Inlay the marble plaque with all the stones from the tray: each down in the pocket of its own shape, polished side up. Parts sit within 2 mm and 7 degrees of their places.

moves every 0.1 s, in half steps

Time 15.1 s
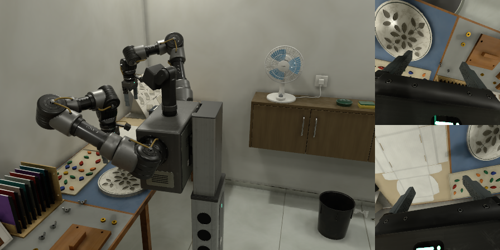C523 R415661706500600500476500403110e479581706 L410681582500600500476500403110e374608534

hold
R500498500 L500498500
R500490500e500492500 L500490500e500492500
R500482500e500482500 L500482500e500482500
R500472500e500472500 L500472500e500472500
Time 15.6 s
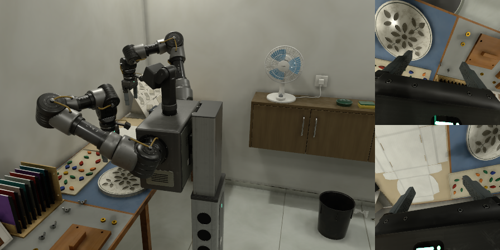C523 R415660706500600500476500403110e479579706 L410680583500600500476500403110e374606534

R501464498e500464500 L501466498e500464500
R501456498e500458500 L501456498e500458500
R500450500e501454496 L500450500e503452499
R500448500e501454496 L500448500e503452497
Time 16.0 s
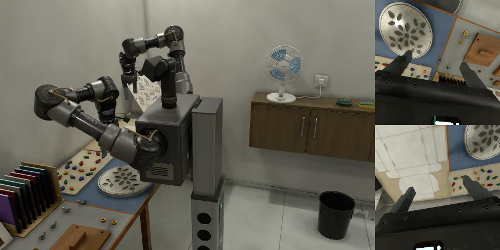C523 R415652706500600500476500403110e479571706 L410672582500600500476500403110e374597533

R500452500e501456498 L500454500e503454499
R501458498e500458500 L500458500e500458500
R500460500e500458500 L500458500e500458500
R500458500e500456500 L500456500e500458500
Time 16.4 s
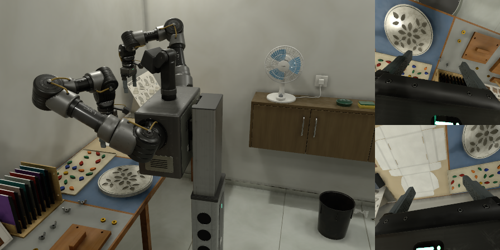C523 R415642706500600500476500403110e479562706 L410662582500600500476500403110e374588533

R500454500e500456500 L501456498e500456500
R503456499e500456500 L501458498e500458500
R503460499e499458502 L500460500e499458502
R500458500e500458500 L500458500e499458502
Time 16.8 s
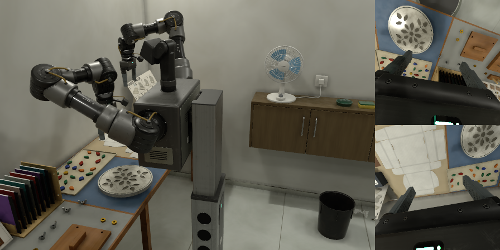C523 R416632706500600500476500403110e479553706 L410652582500600500476500403110e374579533

R498458499e500458500 L500458500e500458500
R500456500e501456498 L500456500e501456498
R500456500e500456500 L500456500e500456500
R500454500e500456500 L501454498e500456500
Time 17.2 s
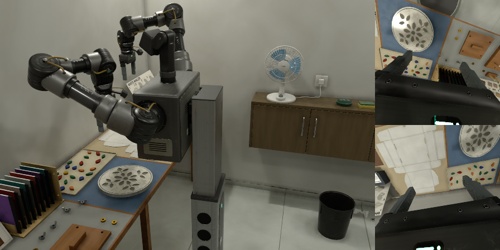C523 R415623706500600500476500403110e479544705 L410643583500600500476500403110e374570533

R501458498e499458502 L501458498e499458502
R500456500e500456500 L500458500e500456500
R500456500e500456500 L500456500e500456500
R500454500e500456500 L500454500e500456500
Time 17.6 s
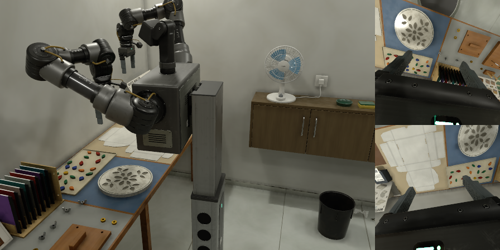C523 R415614706500600500476500403110e479534705 L410634582500600500476500403110e374561533

R501456498e500458500 L500456500e500458500
R500458500e500458500 L502458501e500458500
R500460500e500458500 L500460500e499458502
R500458500e500456500 L501458498e500458500
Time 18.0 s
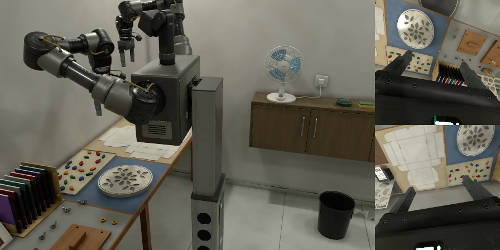C523 R415605706500600500476500403110e479526705 L410625582500600500476500403110e374552533

R500458500e499458502 L500458500e500458500
R500458500e500458500 L500458500e500458500
R501458498e500458500 L500458500e500458500
R501460498e501458503 L501460498e499460502
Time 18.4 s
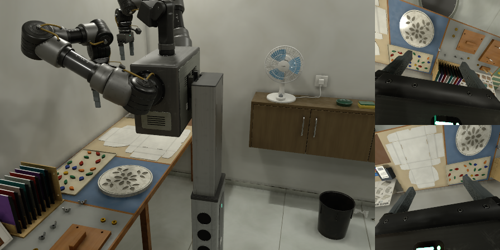C523 R415597706500600500476500403110e479517705 L410617583500600500476500403110e374543533

R500468500e500462506 L501470498e497466503
R500478500e498472506 L500478500e497474503
R500488500e499486504 L499488502
Re500496500
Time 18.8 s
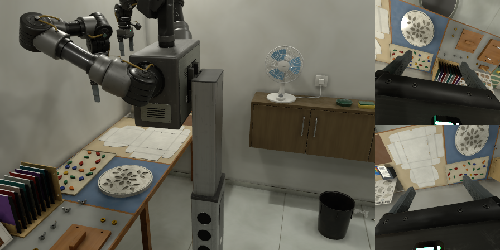C523 R415591706500600500476500403110e479511707 L410611582500600500476500403110e374538534

hold
R500498500 L501498498
hold
hold
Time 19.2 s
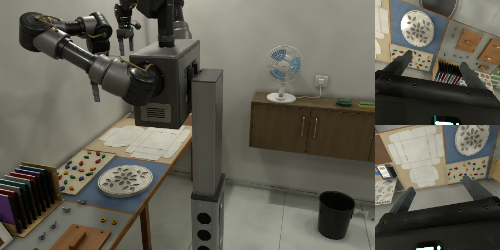C523 R415591706500600500476500403110e479511706 L410611582500600500476500403110e374538534

hold
B500500504
B500500512
B500500521
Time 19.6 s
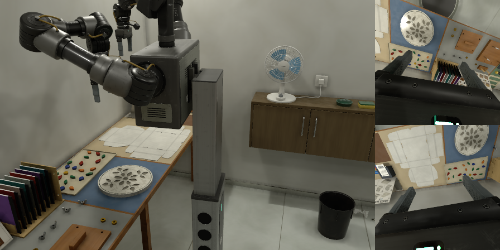C523 R413591704500600500478500403110e477511706 L410611581500600500478500402110e374538532

B500500530
R498498495 B500500539
B500500547
L499500496 B500500554
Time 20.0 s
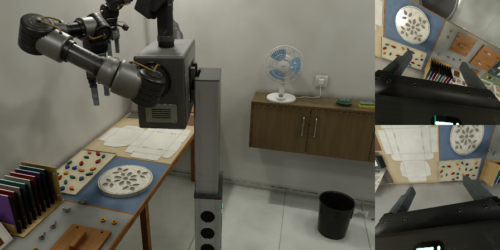C523 R397591694500600500490500401110e463511704 L410611571500600500490500401110e380538520

R499500497 B500500560
R499500497 B500500567
B500500572
B500500576
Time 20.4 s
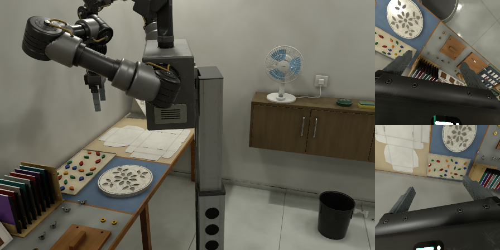C523 R375591672500600500510500401110e438511696 L413611555500600500510500401110e393538499

B500500578
R501498498 B500500582
B500500583
B500500582
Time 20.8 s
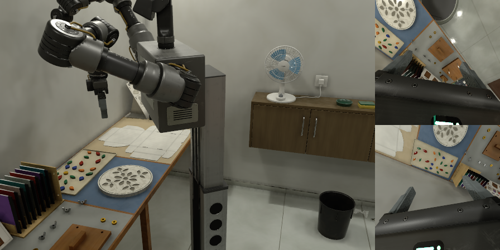C523 R355591641500600500534500406110e411511680 L420611537500600500534500406110e414538478

B500500583
B500500579
B500500577
B500500573
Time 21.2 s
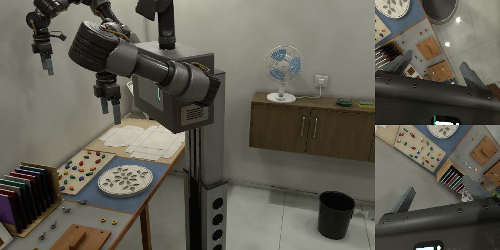C523 R344591612500600500553500415110e388511658 L430611523500600500553500415110e440538463

B500500569
B500500562
B500500556
R501500503 B500500549
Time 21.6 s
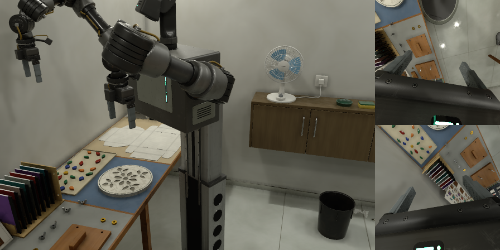C523 R340591581500600500569500428110e374511638 L442611512500600500569500428110e462538456

B500500541
R501500504 L499498502 B500500533
B500500524
B500500515
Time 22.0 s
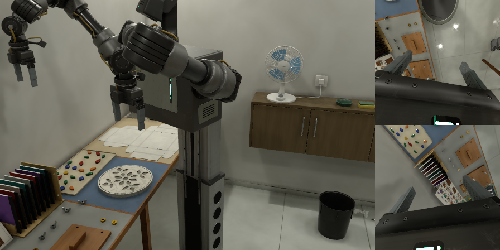C523 R341591568500600500576500435110e368511626 L448611508500600500576500435110e475538454

R499500504 L499500504
hold
hold
hold
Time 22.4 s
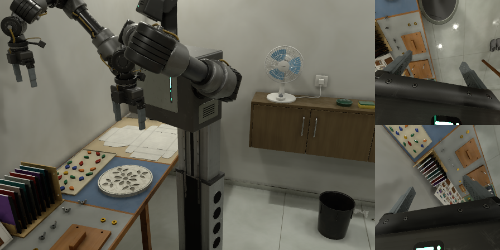C523 R340591567500600500576500435110e368511625 L448611508500600500576500435110e476538454

L501500498
hold
hold
hold
hold
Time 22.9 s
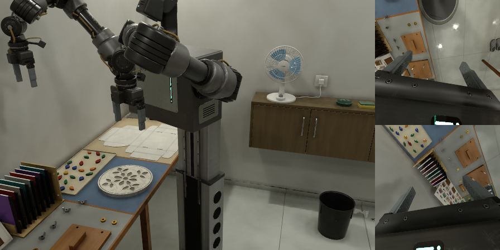C523 R340591567500600500576500435110e368511625 L448611508500600500576500435110e476538454

R498510512500500500460
R496520524500498500460
R494532540500498500460
R491542556500498500460
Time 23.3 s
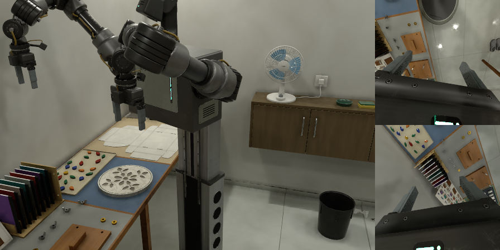C523 R340594570500600500576500436097e367513629 L448611508500600500576500435110e476538454

R488562576500496500460
R486580588500496500460
R487592593500496500472
R486594590500496500500e491558569
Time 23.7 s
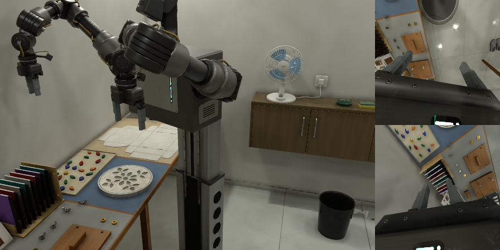C523 R337611589500600500578499438033e362526644 L448611508500600500576500435110e476538454

R488594585502496501500e496554560
R492596580502496501500e494566561
R495600576502496501500e492576559
R495602575502496501500e494576553
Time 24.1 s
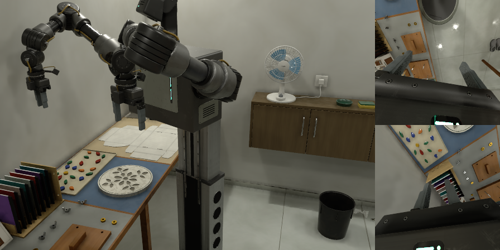C523 R335631605501600500580499440033e361539657 L449611508500600500576500435110e476538454

R495606576501496503500e503562547
R493610576499496502500e504554537
R492612573e500544523
R490612571502498501500
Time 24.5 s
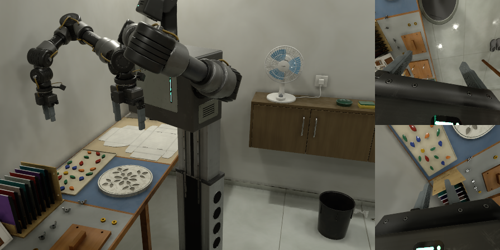C523 R333651619501600499582499442033e361551665 L448611508500600500576500435110e476538454

R489614568502498501500
R490614566
R491616563499498502500
R495618558501496503500
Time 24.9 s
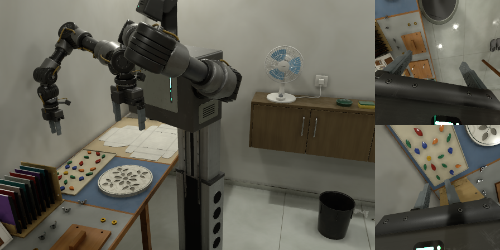C523 R331678634501600500583499444033e358562666 L448611508500600500576500435110e476538454

R494620549
R491622539
R492624529499500502500
R497626522
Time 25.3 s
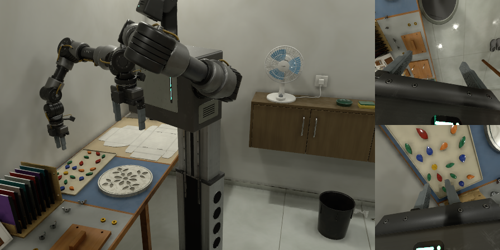C523 R330704642501600500584499445033e354581664 L448611508500600500576500435110e476538454

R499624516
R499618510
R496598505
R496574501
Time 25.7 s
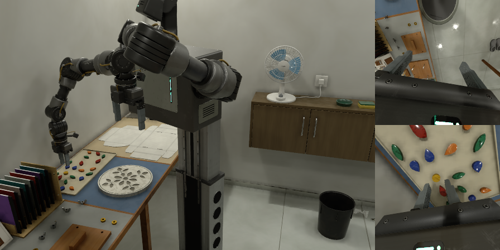C523 R330728645501600500584499445033e355603661 L448611508500600500576500435110e476538454

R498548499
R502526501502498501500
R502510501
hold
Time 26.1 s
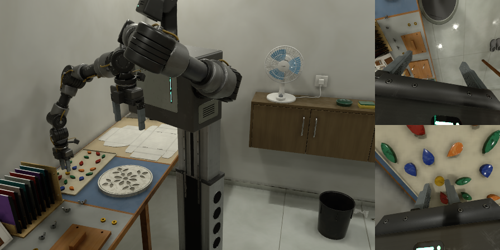C523 R330735645500600500584500446033e356610659 L448611508500600500576500435110e476538454

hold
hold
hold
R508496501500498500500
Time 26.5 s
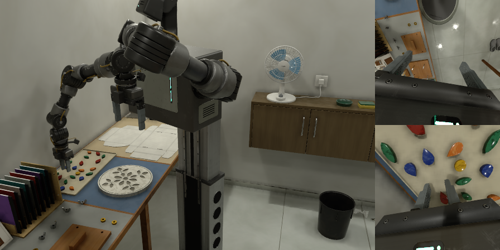C523 R330735645500600501584500446033e356610659 L448611508500600500576500435110e476538454

R519492500500494500500
R534494499500488500500
R546498495498482499500
R551502492498482499500
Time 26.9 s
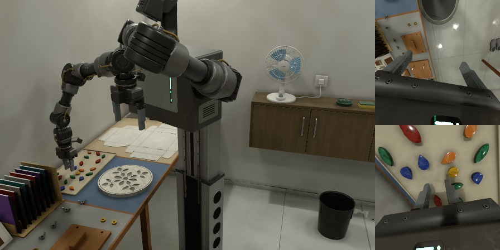C523 R336734645500600500588500453033e356607661 L448611508500600500576500435110e476538454

R546504490500484500500
R532508492500488500500
R518508498
R506506500500498500500
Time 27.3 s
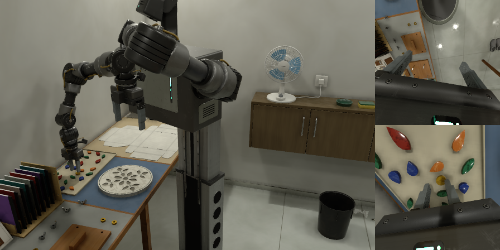C523 R343735643500600500592500460033e357607661 L448611508500600500576500435110e476538454

hold
hold
hold
R509504499
R516510497
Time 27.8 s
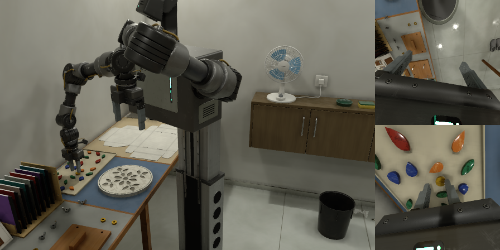C523 R343736643500600500592500461033e357608661 L448611508500600500576500435110e476538454

R513514498
R504514499
R502510501
hold
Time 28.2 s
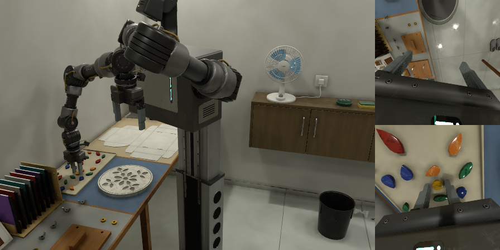C523 R345739643500600500592500461033e357610661 L448611508500600500576500435110e476538454

hold
hold
R500500500500500500489
hold
hold
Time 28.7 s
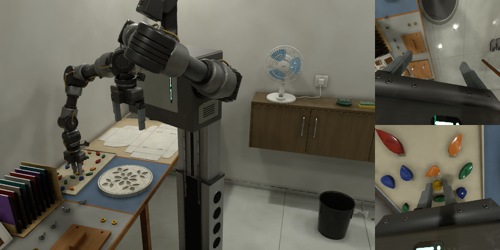C523 R345739643500600500592500461024e357610661 L448611508500600500576500435110e476538454

hold
R500492500
R500482500
R511470498
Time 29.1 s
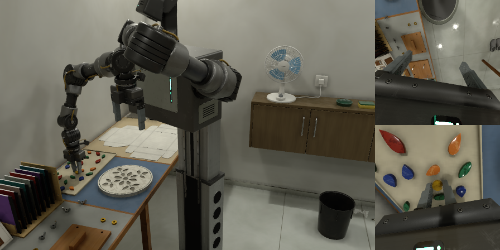C523 R345736643500600500592500461024e357609661 L448611508500600500576500435110e476538454

R533462490502498501500
R558460484504496499500
R586464477505496498500
R605472473506496496500
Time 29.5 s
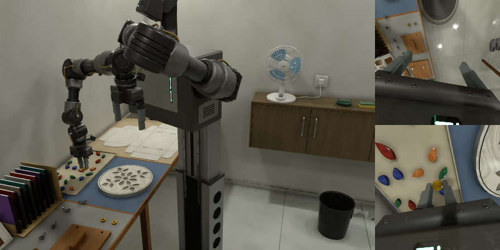C523 R359729640501600503593500463024e356602663 L448611508500600500576500435110e476538454

R613482467508496496500
R616490464508494496500
R616494464508494496500
R620498465508496496500
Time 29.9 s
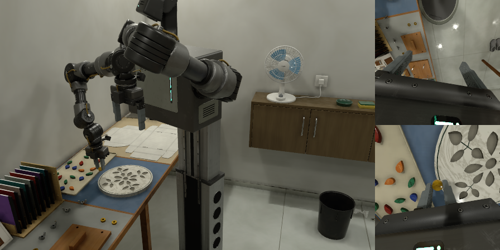C523 R380727633503600508594500466024e358607663 L448611508500600500576500435110e476538454

R620502465507496498500
R617506468505494498500e522578478
R607512471506494496500e524580474
R587516475505496498500
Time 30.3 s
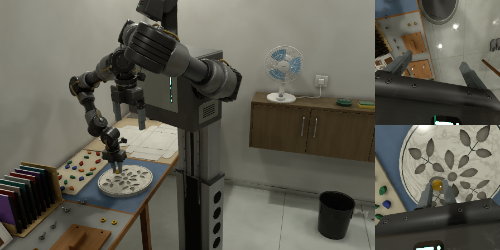C523 R404728627504599513595500469024e363622660 L449611508500600500576500435110e476538454

R570518482505498498500
R546520488
R520522496
R506516500
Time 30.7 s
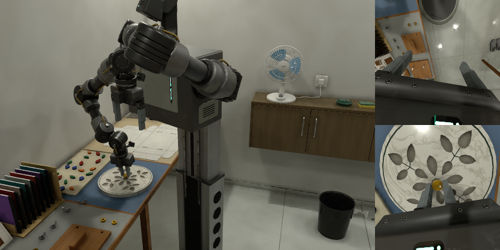C523 R414732624505599515595500470024e368632657 L448611508500600500576500435110e476538454

R499508502
hold
hold
hold
R499504502
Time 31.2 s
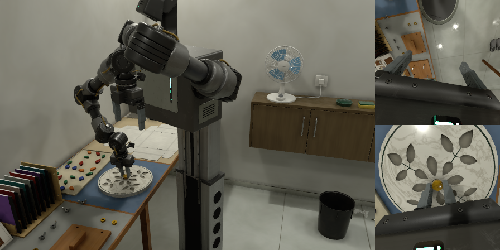C523 R414733625505599515595500470024e368633657 L448611508500600500576500435110e476538454

R497508503
R497510501
R500508500
R501504496496500501500
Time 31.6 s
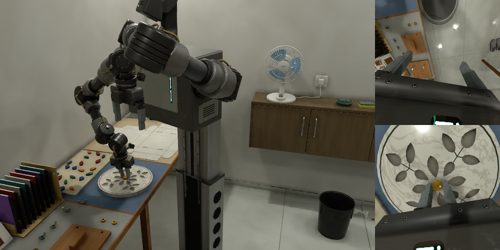C523 R413735625505599515595500470024e368633657 L448611508500600500576500435110e476538454

R502502494490500503500
R503504497481500506500
R504506501476500509500e531478551
R502504501481500506500
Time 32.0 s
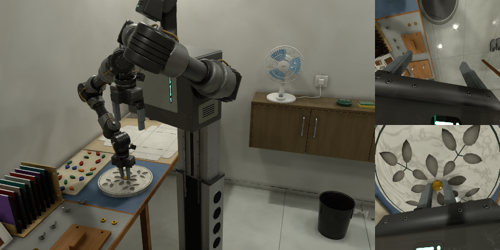C523 R413736624501600504595500470024e371630664 L448611508500600500576500435110e476538454

hold
R502500501
hold
hold
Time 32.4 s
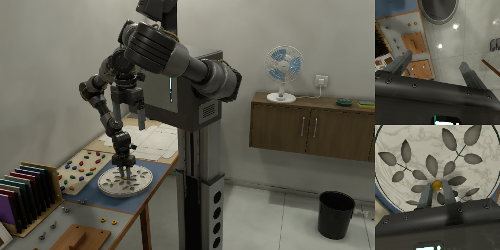C523 R413736624500600500595500470024e373629665 L448611508500600500576500435110e476538454

R502500501500500500505
hold
hold
hold
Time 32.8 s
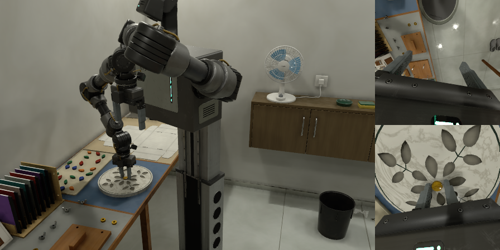C523 R414736625500600500595500470029e373629666 L449611508500600500576500435110e476538454

R498494499
R497482501
R489474513500494500500
R473474535500482500500
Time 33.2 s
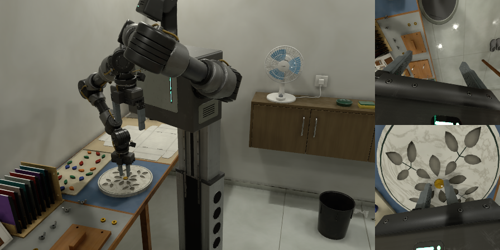C523 R412732626500600500596500473029e371626666 L448611508500600500576500435110e476538454

R452478560503472499500
R437482578503464499500
R424486590503460499500
R416488596502458501500
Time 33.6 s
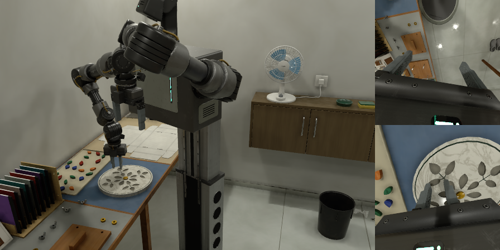C523 R400729640500600502600500495029e365611669 L448611508500600500576500435110e476538454

R414492595502458501500
R414496595502458501500
R417500594502460501500
R417502598504460501500
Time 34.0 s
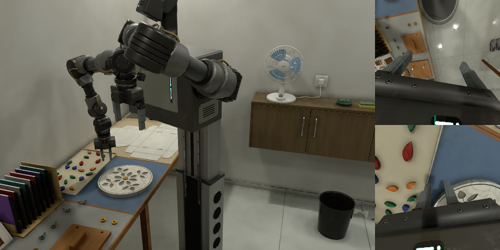C523 R380728662499600503596500528029e361600669 L448611508500600500576500435110e476538454

R420504597504460501500
R419504599502458501500
R421504595502460501500
R421502595501460503500
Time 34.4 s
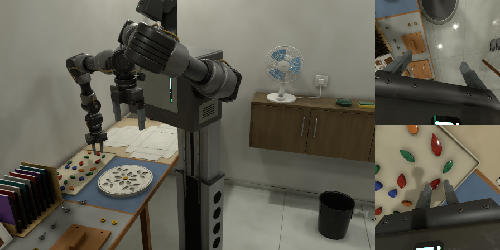C523 R365729680498600504585500552029e360597669 L448611508500600500576500435110e476538454

R422504591503460503500
R426508586503462503500
R432514574501468503500
R446522558502476501500
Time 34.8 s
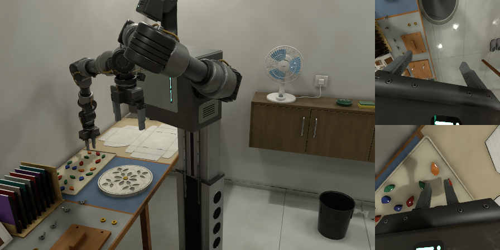C523 R348732699495600504567500575029e363604670 L448611508500600500576500435110e476538454

R464524538502484501500
R483522518
R494516504
hold
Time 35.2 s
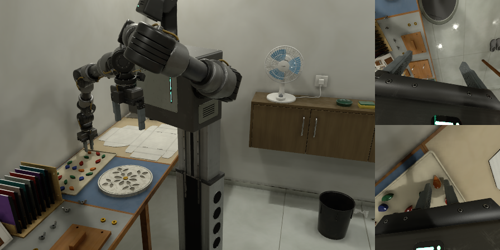C523 R345736703495600504563500578029e367612670 L448611508500600500576500435110e476538454

hold
hold
hold
R504508495
R505516491499498502500
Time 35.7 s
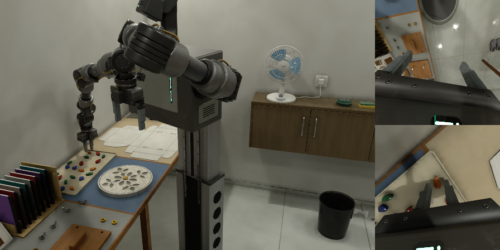C523 R345736703495600505563500578029e367612670 L448611508500600500576500435110e476538454

R505518493
R503514499500500500500
hold
R500502500
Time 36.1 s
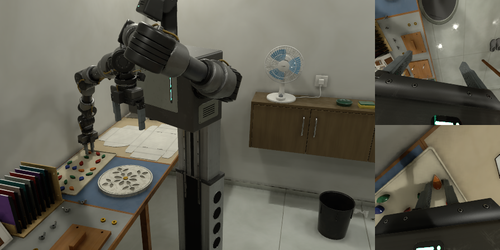C523 R345739702495600504562500578029e368615670 L448611508500600500576500435110e476538454

hold
hold
R500500500500500500489
hold
hold
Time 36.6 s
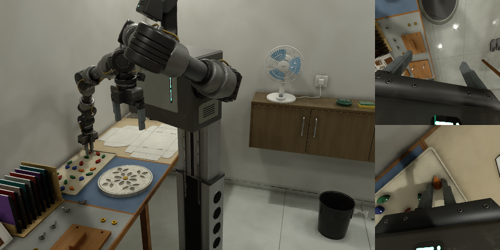C523 R345739702495600504562500578019e368616670 L448611508500600500576500435110e476538454

hold
R503492499
R505480498
R514468490500494500500
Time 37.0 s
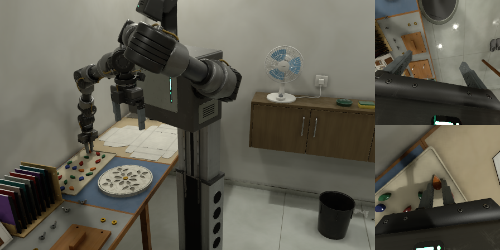C523 R346737702494600504562500578019e367613670 L448611508500600500576500435110e476538454

R531462473499484497500
R551462450499474497500
R569468429497466497500
R584476415498460495500
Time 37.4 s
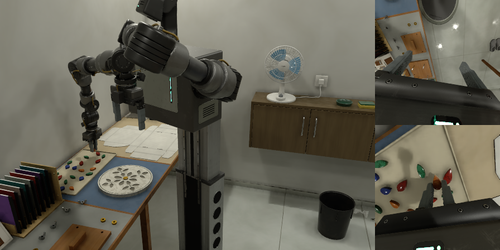C523 R357730690496600502545500589019e362601670 L448611508500600500576500435110e476538454

R593484409498456495500
R598490407496456492500
R598492407496456492500
R597494409498456493500
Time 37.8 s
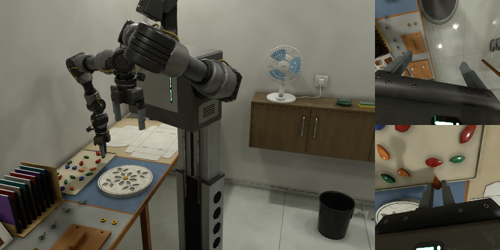C523 R375728674499600500519500598019e360597669 L448611508500600500576500435110e476538454

R601494410500458494500
R603498411500458494500
R600502414498458493500
R600504414498458493500e516558495
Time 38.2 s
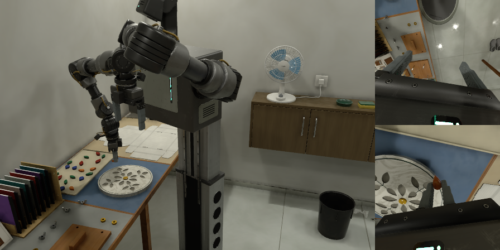C523 R398727653504600501484500599019e362603670 L448611508500600500576500435110e476538454

R600506414500458494500
R597508415501458496500
R590508423501460496500
R578510434501466496500
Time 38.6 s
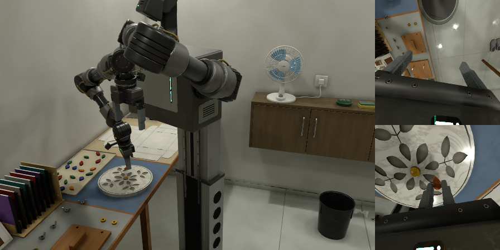C523 R418729636506600503456500590019e368618668 L448611508500600500576500435110e476538454

R561516447501474496500
R542520464501484496500
R519520481
R505514493
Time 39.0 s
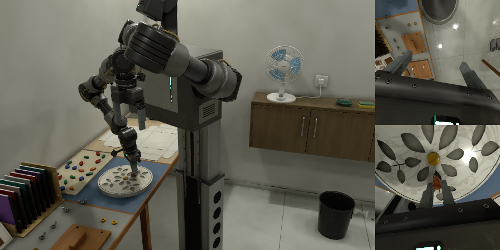C523 R425732630508600505447500585019e372629665 L449611508500600500576500435110e476538454

R501508498500500500500
hold
hold
hold
R499504502500508500500
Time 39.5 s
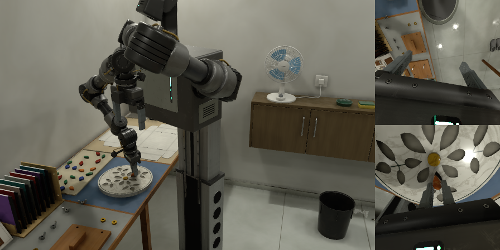C523 R425733630508600505447500585019e373630664 L448611508500600500576500435110e476538454

R497508503500516500500
R495508502500514500500
R496506499
R497504497496500505500
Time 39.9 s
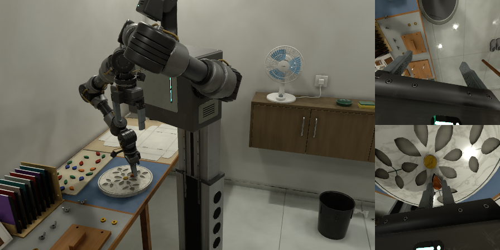C523 R424735630508600504454500589019e373630664 L448611508500600500576500435110e476538454

R496504494494500511500
R499508497492500518500
R500508500488500521500
R499506502492500516500
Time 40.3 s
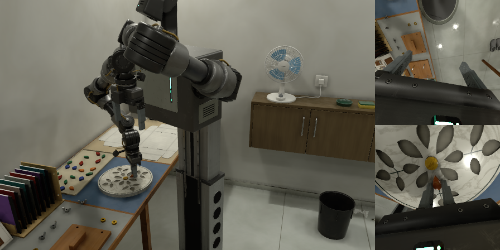C523 R424736630499600499454500589020e379633668 L448611508500600500576500435110e476538454

hold
hold
hold
hold
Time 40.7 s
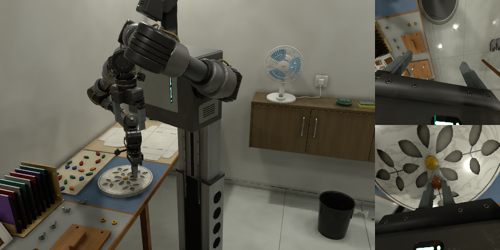C523 R424736630494600497454500589019e382634668 L448611508500600500576500435110e476538454

R498502499499500502509
hold
hold
hold
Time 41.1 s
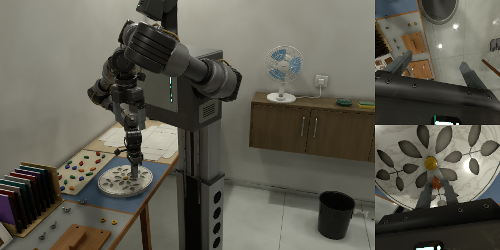C523 R424736630494600497454500589028e382634669 L449611508500600500576500435110e476538454

R501494498
R500484500
R485474507500498500500
R459472515501496498500
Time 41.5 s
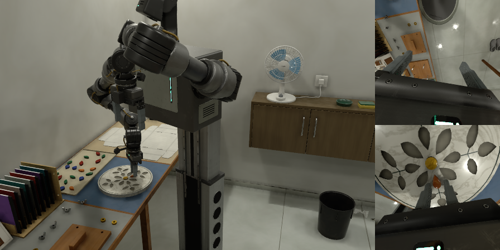C523 R423734630494600497454500589028e381632669 L448611508500600500576500435110e476538454

R426476525501492496500
R395480534501490496500
R378484540501488496500
R377492544501488496500
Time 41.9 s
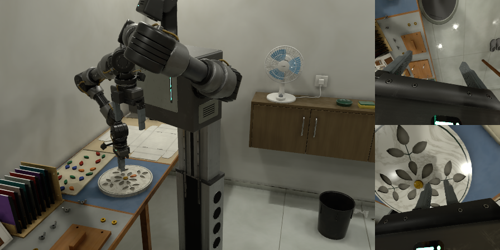C523 R407729635495600497449500586028e366615668 L448611508500600500576500435110e476538454

R376498548503488497500
R374498552503490497500
R378502553503490497500
R386510547503490497500
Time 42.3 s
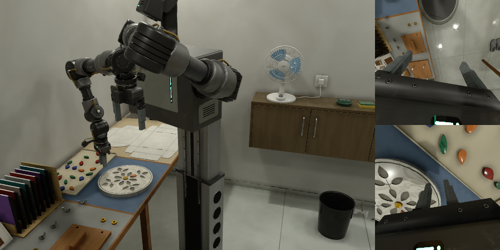C523 R378729647498600499441500581028e359601666 L449611508500600500576500435110e476538454

R405518537503490497500
R425524527501492498500
R454526518
R480522508500498500500
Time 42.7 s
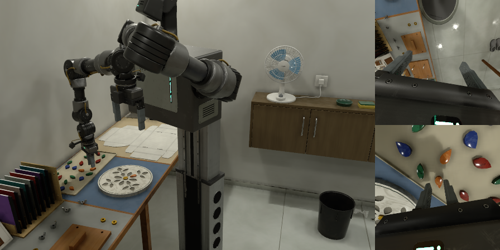C523 R361734653500600499437501578028e358602665 L448611508500600500576500435110e476538454

R495514502
R500506500
hold
hold
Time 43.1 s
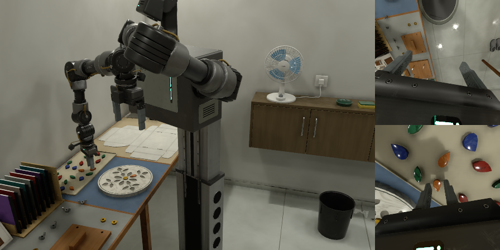C523 R361736653500600500437500578028e358604665 L448611508500600500576500435110e476538454

hold
R504506499500512500500
R507512498500524500500
R505516498500520500500
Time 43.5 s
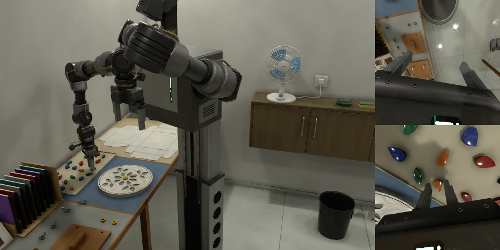C523 R362737653500600499445500584028e359605665 L448611508500600500576500435110e476538454

R502516501
R500512500
hold
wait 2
R500498500500500500490
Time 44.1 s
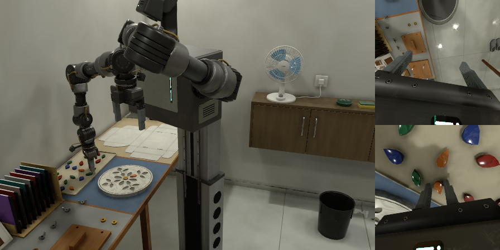C523 R362739653500600500446500584028e359607665 L448611508500600500576500435110e476538454

hold
hold
hold
R502494501500500500497
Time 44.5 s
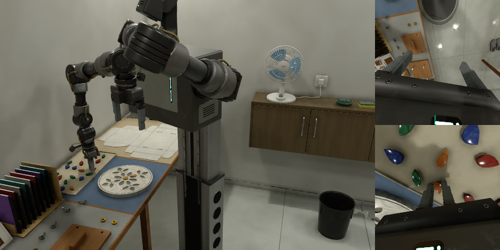C523 R362739653500600499446500584020e359607665 L448611508500600500576500435110e476538454

R504480501
R513466492
R529456476499502504496
R552458453498504506509
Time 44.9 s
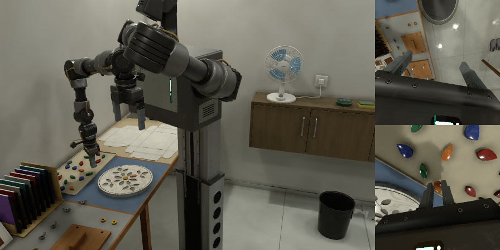C523 R364733651499600499447500585019e358602666 L448611508500600500576500435110e476538454

R577466431495506507500
R594476418495506509500
R600482414494506511500
R597490415494506511500e518564496
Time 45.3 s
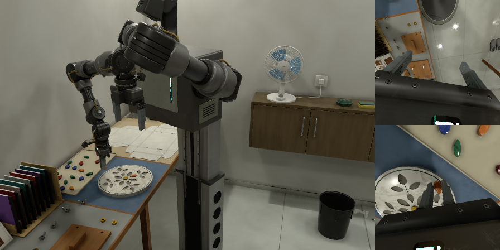C523 R382727635492600496450499587019e360605666 L448611508500600500576500435110e476538454

R596500419493506508500
R584510429495504509500
R567516447495504507500
R543520466
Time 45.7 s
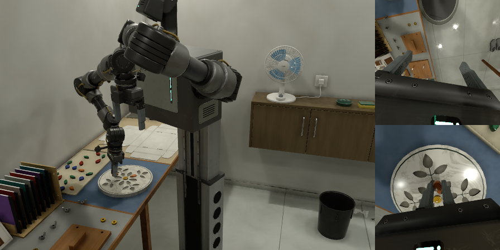C523 R401729620487599493454500589019e367622665 L448611508500600500576500435110e476538454

R524524481
R507520492
hold
hold
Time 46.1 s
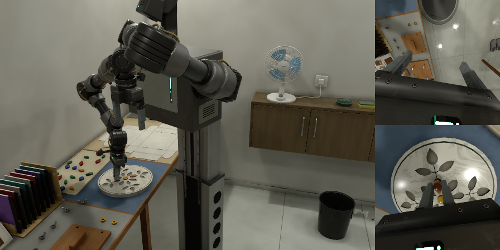C523 R403732618486599493454500589019e370628664 L448611508500600500576500435110e476538454

hold
hold
R500506500500502500500
R498514499500504500500
R496514499
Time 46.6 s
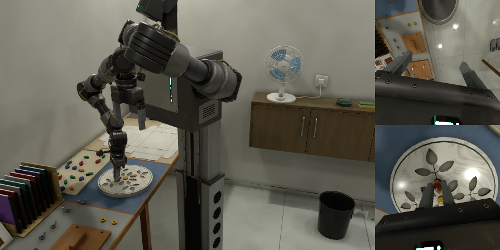C523 R402733618486599493455500589019e371628664 L449611508500600500576500435110e476538454

R499510497
R503508499501500496500
R506508502505500491500
R504510501508500482500
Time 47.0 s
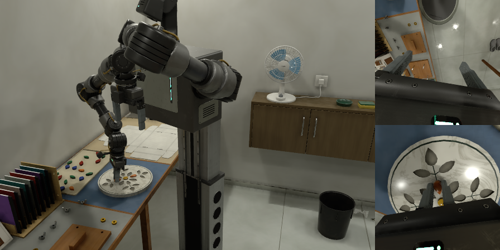C523 R402736618489599494455500589019e370629663 L448611508500600500576500435110e476538454

R501510498512500477500
R498506499508500482500
R498504499
hold
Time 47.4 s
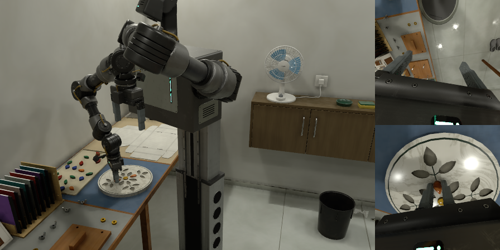C523 R402736618500600500455500589019e365627659 L448611508500600500576500435110e476538454

hold
hold
R500500500
hold
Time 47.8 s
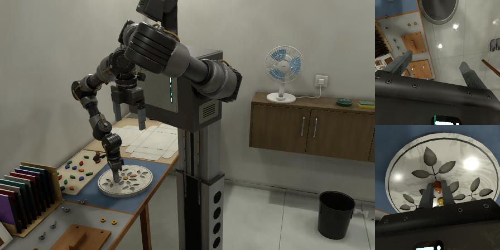C523 R402736618500600500455500589019e365627659 L449611508500600500576500435110e476538454

hold
hold
R500500500500500500514
R500500500500500500509
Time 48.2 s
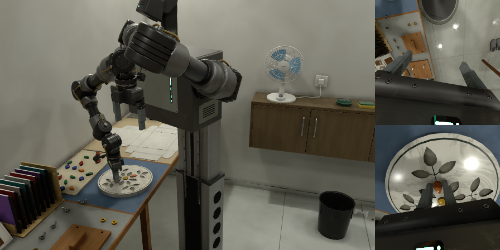C523 R402736618500600499455500589031e365627659 L449611508500600500576500435110e476538454

R500500500
hold
hold
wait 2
R500492500
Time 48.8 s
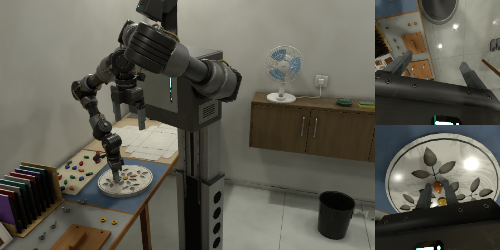C523 R402736618500600499455500590028e365627659 L448611508500600500576500435110e476538454

R498482499
R480472508500506500500
R457470525500516500500
R434474543500524500500
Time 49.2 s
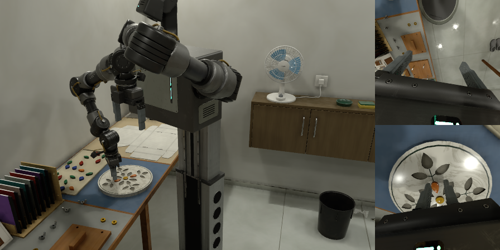C523 R398731621500600499460500592028e362621661 L448611508500600500576500435110e476538454

R417482556500530500500
R404490562500534500500
R395494565500536500500
R392498566500536500500
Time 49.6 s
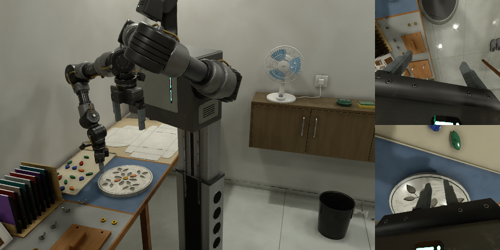C523 R379729633500600499482500598028e358606664 L448611508500600500576500435110e476538454

R390504566500534500500
R399510560500532500500
R407512555502532501500
R424516548502526501500
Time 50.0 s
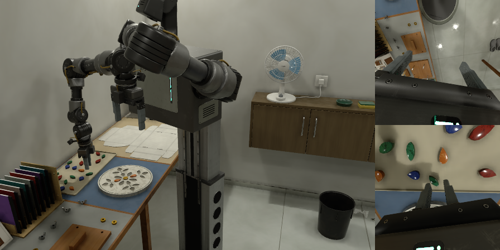C523 R358731645500600500506500600028e357601664 L448611508500600500576500435110e476538454

R441520537500520500500
R466520520500512500500
R484518509
R499512502
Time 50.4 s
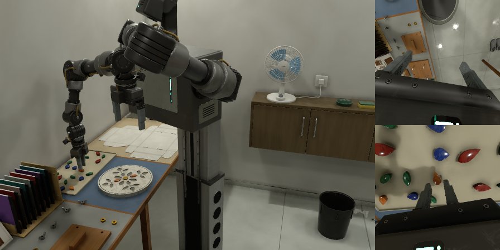C523 R349735651500600500516500599028e357604664 L448611508500600500576500435110e476538454

hold
hold
R500500500
hold
R498502499
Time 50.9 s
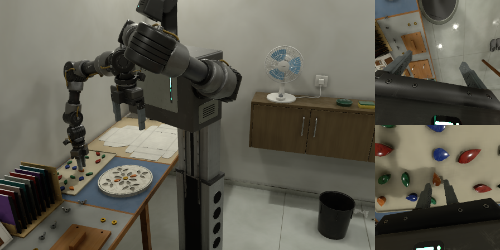C523 R350735651500600500516500599028e357605664 L448611508500600500576500435110e476538454

R498510499500496500500
R496518499500494500500
R497518497
R499514497
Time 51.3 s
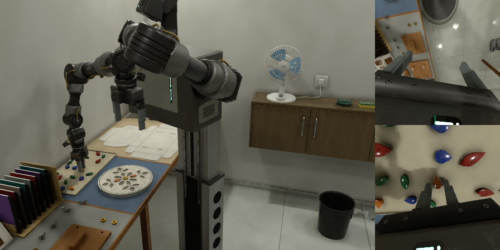C523 R349738650500600500513500599028e358608663 L448611508500600500576500435110e476538454

hold
hold
hold
hold
R500500500500500500490
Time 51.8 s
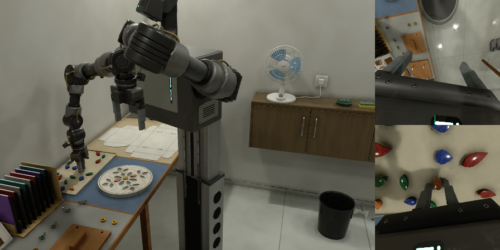C523 R349739650500600500513500599028e358608663 L448611508500600500576500435110e476538454

hold
hold
R501500498500500500497
R501498498
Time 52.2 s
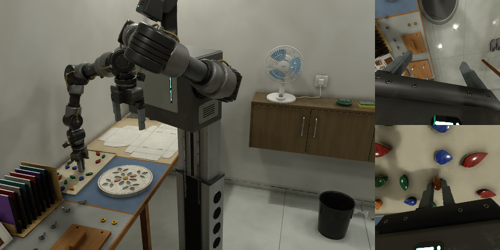C523 R349739650500600500513500599019e358609663 L448611508500600500576500435110e476538454

R501490498
R502478501500500500496
R517466493500506500509
R539460480499516497500
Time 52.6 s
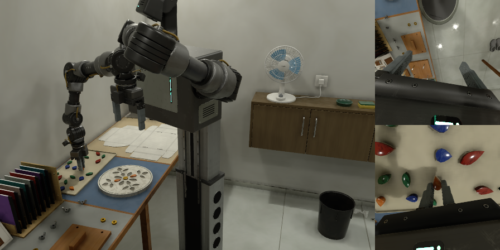C523 R350735650500600500515500599019e357605664 L448611508500600500576500435110e476538454

R566460463499528496500
R592466449498538493500
R607472442496544492500
R612478439496546492500
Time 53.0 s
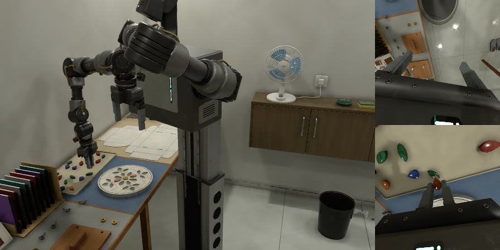C523 R367728640503600498539500592019e357600665 L448611508500600500576500435110e476538454

R616488439496546492500
R620496436496546494500
R620498434494546494500
R616500432494546494500e521564495
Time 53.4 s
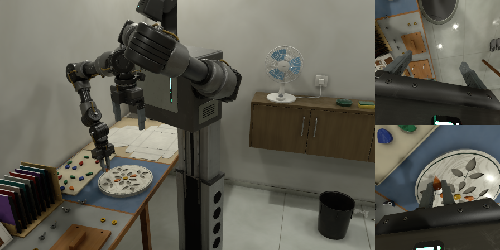C523 R391726627507600494567500574019e360608665 L448611508500600500576500435110e476538454

R613504437494544494500e529572495
R603510440495542496500
R588518454495534496500
R572524463496526499500
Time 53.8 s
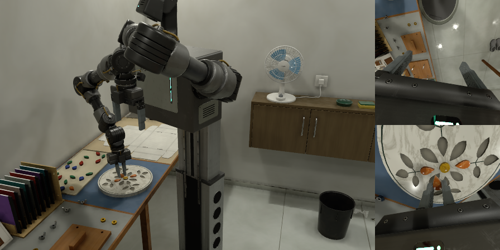C523 R413728615508599488586500551019e368624665 L448611508500600500576500435110e476538454

R545524480498516499500
R520520492
R504514499
hold
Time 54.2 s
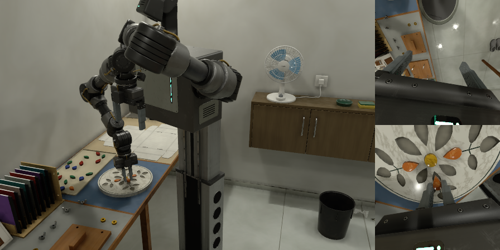C523 R419732613507599486589500545019e373630665 L449611508500600500576500435110e476538454

hold
hold
R499504502500498500500
R499510504500496500500
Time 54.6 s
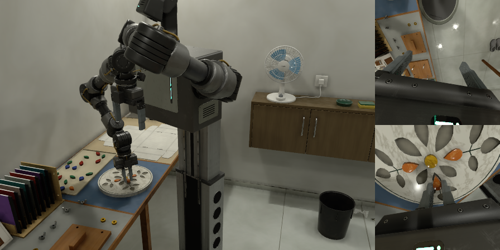C523 R419733613507599487589500546019e373631665 L449611508500600500576500435110e476538454

R499512504
R499508502
R497506503503500503500
R496506505511500506500
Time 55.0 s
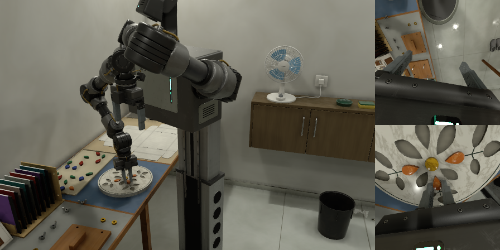C523 R419735614507599487589500546019e374631664 L448611508500600500576500435110e476538454

R501508504518500508500
R502510501521500512500
R500508500516500508500
R500504500
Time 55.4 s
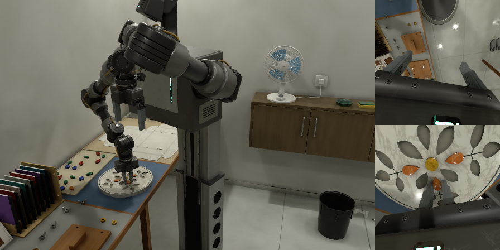C523 R419736614500600501589500546019e375637661 L448611508500600500576500435110e476538454

hold
hold
hold
R500500500
hold
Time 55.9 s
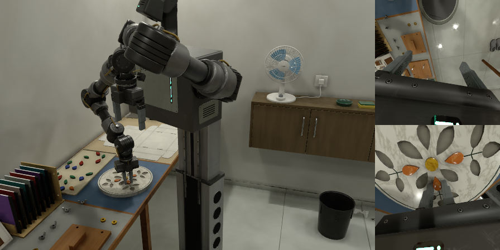C523 R419736614500600500589500546019e375637661 L449611508500600500576500435110e476538454

hold
hold
R500500500500500500514
R500500500500500500509
hold
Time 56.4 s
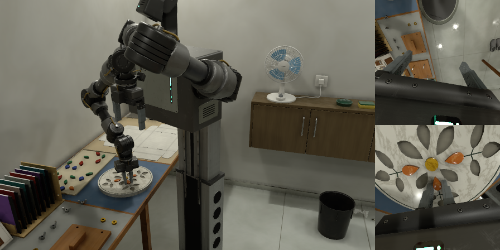C523 R419736614500600500589500546026e375637661 L448611508500600500576500435110e476538454

hold
R500496500
R497484501
R482476502500498500500
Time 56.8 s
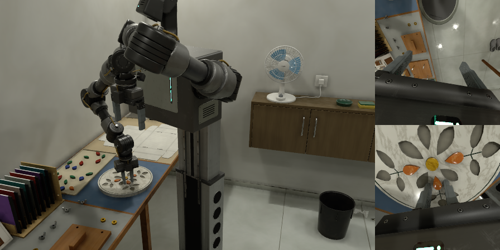C523 R418735614500600500589500546028e374636661 L448611508500600500576500435110e476538454

R456472500500492500500
R425476495500486500500
R395484491500482500500
R370490489500480500500
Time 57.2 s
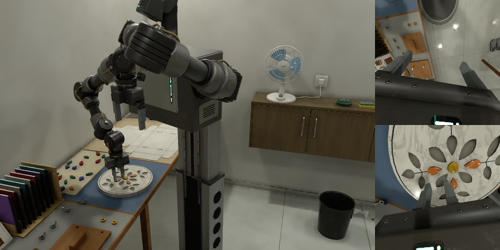C523 R404730613500600500584500554028e365627659 L449611508500600500576500435110e476538454

R357492491500478500500
R352494493500476500500
R360498494500476500500
R370504491500478500500
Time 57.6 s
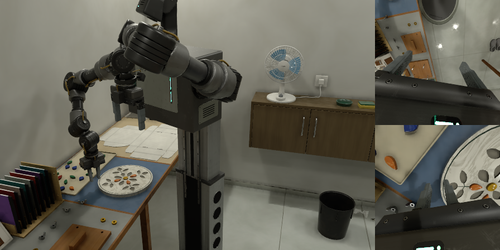C523 R374729611500600500574500567028e357617657 L448611508500600500576500435110e476538454

R375510489500480500500
R384516487502482501500
R409522488502486501500
R439524492500490500500
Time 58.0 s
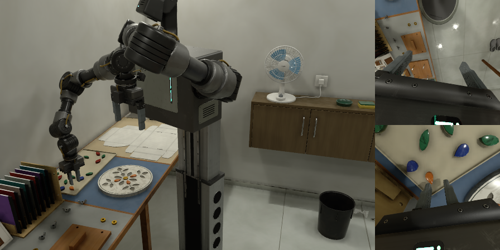C523 R351733609500600500565500576028e354617652 L448611508500600500576500435110e476538454

R470522496
R490518499
R500510500
hold
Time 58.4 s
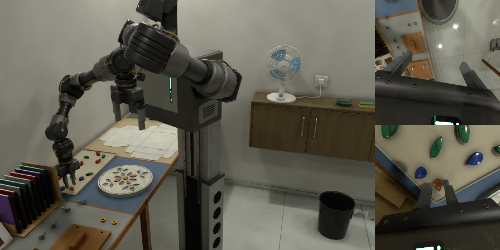C523 R347736608500600500563500578028e354620650 L448611508500600500576500435110e476538454

hold
R502508501
R501516503
R501518503500498500500
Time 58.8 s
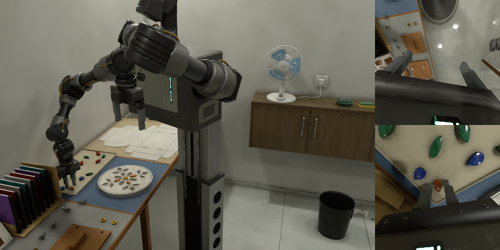C523 R347737608500600500563500577028e355621649 L448611508500600500576500435110e476538454

R499512502
R500506500
hold
hold
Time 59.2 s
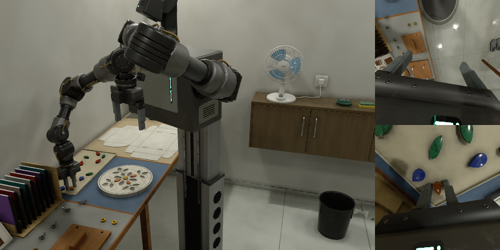C523 R347740609500600500563500578028e355623649 L448611508500600500576500435110e476538454

hold
R500500500500500500490
hold
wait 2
R502492501500500500497
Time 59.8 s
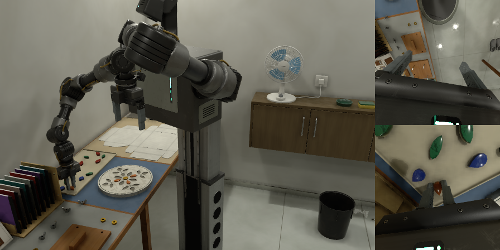C523 R347740609500600500563500578020e355623649 L448611508500600500576500435110e476538454

R502480501
R513466506501504503500
R533456516501508503496
R562456528503514503509
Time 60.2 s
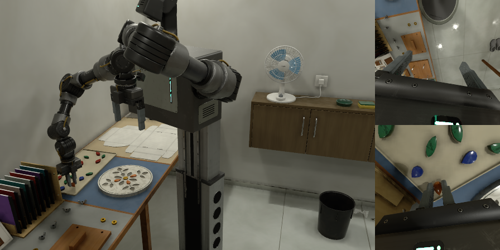C523 R349735609499600501564500577019e354618652 L448611508500600500576500435110e476538454

R589462537505518504500
R610472544506520506500
R618482551506522506500
R618492556507524505500
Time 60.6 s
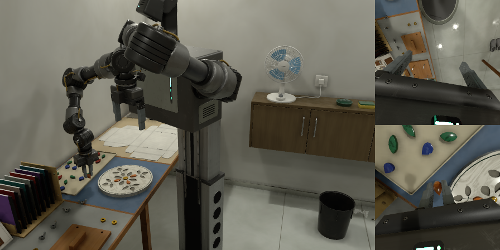C523 R368728618496600504573500568019e357613659 L448611508500600500576500435110e476538454

R618496556507524505500e521510520
R619502554507522505500e526522517
R614510550507520505500
R601518545505518504500
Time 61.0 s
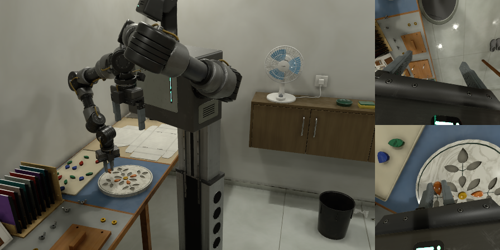C523 R392727629493599510584500555019e362617663 L448611508500600500576500435110e476538454

R578520538503514503500
R551522524504508501500
R524522510502504501500
R508518503
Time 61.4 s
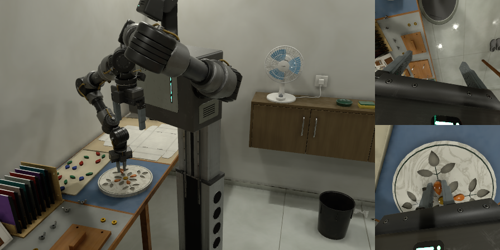C523 R407732636493599514588500547019e369624666 L449611508500600500576500435110e476538454

R500508500
hold
hold
hold
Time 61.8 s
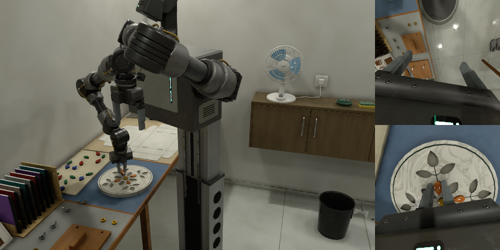C523 R407733636493599514588500547019e370625666 L448611508500600500576500435110e476538454

R500504500500498500500
R502510501500496500500
R503510499500496500500
R503508499
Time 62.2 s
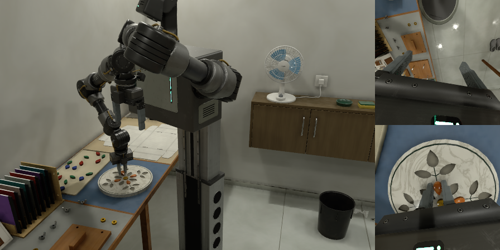C523 R407735636492599514587500549019e370626665 L448611508500600500576500435110e476538454

R502506494494500498500
R505506493489500494500
R503506499482500490500
R499506502479500488500
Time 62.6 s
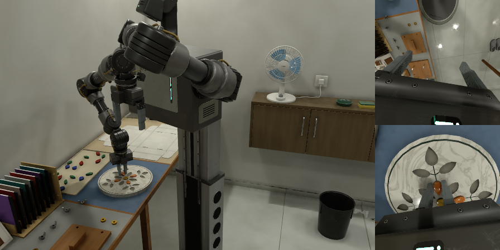C523 R407736635496600507587500549020e370624666 L448611508500600500576500435110e476538454

R499504502484500492500
hold
hold
hold
R500500500500500500500
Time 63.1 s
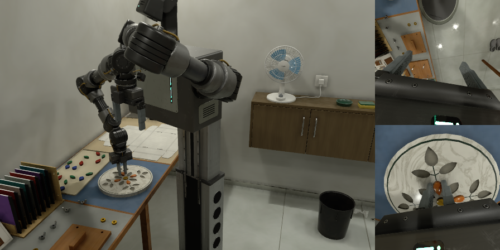C523 R407736635500600499587500549019e369622668 L448611508500600500576500435110e476538454

hold
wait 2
R500500500500500500515
R500500500500500500512
hold
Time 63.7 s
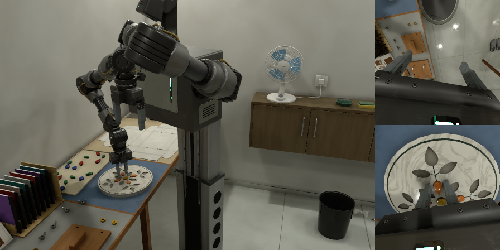C523 R407736635500600499587500549029e369622668 L448611508500600500576500435110e476538454

hold
R500496500
R501484503
R491474507502500501500
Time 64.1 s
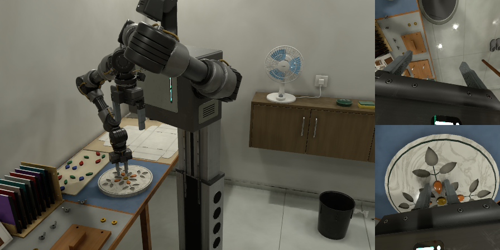C523 R407736635500600499587500549031e369621668 L448611508500600500576500435110e476538454

R471472517502504501500
R446478528500510500500
R420480542500516500500
R400484550500518500500
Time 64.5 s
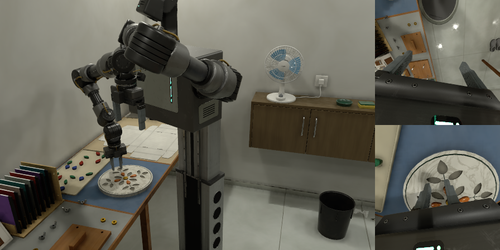C523 R400731640500600500589500545031e364611668 L449611508500600500576500435110e476538454

R393488554500518500500
R393494554500518500500
R393496554500518500500
R394500554500516500500
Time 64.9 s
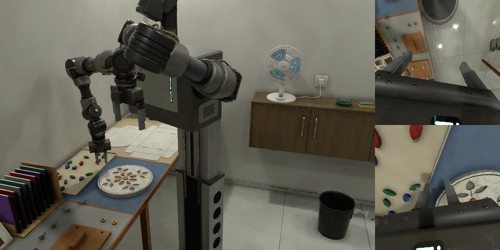C523 R375729652500600500595500531031e359599667 L448611508500600500576500435110e476538454

R393506552500516500500
R394510550500518500500
R396514551500516500500
R408516546502514501500
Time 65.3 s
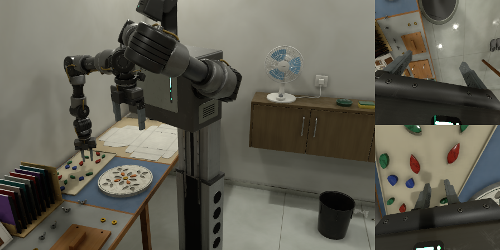C523 R353730662500600500598500520031e358598666 L448611508500600500576500435110e476538454

R428520537502512501500
R451520525500508500500
R478520514
R494516506
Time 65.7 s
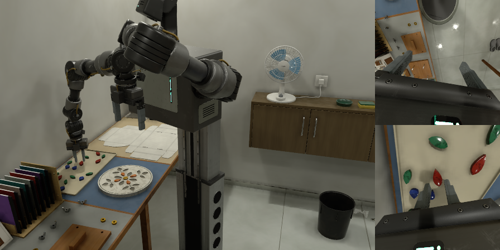C523 R341735668501600500599500513031e359604666 L448611508500600500576500435110e476538454

hold
hold
hold
R503508503
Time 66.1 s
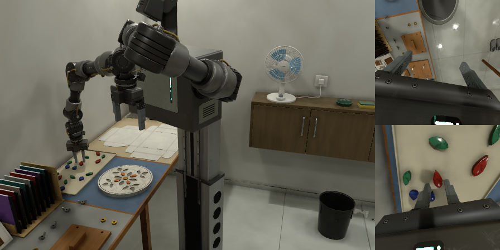C523 R342736668500600500599500514031e359605665 L448611508500600500576500435110e476538454

R504516506
R505518504
R503512503
R502506501
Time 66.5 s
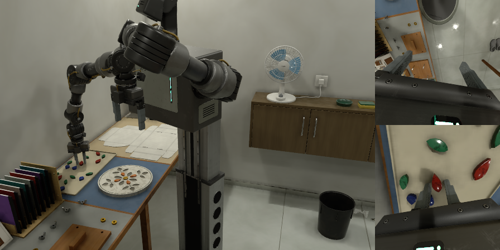C523 R342739669500600500599500514031e360608665 L448611508500600500576500435110e476538454

hold
hold
hold
R500500500500500500490
hold
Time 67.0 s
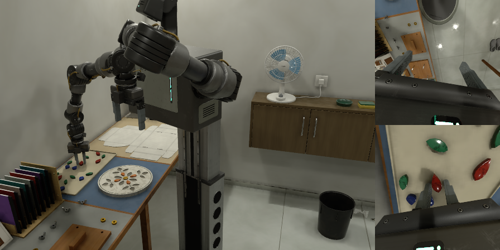C523 R342739669500600500599500514023e360609665 L448611508500600500576500435110e476538454

hold
R500500500500500500497
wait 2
R500492500500500500496
R500480500500500500508
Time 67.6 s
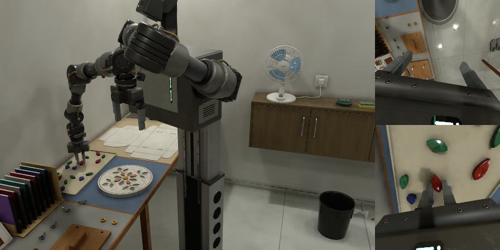C523 R342739669500600500599500514022e360608665 L448611508500600500576500435110e476538454

R513468492500494500500
R535462478498484499500
R564462461496472499500
R589468444494464498500
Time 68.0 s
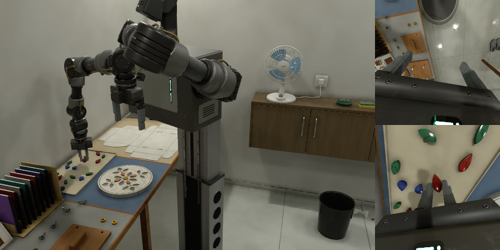C523 R349732665501600499597500524022e358600666 L448611508500600500576500435110e476538454

R606476433494458498500
R612482433492456497500
R616486432492454497500
R620490429493454495500
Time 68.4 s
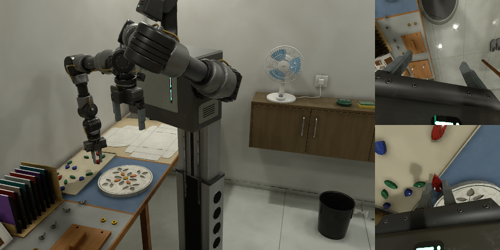C523 R375727650503600495582500557022e358597667 L448611508500600500576500435110e476538454

R618494427495456496500
R620496429495456496500
R618498435496456494500
R618500435496456494500e520564496
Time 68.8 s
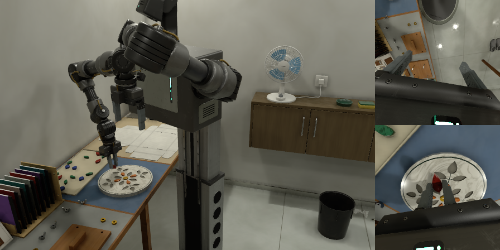C523 R400727636509599494560500580022e362606668 L448611508500600500576500435110e476538454

R613504437496456494500e524574491
R603510440496460494500
R590514447498466495500
R574516456499472496500
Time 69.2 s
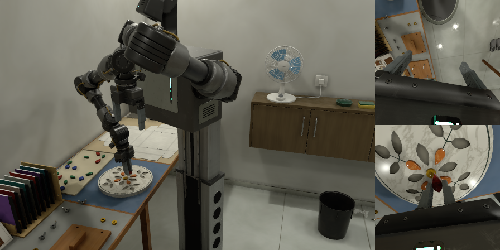C523 R420729624514599494536500593022e368621666 L448611508500600500576500435110e476538454

R548518470499482497500
R524520487
R507516498500498500500
R502508501
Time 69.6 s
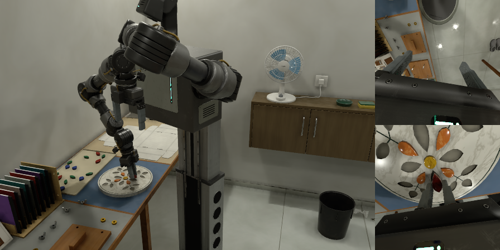C523 R425732621515599495531500595022e371629664 L448611508500600500576500435110e476538454

hold
R500500500
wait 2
R501506498500496500500
R499512496500494500500
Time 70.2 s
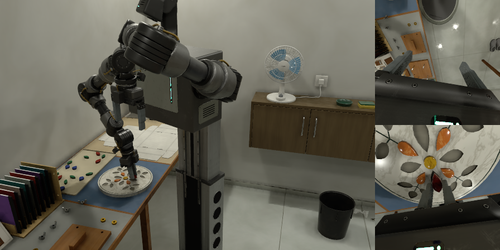C523 R425733621515599495530500595022e371629664 L448611508500600500576500435110e476538454

R499512496
R498508495
R496506499502500505500
R496506501502500511500
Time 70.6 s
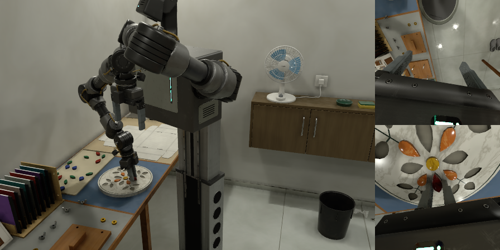C523 R424735620515599496528500596022e372631663 L448611508500600500576500435110e476538454

R496510499504500518500
R499510497507500523500
R501506498507500517500
hold
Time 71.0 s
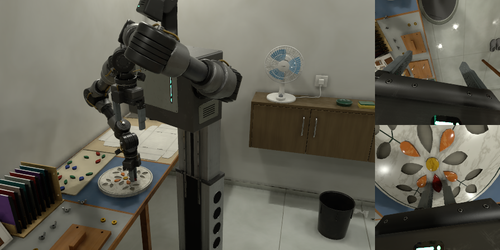C523 R424736621501600500528500596022e378636664 L449611508500600500576500435110e476538454

R498502499499500502500
hold
hold
hold
R501502498500500500515
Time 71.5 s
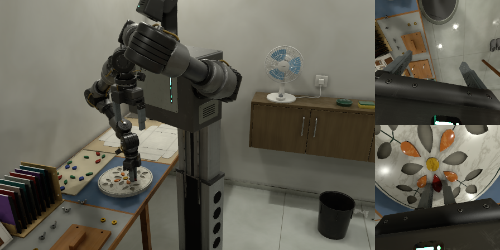C523 R424736621500600500528500596022e379637664 L449611508500600500576500435110e476538454

R501502498500500500504
R498496499
R498484499
R488474515500504500500
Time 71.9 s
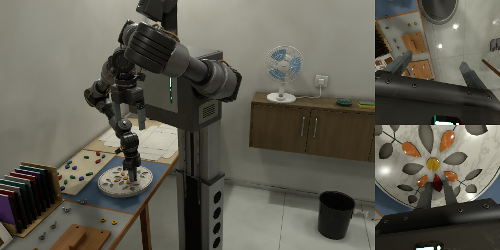C523 R424735620500600500528500596026e378636665 L448611508500600500576500435110e476538454

R472472539500510500500
R451478563500518500500
R431486582500522500500
R420490597500524500500
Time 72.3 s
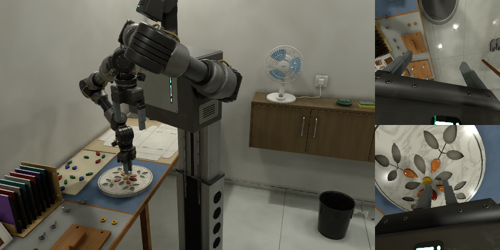C523 R415731632500600500539500592026e372623669 L449611508500600500576500435110e476538454

R412490607500526500500
R410490607500526500500
R407494603500526500500
R407498605500526500500
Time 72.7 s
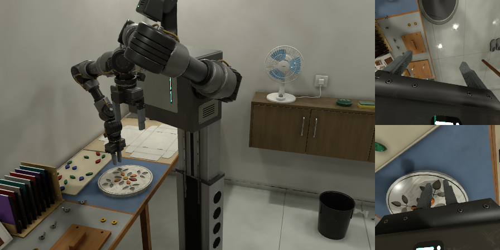C523 R398729651500600500553500585026e364605670 L448611508500600500576500435110e476538454

R408500606500526500500
R408502608500526500500
R408504608500526500500
R413506603500524500500
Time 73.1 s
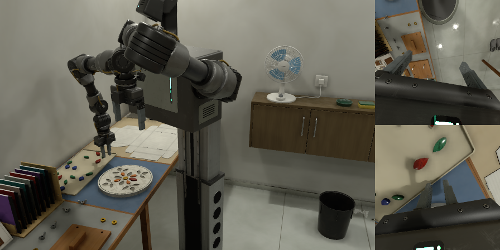C523 R376730676500600499570500571026e362599670 L448611508500600500576500435110e476538454

R420506602502524501500
R433512589502520501500
R449520569500516500500
R467524546500510500500
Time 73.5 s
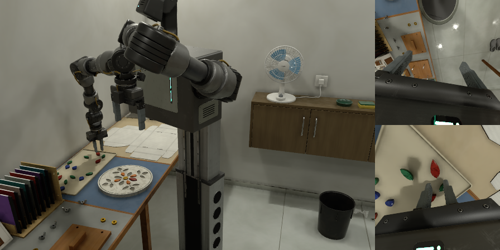C523 R362732694500600500580500560026e364603672 L448611508500600500576500435110e476538454

R486522523
R495516507
hold
hold
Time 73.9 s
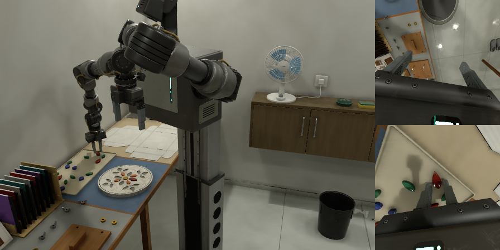C523 R359736697500600500581500559026e367608672 L448611508500600500576500435110e476538454

hold
R502500501
hold
hold
R500510500500502500506
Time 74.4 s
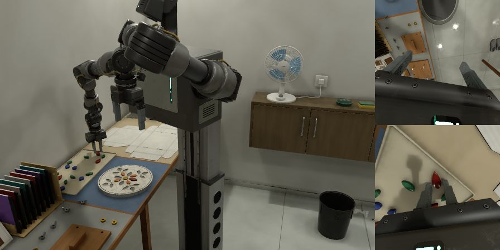C523 R360736697500600500581500559026e367608672 L448611508500600500576500435110e476538454

R500518500500504500500
R500518500500504500500
R498512499
R500508500
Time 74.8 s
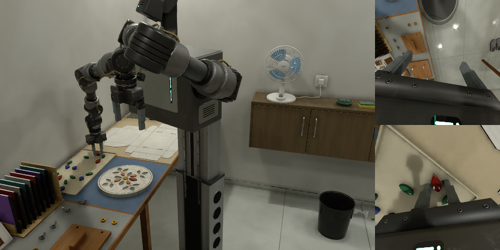C523 R360739697500600500582500557032e368611672 L448611508500600500576500435110e476538454

hold
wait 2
R500498500500500500489
hold
hold
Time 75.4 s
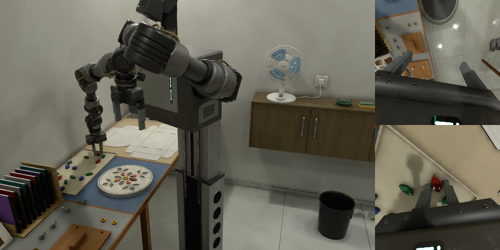C523 R360739698500600500582500557023e368612672 L448611508500600500576500435110e476538454

R501500498
R500494500
R498480499
R505468493500492500500
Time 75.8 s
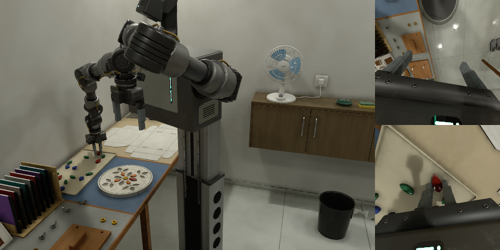C523 R359738698500600500582500557022e368610672 L448611508500600500576500435110e476538454

R516464478500478500500
R532466462499460497500
R545468448497444497500
R556474441497436497500
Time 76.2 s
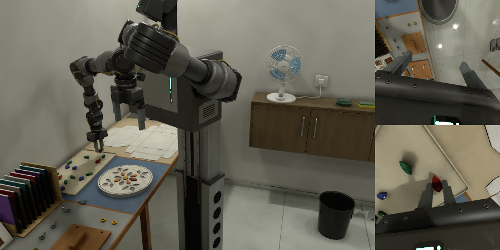C523 R364731692501600500569500573022e363601671 L448611508500600500576500435110e476538454

R564482437498432495500
R567488434498430495500
R565490434498430495500
R568490432498430493500
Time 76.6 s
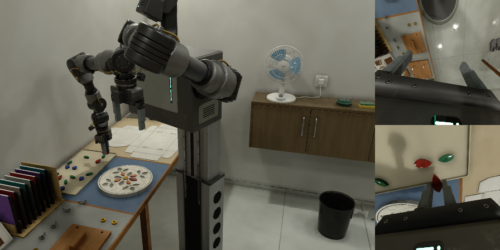C523 R379727677505600500520499598022e361597670 L448611508500600500576500435110e476538454

R564492431498430493500
R564494431500430494500
R563496433499430496500
R562498430499430496500
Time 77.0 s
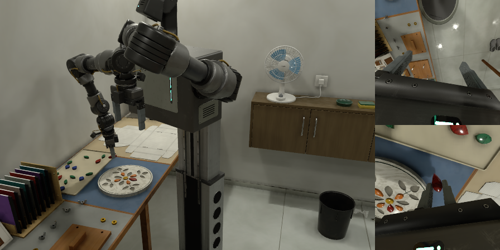C523 R392726663508600503470500595022e361599669 L448611508500600500576500435110e476538454

R560502430502432494500
R560504430504432495500e505550487
R561504432504430495500
R563506435503432497500
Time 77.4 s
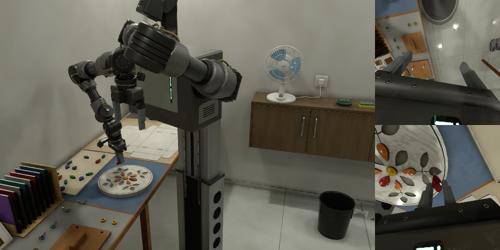C523 R405727649508599509428500569022e362608667 L448611508500600500576500435110e476538454

R561510441503436497500
R551514450503444497500
R538518458503456499500
R523520470503474499500
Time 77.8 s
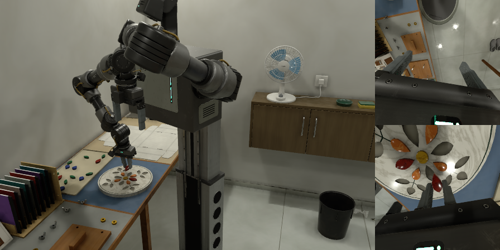C523 R415729638505599514406500535022e366622664 L449611508500600500576500435110e476538454

R512520483503488499500
R502514494500498500500
hold
hold
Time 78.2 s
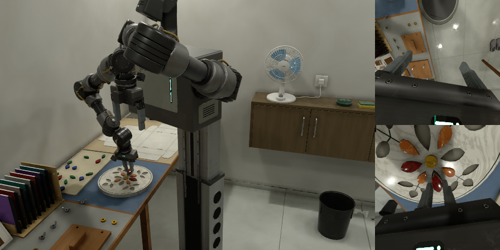C523 R417732636505599515405500530022e368627662 L448611508500600500576500435110e476538454

R502500501500500500500
hold
hold
R500506500
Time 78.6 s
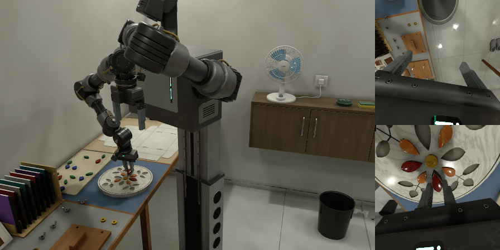C523 R417732636505599515405500530022e368627662 L448611508500600500576500435110e476538454

R500512500500502500500
R498514499
R499510497
R500508494496500501500
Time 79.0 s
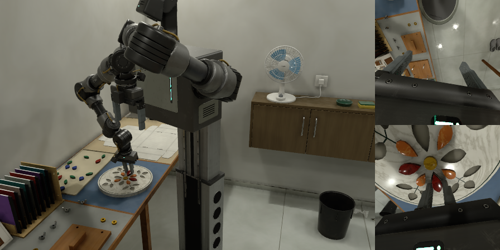C523 R417735636505599515405500531022e368628662 L448611508500600500576500435110e476538454

R500508494489502502500
R501508496481502506500
R503506499476500509500
R502504501483500507500
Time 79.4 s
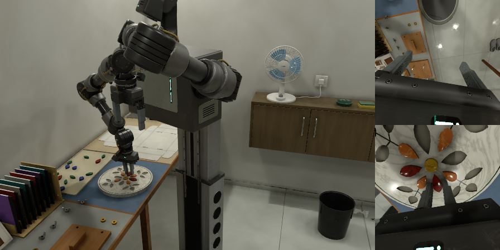C523 R417736635501600503405500532023e371627666 L448611508500600500576500435110e476538454

hold
hold
R500502500500500500500
hold
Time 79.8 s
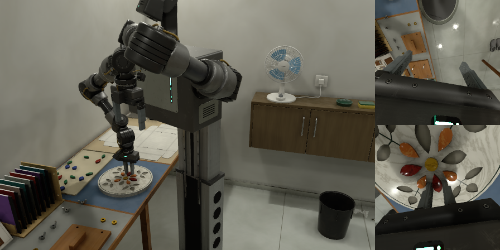C523 R417736635500600500405500532022e372627667 L448611508500600500576500435110e476538454

hold
hold
R500502500500500500504
hold
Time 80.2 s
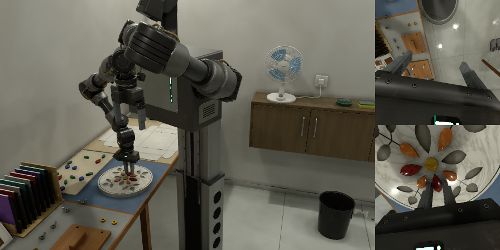C523 R417736635500600500405500532023e372627667 L449611508500600500576500435110e476538454

R500496500
R498484499
R486474510
R467470529500502500500
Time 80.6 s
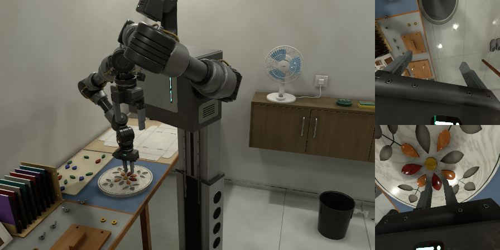C523 R416733636500600500405500532026e371624667 L448611508500600500576500435110e476538454

R441474547500504500500
R416480564500506500500
R401486574500508500500
R394488580500508500500
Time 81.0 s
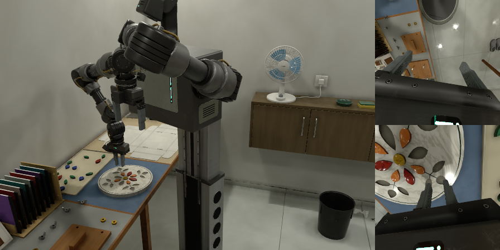C523 R403729646500600500406500535026e364609669 L449611508500600500576500435110e476538454

R397492579500508500500
R397498577500508500500
R401506574500508500500
R406512569500506500500
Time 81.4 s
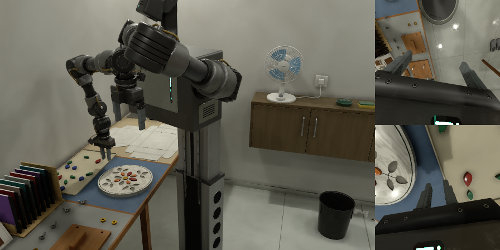C523 R379729664500600500409500541026e360599668 L448611508500600500576500435110e476538454

R418518560500506500500
R438524546
R460526531
R480522514502502501500
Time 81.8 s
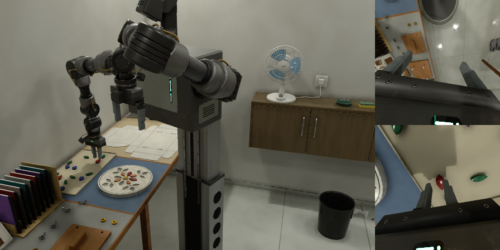C523 R365733674500600499410501544026e360601668 L448611508500600500576500435110e476538454

R495516502
hold
hold
hold
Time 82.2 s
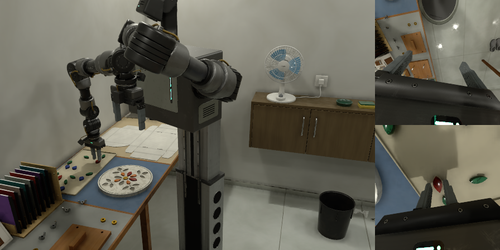C523 R364735674500600500410500544026e361603668 L448611508500600500576500435110e476538454

R500510500500498500505
R500518500500496500500
R500520500500496500500
R497512501
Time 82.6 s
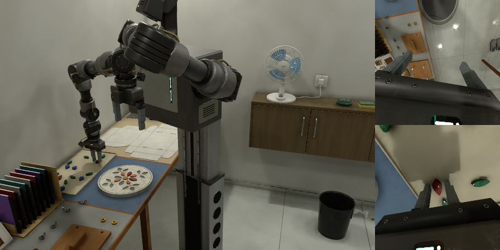C523 R364738674500600500409500542031e362606668 L448611508500600500576500435110e476538454

R500506500
hold
R500500500
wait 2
R500500500500500500490
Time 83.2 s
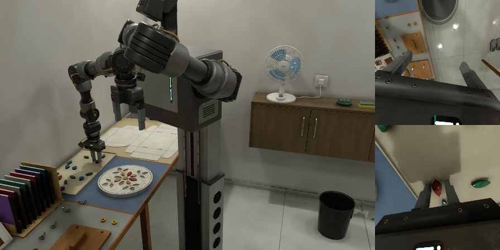C523 R364739674500600500409500542031e362607668 L448611508500600500576500435110e476538454

hold
hold
R502500501500500500497
hold
hold
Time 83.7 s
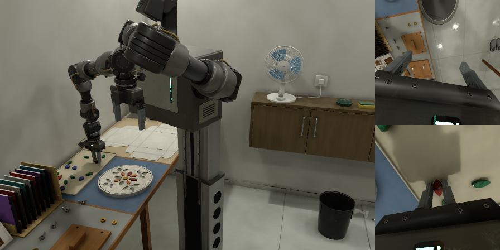C523 R364739674500600500409500542022e362607668 L448611508500600500576500435110e476538454

R500492500500500500496
R500480500500500500508
R508468490
R523460470497498501500
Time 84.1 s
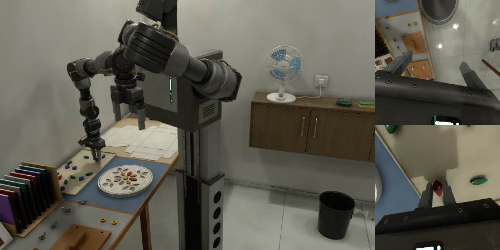C523 R364736674500600500409500542022e361603668 L448611508500600500576500435110e476538454

R540460444495496502500
R555464420495494502500
R570472401493494502500
R576478395493494502500
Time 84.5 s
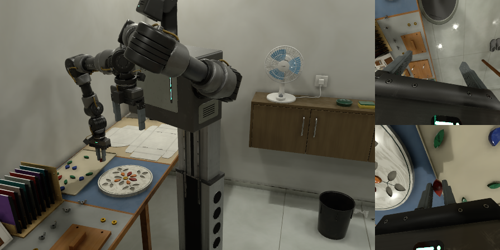C523 R375728659498600497408500539022e359598668 L448611508500600500576500435110e476538454

R576486397492494504500
R571492398492492504500
R571496398493492502500
R576502391491494501500e517568489
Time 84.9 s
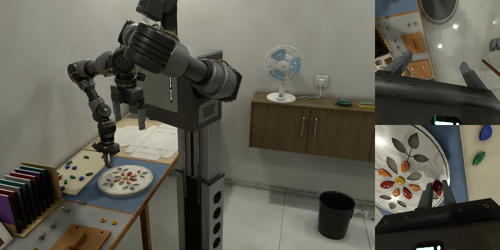C523 R392726635496600491406500534022e361605668 L448611508500600500576500435110e476538454

R577506393491494501500
R573510400493494502500
R563516416495494502500
R550522435495496502500
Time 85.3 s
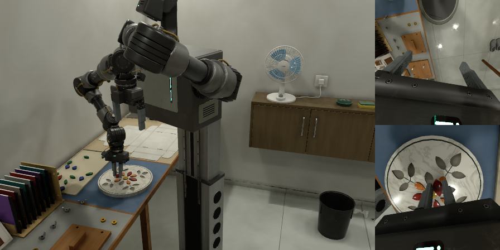C523 R405728617496599487405500530022e367622665 L448611508500600500576500435110e476538454

R532522456
R514520479
R502514494
R500508500
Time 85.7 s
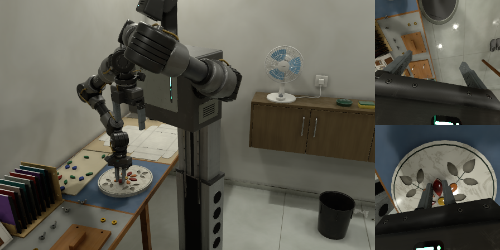C523 R409733611495599485404500529022e371629663 L448611508500600500576500435110e476538454

hold
hold
hold
R500502500500496500500
R499506502500494500500
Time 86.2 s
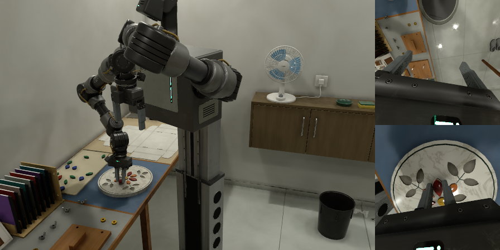C523 R409733612496599485404500528022e371630663 L448611508500600500576500435110e476538454

R499508504500494500500
R499508504
R503508503505500498500
R505506504512500496500
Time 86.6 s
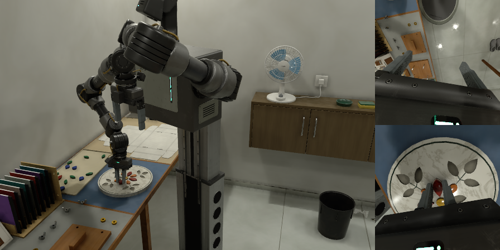C523 R409735612496599486403500526022e370630662 L448611508500600500576500435110e476538454

R504508501519500494500
R501510498523500493500
R498508499518500496500
hold
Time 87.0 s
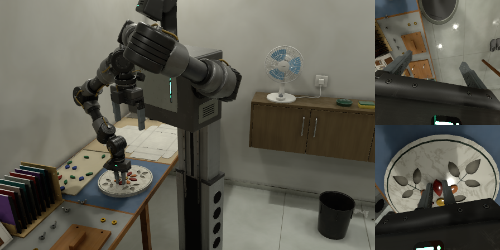C523 R409736612500600499403500526022e367633656 L448611508500600500576500435110e476538454

hold
hold
hold
R500502500500500500515
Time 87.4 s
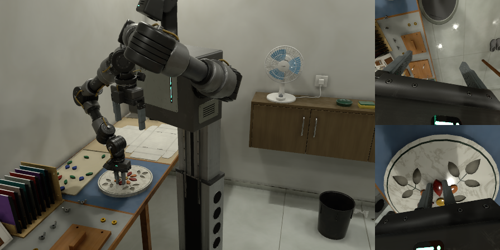C523 R409736612500600500404500526022e367633656 L449611508500600500576500435110e476538454

R500500500500500500505
hold
hold
R500494500
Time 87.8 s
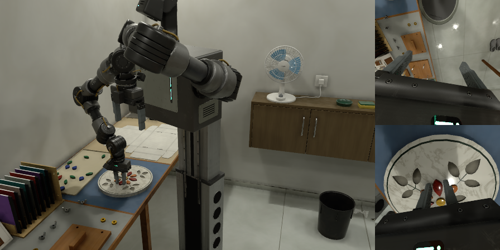C523 R409736612500600500404500526027e367633656 L448611508500600500576500435110e476538454

R500484500
R485474506
R460472512500502500500
R428474518
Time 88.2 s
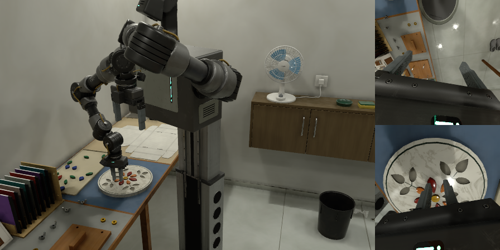C523 R404731614500600500404500527027e364628657 L449611508500600500576500435110e476538454

R403478524500504500500
R386484528
R381492525500504500500
R377494525500504500500
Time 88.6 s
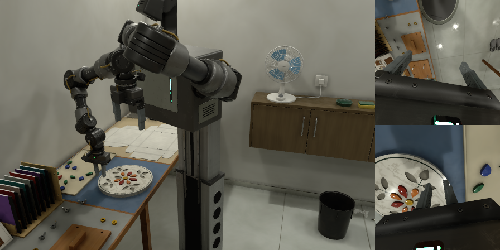C523 R381729619500600500404500529027e358614659 L448611508500600500576500435110e476538454

R378494523500504500500
R378496528500504500500
R378500528500504500500
R378506530500504500500
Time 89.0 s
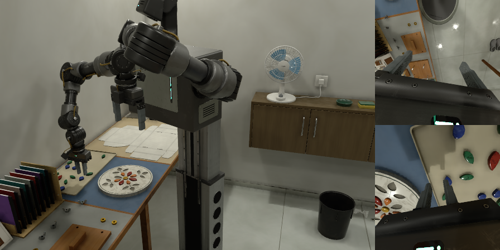C523 R358728624500600500405500532027e355606659 L448611508500600500576500435110e476538454

R376508529500504500500
R383512527500504500500
R390516525
R406518520501502503500
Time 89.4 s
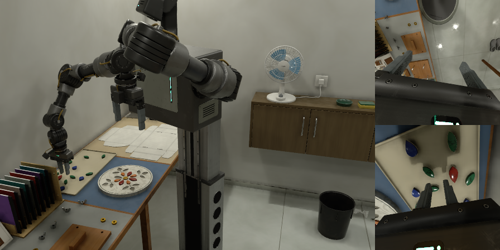C523 R331731630501600499406501534027e353608656 L448611508500600500576500435110e476538454

R427518515501502503500
R456518510
R482518504500502500500
R496514499
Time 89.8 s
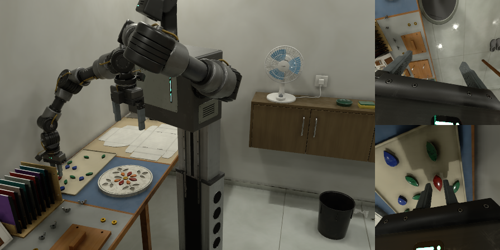C523 R323735632501600499407501536027e353614652 L448611508500600500576500435110e476538454

hold
hold
R503500499
hold
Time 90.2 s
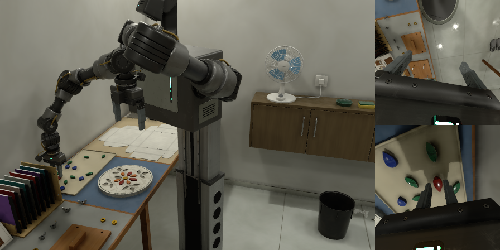C523 R323735631500600500407500536027e353615651 L448611508500600500576500435110e476538454

R500502500500498500505
R501510498
R501518496500496500500
R501518498
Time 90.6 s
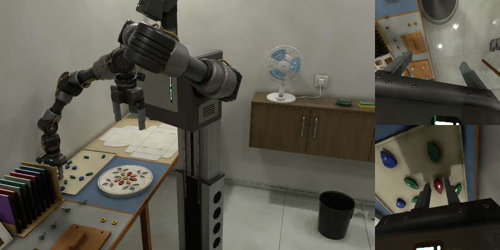C523 R323738631500600500406500534032e353616650 L448611508500600500576500435110e476538454

R500514500
hold
R500502500
hold
hold
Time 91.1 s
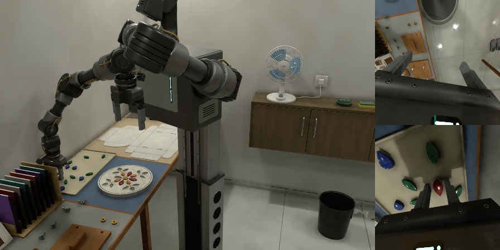C523 R323739631500600500406500534032e353618649 L448611508500600500576500435110e476538454

hold
R501500498500500500489
hold
hold
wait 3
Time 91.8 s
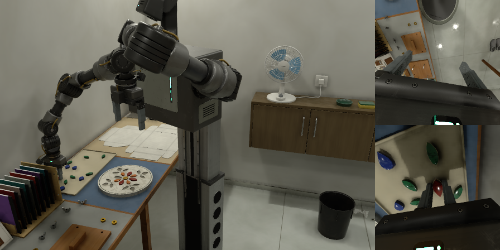C523 R323739631500600500406500534022e353618649 L448611508500600500576500435110e476538454

R500492500
R502478501
R515466499499508502500
R537458496497524501500
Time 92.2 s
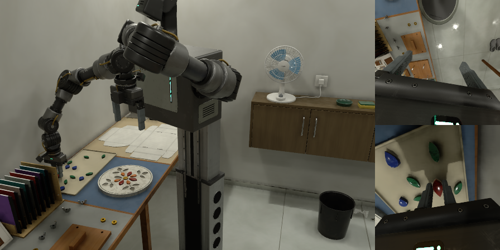C523 R325735630499600499407500538022e353614652 L448611508500600500576500435110e476538454

R567458496497542501500
R597464493495556502500
R622472491494566504500
R632482491494572504500
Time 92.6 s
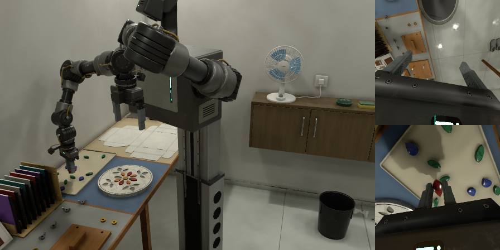C523 R342728630497600497426499567022e355604660 L448611508500600500576500435110e476538454

R632490493494574504500
R627496493494572506500
R627500495495572507500
R631504494497572508500e521544507
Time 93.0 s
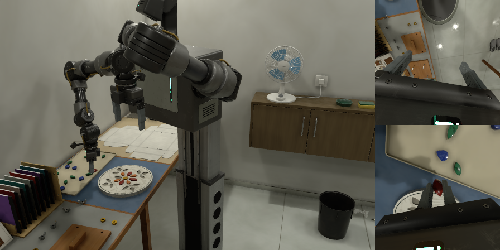C523 R369727628491600497469500595022e358605664 L448611508500600500576500435110e476538454

R627508495500570506500
R618510496500566506500
R604514500500558506500
R584518502501544504500
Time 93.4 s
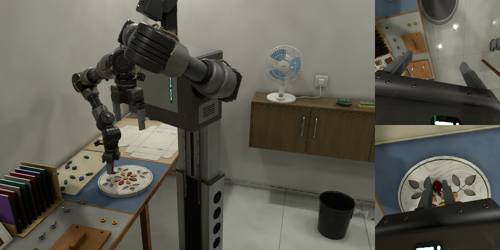C523 R393729628486599503516500599022e365618666 L448611508500600500576500435110e476538454

R559522501501530503500
R526522498
R507516498
R499508497
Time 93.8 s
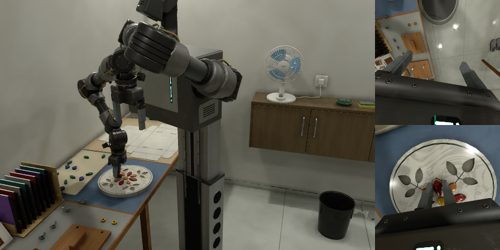C523 R401733628485599505529500596022e371625666 L448611508500600500576500435110e476538454

hold
hold
hold
R500502500
R499506502500502500500
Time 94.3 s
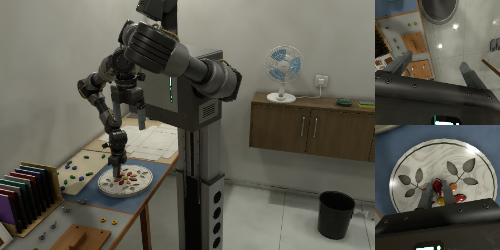C523 R401733628485599505529500596022e371626666 L448611508500600500576500435110e476538454

R500508500
R502506501
R505506498498500495500
R507506498495500490500
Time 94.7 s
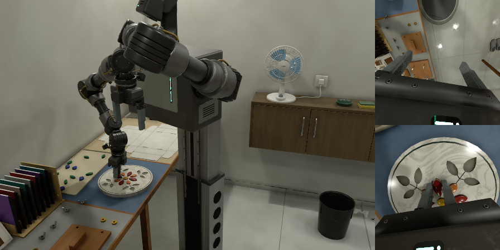C523 R401735628485599505530500595022e371626666 L448611508500600500576500435110e476538454

R501508498493500483500
R500508500493500477500
R499504502496500482500
hold
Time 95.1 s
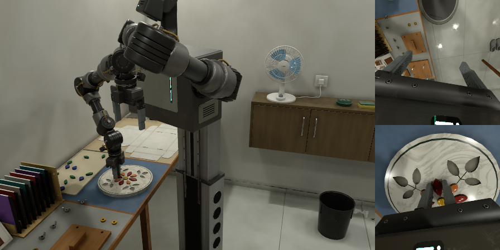C523 R402736628498600501530500595022e367622665 L448611508500600500576500435110e476538454

hold
hold
R500500500500500500504
hold
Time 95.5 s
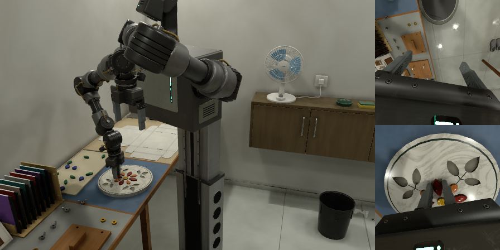C523 R402736628500600500530500595022e367622665 L449611508500600500576500435110e476538454

R500498500
R501488498
R496478501
R475472504500502500500
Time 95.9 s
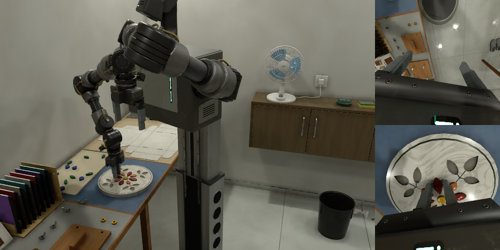C523 R401734628500600500530500595026e366620665 L448611508500600500576500435110e476538454

R449472506500504500500
R418476505500506500500
R394482508500506500500
R378488509500508500500
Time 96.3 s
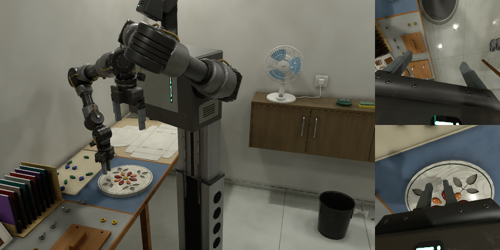C523 R389730629500600500533500594026e360610664 L449611508500600500576500435110e476538454

R378494511500508500500
R377500513500508500500
R381504514500508500500
R381506514500506500500
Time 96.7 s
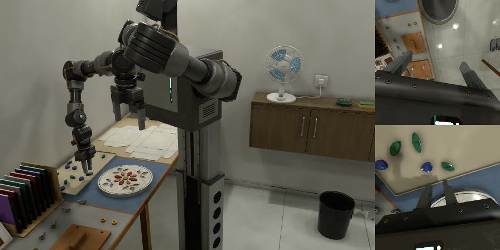C523 R360729632500600500539500592026e357604663 L448611508500600500576500435110e476538454

R386510511500506500500
R408518508500506500500
R437524506
R470524502
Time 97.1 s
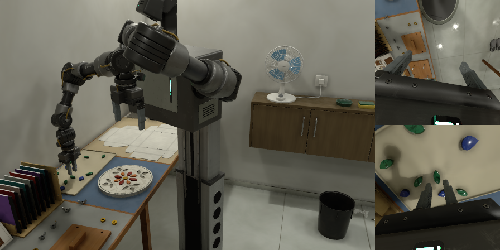C523 R341733633500600500542500591026e356608660 L448611508500600500576500435110e476538454

R493520502
R503512499
hold
hold
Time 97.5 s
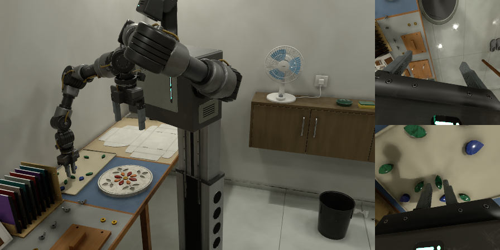C523 R340735633500600500542500591026e356611659 L448611508500600500576500435110e476538454

hold
R501510503500502500500
R502520505500504500500
R503522503
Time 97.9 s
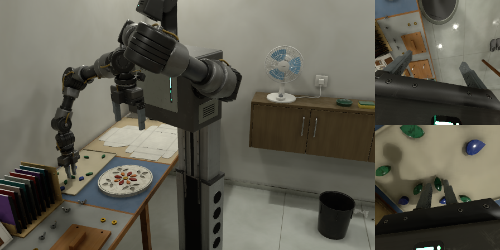C523 R340738634500600500544500590026e356612658 L448611508500600500576500435110e476538454

R502516501
hold
R503502499
hold
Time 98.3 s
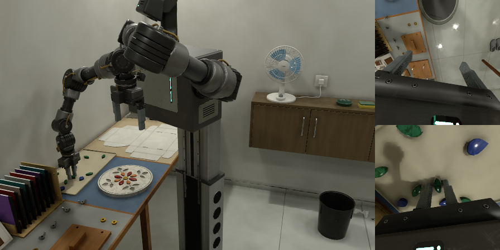C523 R341740634500600500544500590026e357614658 L448611508500600500576500435110e476538454

hold
hold
R500500500500500500489
hold
hold
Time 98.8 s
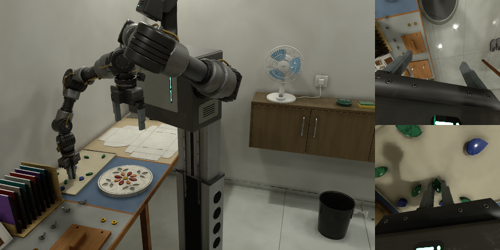C523 R341740634500600500544500590017e357614658 L448611508500600500576500435110e476538454

R500498500500500500497
R500492500
R502480501
R517470500502502501496
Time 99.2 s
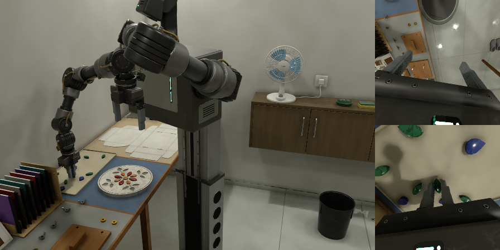C523 R341737634500600500544500590016e356613658 L448611508500600500576500435110e476538454

R540462499501504503508
R573462496501508503500
R602464493502510505500
R622472491502512505500
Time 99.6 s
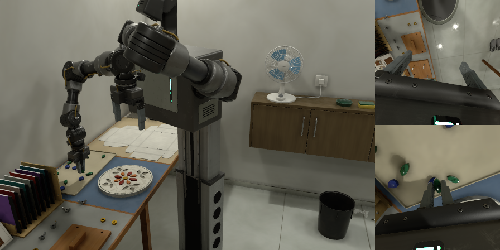C523 R358730633497600502549500587016e357605662 L448611508500600500576500435110e476538454

R627482493502512505500
R625490493502512505500
R627492489503512503500
R627492487503512503500e523546506
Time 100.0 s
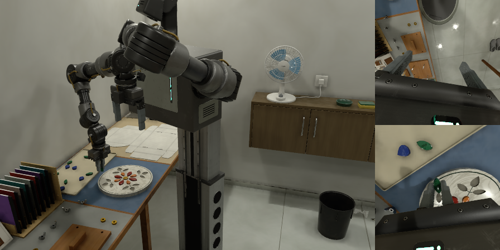C523 R380727632494600504556500583016e360608665 L448611508500600500576500435110e476538454

R630496490504512506500e535562508
R625500488502512505500e549572511
R616502489502510505500
R606502488502508505500e591580529
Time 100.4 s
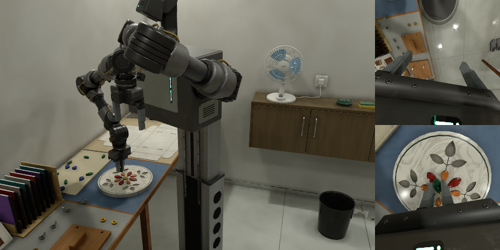C523 R409727629491599507563500578016e369622667 L448611508500600500576500435110e476538454

R592502490503508503500e622578540
R580506494503508503500e648576543
R573510498502508505500e663574531
R568518500502506505500e652566508
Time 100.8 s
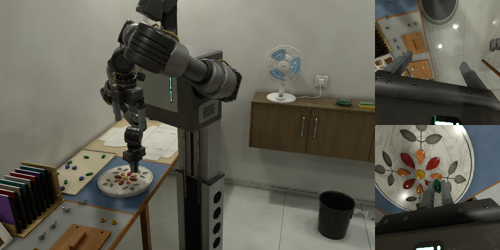C523 R427728628491599510568499573016e396637675 L448611508500600500576500435110e476538454

R558524499502504505500e612552494
R534528499501502504500
R510524501
R499516502
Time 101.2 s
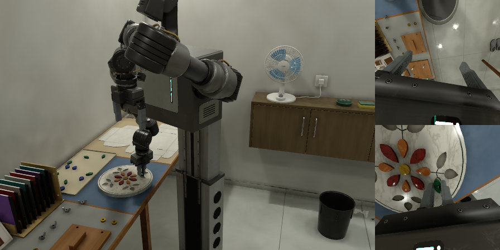C523 R433733628489599511569500572016e411644674 L449611508500600500576500435110e476538454

R498506499500500500500
hold
R501498498
hold
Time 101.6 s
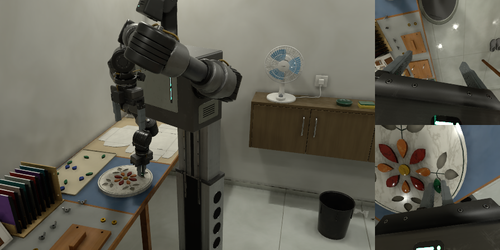C523 R433733628489599511569500572016e411644674 L449611508500600500576500435110e476538454

R502504501
R503510503500498500500
R505512504
R504510501
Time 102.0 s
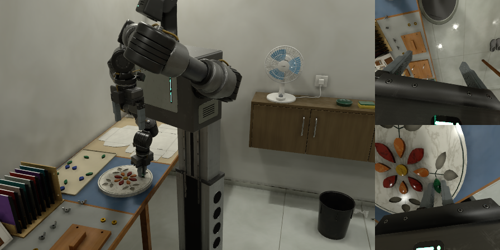C523 R434735629489599511568500573016e410644674 L448611508500600500576500435110e476538454

R503506497497500497500
R506504494494500494500
R504504495487500487500
R503506499483500481500
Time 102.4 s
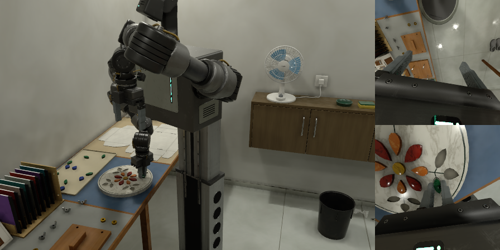C523 R434736628494600505568501573017e405641675 L449611508500600500576500435110e476538454

R503504503485500482500
hold
hold
hold
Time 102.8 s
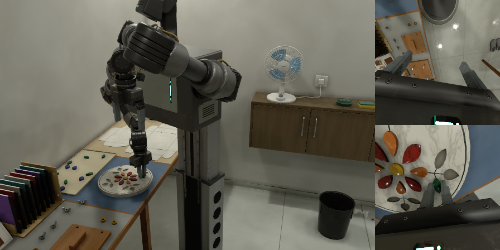C523 R434736628500600500568500573016e397636676 L448611508500600500576500435110e476538454

hold
R502500501
hold
hold
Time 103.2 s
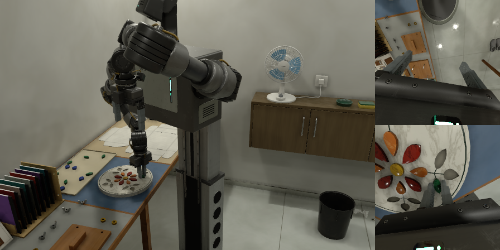C523 R434736628500600500568500573016e397636676 L448611508500600500576500435110e476538454

hold
hold
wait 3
R502500501500500500515
R502500501500500500510
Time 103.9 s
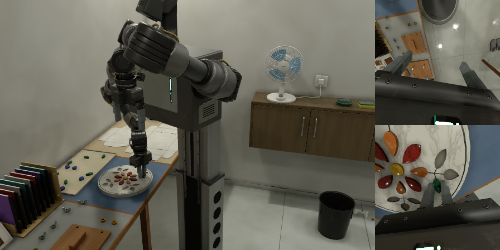C523 R434736628500600500568500573016e397636676 L448611508500600500576500435110e476538454

hold
hold
hold
hold
R498498499
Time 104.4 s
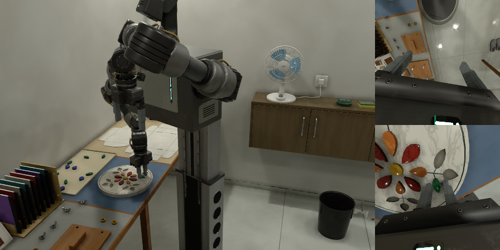C523 R435736628500600500568500573026e397636676 L448611508500600500576500435110e476538454

R497490501
R497478503
R478474516500498500500
R453474530500494500500
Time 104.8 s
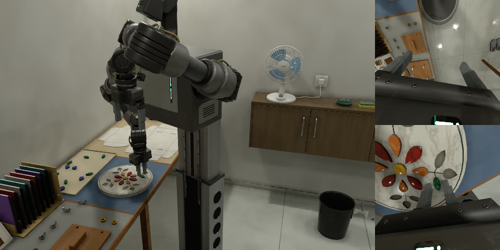C523 R434733628500600500568500573026e395633677 L448611508500600500576500435110e476538454

R426480549500492500500
R412484558500490500500
R400490569500488500500
R394494575500488500500
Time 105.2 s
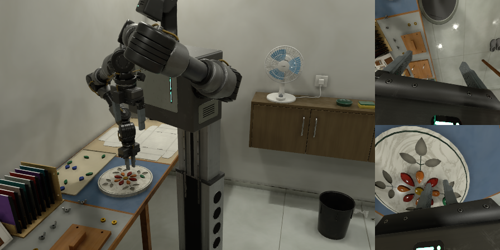C523 R418730639500600500563500577026e377618676 L448611508500600500576500435110e476538454

R391496577500490500500
R389494576500490500500
R390494574500488500500
R393494571500488500500
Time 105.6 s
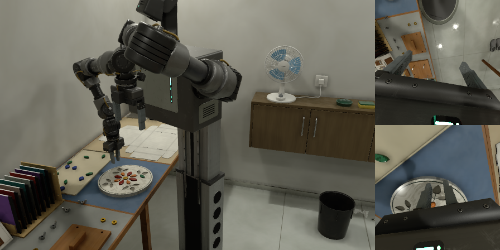C523 R392728656500600500556501583026e365603673 L449611508500600500576500435110e476538454

R393498571500490500500
R390502572502490501500
R392508575502490501500
R390512578500488500500
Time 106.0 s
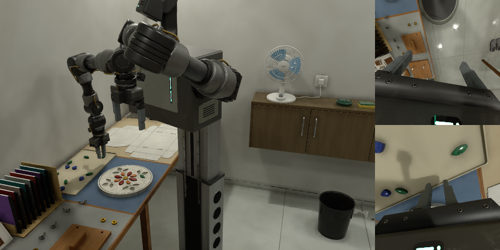C523 R370729671500600500550500587026e361597670 L448611508500600500576500435110e476538454

R391514577500488500500
R396514570500490500500
R415514555502492501500
R437516542502494501500
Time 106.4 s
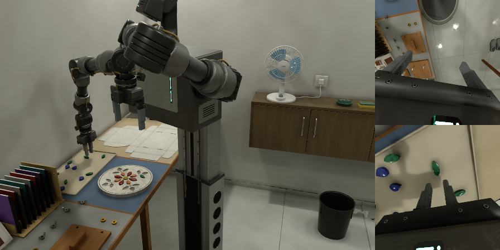C523 R349732686500600500543500590026e363602670 L448611508500600500576500435110e476538454

R464518524
R487518508
R498514499
hold
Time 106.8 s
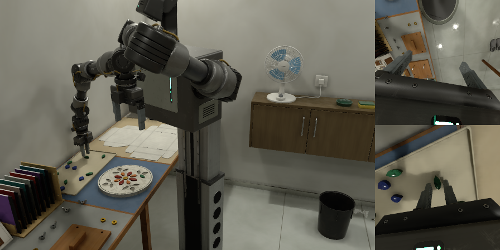C523 R344735688500600500542500591026e365608670 L448611508500600500576500435110e476538454

hold
hold
R503508499500498500500
R505516498
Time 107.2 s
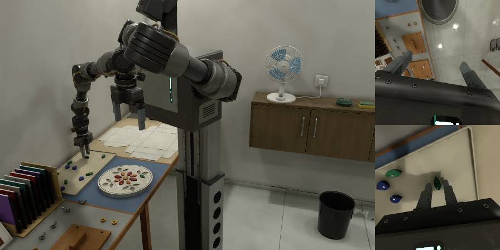C523 R344736688500600500542500591026e365608670 L448611508500600500576500435110e476538454

R505518498
R501514498
hold
hold
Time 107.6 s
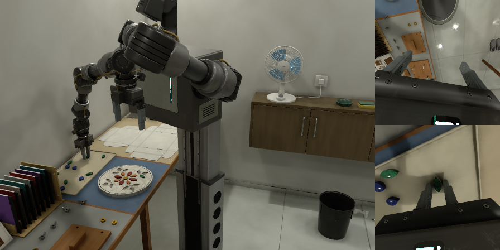C523 R345739688500600500541500591026e366612670 L448611508500600500576500435110e476538454

hold
hold
R500500500500500500489
hold
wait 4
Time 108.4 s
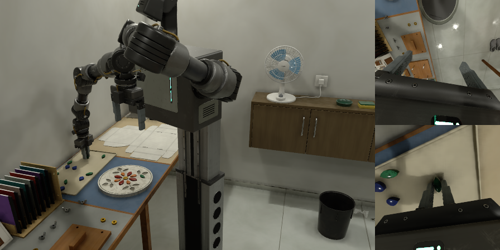C523 R344739688500600500541500591017e366612670 L448611508500600500576500435110e476538454

hold
hold
R502498501
R502486501
R503474499500502500500
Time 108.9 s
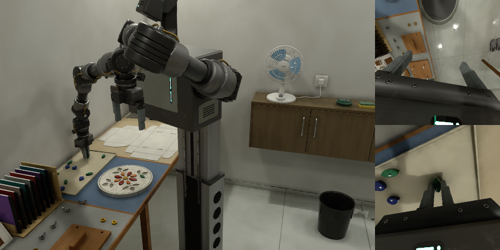C523 R345738688500600500541500591017e366611670 L448611508500600500576500435110e476538454

R514464490500514500500
R531462477499528497500
R552466465497546497500
R566472455497558497500
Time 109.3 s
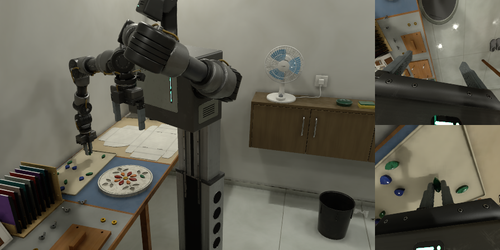C523 R350731684501600499558500582017e363601671 L448611508500600500576500435110e476538454

R576480450495566496500
R579484449495568496500
R581488450495566496500
R582490448493568495500
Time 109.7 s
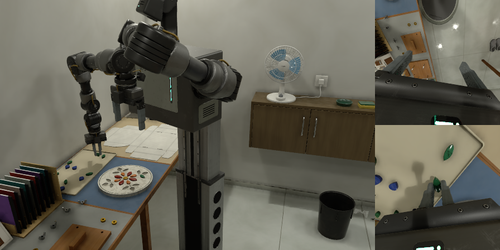C523 R369727672502600495591500541017e361595670 L448611508500600500576500435110e476538454

R582494448492568497500
R582498448494566498500
R585500445494566500500
R589500444494568500500
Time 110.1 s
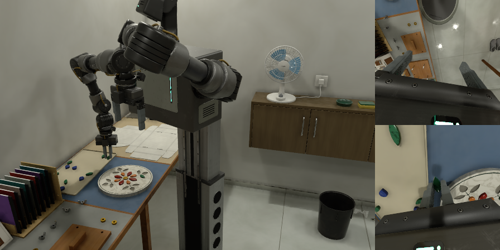C523 R386727661499600490600500493017e364598673 L448611508500600500576500435110e476538454

R585502443494568500500
R579506443493566502500
R573508447495562502500
R567510453495558502500
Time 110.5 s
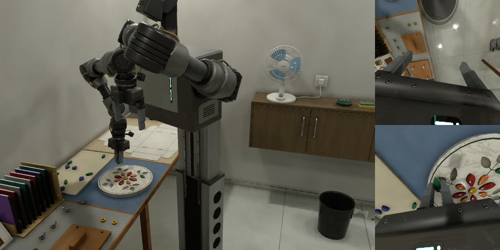C523 R402728650493599488586500449017e373607678 L448611508500600500576500435110e476538454

R554514459497548503500
R541516472497534501500e541542510
R525518483498518499500
R509520493
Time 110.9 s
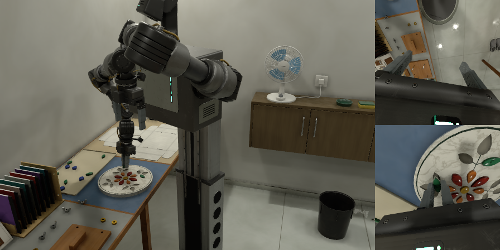C523 R410732645490599488573500432017e382615681 L449611508500600500576500435110e476538454

R501514498
R500506500500500500500
R500500500
hold
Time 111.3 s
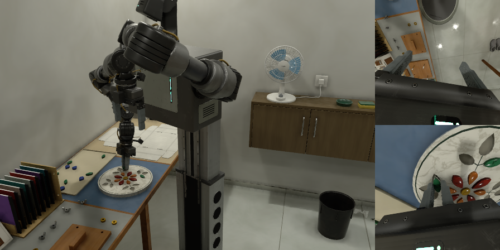C523 R410733645490599488573500431017e383617680 L448611508500600500576500435110e476538454

hold
R500504500
R497508501
R499510502
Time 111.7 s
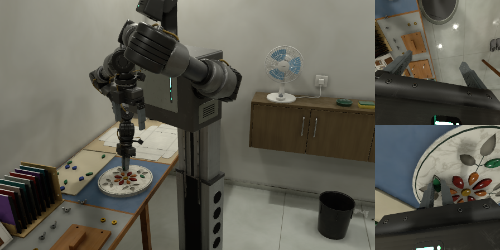C523 R409734645490599489573500432017e383617680 L448611508500600500576500435110e476538454

R502508501
R504506501503500497500
R504506501509500493500
R504508501515500486500
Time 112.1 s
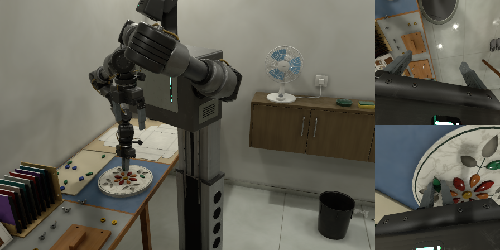C523 R410736645493599493573500431017e383618680 L449611508500600500576500435110e476538454

R502508501519500483500
R502504501513500487500
hold
hold
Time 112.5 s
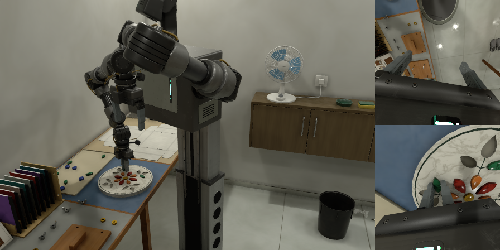C523 R410736645500600500573500432017e378618677 L448611508500600500576500435110e476538454

hold
R502500501500500500519
hold
hold
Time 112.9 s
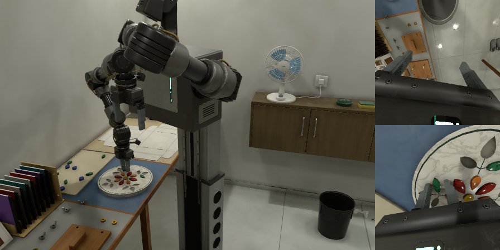C523 R410736645500600500573500432036e378618677 L448611508500600500576500435110e476538454

hold
R498494499
R497482501
R483474500
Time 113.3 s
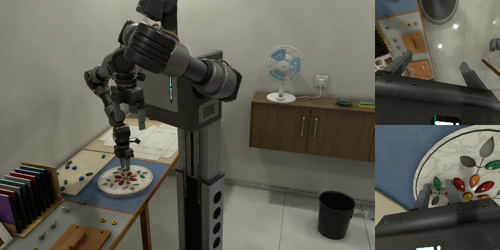C523 R410734646500600500573500432036e377617677 L448611508500600500576500435110e476538454

R456474500497500503500
R424478495494502506500
R400480491494502506500
R384484487494504506500
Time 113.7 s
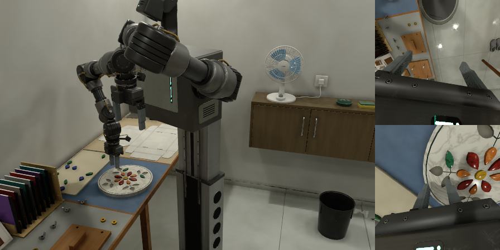C523 R393729644496600496572500431036e370608674 L449611508500600500576500435110e476538454

R374486486491504507500
R372492483491504507500
R372496483493502508500
R372500485493502508500
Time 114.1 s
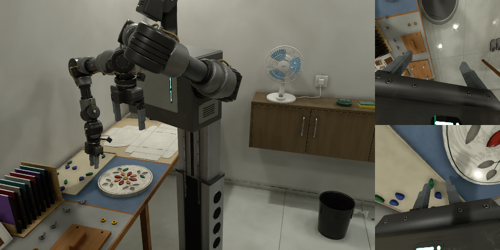C523 R366728641491599491570500429036e362601670 L448611508500600500576500435110e476538454

R374502490493504508500
R374502492493504508500
R376502491493504508500
R380504492493504508500
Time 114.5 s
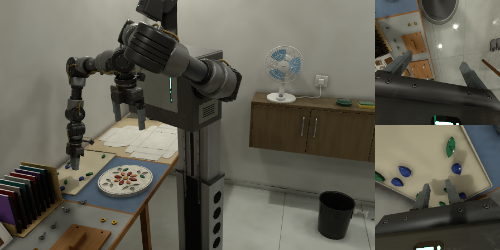C523 R340729639485598486568500427036e360601668 L448611508500600500576500435110e476538454

R379506494493504508500
R396510496493502508500
R421516496495502507500
R450522498
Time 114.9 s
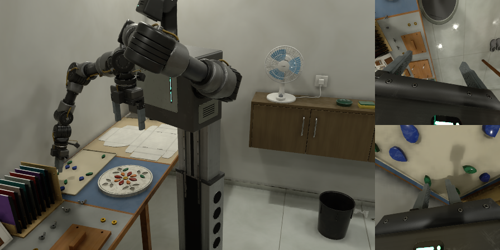C523 R320732638480596482567500426036e360608666 L448611508500600500576500435110e476538454

R477522500
R495518502
R502508501
hold
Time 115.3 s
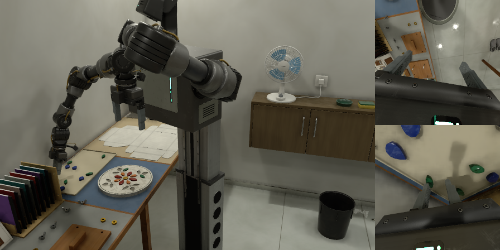C523 R319735638480596482567500426036e361613664 L448611508500600500576500435110e476538454

hold
hold
R500500500500500500522
hold
hold
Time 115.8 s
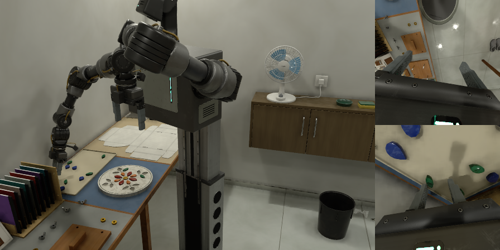C523 R319735638480596482567500426054e361613664 L448611508500600500576500435110e476538454

hold
hold
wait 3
R502510501
R501518503
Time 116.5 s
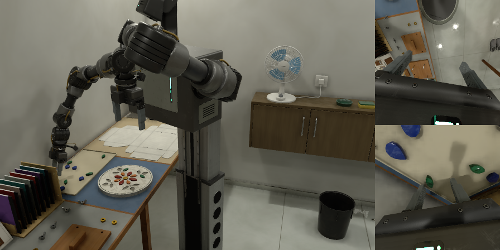C523 R319735638480596482567500426058e362614664 L448611508500600500576500435110e476538454

R503520503
R502516501
R502510501
R500504500500498500500
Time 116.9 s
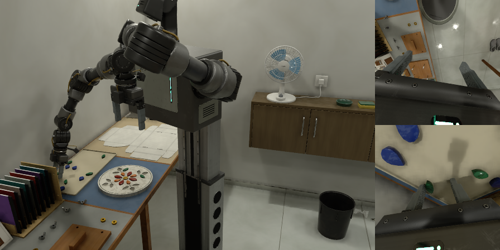C523 R319739638480596482567500426058e363617663 L448611508500600500576500435110e476538454

hold
hold
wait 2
R500498500500500500464
hold
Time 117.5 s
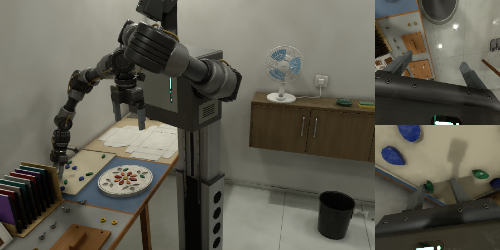C523 R319739638480596482568500426058e363617663 L448611508500600500576500435110e476538454

hold
hold
hold
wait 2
R503500499
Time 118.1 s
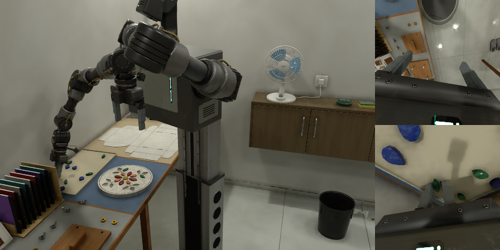C523 R319739638480596482568500426022e363617663 L448611508500600500576500435110e476538454

R503500497
hold
hold
R500500500
R499500502
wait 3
R500500500500500500494
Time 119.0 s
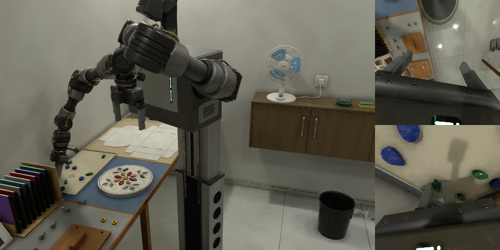C523 R319739638480596482568500426022e363617663 L448611508500600500576500435110e476538454

hold
hold
R500500500500500500497
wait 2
R500492500500500500496
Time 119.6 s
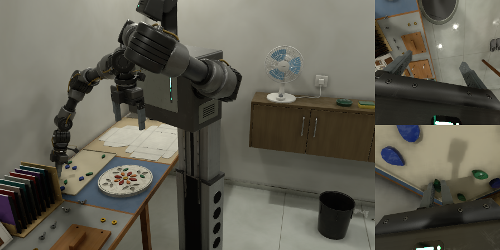C523 R319739638480596482568500426016e363617663 L448611508500600500576500435110e476538454

R502478501500500500509
R516466497500496500500
R539460486501486498500
R569462473503474497500
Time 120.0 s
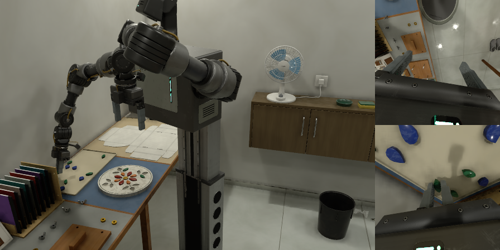C523 R324732637482597481572500431016e361610665 L448611508500600500576500435110e476538454

R598468462504462495500
R619476455506456496500
R630484450506454496500
R631488450506454496500
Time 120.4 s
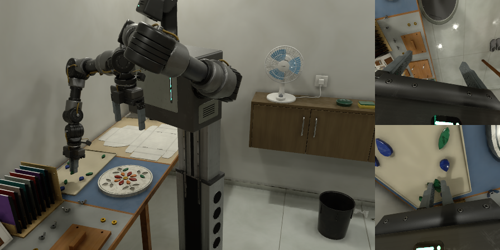C523 R349728627490598481590501456017e360602667 L448611508500600500576500435110e476538454

R631488450506454496500
R631490452508456496500
R628500455507456498500
R625510456507456498500
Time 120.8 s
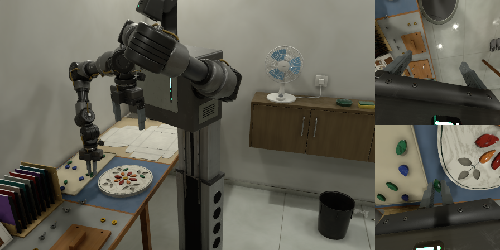C523 R373726619497599484599501484017e362607668 L448611508500600500576500435110e476538454

R623516458507458498500
R609520461504464499500e532574492
R584522470504472499500
R554522478503482499500
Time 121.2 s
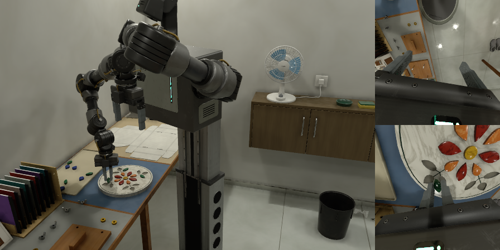C523 R396731611501599488599500511017e368621667 L449611508500600500576500435110e476538454

R525520488503492499500
R508514496
R502506501500500500500
R499502502
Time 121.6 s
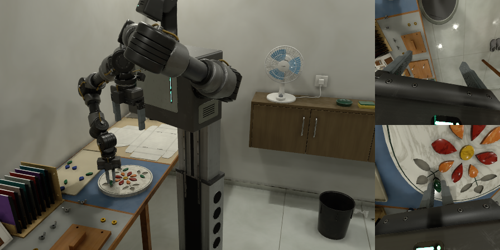C523 R398733610502599489599500513017e371626666 L448611508500600500576500435110e476538454

hold
hold
R499502502
R499506502
R500508500
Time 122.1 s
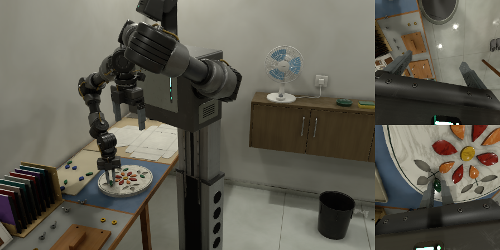C523 R398734610502599489599500513017e371626666 L448611508500600500576500435110e476538454

R501508498
R501506496494500500500
R502504494488500498500
R503504499482500498500
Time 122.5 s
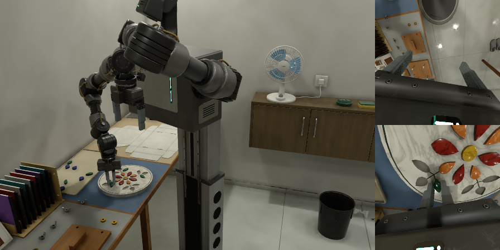C523 R398735609502599485599500513017e372626667 L448611508500600500576500435110e476538454

R502504501475500498500
R501502503482500498500
hold
hold
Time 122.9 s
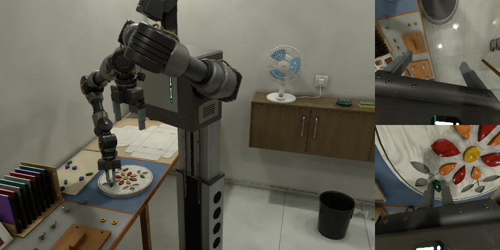C523 R398736609504596473599500513017e373624669 L448611508500600500576500435110e476538454

hold
R502502501500500500515
R502502501500500500509
hold
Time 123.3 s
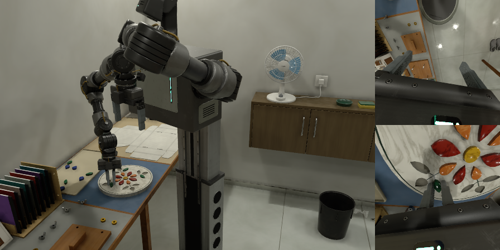C523 R398736609503596473599500513017e373624669 L448611508500600500576500435110e476538454

hold
hold
hold
hold
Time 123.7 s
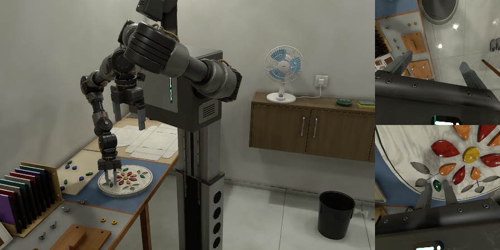C523 R398736610504596473599500513026e373624669 L448611508500600500576500435110e476538454

R500502500
R500496500
R498484499
R484474503502500501500
R459470509506498502500
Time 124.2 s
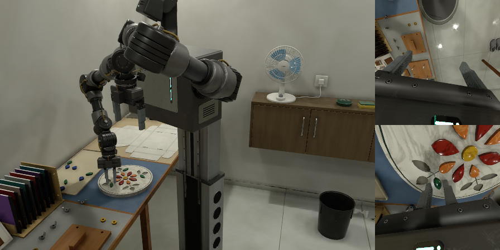C523 R398734610504596474599500513026e371621670 L448611508500600500576500435110e476538454

R427474515508496501500
R398482520512496502500
R379490526516496501500
R374494526516494501500
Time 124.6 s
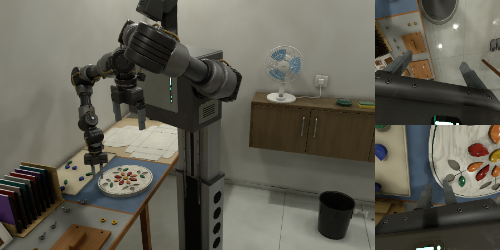C523 R381729613503598480599501516026e363612666 L449611508500600500576500435110e476538454

R376496527516494501500
R380500524516494503500
R381504525516496503500
R384510523514496503500
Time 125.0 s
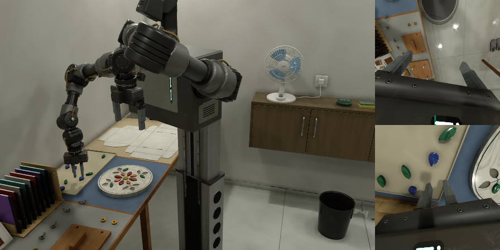C523 R353729619501600493598500520026e358610662 L448611508500600500576500435110e476538454

R397518522512496502500
R419526514509496503500
R450528510508498503500
R482524504
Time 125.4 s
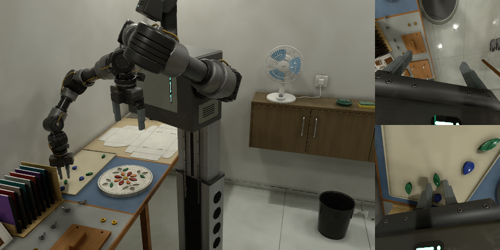C523 R335734622500600500597500522026e357617657 L448611508500600500576500435110e476538454

R499516502
R502508501
hold
hold
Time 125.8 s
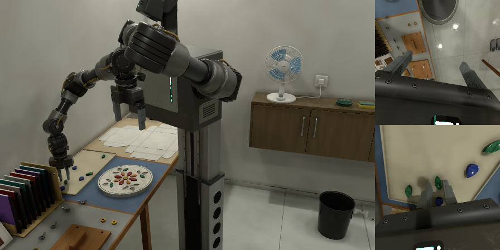C523 R335736623500600500597500522026e358619656 L449611508500600500576500435110e476538454

hold
R503508497
R506516494
R506516496
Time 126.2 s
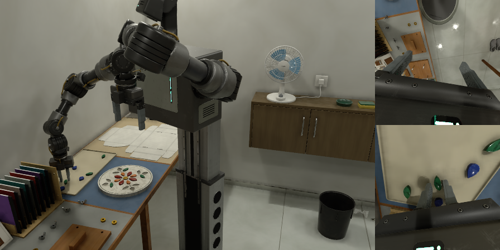C523 R336738622500600500597500522026e358621655 L448611508500600500576500435110e476538454

R501512498
hold
hold
hold
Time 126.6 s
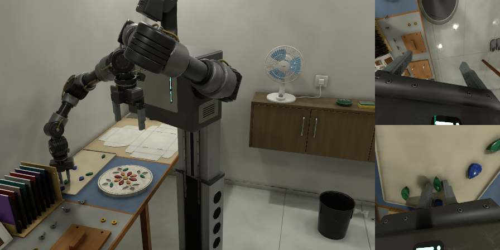C523 R336739622500600500598500522026e358622654 L448611508500600500576500435110e476538454

R502500501500500500490
hold
hold
hold
R500496500500500500497
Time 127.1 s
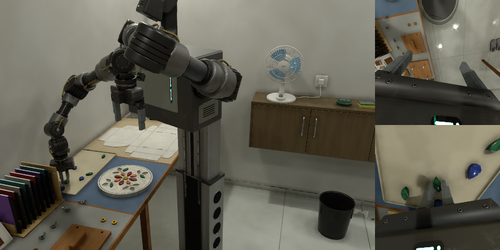C523 R336739622500600500598500522017e358622655 L448611508500600500576500435110e476538454

R500486500
R504472499500500500496
R527462503498500499508
R554458508496502499500
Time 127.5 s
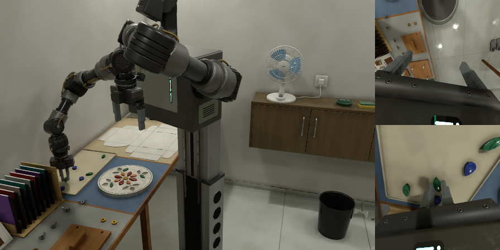C523 R338734622500600500598500522016e358617657 L448611508500600500576500435110e476538454

R585466517496502499500
R609478521494502498500
R628484523492502497500
R634484523492502499500
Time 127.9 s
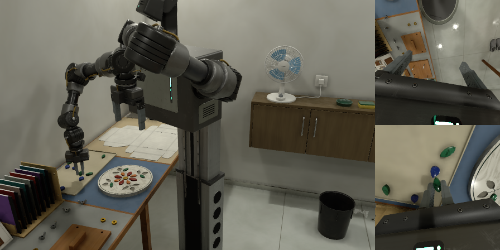C523 R355729626501600497598500521017e359607664 L448611508500600500576500435110e476538454

R636488524492502499500
R636494524494504498500
R634496523494504498500
R632496522492502497500
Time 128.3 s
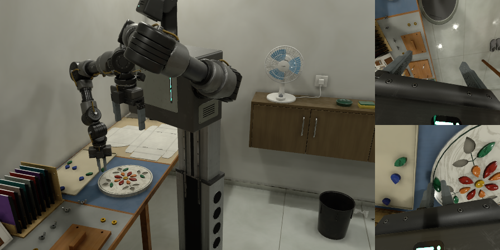C523 R387727631502600492598500518017e363606670 L448611508500600500576500435110e476538454

R630496522492502499500
R626500520494504500500
R620508520494504500500
R612516518494502500500
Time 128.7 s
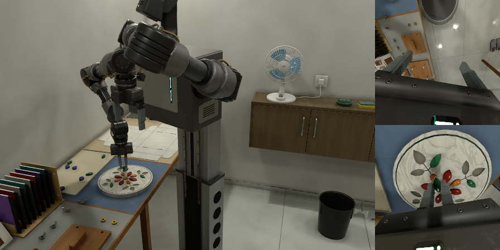C523 R413727636503599487599500516017e376614677 L448611508500600500576500435110e476538454

R596520516e572548525
R574520513497502501500
R540522507
R514520503
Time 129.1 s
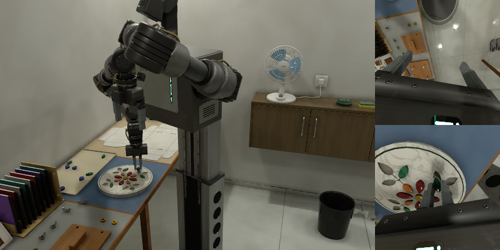C523 R428732639502599485599501515017e388622681 L449611508500600500576500435110e476538454

R499512502
R500504500
hold
hold
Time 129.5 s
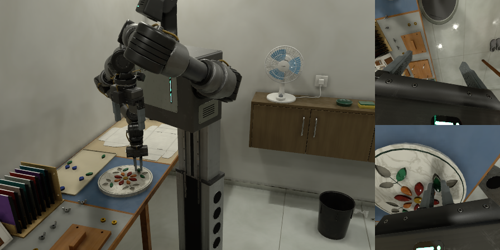C523 R428733639502599485599500515017e389623681 L448611508500600500576500435110e476538454

R500500500
R500502500
R497506501
R497508501
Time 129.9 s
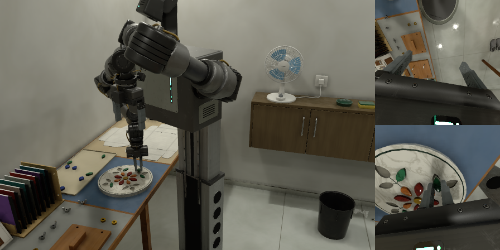C523 R428734639502599485599500515017e389623681 L448611508500600500576500435110e476538454

R497506501
R499504502503500499500
R501504504508502501500
R501506504516502501500
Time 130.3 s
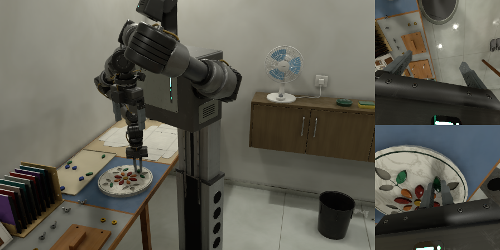C523 R428735639502599486599500515017e389624680 L448611508500600500576500435110e476538454

R501510498522500503500
R501508498522498503500
hold
hold
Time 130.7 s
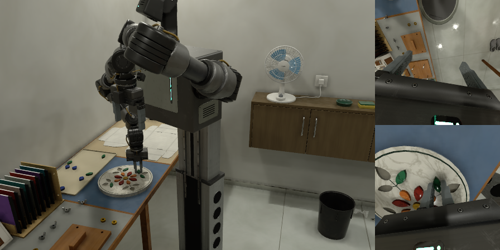C523 R428736639500600500599500515017e390628679 L448611508500600500576500435110e476538454

hold
R500502500500500500515
R500502500500500500509
hold
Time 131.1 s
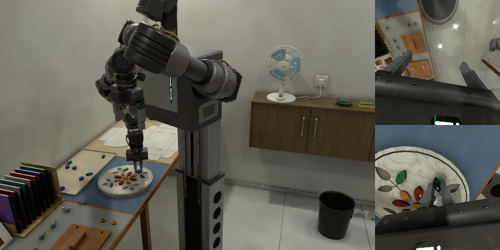C523 R428736639500600500599500515021e390628679 L448611508500600500576500435110e476538454

hold
R500500500
R500490500
R497478501500502500500
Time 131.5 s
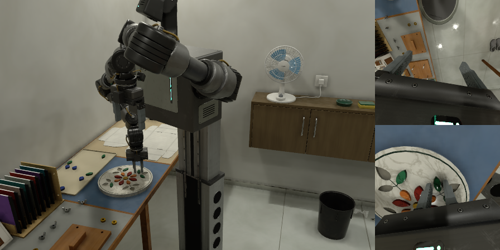C523 R428736639500600500599500515026e390627679 L448611508500600500576500435110e476538454

R481472517500506500500
R460472537500510500500
R434478557500514500500
R414484572500516500500
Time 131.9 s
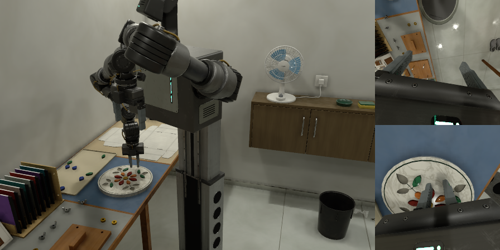C523 R423731644500600500599500510026e382618679 L449611508500600500576500435110e476538454

R404488583500518500500
R402488587500518500500
R404492587500518500500
R404496587500518500500
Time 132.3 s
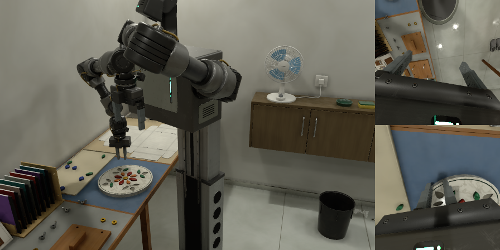C523 R403728661500600500600500497026e369604676 L448611508500600500576500435110e476538454

R404504587500518500500
R404510587500518500500
R411512581500518500500
R418514571500516500500
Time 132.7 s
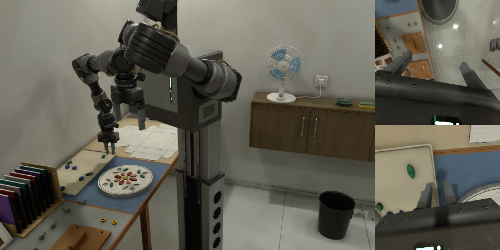C523 R381730681500600500598500483026e366599674 L448611508500600500576500435110e476538454

R434518556502512501500
R450522542502510501500
R471522522
R489518507
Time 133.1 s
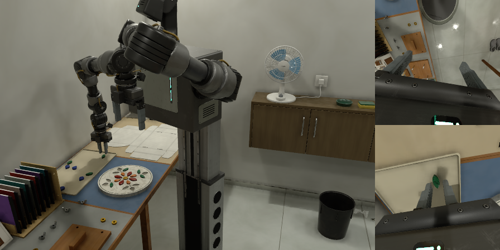C523 R369734690500600500597500476026e368603675 L448611508500600500576500435110e476538454

R500512500
hold
hold
hold
R498508499500498500500
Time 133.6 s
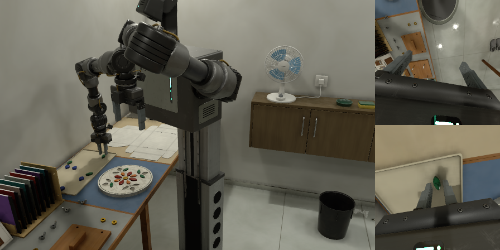C523 R369736690500600500597500476026e369604675 L448611508500600500576500435110e476538454

R496518499500496500500
R499520497
R501514498
R500506500
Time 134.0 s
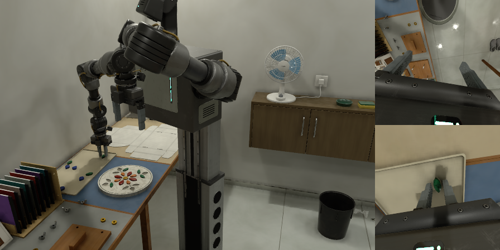C523 R369739690500600500597500477026e370608675 L448611508500600500576500435110e476538454

R502502501
hold
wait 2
R500500500500500500490
hold
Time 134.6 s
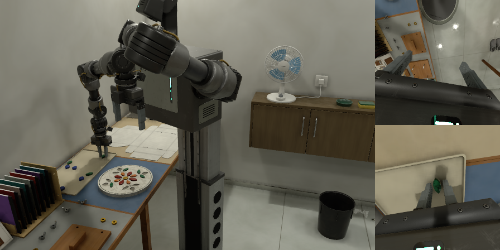C523 R369739690500600500597500477024e370608675 L448611508500600500576500435110e476538454

hold
R500500500500500500497
R500492500
R500480500
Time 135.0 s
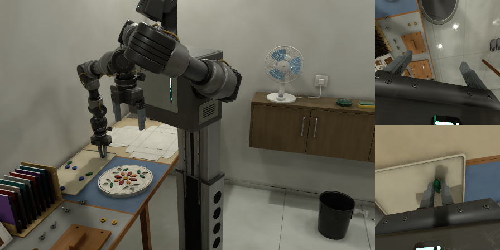C523 R369738690500600500597500477016e370608675 L448611508500600500576500435110e476538454

R508468490500492500496
R520462473502478501509
R539464450503460499500
R551472431504446499500
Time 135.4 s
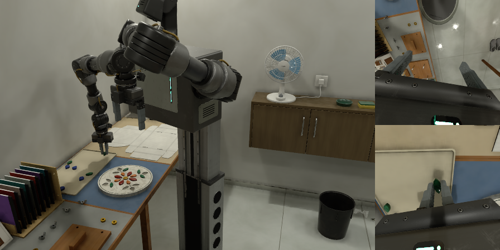C523 R373732685500600501600500492017e366600674 L448611508500600500576500435110e476538454

R560478417504436499500
R566482408506432500500
R569486405506432502500
R571490398504432501500
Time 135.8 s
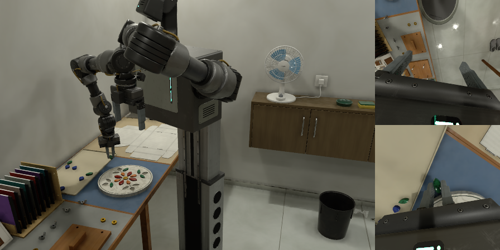C523 R388728664497600506590500545017e364600673 L448611508500600500576500435110e476538454

R573494398504432501500
R573496398503432503500
R573496398502430505500
R573494400502430505500
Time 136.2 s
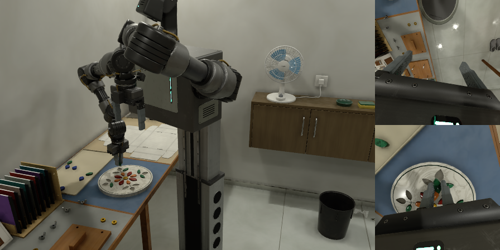C523 R403727643492600505557500582017e371611675 L448611508500600500576500435110e476538454

R566496408502436505500e562584504
R558502418502444505500e566588498
R554508423501448504500e582592496
R553510427501450504500e601594495
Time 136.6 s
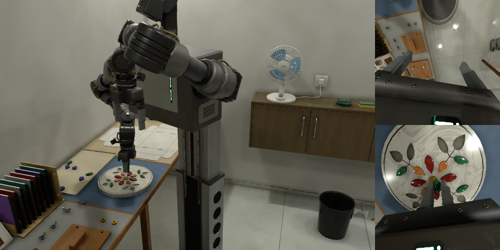C523 R416727625488599503521500598017e385628675 L448611508500600500576500435110e476538454

R552512429501450504500
R549514432500452506500
R542518440500458506500
R533522454501468504500
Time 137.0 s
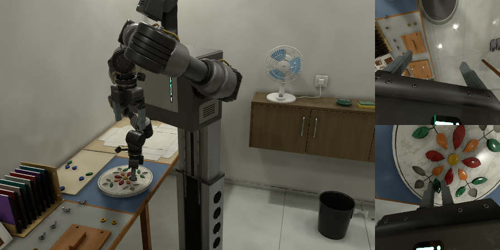C523 R426730612485599498489500599017e406646671 L449611508500600500576500435110e476538454

R520522473
R508518488499494502500
R501510496
hold
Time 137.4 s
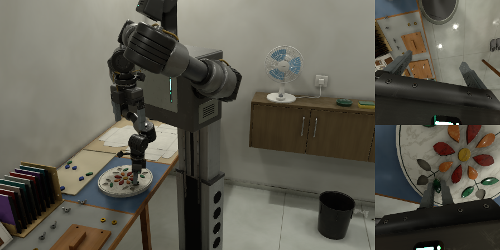C523 R428733610484599497485500599017e411650668 L448611508500600500576500435110e476538454

hold
hold
R501504496
R501510496
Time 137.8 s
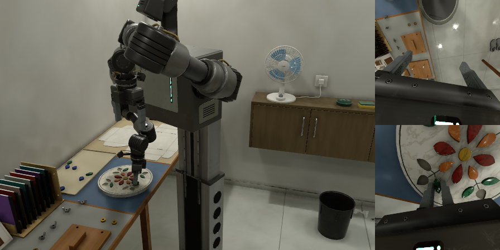C523 R428733609484599497484500599017e411650668 L449611508500600500576500435110e476538454

R501510496
R503508499
R505506498500500494500
R506504500501500490500
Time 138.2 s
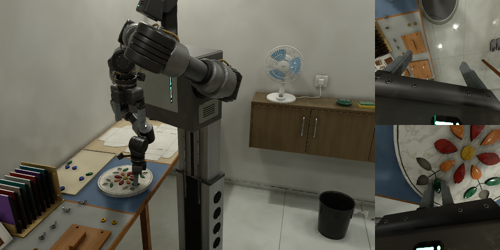C523 R428735609486599498485500599017e409650667 L449611508500600500576500435110e476538454

R505504498501500485500
R503504497501500484500
R502504494502500482500
R501502498501500484500e458478505
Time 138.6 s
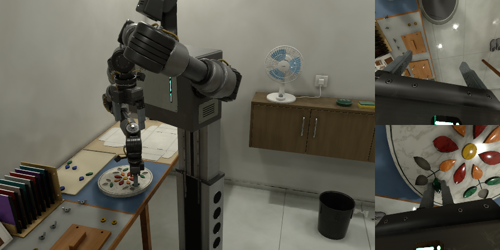C523 R429736609496600500485500599017e399645669 L448611508500600500576500435110e476538454

R498502499
hold
R498502499
hold
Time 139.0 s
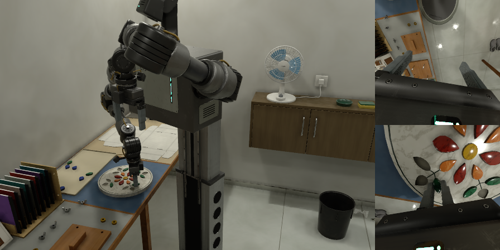C523 R429736609500600500485500599017e396644669 L449611508500600500576500435110e476538454

R498502499500500500515
R498502499500500500509
hold
hold
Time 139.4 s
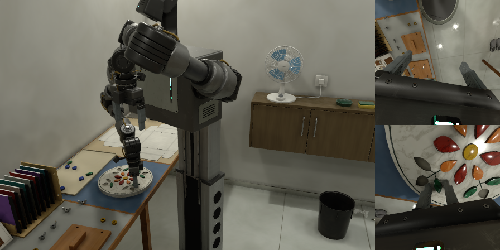C523 R428736609500600500485500599026e396644669 L449611508500600500576500435110e476538454

hold
R499492502
R497480501
R483472507500498500500
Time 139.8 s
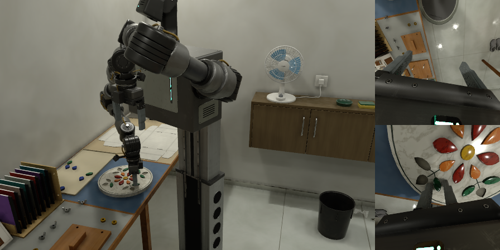C523 R428734609500600500485500599026e395643669 L448611508500600500576500435110e476538454

R462472517500494500500
R434476532500490500500
R413482544500488500500
R399488554500488500500
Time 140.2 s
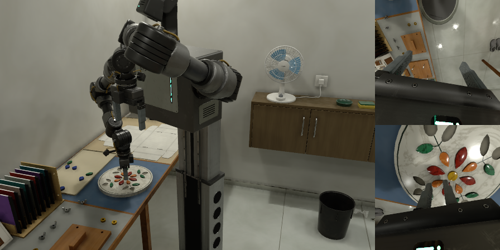C523 R413729616499600499478500597026e383632671 L448611508500600500576500435110e476538454

R393490558501486498500
R392492556501486498500
R389494551502486501500
R392500549500486500500
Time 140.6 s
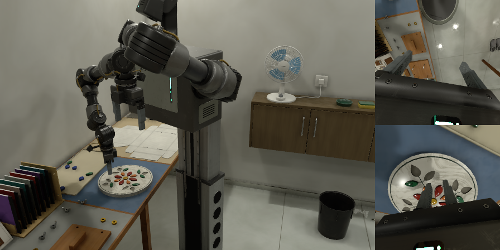C523 R394728626500600500469500595026e368615670 L448611508500600500576500435110e476538454

R387504552500486500500
R392510549500488500500
R401512546500488500500
R418518541500490500500
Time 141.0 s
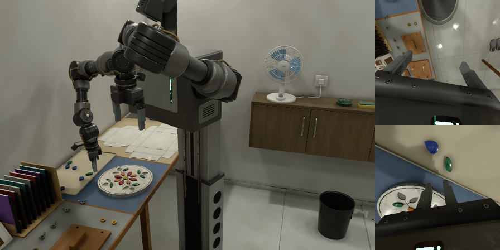C523 R371730636500600500461500592026e362605668 L448611508500600500576500435110e476538454

R435522535499492502500
R463524521
R485520507500498500500
R496514501
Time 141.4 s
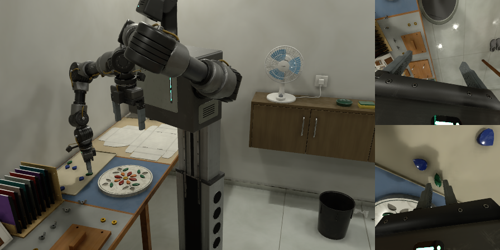C523 R362735641500600499457501590026e362607668 L448611508500600500576500435110e476538454

hold
hold
hold
R502510501502498501500
R501520503
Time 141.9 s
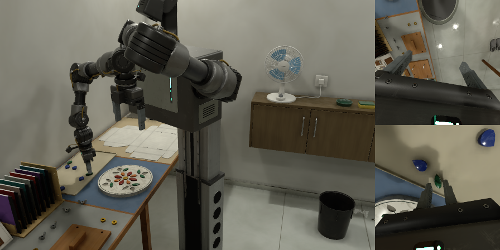C523 R362736641500600500456500590026e363609668 L448611508500600500576500435110e476538454

R499520502
R497514501
R500508500
hold
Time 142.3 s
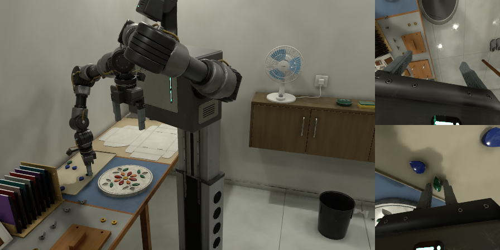C523 R362739641500600500456500590026e364612668 L448611508500600500576500435110e476538454

hold
R500498500500500500490
hold
hold
hold
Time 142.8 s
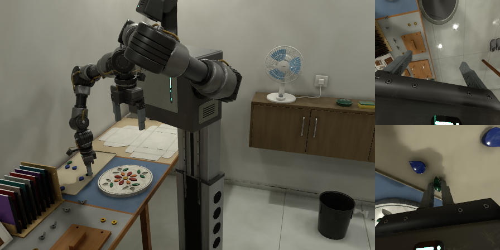C523 R362739641500600500456500590017e364612668 L448611508500600500576500435110e476538454

R500498500499500502497
R500490500
R504478499500500500500
R524464498501506496496
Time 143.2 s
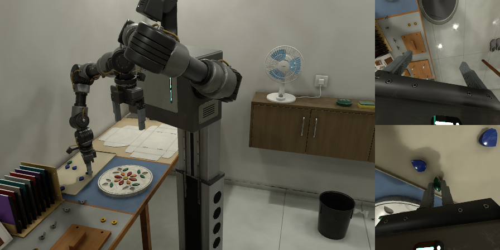C523 R362736641500600500457500590016e363610668 L448611508500600500576500435110e476538454

R549458498503512492509
R582462496504518489500
R610474494505524487500
R618490494505526487500
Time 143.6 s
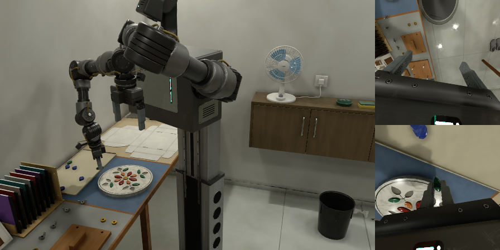C523 R381729640508600503470500595017e362605669 L448611508500600500576500435110e476538454

R611502496503526486500
R589512493502522488500
R568516494501516490500
R537518496
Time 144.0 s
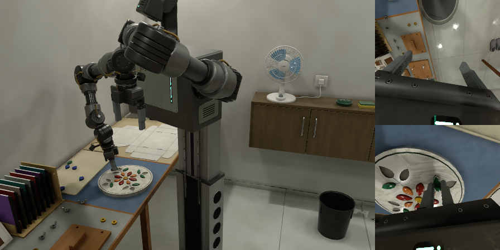C523 R398732639516599502484500599017e367611671 L448611508500600500576500435110e476538454

R515516499501502498500
hold
R501502498
hold
hold
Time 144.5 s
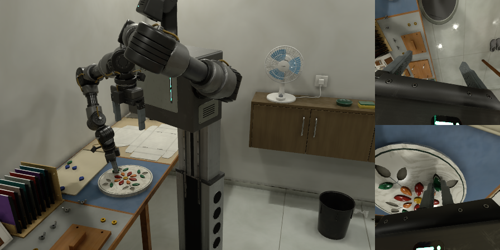C523 R399733639516599503484500599017e368613671 L448611508500600500576500435110e476538454

R502504501500498500500
R502506501500496500500
R501506498
R499506497
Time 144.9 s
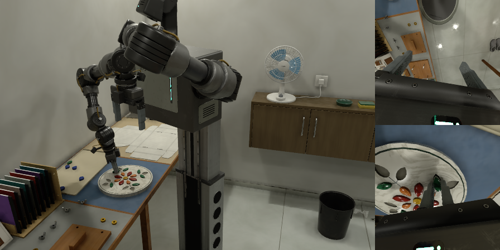C523 R399735639516599503482500598017e369614671 L448611508500600500576500435110e476538454

R496506499498500506500
R494506498498500512500
R499506497497500520500
R501508498496500524500
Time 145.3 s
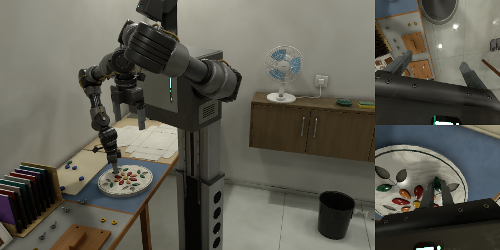C523 R398736639508600502482500598017e371615673 L448611508500600500576500435110e476538454

R501506498496500518500
hold
hold
hold
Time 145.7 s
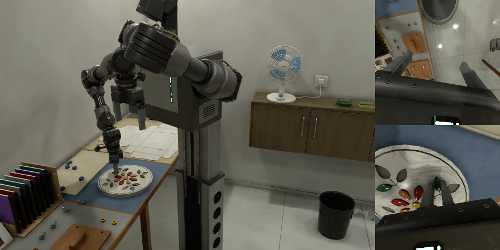C523 R398736639500600500482500598017e374616674 L449611508500600500576500435110e476538454

R498500499500500500500
hold
hold
hold
R500500500
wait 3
R500500500500500500519
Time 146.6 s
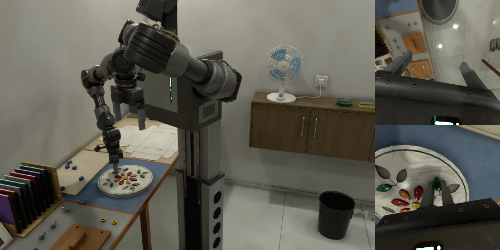C523 R398736639500600500482500598017e374616674 L448611508500600500576500435110e476538454

hold
hold
hold
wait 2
R500498500
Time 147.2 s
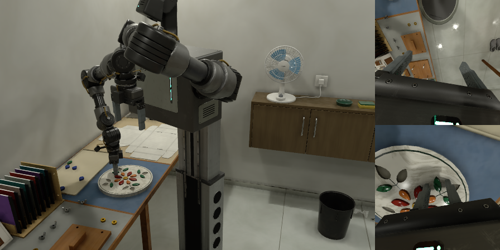C523 R398736639500600500482500598036e374616674 L448611508500600500576500435110e476538454

R502488501
R496476505500498500500
R474470514500488500500
R445470523500476500500
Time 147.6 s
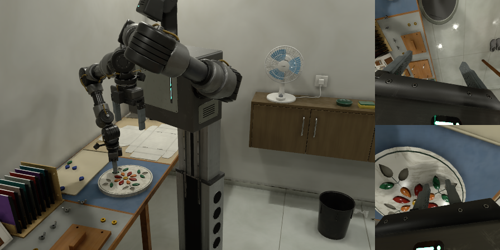C523 R396732640500600500479500598036e371612674 L449611508500600500576500435110e476538454

R420478536500466500500
R402486544500460500500
R393490548500458500500
R386492549500458500500
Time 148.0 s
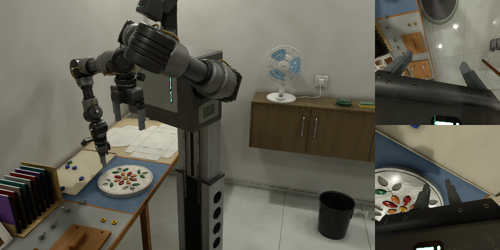C523 R377729649500600500454500589036e362601670 L448611508500600500576500435110e476538454

R385496551500458500500
R382500552500456500500
R384500553500456500500
R389500553500458500500
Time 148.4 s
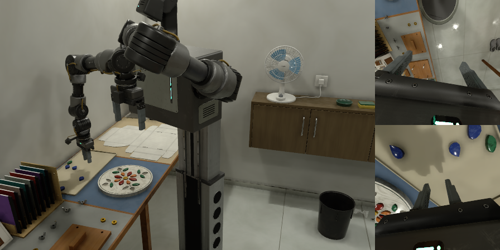C523 R356729658500600500431500573036e359597668 L448611508500600500576500435110e476538454

R396504549499460502500
R405512543499464502500
R424520535500472500500
R444524527502480501500
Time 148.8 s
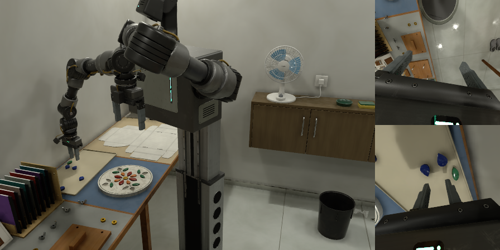C523 R333731668500600499413501550036e360604667 L448611508500600500576500435110e476538454

R472524514502490501500
R490520503
R498510499
R500502500
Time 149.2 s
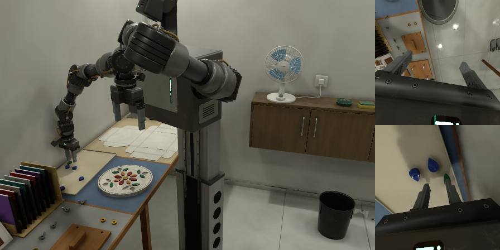C523 R329735670500600500411501546036e361610666 L448611508500600500576500435110e476538454

hold
hold
R500500500500500500534
hold
hold
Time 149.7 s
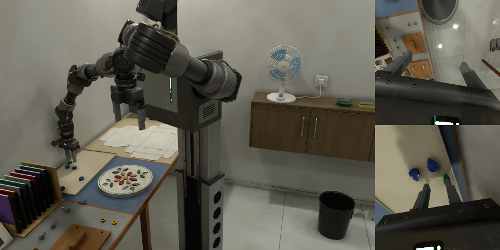C523 R329735670500600500411500546036e361611666 L448611508500600500576500435110e476538454

hold
hold
hold
hold
hold
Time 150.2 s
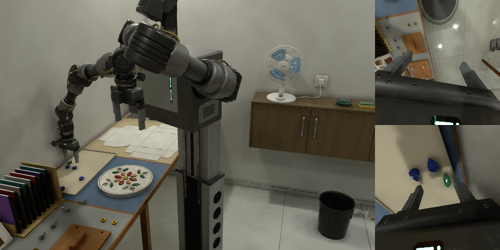C523 R329735670500600500411500546070e361611666 L448611508500600500576500435110e476538454

R503508503500498500500
R504518506500496500500
R503520503
R503514499
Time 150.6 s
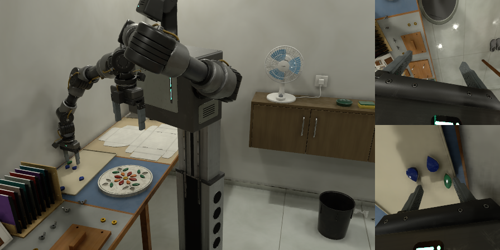C523 R330738671500600500410500544070e362614665 L448611508500600500576500435110e476538454

R501506498
hold
hold
R500500500499500502460
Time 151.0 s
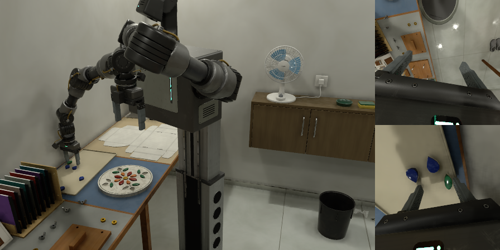C523 R330738671500600500410500544070e363615665 L448611508500600500576500435110e476538454

R500500500499500502460
R500498500500500500460
R501498498500500500463
hold
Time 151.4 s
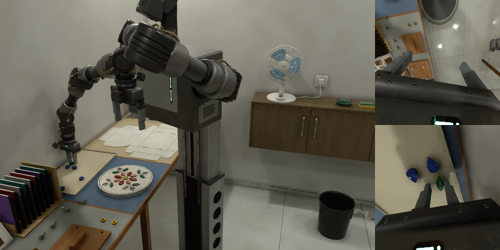C523 R330738670500600500410500544029e363614665 L448611508500600500576500435110e476538454

hold
R500500500
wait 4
R503500499
R504500499
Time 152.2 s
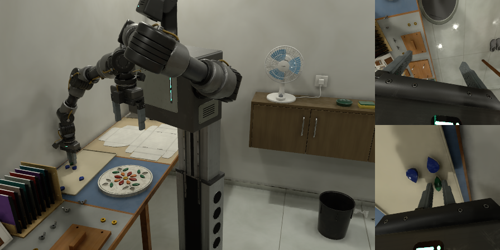C523 R330739670500600500410500544021e363614665 L448611508500600500576500435110e476538454

hold
R500502500
R497504501
R499506502
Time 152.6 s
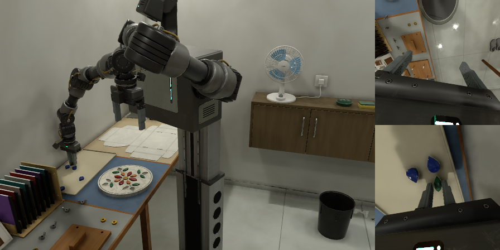C523 R330739670500600500410500544021e363615665 L448611508500600500576500435110e476538454

R499502502
R499500502
hold
hold
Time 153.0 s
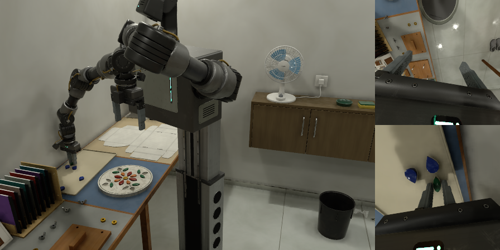C523 R330739671500600500410500544021e363615665 L448611508500600500576500435110e476538454

R501498498500514500500
R499498497500524500500
R498500499500520500500
hold
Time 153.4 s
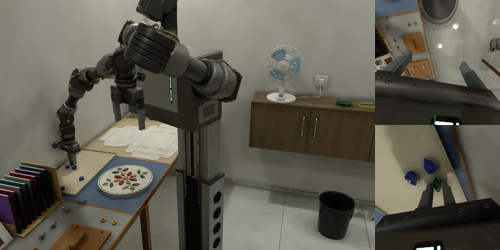C523 R330739671500600500415500553021e363616665 L448611508500600500576500435110e476538454

R501500498
hold
hold
R500498500500500500494
hold
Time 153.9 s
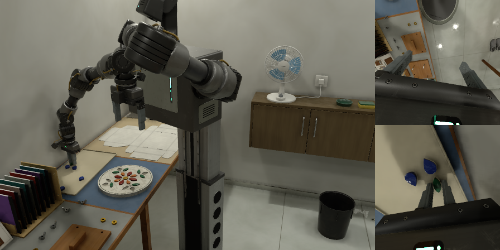C523 R330739671500600500416500555021e363616665 L448611508500600500576500435110e476538454

hold
R500500500
R500492500
R500480500
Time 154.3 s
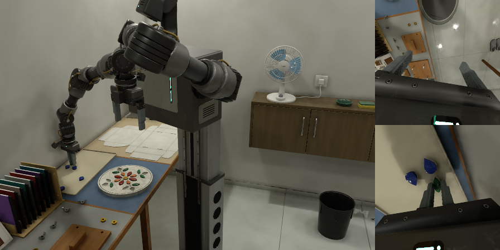C523 R330739670500600500416500555017e363615665 L448611508500600500576500435110e476538454

R509468493500508500500
R529460478503524499500
R549460462503540497500
R565468446504556495500
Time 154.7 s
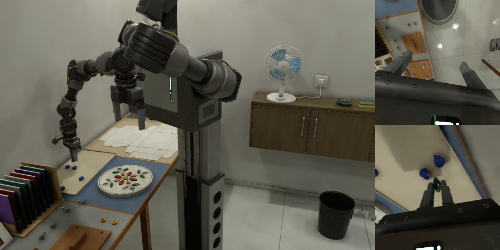C523 R337731665501600501429500571017e361604668 L448611508500600500576500435110e476538454

R581476437502566494500
R590482430502570494500
R595484427502572494500
R593484426503574492500
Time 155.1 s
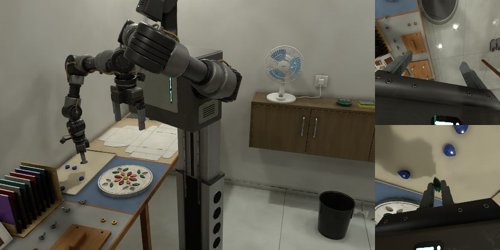C523 R355727651505600502472500596017e359598668 L448611508500600500576500435110e476538454

R590486430501572492500
R590492430500572494500
R590498430498572493500
R591504428498574493500
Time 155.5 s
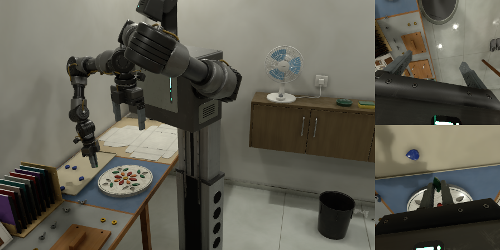C523 R374726636510599497524500597017e360600668 L448611508500600500576500435110e476538454

R586510430498570493500
R581514431498566495500
R570518439498556495500
R555520451497544497500
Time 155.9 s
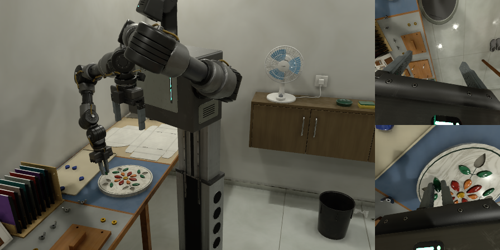C523 R388728624511599492560500580017e367612671 L448611508500600500576500435110e476538454

R535520467497528497500
R516522484498514499500
R501518496
R499508502500500500500
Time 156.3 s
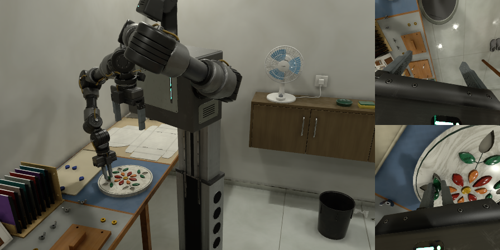C523 R393733620511599489570500571017e371618671 L448611508500600500576500435110e476538454

hold
hold
hold
R501506498
R501510498500498500500
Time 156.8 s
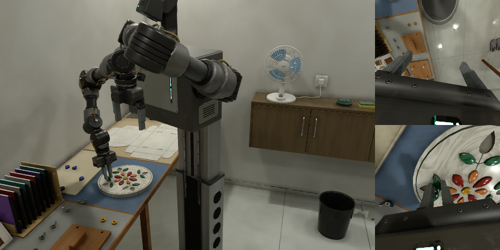C523 R393733620511599489570500571017e371619671 L448611508500600500576500435110e476538454

R500512500
R499508502
R497506503503500503500
R495506502507500509500
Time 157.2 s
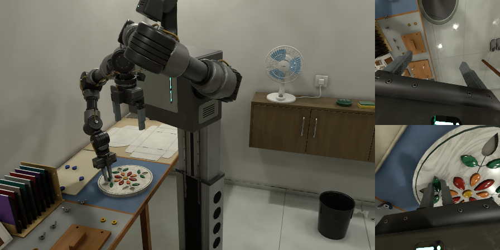C523 R392735620510599490569500572017e372620671 L448611508500600500576500435110e476538454

R497508501514500515500
R500508500519500519500
hold
R501502498505500504500
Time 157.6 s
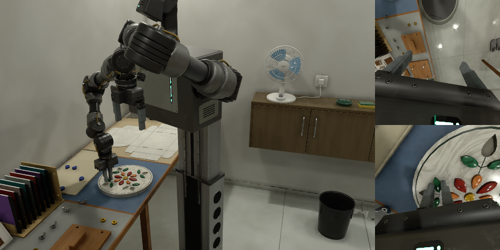C523 R392736621500600500569500572017e375625670 L449611508500600500576500435110e476538454

hold
hold
hold
R501500498500500500509
hold
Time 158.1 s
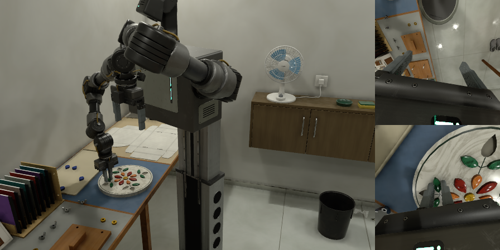C523 R392736621500600501569500572017e375626670 L448611508500600500576500435110e476538454

hold
hold
R500494500
R500484500
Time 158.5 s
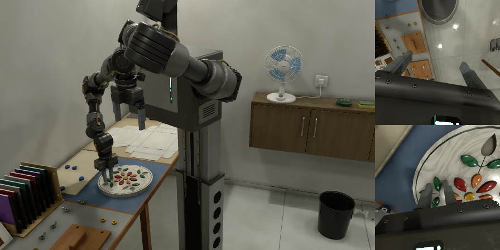C523 R392736620500600500569500572026e375626670 L448611508500600500576500435110e476538454

R485476499500506500500
R460474499500518500500
R427478496500530500500
R402486496500540500500
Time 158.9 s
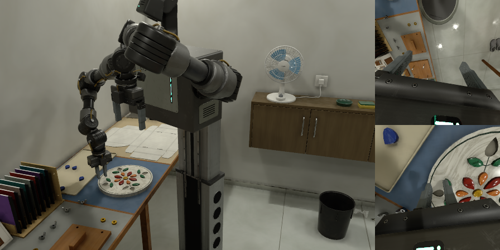C523 R382731620499600500579500561026e370621669 L449611508500600500576500435110e476538454

R381488495500546500500
R373486494500546500500
R375486495500546500500
R379490496500546500500
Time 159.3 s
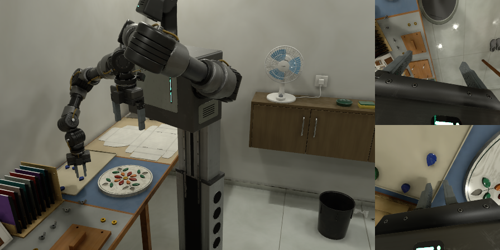C523 R356728619500600500595500531026e363616665 L448611508500600500576500435110e476538454

R380496497500546500500
R378504498500546500500
R380512499500546500500
R389516498500544500500
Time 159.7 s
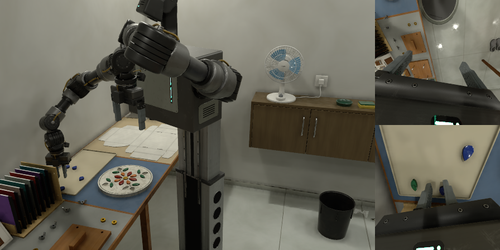C523 R331730618500600500600500498026e360621658 L448611508500600500576500435110e476538454

R406516497502536501500
R425518495502528501500
R451520496501516503500
R475520498
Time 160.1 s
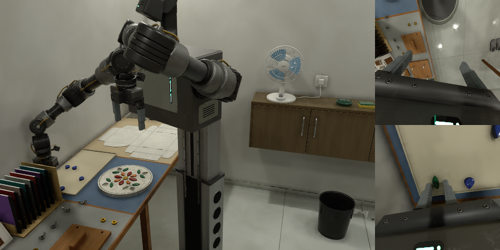C523 R318733617501600500598499481026e358629647 L448611508500600500576500435110e476538454

R494514500
R500508500500500500500
hold
hold
hold
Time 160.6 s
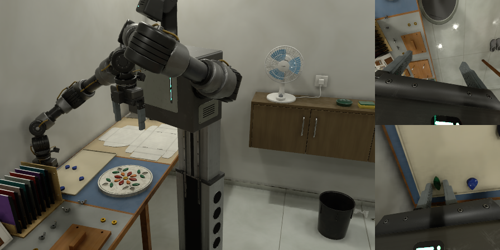C523 R317735617500600500598500481026e358630645 L448611508500600500576500435110e476538454

R499508497
R499518497
R499520497
R498516499
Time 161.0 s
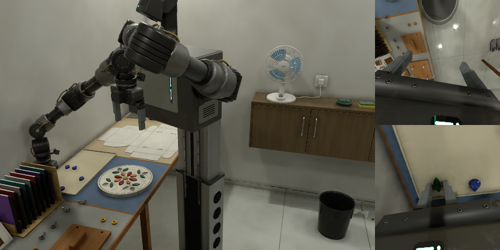C523 R316738617500600500598500481026e358632643 L448611508500600500576500435110e476538454

R498510499
hold
hold
R500498500
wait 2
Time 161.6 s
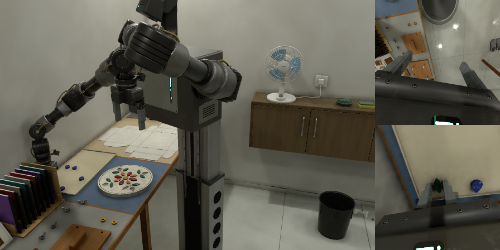C523 R316739617500600500598500481026e358633642 L448611508500600500576500435110e476538454

R500500500500500500490
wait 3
R501500498500500500497
hold
R500498500500500500496
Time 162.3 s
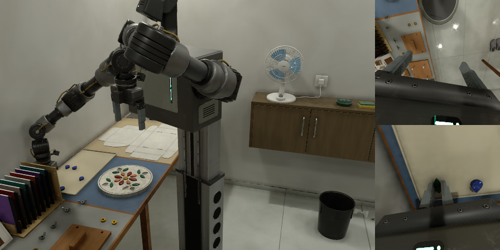C523 R316739617500600500598500481016e358633642 L448611508500600500576500435110e476538454

R500488500500500500508
R503478497
R525468494502506501500
R551464492503510499500
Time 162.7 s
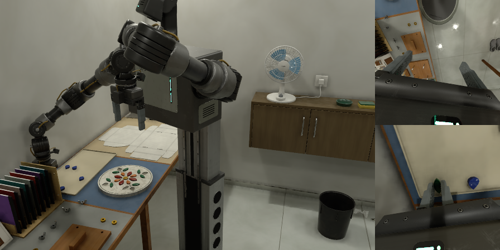C523 R318735616500600501598500479016e358631646 L448611508500600500576500435110e476538454

R584466491503514499500
R605470490505518498500
R617476487505518498500
R622482485505520498500
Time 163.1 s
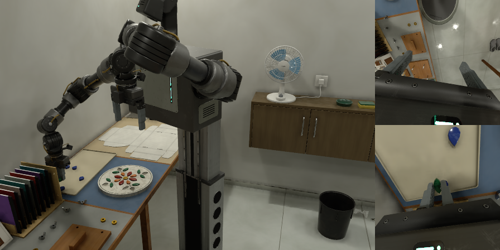C523 R338729614501600504595501468016e362626656 L449611508500600500576500435110e476538454

R623488481503520497500
R625492480504520495500
R629496483506520496500
R628500485506520496500
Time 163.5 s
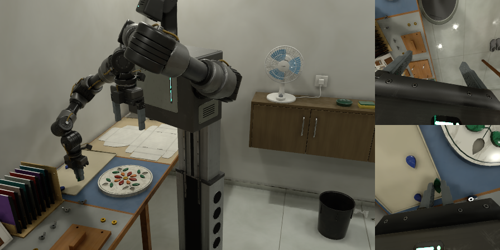C523 R363727610503600507589500455016e367628660 L448611508500600500576500435110e476538454

R629504483506520496500
R625506482505518498500e525546483
R623506481505518498500e510540472
R622504483504520495500e497532459
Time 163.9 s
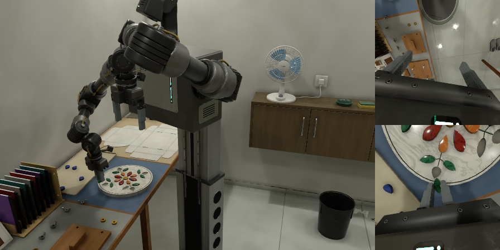C523 R390728607506599510582501443016e372637657 L449611508500600500576500435110e476538454

R616504483504520495500e494534451
R609508485504518495500e499540447
R591514487503514497500e515544457
R571520491503510497500
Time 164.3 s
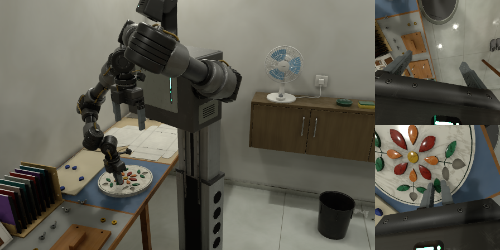C523 R412730604510599511574500433016e372645647 L448611508500600500576500435110e476538454

R542522494
R518518496
R503510499
hold
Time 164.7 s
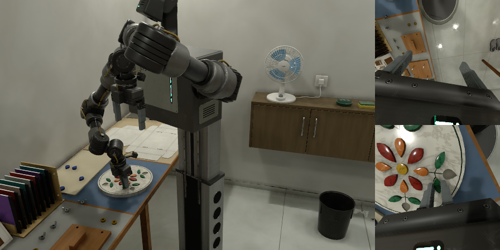C523 R417733603511599512573500432016e376649646 L449611508500600500576500435110e476538454

R500500500
hold
hold
hold
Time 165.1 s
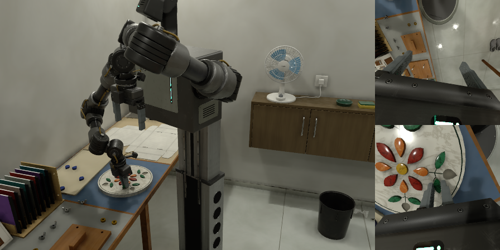C523 R417733603511599512573500432016e376649646 L449611508500600500576500435110e476538454

R499504502500498500500
R499508504500496500500
R499508504
R499506502499498502500
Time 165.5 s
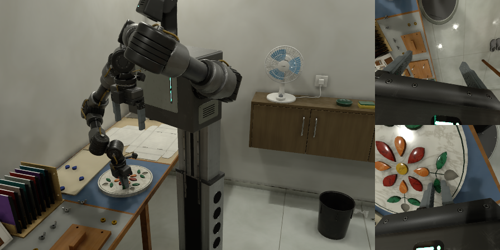C523 R417735604511599512574500433016e376649647 L448611508500600500576500435110e476538454

R499506497494500504500
R500506494491500507500
R499506496488500511500
R503506497483500513500
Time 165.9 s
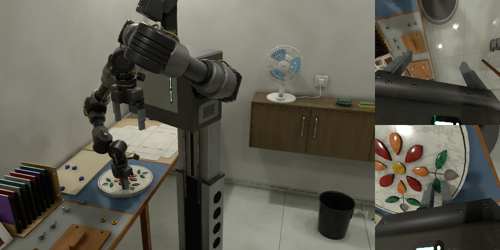C523 R417736603505600506575500433017e378648651 L448611508500600500576500435110e476538454

R503504499485500514500e526472560
R502502501
hold
hold
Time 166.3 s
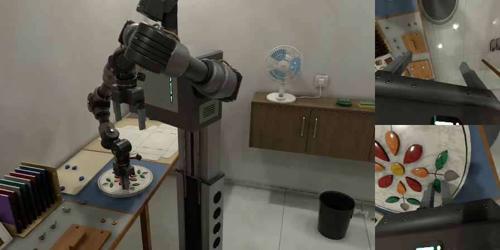C523 R417736603500600501575501433016e381644659 L449611508500600500576500435110e476538454

hold
R500502500498500499517
hold
hold
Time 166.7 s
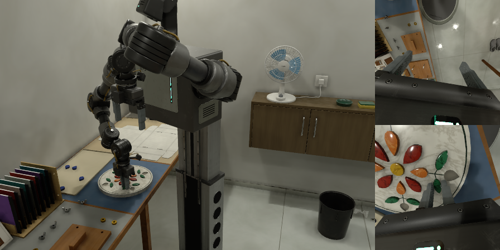C523 R417736603500600500575500434026e381643659 L449611508500600500576500435110e476538454

hold
R497500501
R497490501
R495478502
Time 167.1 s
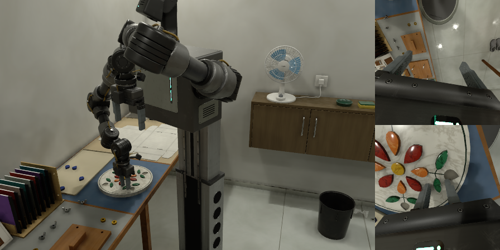C523 R417736603500600500575500433033e381643659 L448611508500600500576500435110e476538454

R477470511500496500500
R455470520500490500500
R422476535500484500500
R397486547500482500500
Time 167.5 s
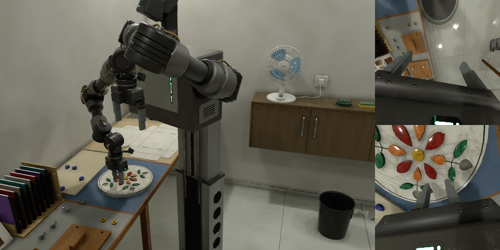C523 R405729609500600500580500440033e374635661 L449611508500600500576500435110e476538454

R380492554500480500500
R375494554500478500500
R374498554500478500500
R377500551500480500500
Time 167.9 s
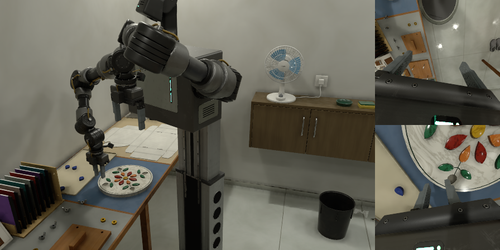C523 R383729618500600500587500451033e363617664 L448611508500600500576500435110e476538454

R379506549500480500500
R384512547500482500500
R406520539500484500500
R430522531502488501500
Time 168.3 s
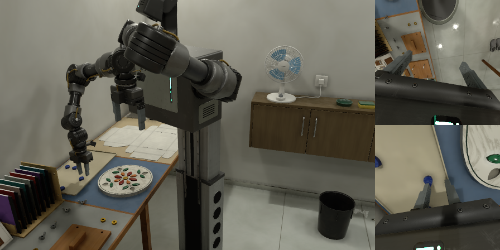C523 R358732628501600500593499464033e360610664 L448611508500600500576500435110e476538454

R460522518
R482520509
R497514503
hold
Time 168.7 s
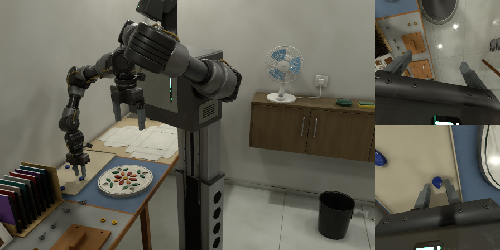C523 R354736630500600500594500465033e360613663 L448611508500600500576500435110e476538454

hold
R501510503500502500500
R502518505500504500500
R503520503
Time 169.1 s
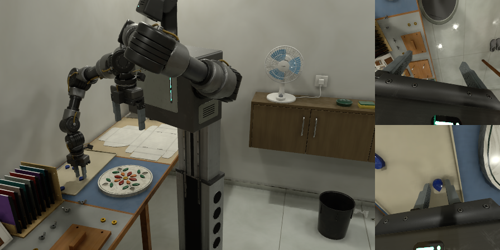C523 R354738631500600501593500464033e361614663 L448611508500600500576500435110e476538454

R503514499
R501508498
hold
R500500500
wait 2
R500500500500500500489
hold
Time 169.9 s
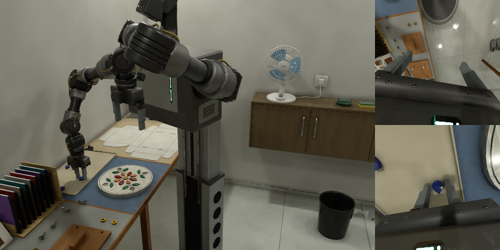C523 R354740631500600501593500464033e361616663 L448611508500600500576500435110e476538454

hold
hold
hold
hold
R500492500
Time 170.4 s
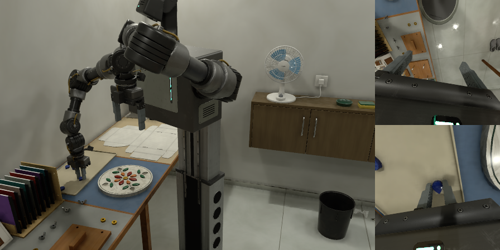C523 R354740631500600501593500464024e361616663 L448611508500600500576500435110e476538454

R502480501
R513468494500508500500
R534462480503522499500
R566464463508538496500
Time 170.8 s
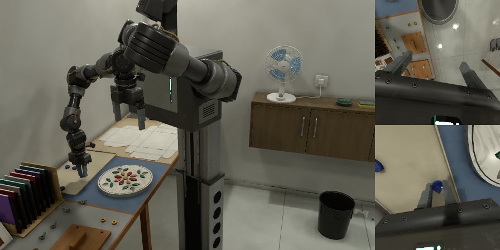C523 R359733628501600502589500454024e360612663 L448611508500600500576500435110e476538454

R595472452511554493500
R609482447512562489500
R613490444510562489500
R596502449510554491500
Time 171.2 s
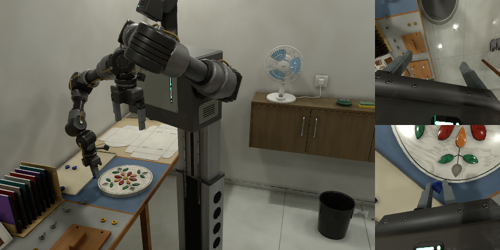C523 R381730617509599507562500422024e362620661 L448611508500600500576500435110e476538454

R582514459507546492500
R556520473505530493500
R527520488501514496500
R508514496
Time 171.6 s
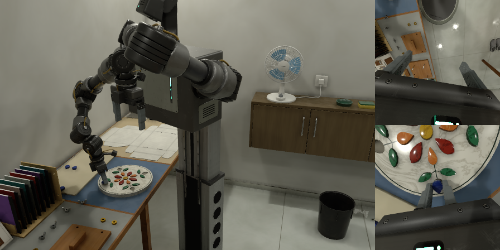C523 R390733613514599508547500412024e366630658 L448611508500600500576500435110e476538454

R502506501
hold
hold
R501500498
hold
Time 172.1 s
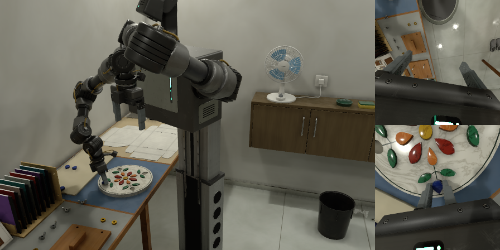C523 R390734613514599508547500412024e367630658 L448611508500600500576500435110e476538454

R503504499
R503508499
R503508499
R499506497
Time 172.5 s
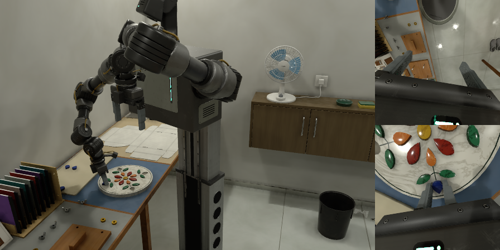C523 R391735612514599508547500412024e367631658 L448611508500600500576500435110e476538454

R497506497499500504500
R495504496494500511500
R499504497490500518500
R501506498488500521500
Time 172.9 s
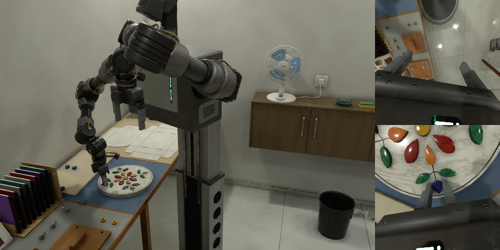C523 R390736612506600503547500412024e369631660 L448611508500600500576500435110e476538454

R503504499492500516500
hold
hold
hold
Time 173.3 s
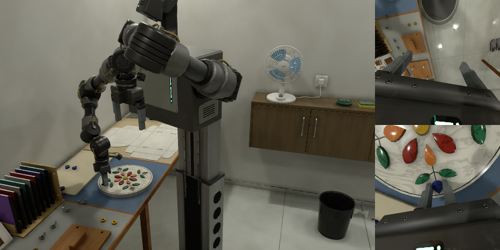C523 R390736612500600501547501412024e371630663 L448611508500600500576500435110e476538454

hold
R500500500500500500500
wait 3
R500500500500500500509
hold
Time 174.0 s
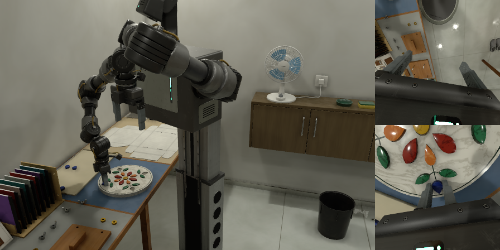C523 R390736612500600501547501412024e371630663 L448611508500600500576500435110e476538454

hold
hold
R500496500
R499482502
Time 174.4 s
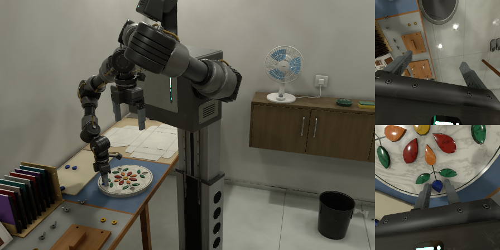C523 R390736612500600501547501412033e371629663 L448611508500600500576500435110e476538454

R488470511498496499500
R465470528500486500500
R439474547500478500500
R419478569501470498500
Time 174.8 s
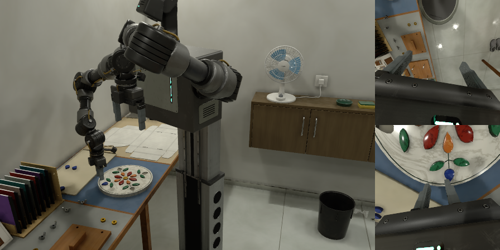C523 R381730619500600500556500417033e366620665 L449611508500600500576500435110e476538454

R405484584501466498500
R397492589500464500500
R397498589499462502500
R395502589499462502500
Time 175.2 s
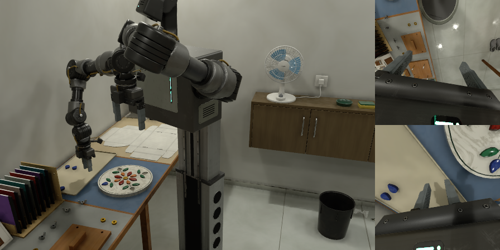C523 R363728635500600501574500433033e360604667 L448611508500600500576500435110e476538454

R396506587500464500500
R400510580500466500500
R410514570500470500500
R432520557499476502500
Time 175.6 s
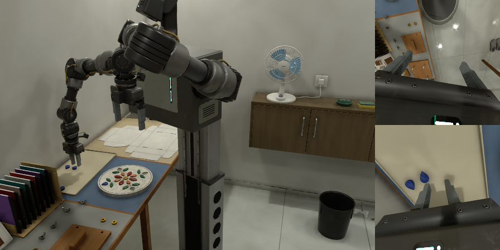C523 R340731653501600500589499454033e359602666 L448611508500600500576500435110e476538454

R453524543499484502500
R477524524
R493518508502498501500
R500510500
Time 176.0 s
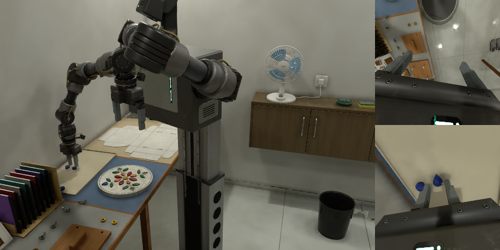C523 R336735657500600500591500459033e360608666 L448611508500600500576500435110e476538454

hold
hold
hold
R502510501
R504520501
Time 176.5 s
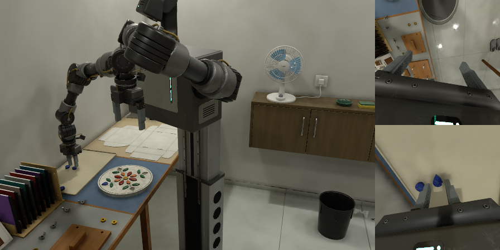C523 R336736657500600500591500459033e361609665 L448611508500600500576500435110e476538454

R504520501
R500514500
hold
R500502500
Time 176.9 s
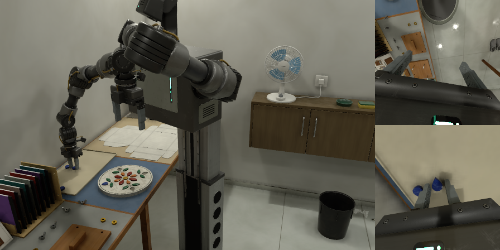C523 R336739657500600500591500459033e362613665 L448611508500600500576500435110e476538454

hold
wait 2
R500500500500502500490
hold
hold
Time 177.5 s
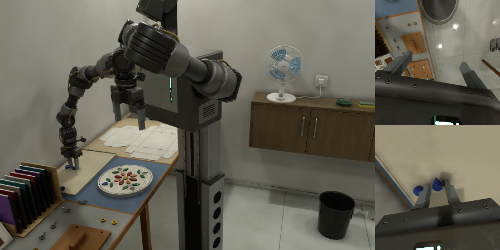C523 R336740658500600500591500459030e362613665 L448611508500600500576500435110e476538454

hold
R500500500500500500497
hold
R502492501
R502480501
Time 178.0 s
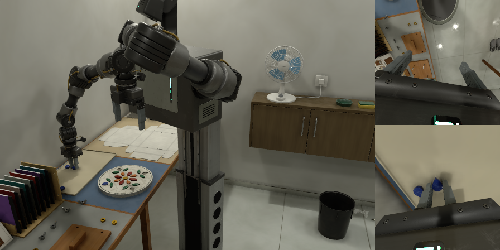C523 R336739658500600500591500459024e362613665 L448611508500600500576500435110e476538454

R513466498499494502500
R534458493497482501500
R567458489496470501500
R594464484491458501500
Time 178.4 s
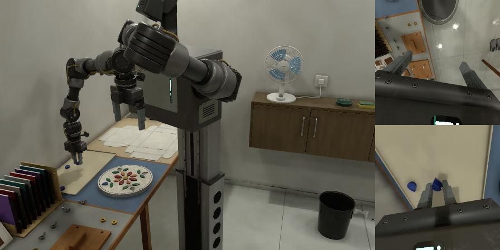C523 R343731656499600499595500470024e360602667 L448611508500600500576500435110e476538454

R617474481491452501500
R627480481491448501500
R629490481489448501500
R634498481490448499500
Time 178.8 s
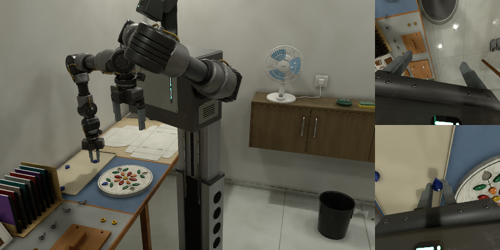C523 R368727653500600493600500505024e360596669 L448611508500600500576500435110e476538454

R636504479491448497500
R626510478491452497500
R611516479492458497500
R589520482494468498500
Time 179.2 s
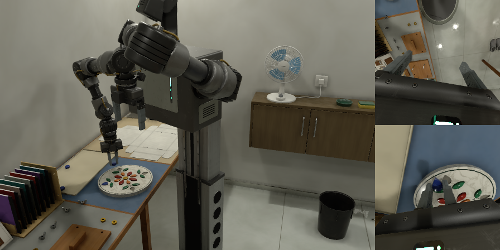C523 R394729649506599487592500539024e366603673 L448611508500600500576500435110e476538454

R556520490496480499500
R527520495
R507514498
hold
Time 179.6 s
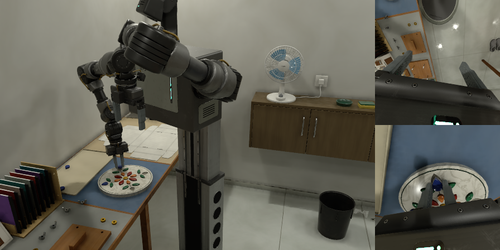C523 R402733647507599486588500547024e370609675 L448611508500600500576500435110e476538454

hold
R500500500
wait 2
R497504501
R495510502
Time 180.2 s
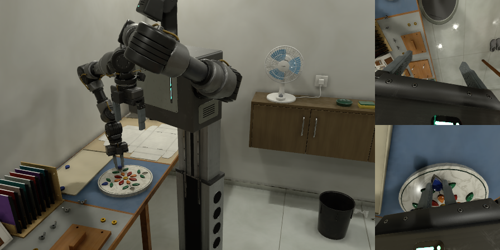C523 R402734647507599486588500547024e370609675 L448611508500600500576500435110e476538454

R495512502
R495510502
R496506505505500504500
R496504505511500506500
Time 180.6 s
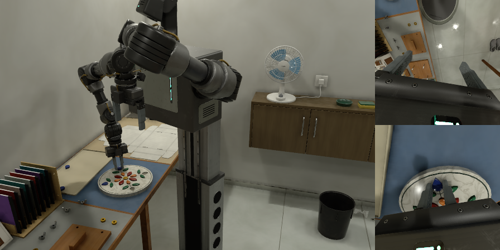C523 R401736648507599487588500547024e371611675 L448611508500600500576500435110e476538454

R497506503518500508500
R497508501523500512500
R497506501516500510500
hold
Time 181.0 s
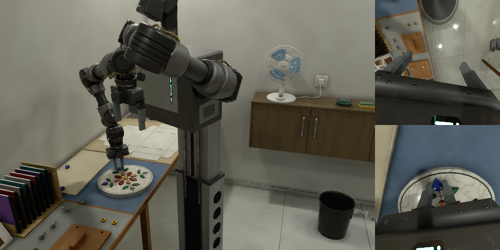C523 R401736648500600500589500546024e372614674 L449611508500600500576500435110e476538454

hold
hold
R500500500
hold
hold
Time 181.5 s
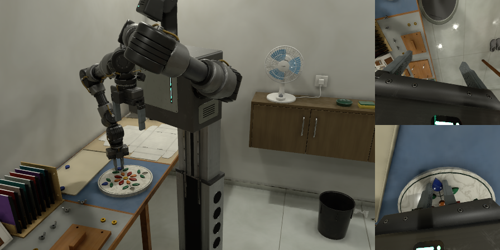C523 R401736648500600500589500546024e372614674 L448611508500600500576500435110e476538454

hold
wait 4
R500500500500500500510
hold
hold
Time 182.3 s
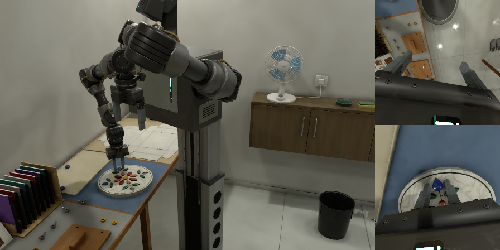C523 R401736648500600500589500546034e372614674 L448611508500600500576500435110e476538454

hold
hold
R500492500
R497482501
R479476505500504500500
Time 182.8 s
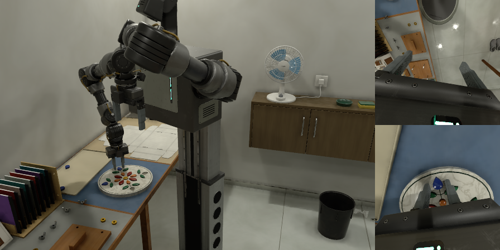C523 R400734648500600500589500546034e372613674 L448611508500600500576500435110e476538454

R452474509502514501500
R422478511500524500500
R399484516500530500500
R385488522500532500500
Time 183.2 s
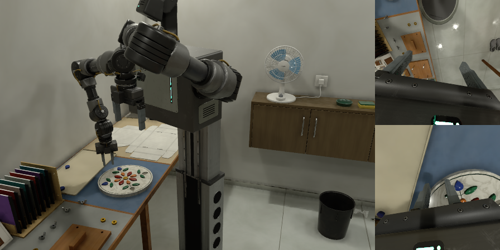C523 R383730651500600500595500530034e365604672 L448611508500600500576500435110e476538454

R380490524500534500500
R378492523500536500500
R380494524500534500500
R380498522500534500500
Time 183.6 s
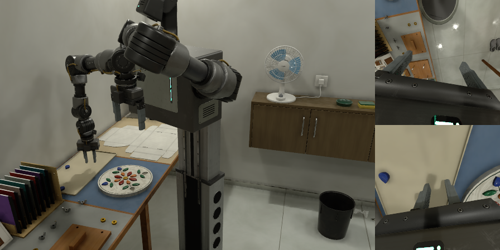C523 R358729656500600500600500506034e359597668 L448611508500600500576500435110e476538454

R376504521500534500500
R379510520500534500500
R387514520500530500500
R405516518500526500500
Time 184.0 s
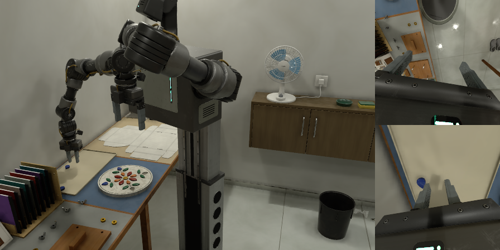C523 R334731660500600500598500483034e359603667 L448611508500600500576500435110e476538454

R421520513502520501500
R449522508502512501500
R478520503
R495514502
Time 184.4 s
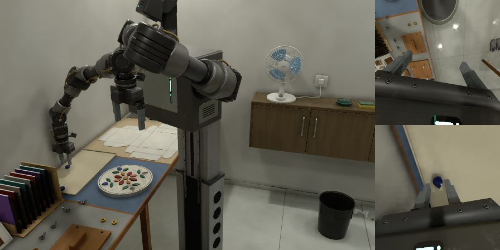C523 R325735661501600500597499475034e360613663 L448611508500600500576500435110e476538454

hold
hold
hold
R500502500
R502510501
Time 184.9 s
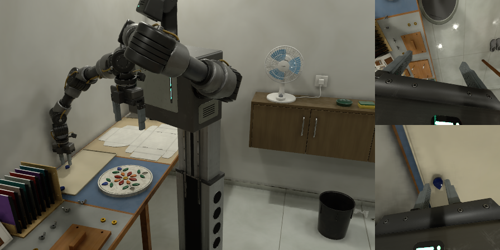C523 R325736661500600500597500475034e360614662 L448611508500600500576500435110e476538454

R506518502
R503518503
R501514503
R499508502500502500500
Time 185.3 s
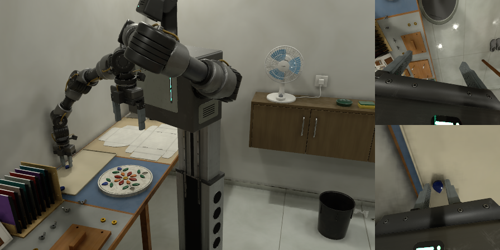C523 R325739662500600500597500475034e361618661 L448611508500600500576500435110e476538454

R500502500
hold
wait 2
R500498500500500500489
hold
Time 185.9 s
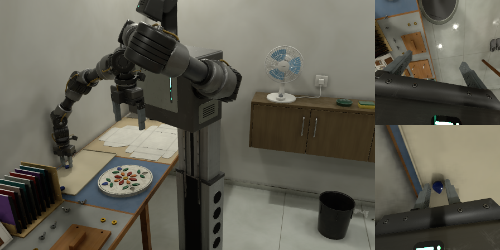C523 R325739662500600500597500475034e361618661 L448611508500600500576500435110e476538454

hold
hold
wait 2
R502494501
R503482499
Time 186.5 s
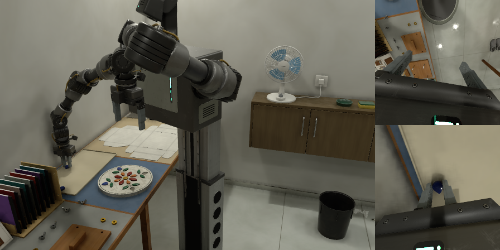C523 R325739662500600500597500475024e361618661 L448611508500600500576500435110e476538454

R514470496502490501500
R535466491502476501500
R560468485502458501500
R588474478503444499500
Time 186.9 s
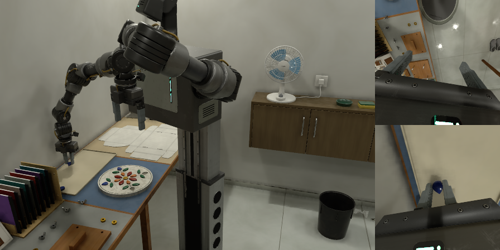C523 R331733660500600502600501491024e360607665 L448611508500600500576500435110e476538454

R611482473504434499500
R621486474504430499500
R620488476504428501500
R617488479504428501500
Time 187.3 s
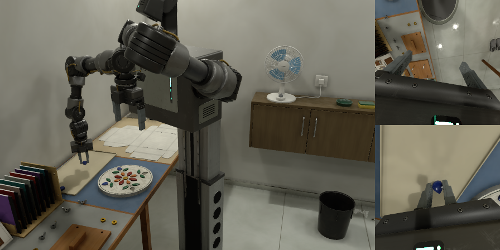C523 R355729655498600505592500539024e359599668 L448611508500600500576500435110e476538454

R617492479504428501500
R619496475503428503500
R619498473503430503500
R624498473503430503500
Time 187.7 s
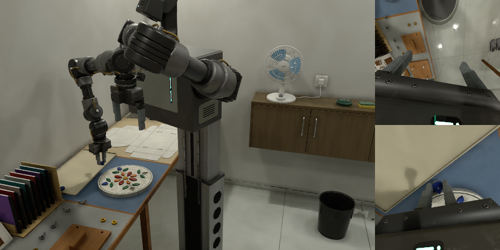C523 R380728650493600505561500579024e363602670 L448611508500600500576500435110e476538454

R624498473501428504500
R624498471501428504500
R622500470501430504500
R621504468501432504500
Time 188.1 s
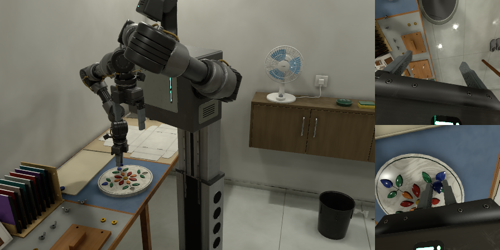C523 R405728644489599502514500599024e375614677 L448611508500600500576500435110e476538454

R617508467500432506500
R611510466498434506500
R599512471498440506500e607564509
R580516477498450506500e585552500
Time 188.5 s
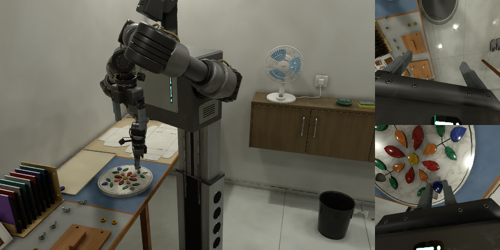C523 R426729639487599496474500597024e398629681 L449611508500600500576500435110e476538454

R555518483499466504500
R526520492499484502500
R508518496
R499510497
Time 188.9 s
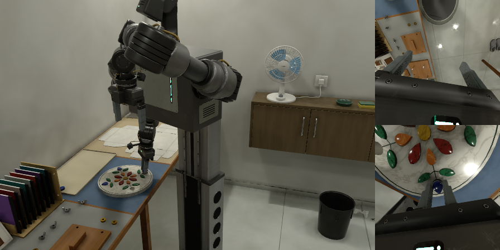C523 R436733636486599493455500589024e406635680 L449611508500600500576500435110e476538454

hold
R500500500
hold
hold
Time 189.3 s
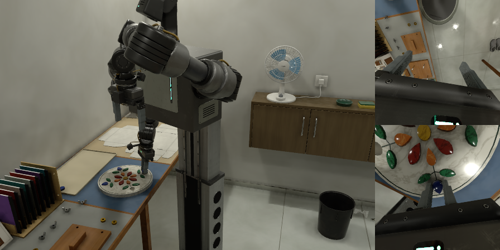C523 R436734636486599493455500589024e406635680 L448611508500600500576500435110e476538454

R500504500
R497506501500502500500
R497508501
R500508500
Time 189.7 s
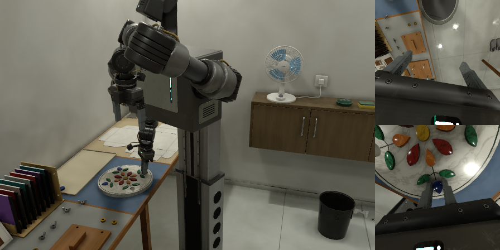C523 R435735636486599493456500590024e406635680 L448611508500600500576500435110e476538454

R504506501501500496500
R507504505503500491500
R503506503508500484500
R499506502512500477500
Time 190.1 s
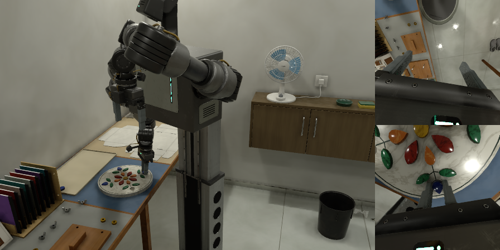C523 R436736636492600495456500590024e401635679 L449611508500600500576500435110e476538454

R499502502510500482500
hold
R499502502
hold
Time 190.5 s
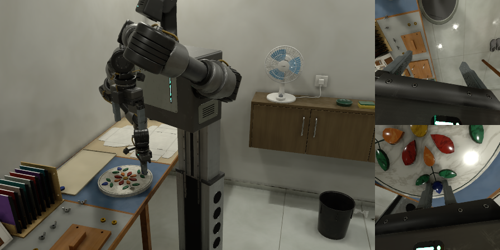C523 R436736636499600500456500590024e395634677 L448611508500600500576500435110e476538454

hold
R500500500
hold
hold
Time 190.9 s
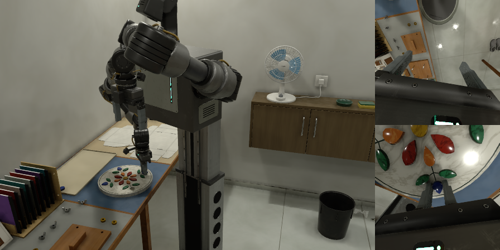C523 R436736636499600500456500590024e395634677 L448611508500600500576500435110e476538454

hold
R500500500500500500509
hold
hold
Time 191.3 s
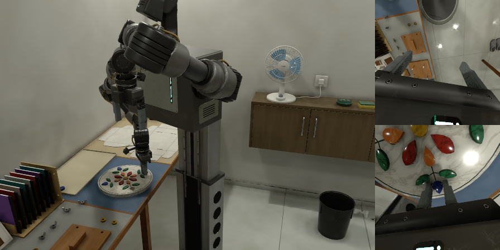C523 R436736636499600500456500590025e395633677 L449611508500600500576500435110e476538454

hold
R500498500
R500486500
R494476500500504500500
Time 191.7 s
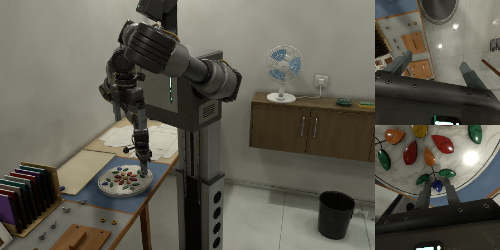C523 R436734636500600500456500590033e395633677 L448611508500600500576500435110e476538454

R475474498501518498500
R455478491501534498500
R431484478501550496500
R413488470500562494500
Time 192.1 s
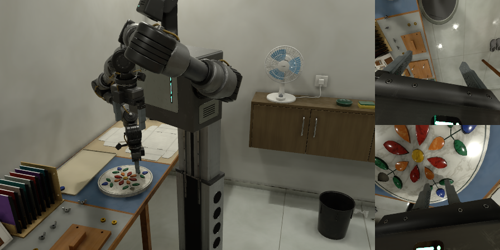C523 R428731634501600500477500597033e386627676 L449611508500600500576500435110e476538454

R399490467500568494500
R394492470500570494500
R393494472500570494500
R393496474500572494500
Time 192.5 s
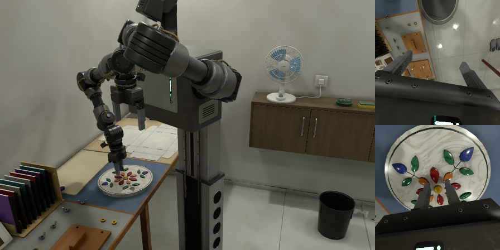C523 R403729627505600498532501595033e370618670 L448611508500600500576500435110e476538454

R391496473499570496500
R387496472498570495500
R385498471498570495500
R386502469497572497500
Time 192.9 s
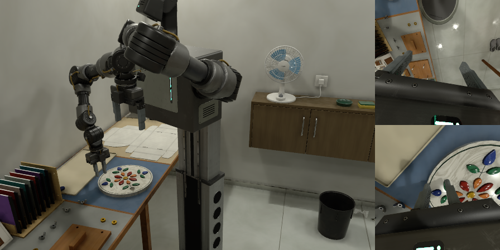C523 R380729621506600494574500568033e362611666 L448611508500600500576500435110e476538454

R386502469495572496500
R388502470495570496500
R390502470496570499500
R392506469496570501500
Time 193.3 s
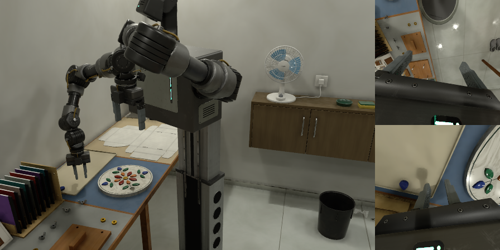C523 R357729615503599488597500523033e359611663 L448611508500600500576500435110e476538454

R397510473496566501500
R403514479496560501500
R423516484496548501500
R445518487497534501500
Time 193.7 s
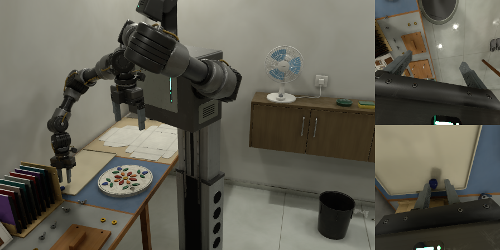C523 R339732610498599484599500483033e359617659 L448611508500600500576500435110e476538454

R472518490500518500500
R487514494
R497508497
hold
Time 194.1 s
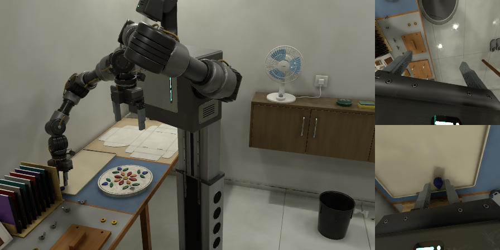C523 R336735609497599485598500478033e359621657 L448611508500600500576500435110e476538454

hold
R502502501
R501510498
R500516494
R500518494
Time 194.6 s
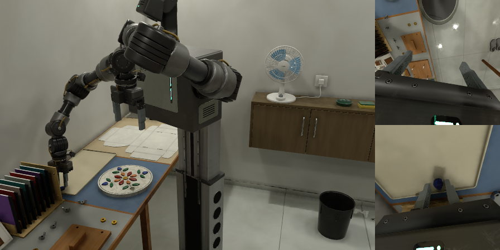C523 R336736609497599485598500478033e360623656 L448611508500600500576500435110e476538454

R501514496
hold
hold
R500500500
hold
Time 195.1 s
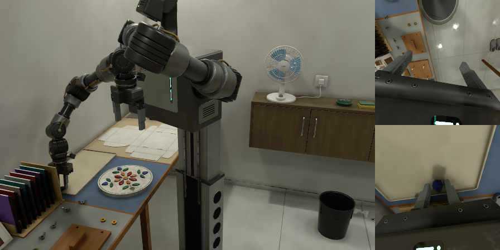C523 R336739608497599485598500478033e360624655 L448611508500600500576500435110e476538454

hold
R500500500500500500490
hold
hold
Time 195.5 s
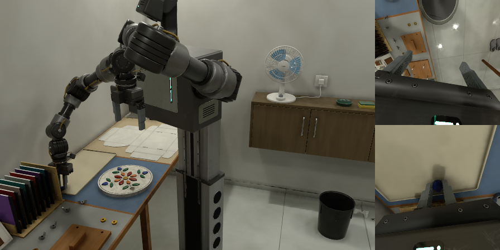C523 R336739608497599485598500478024e360625655 L448611508500600500576500435110e476538454

R500498500500500500497
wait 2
R500494500500500500496
R498484499500500500509
R511472498500496500500
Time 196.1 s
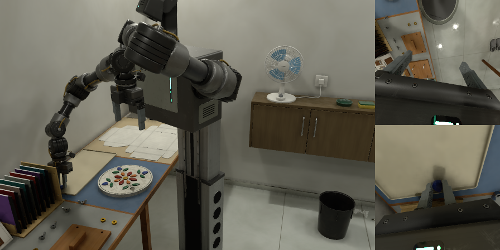C523 R336737608497599485598500479023e360623656 L448611508500600500576500435110e476538454

R535464495502490501500
R567464496504484499500
R599468494504478499500
R622474491504474499500
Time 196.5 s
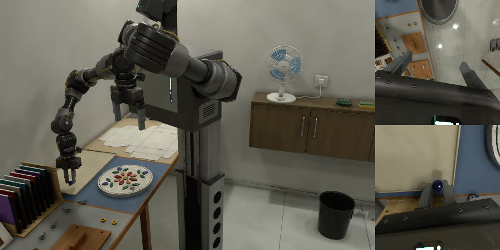C523 R352730607498599487600501491024e360617660 L448611508500600500576500435110e476538454

R630480490507472498500
R627486489507472498500
R625490486506472500500
R625492486506472500500
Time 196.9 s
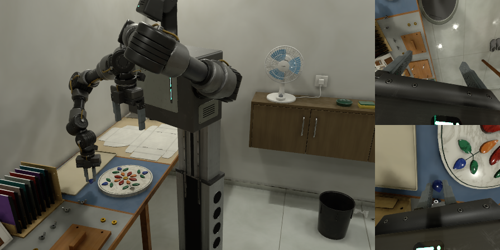C523 R378727605500600492599501512024e362619661 L448611508500600500576500435110e476538454

R627492489506474500500
R624496490506474500500e528558486
R622504489506472500500
R618508488506472502500
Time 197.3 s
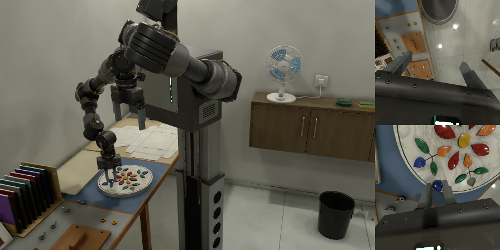C523 R401726603501600496596500529024e369631659 L449611508500600500576500435110e476538454

R618510490506476502500
R603514491506480502500
R580520494504484501500
R554524497502488501500
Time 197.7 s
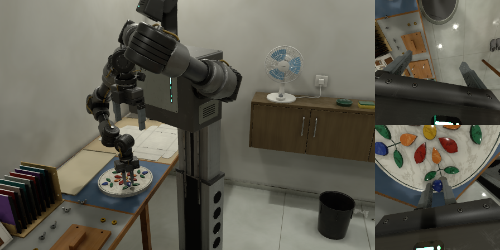C523 R423730601500600500590500544024e380645656 L449611508500600500576500435110e476538454

R525522500
R506514500
R498506499
R496500499500500500500
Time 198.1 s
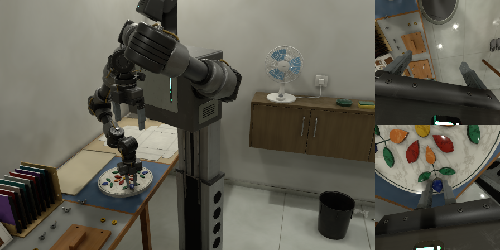C523 R425733601500600500589500545024e382646657 L448611508500600500576500435110e476538454

hold
hold
R503506503
R502512505
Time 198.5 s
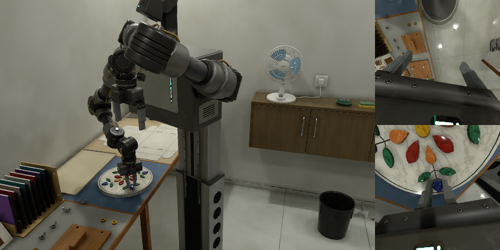C523 R425733602500600500589500545024e382646657 L449611508500600500576500435110e476538454

R503512503
R503508499
R501506496496498499500
R502506494491500495500
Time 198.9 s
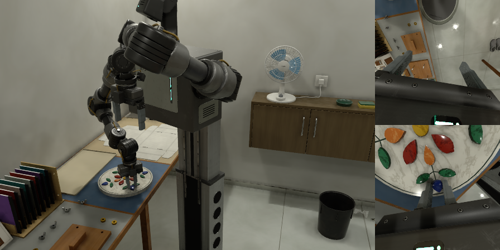C523 R425735601501600498589500546024e382646657 L448611508500600500576500435110e476538454

R503506499482500490500
R501508503477500488500e482468521
R501504503482500492500
R499502502492500497500
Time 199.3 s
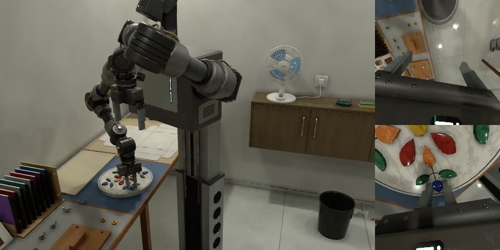C523 R425736601507599486589500545024e379641660 L448611508500600500576500435110e476538454

hold
hold
hold
R500500500
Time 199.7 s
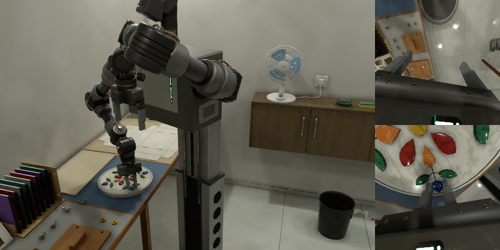C523 R425736601507599486589500545024e379641660 L449611508500600500576500435110e476538454

hold
hold
hold
R500500500500500500514
R500500500500500500508
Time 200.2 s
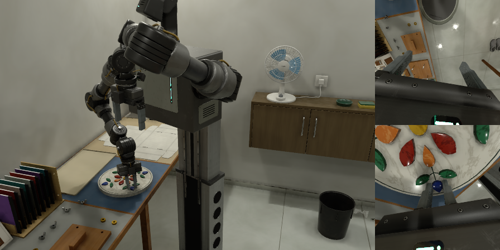C523 R425736601507599486589500545029e379641660 L448611508500600500576500435110e476538454

hold
hold
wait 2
R500496500
R501486503
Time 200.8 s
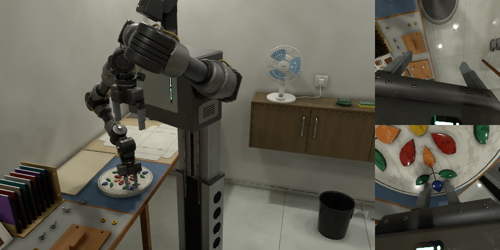C523 R425736601507599486589500545032e379641660 L448611508500600500576500435110e476538454

R501472509
R504456520500504500500
R504448544500510500500
R505448578500516500500
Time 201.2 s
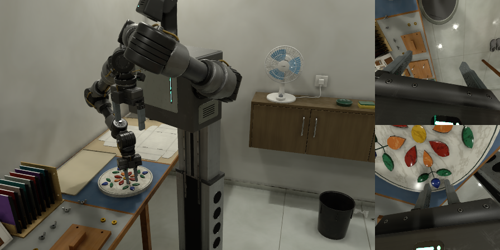C523 R426728606507599486591500543032e378635665 L448611508500600500576500435110e476538454

R503452602500518500500
R498460611499520502500
R493470606501520503500
R495480589501518503500
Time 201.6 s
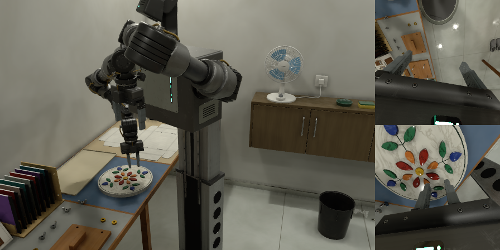C523 R425719628505599486596500530032e379619676 L449611508500600500576500435110e476538454

R499488570500514500500
R500494549500508500500
R500496530500506500500
R502498513
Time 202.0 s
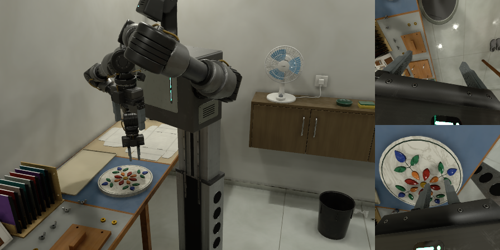C523 R425717638504599485597500522032e378613679 L448611508500600500576500435110e476538454

R501498504
hold
hold
hold
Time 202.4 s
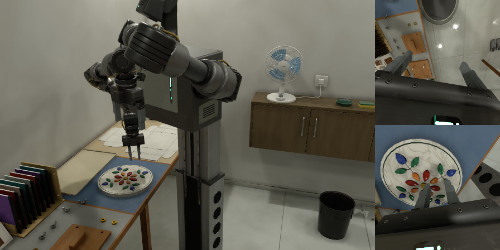C523 R425717639503599486598500522032e378613679 L448611508500600500576500435110e476538454

hold
hold
hold
hold
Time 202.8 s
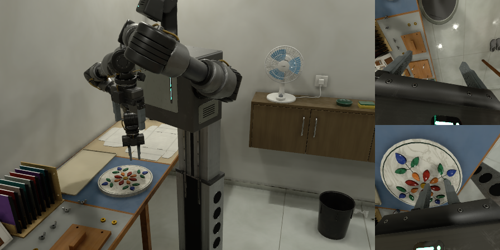C523 R425717639503599486598500522032e378613679 L448611508500600500576500435110e476538454

done
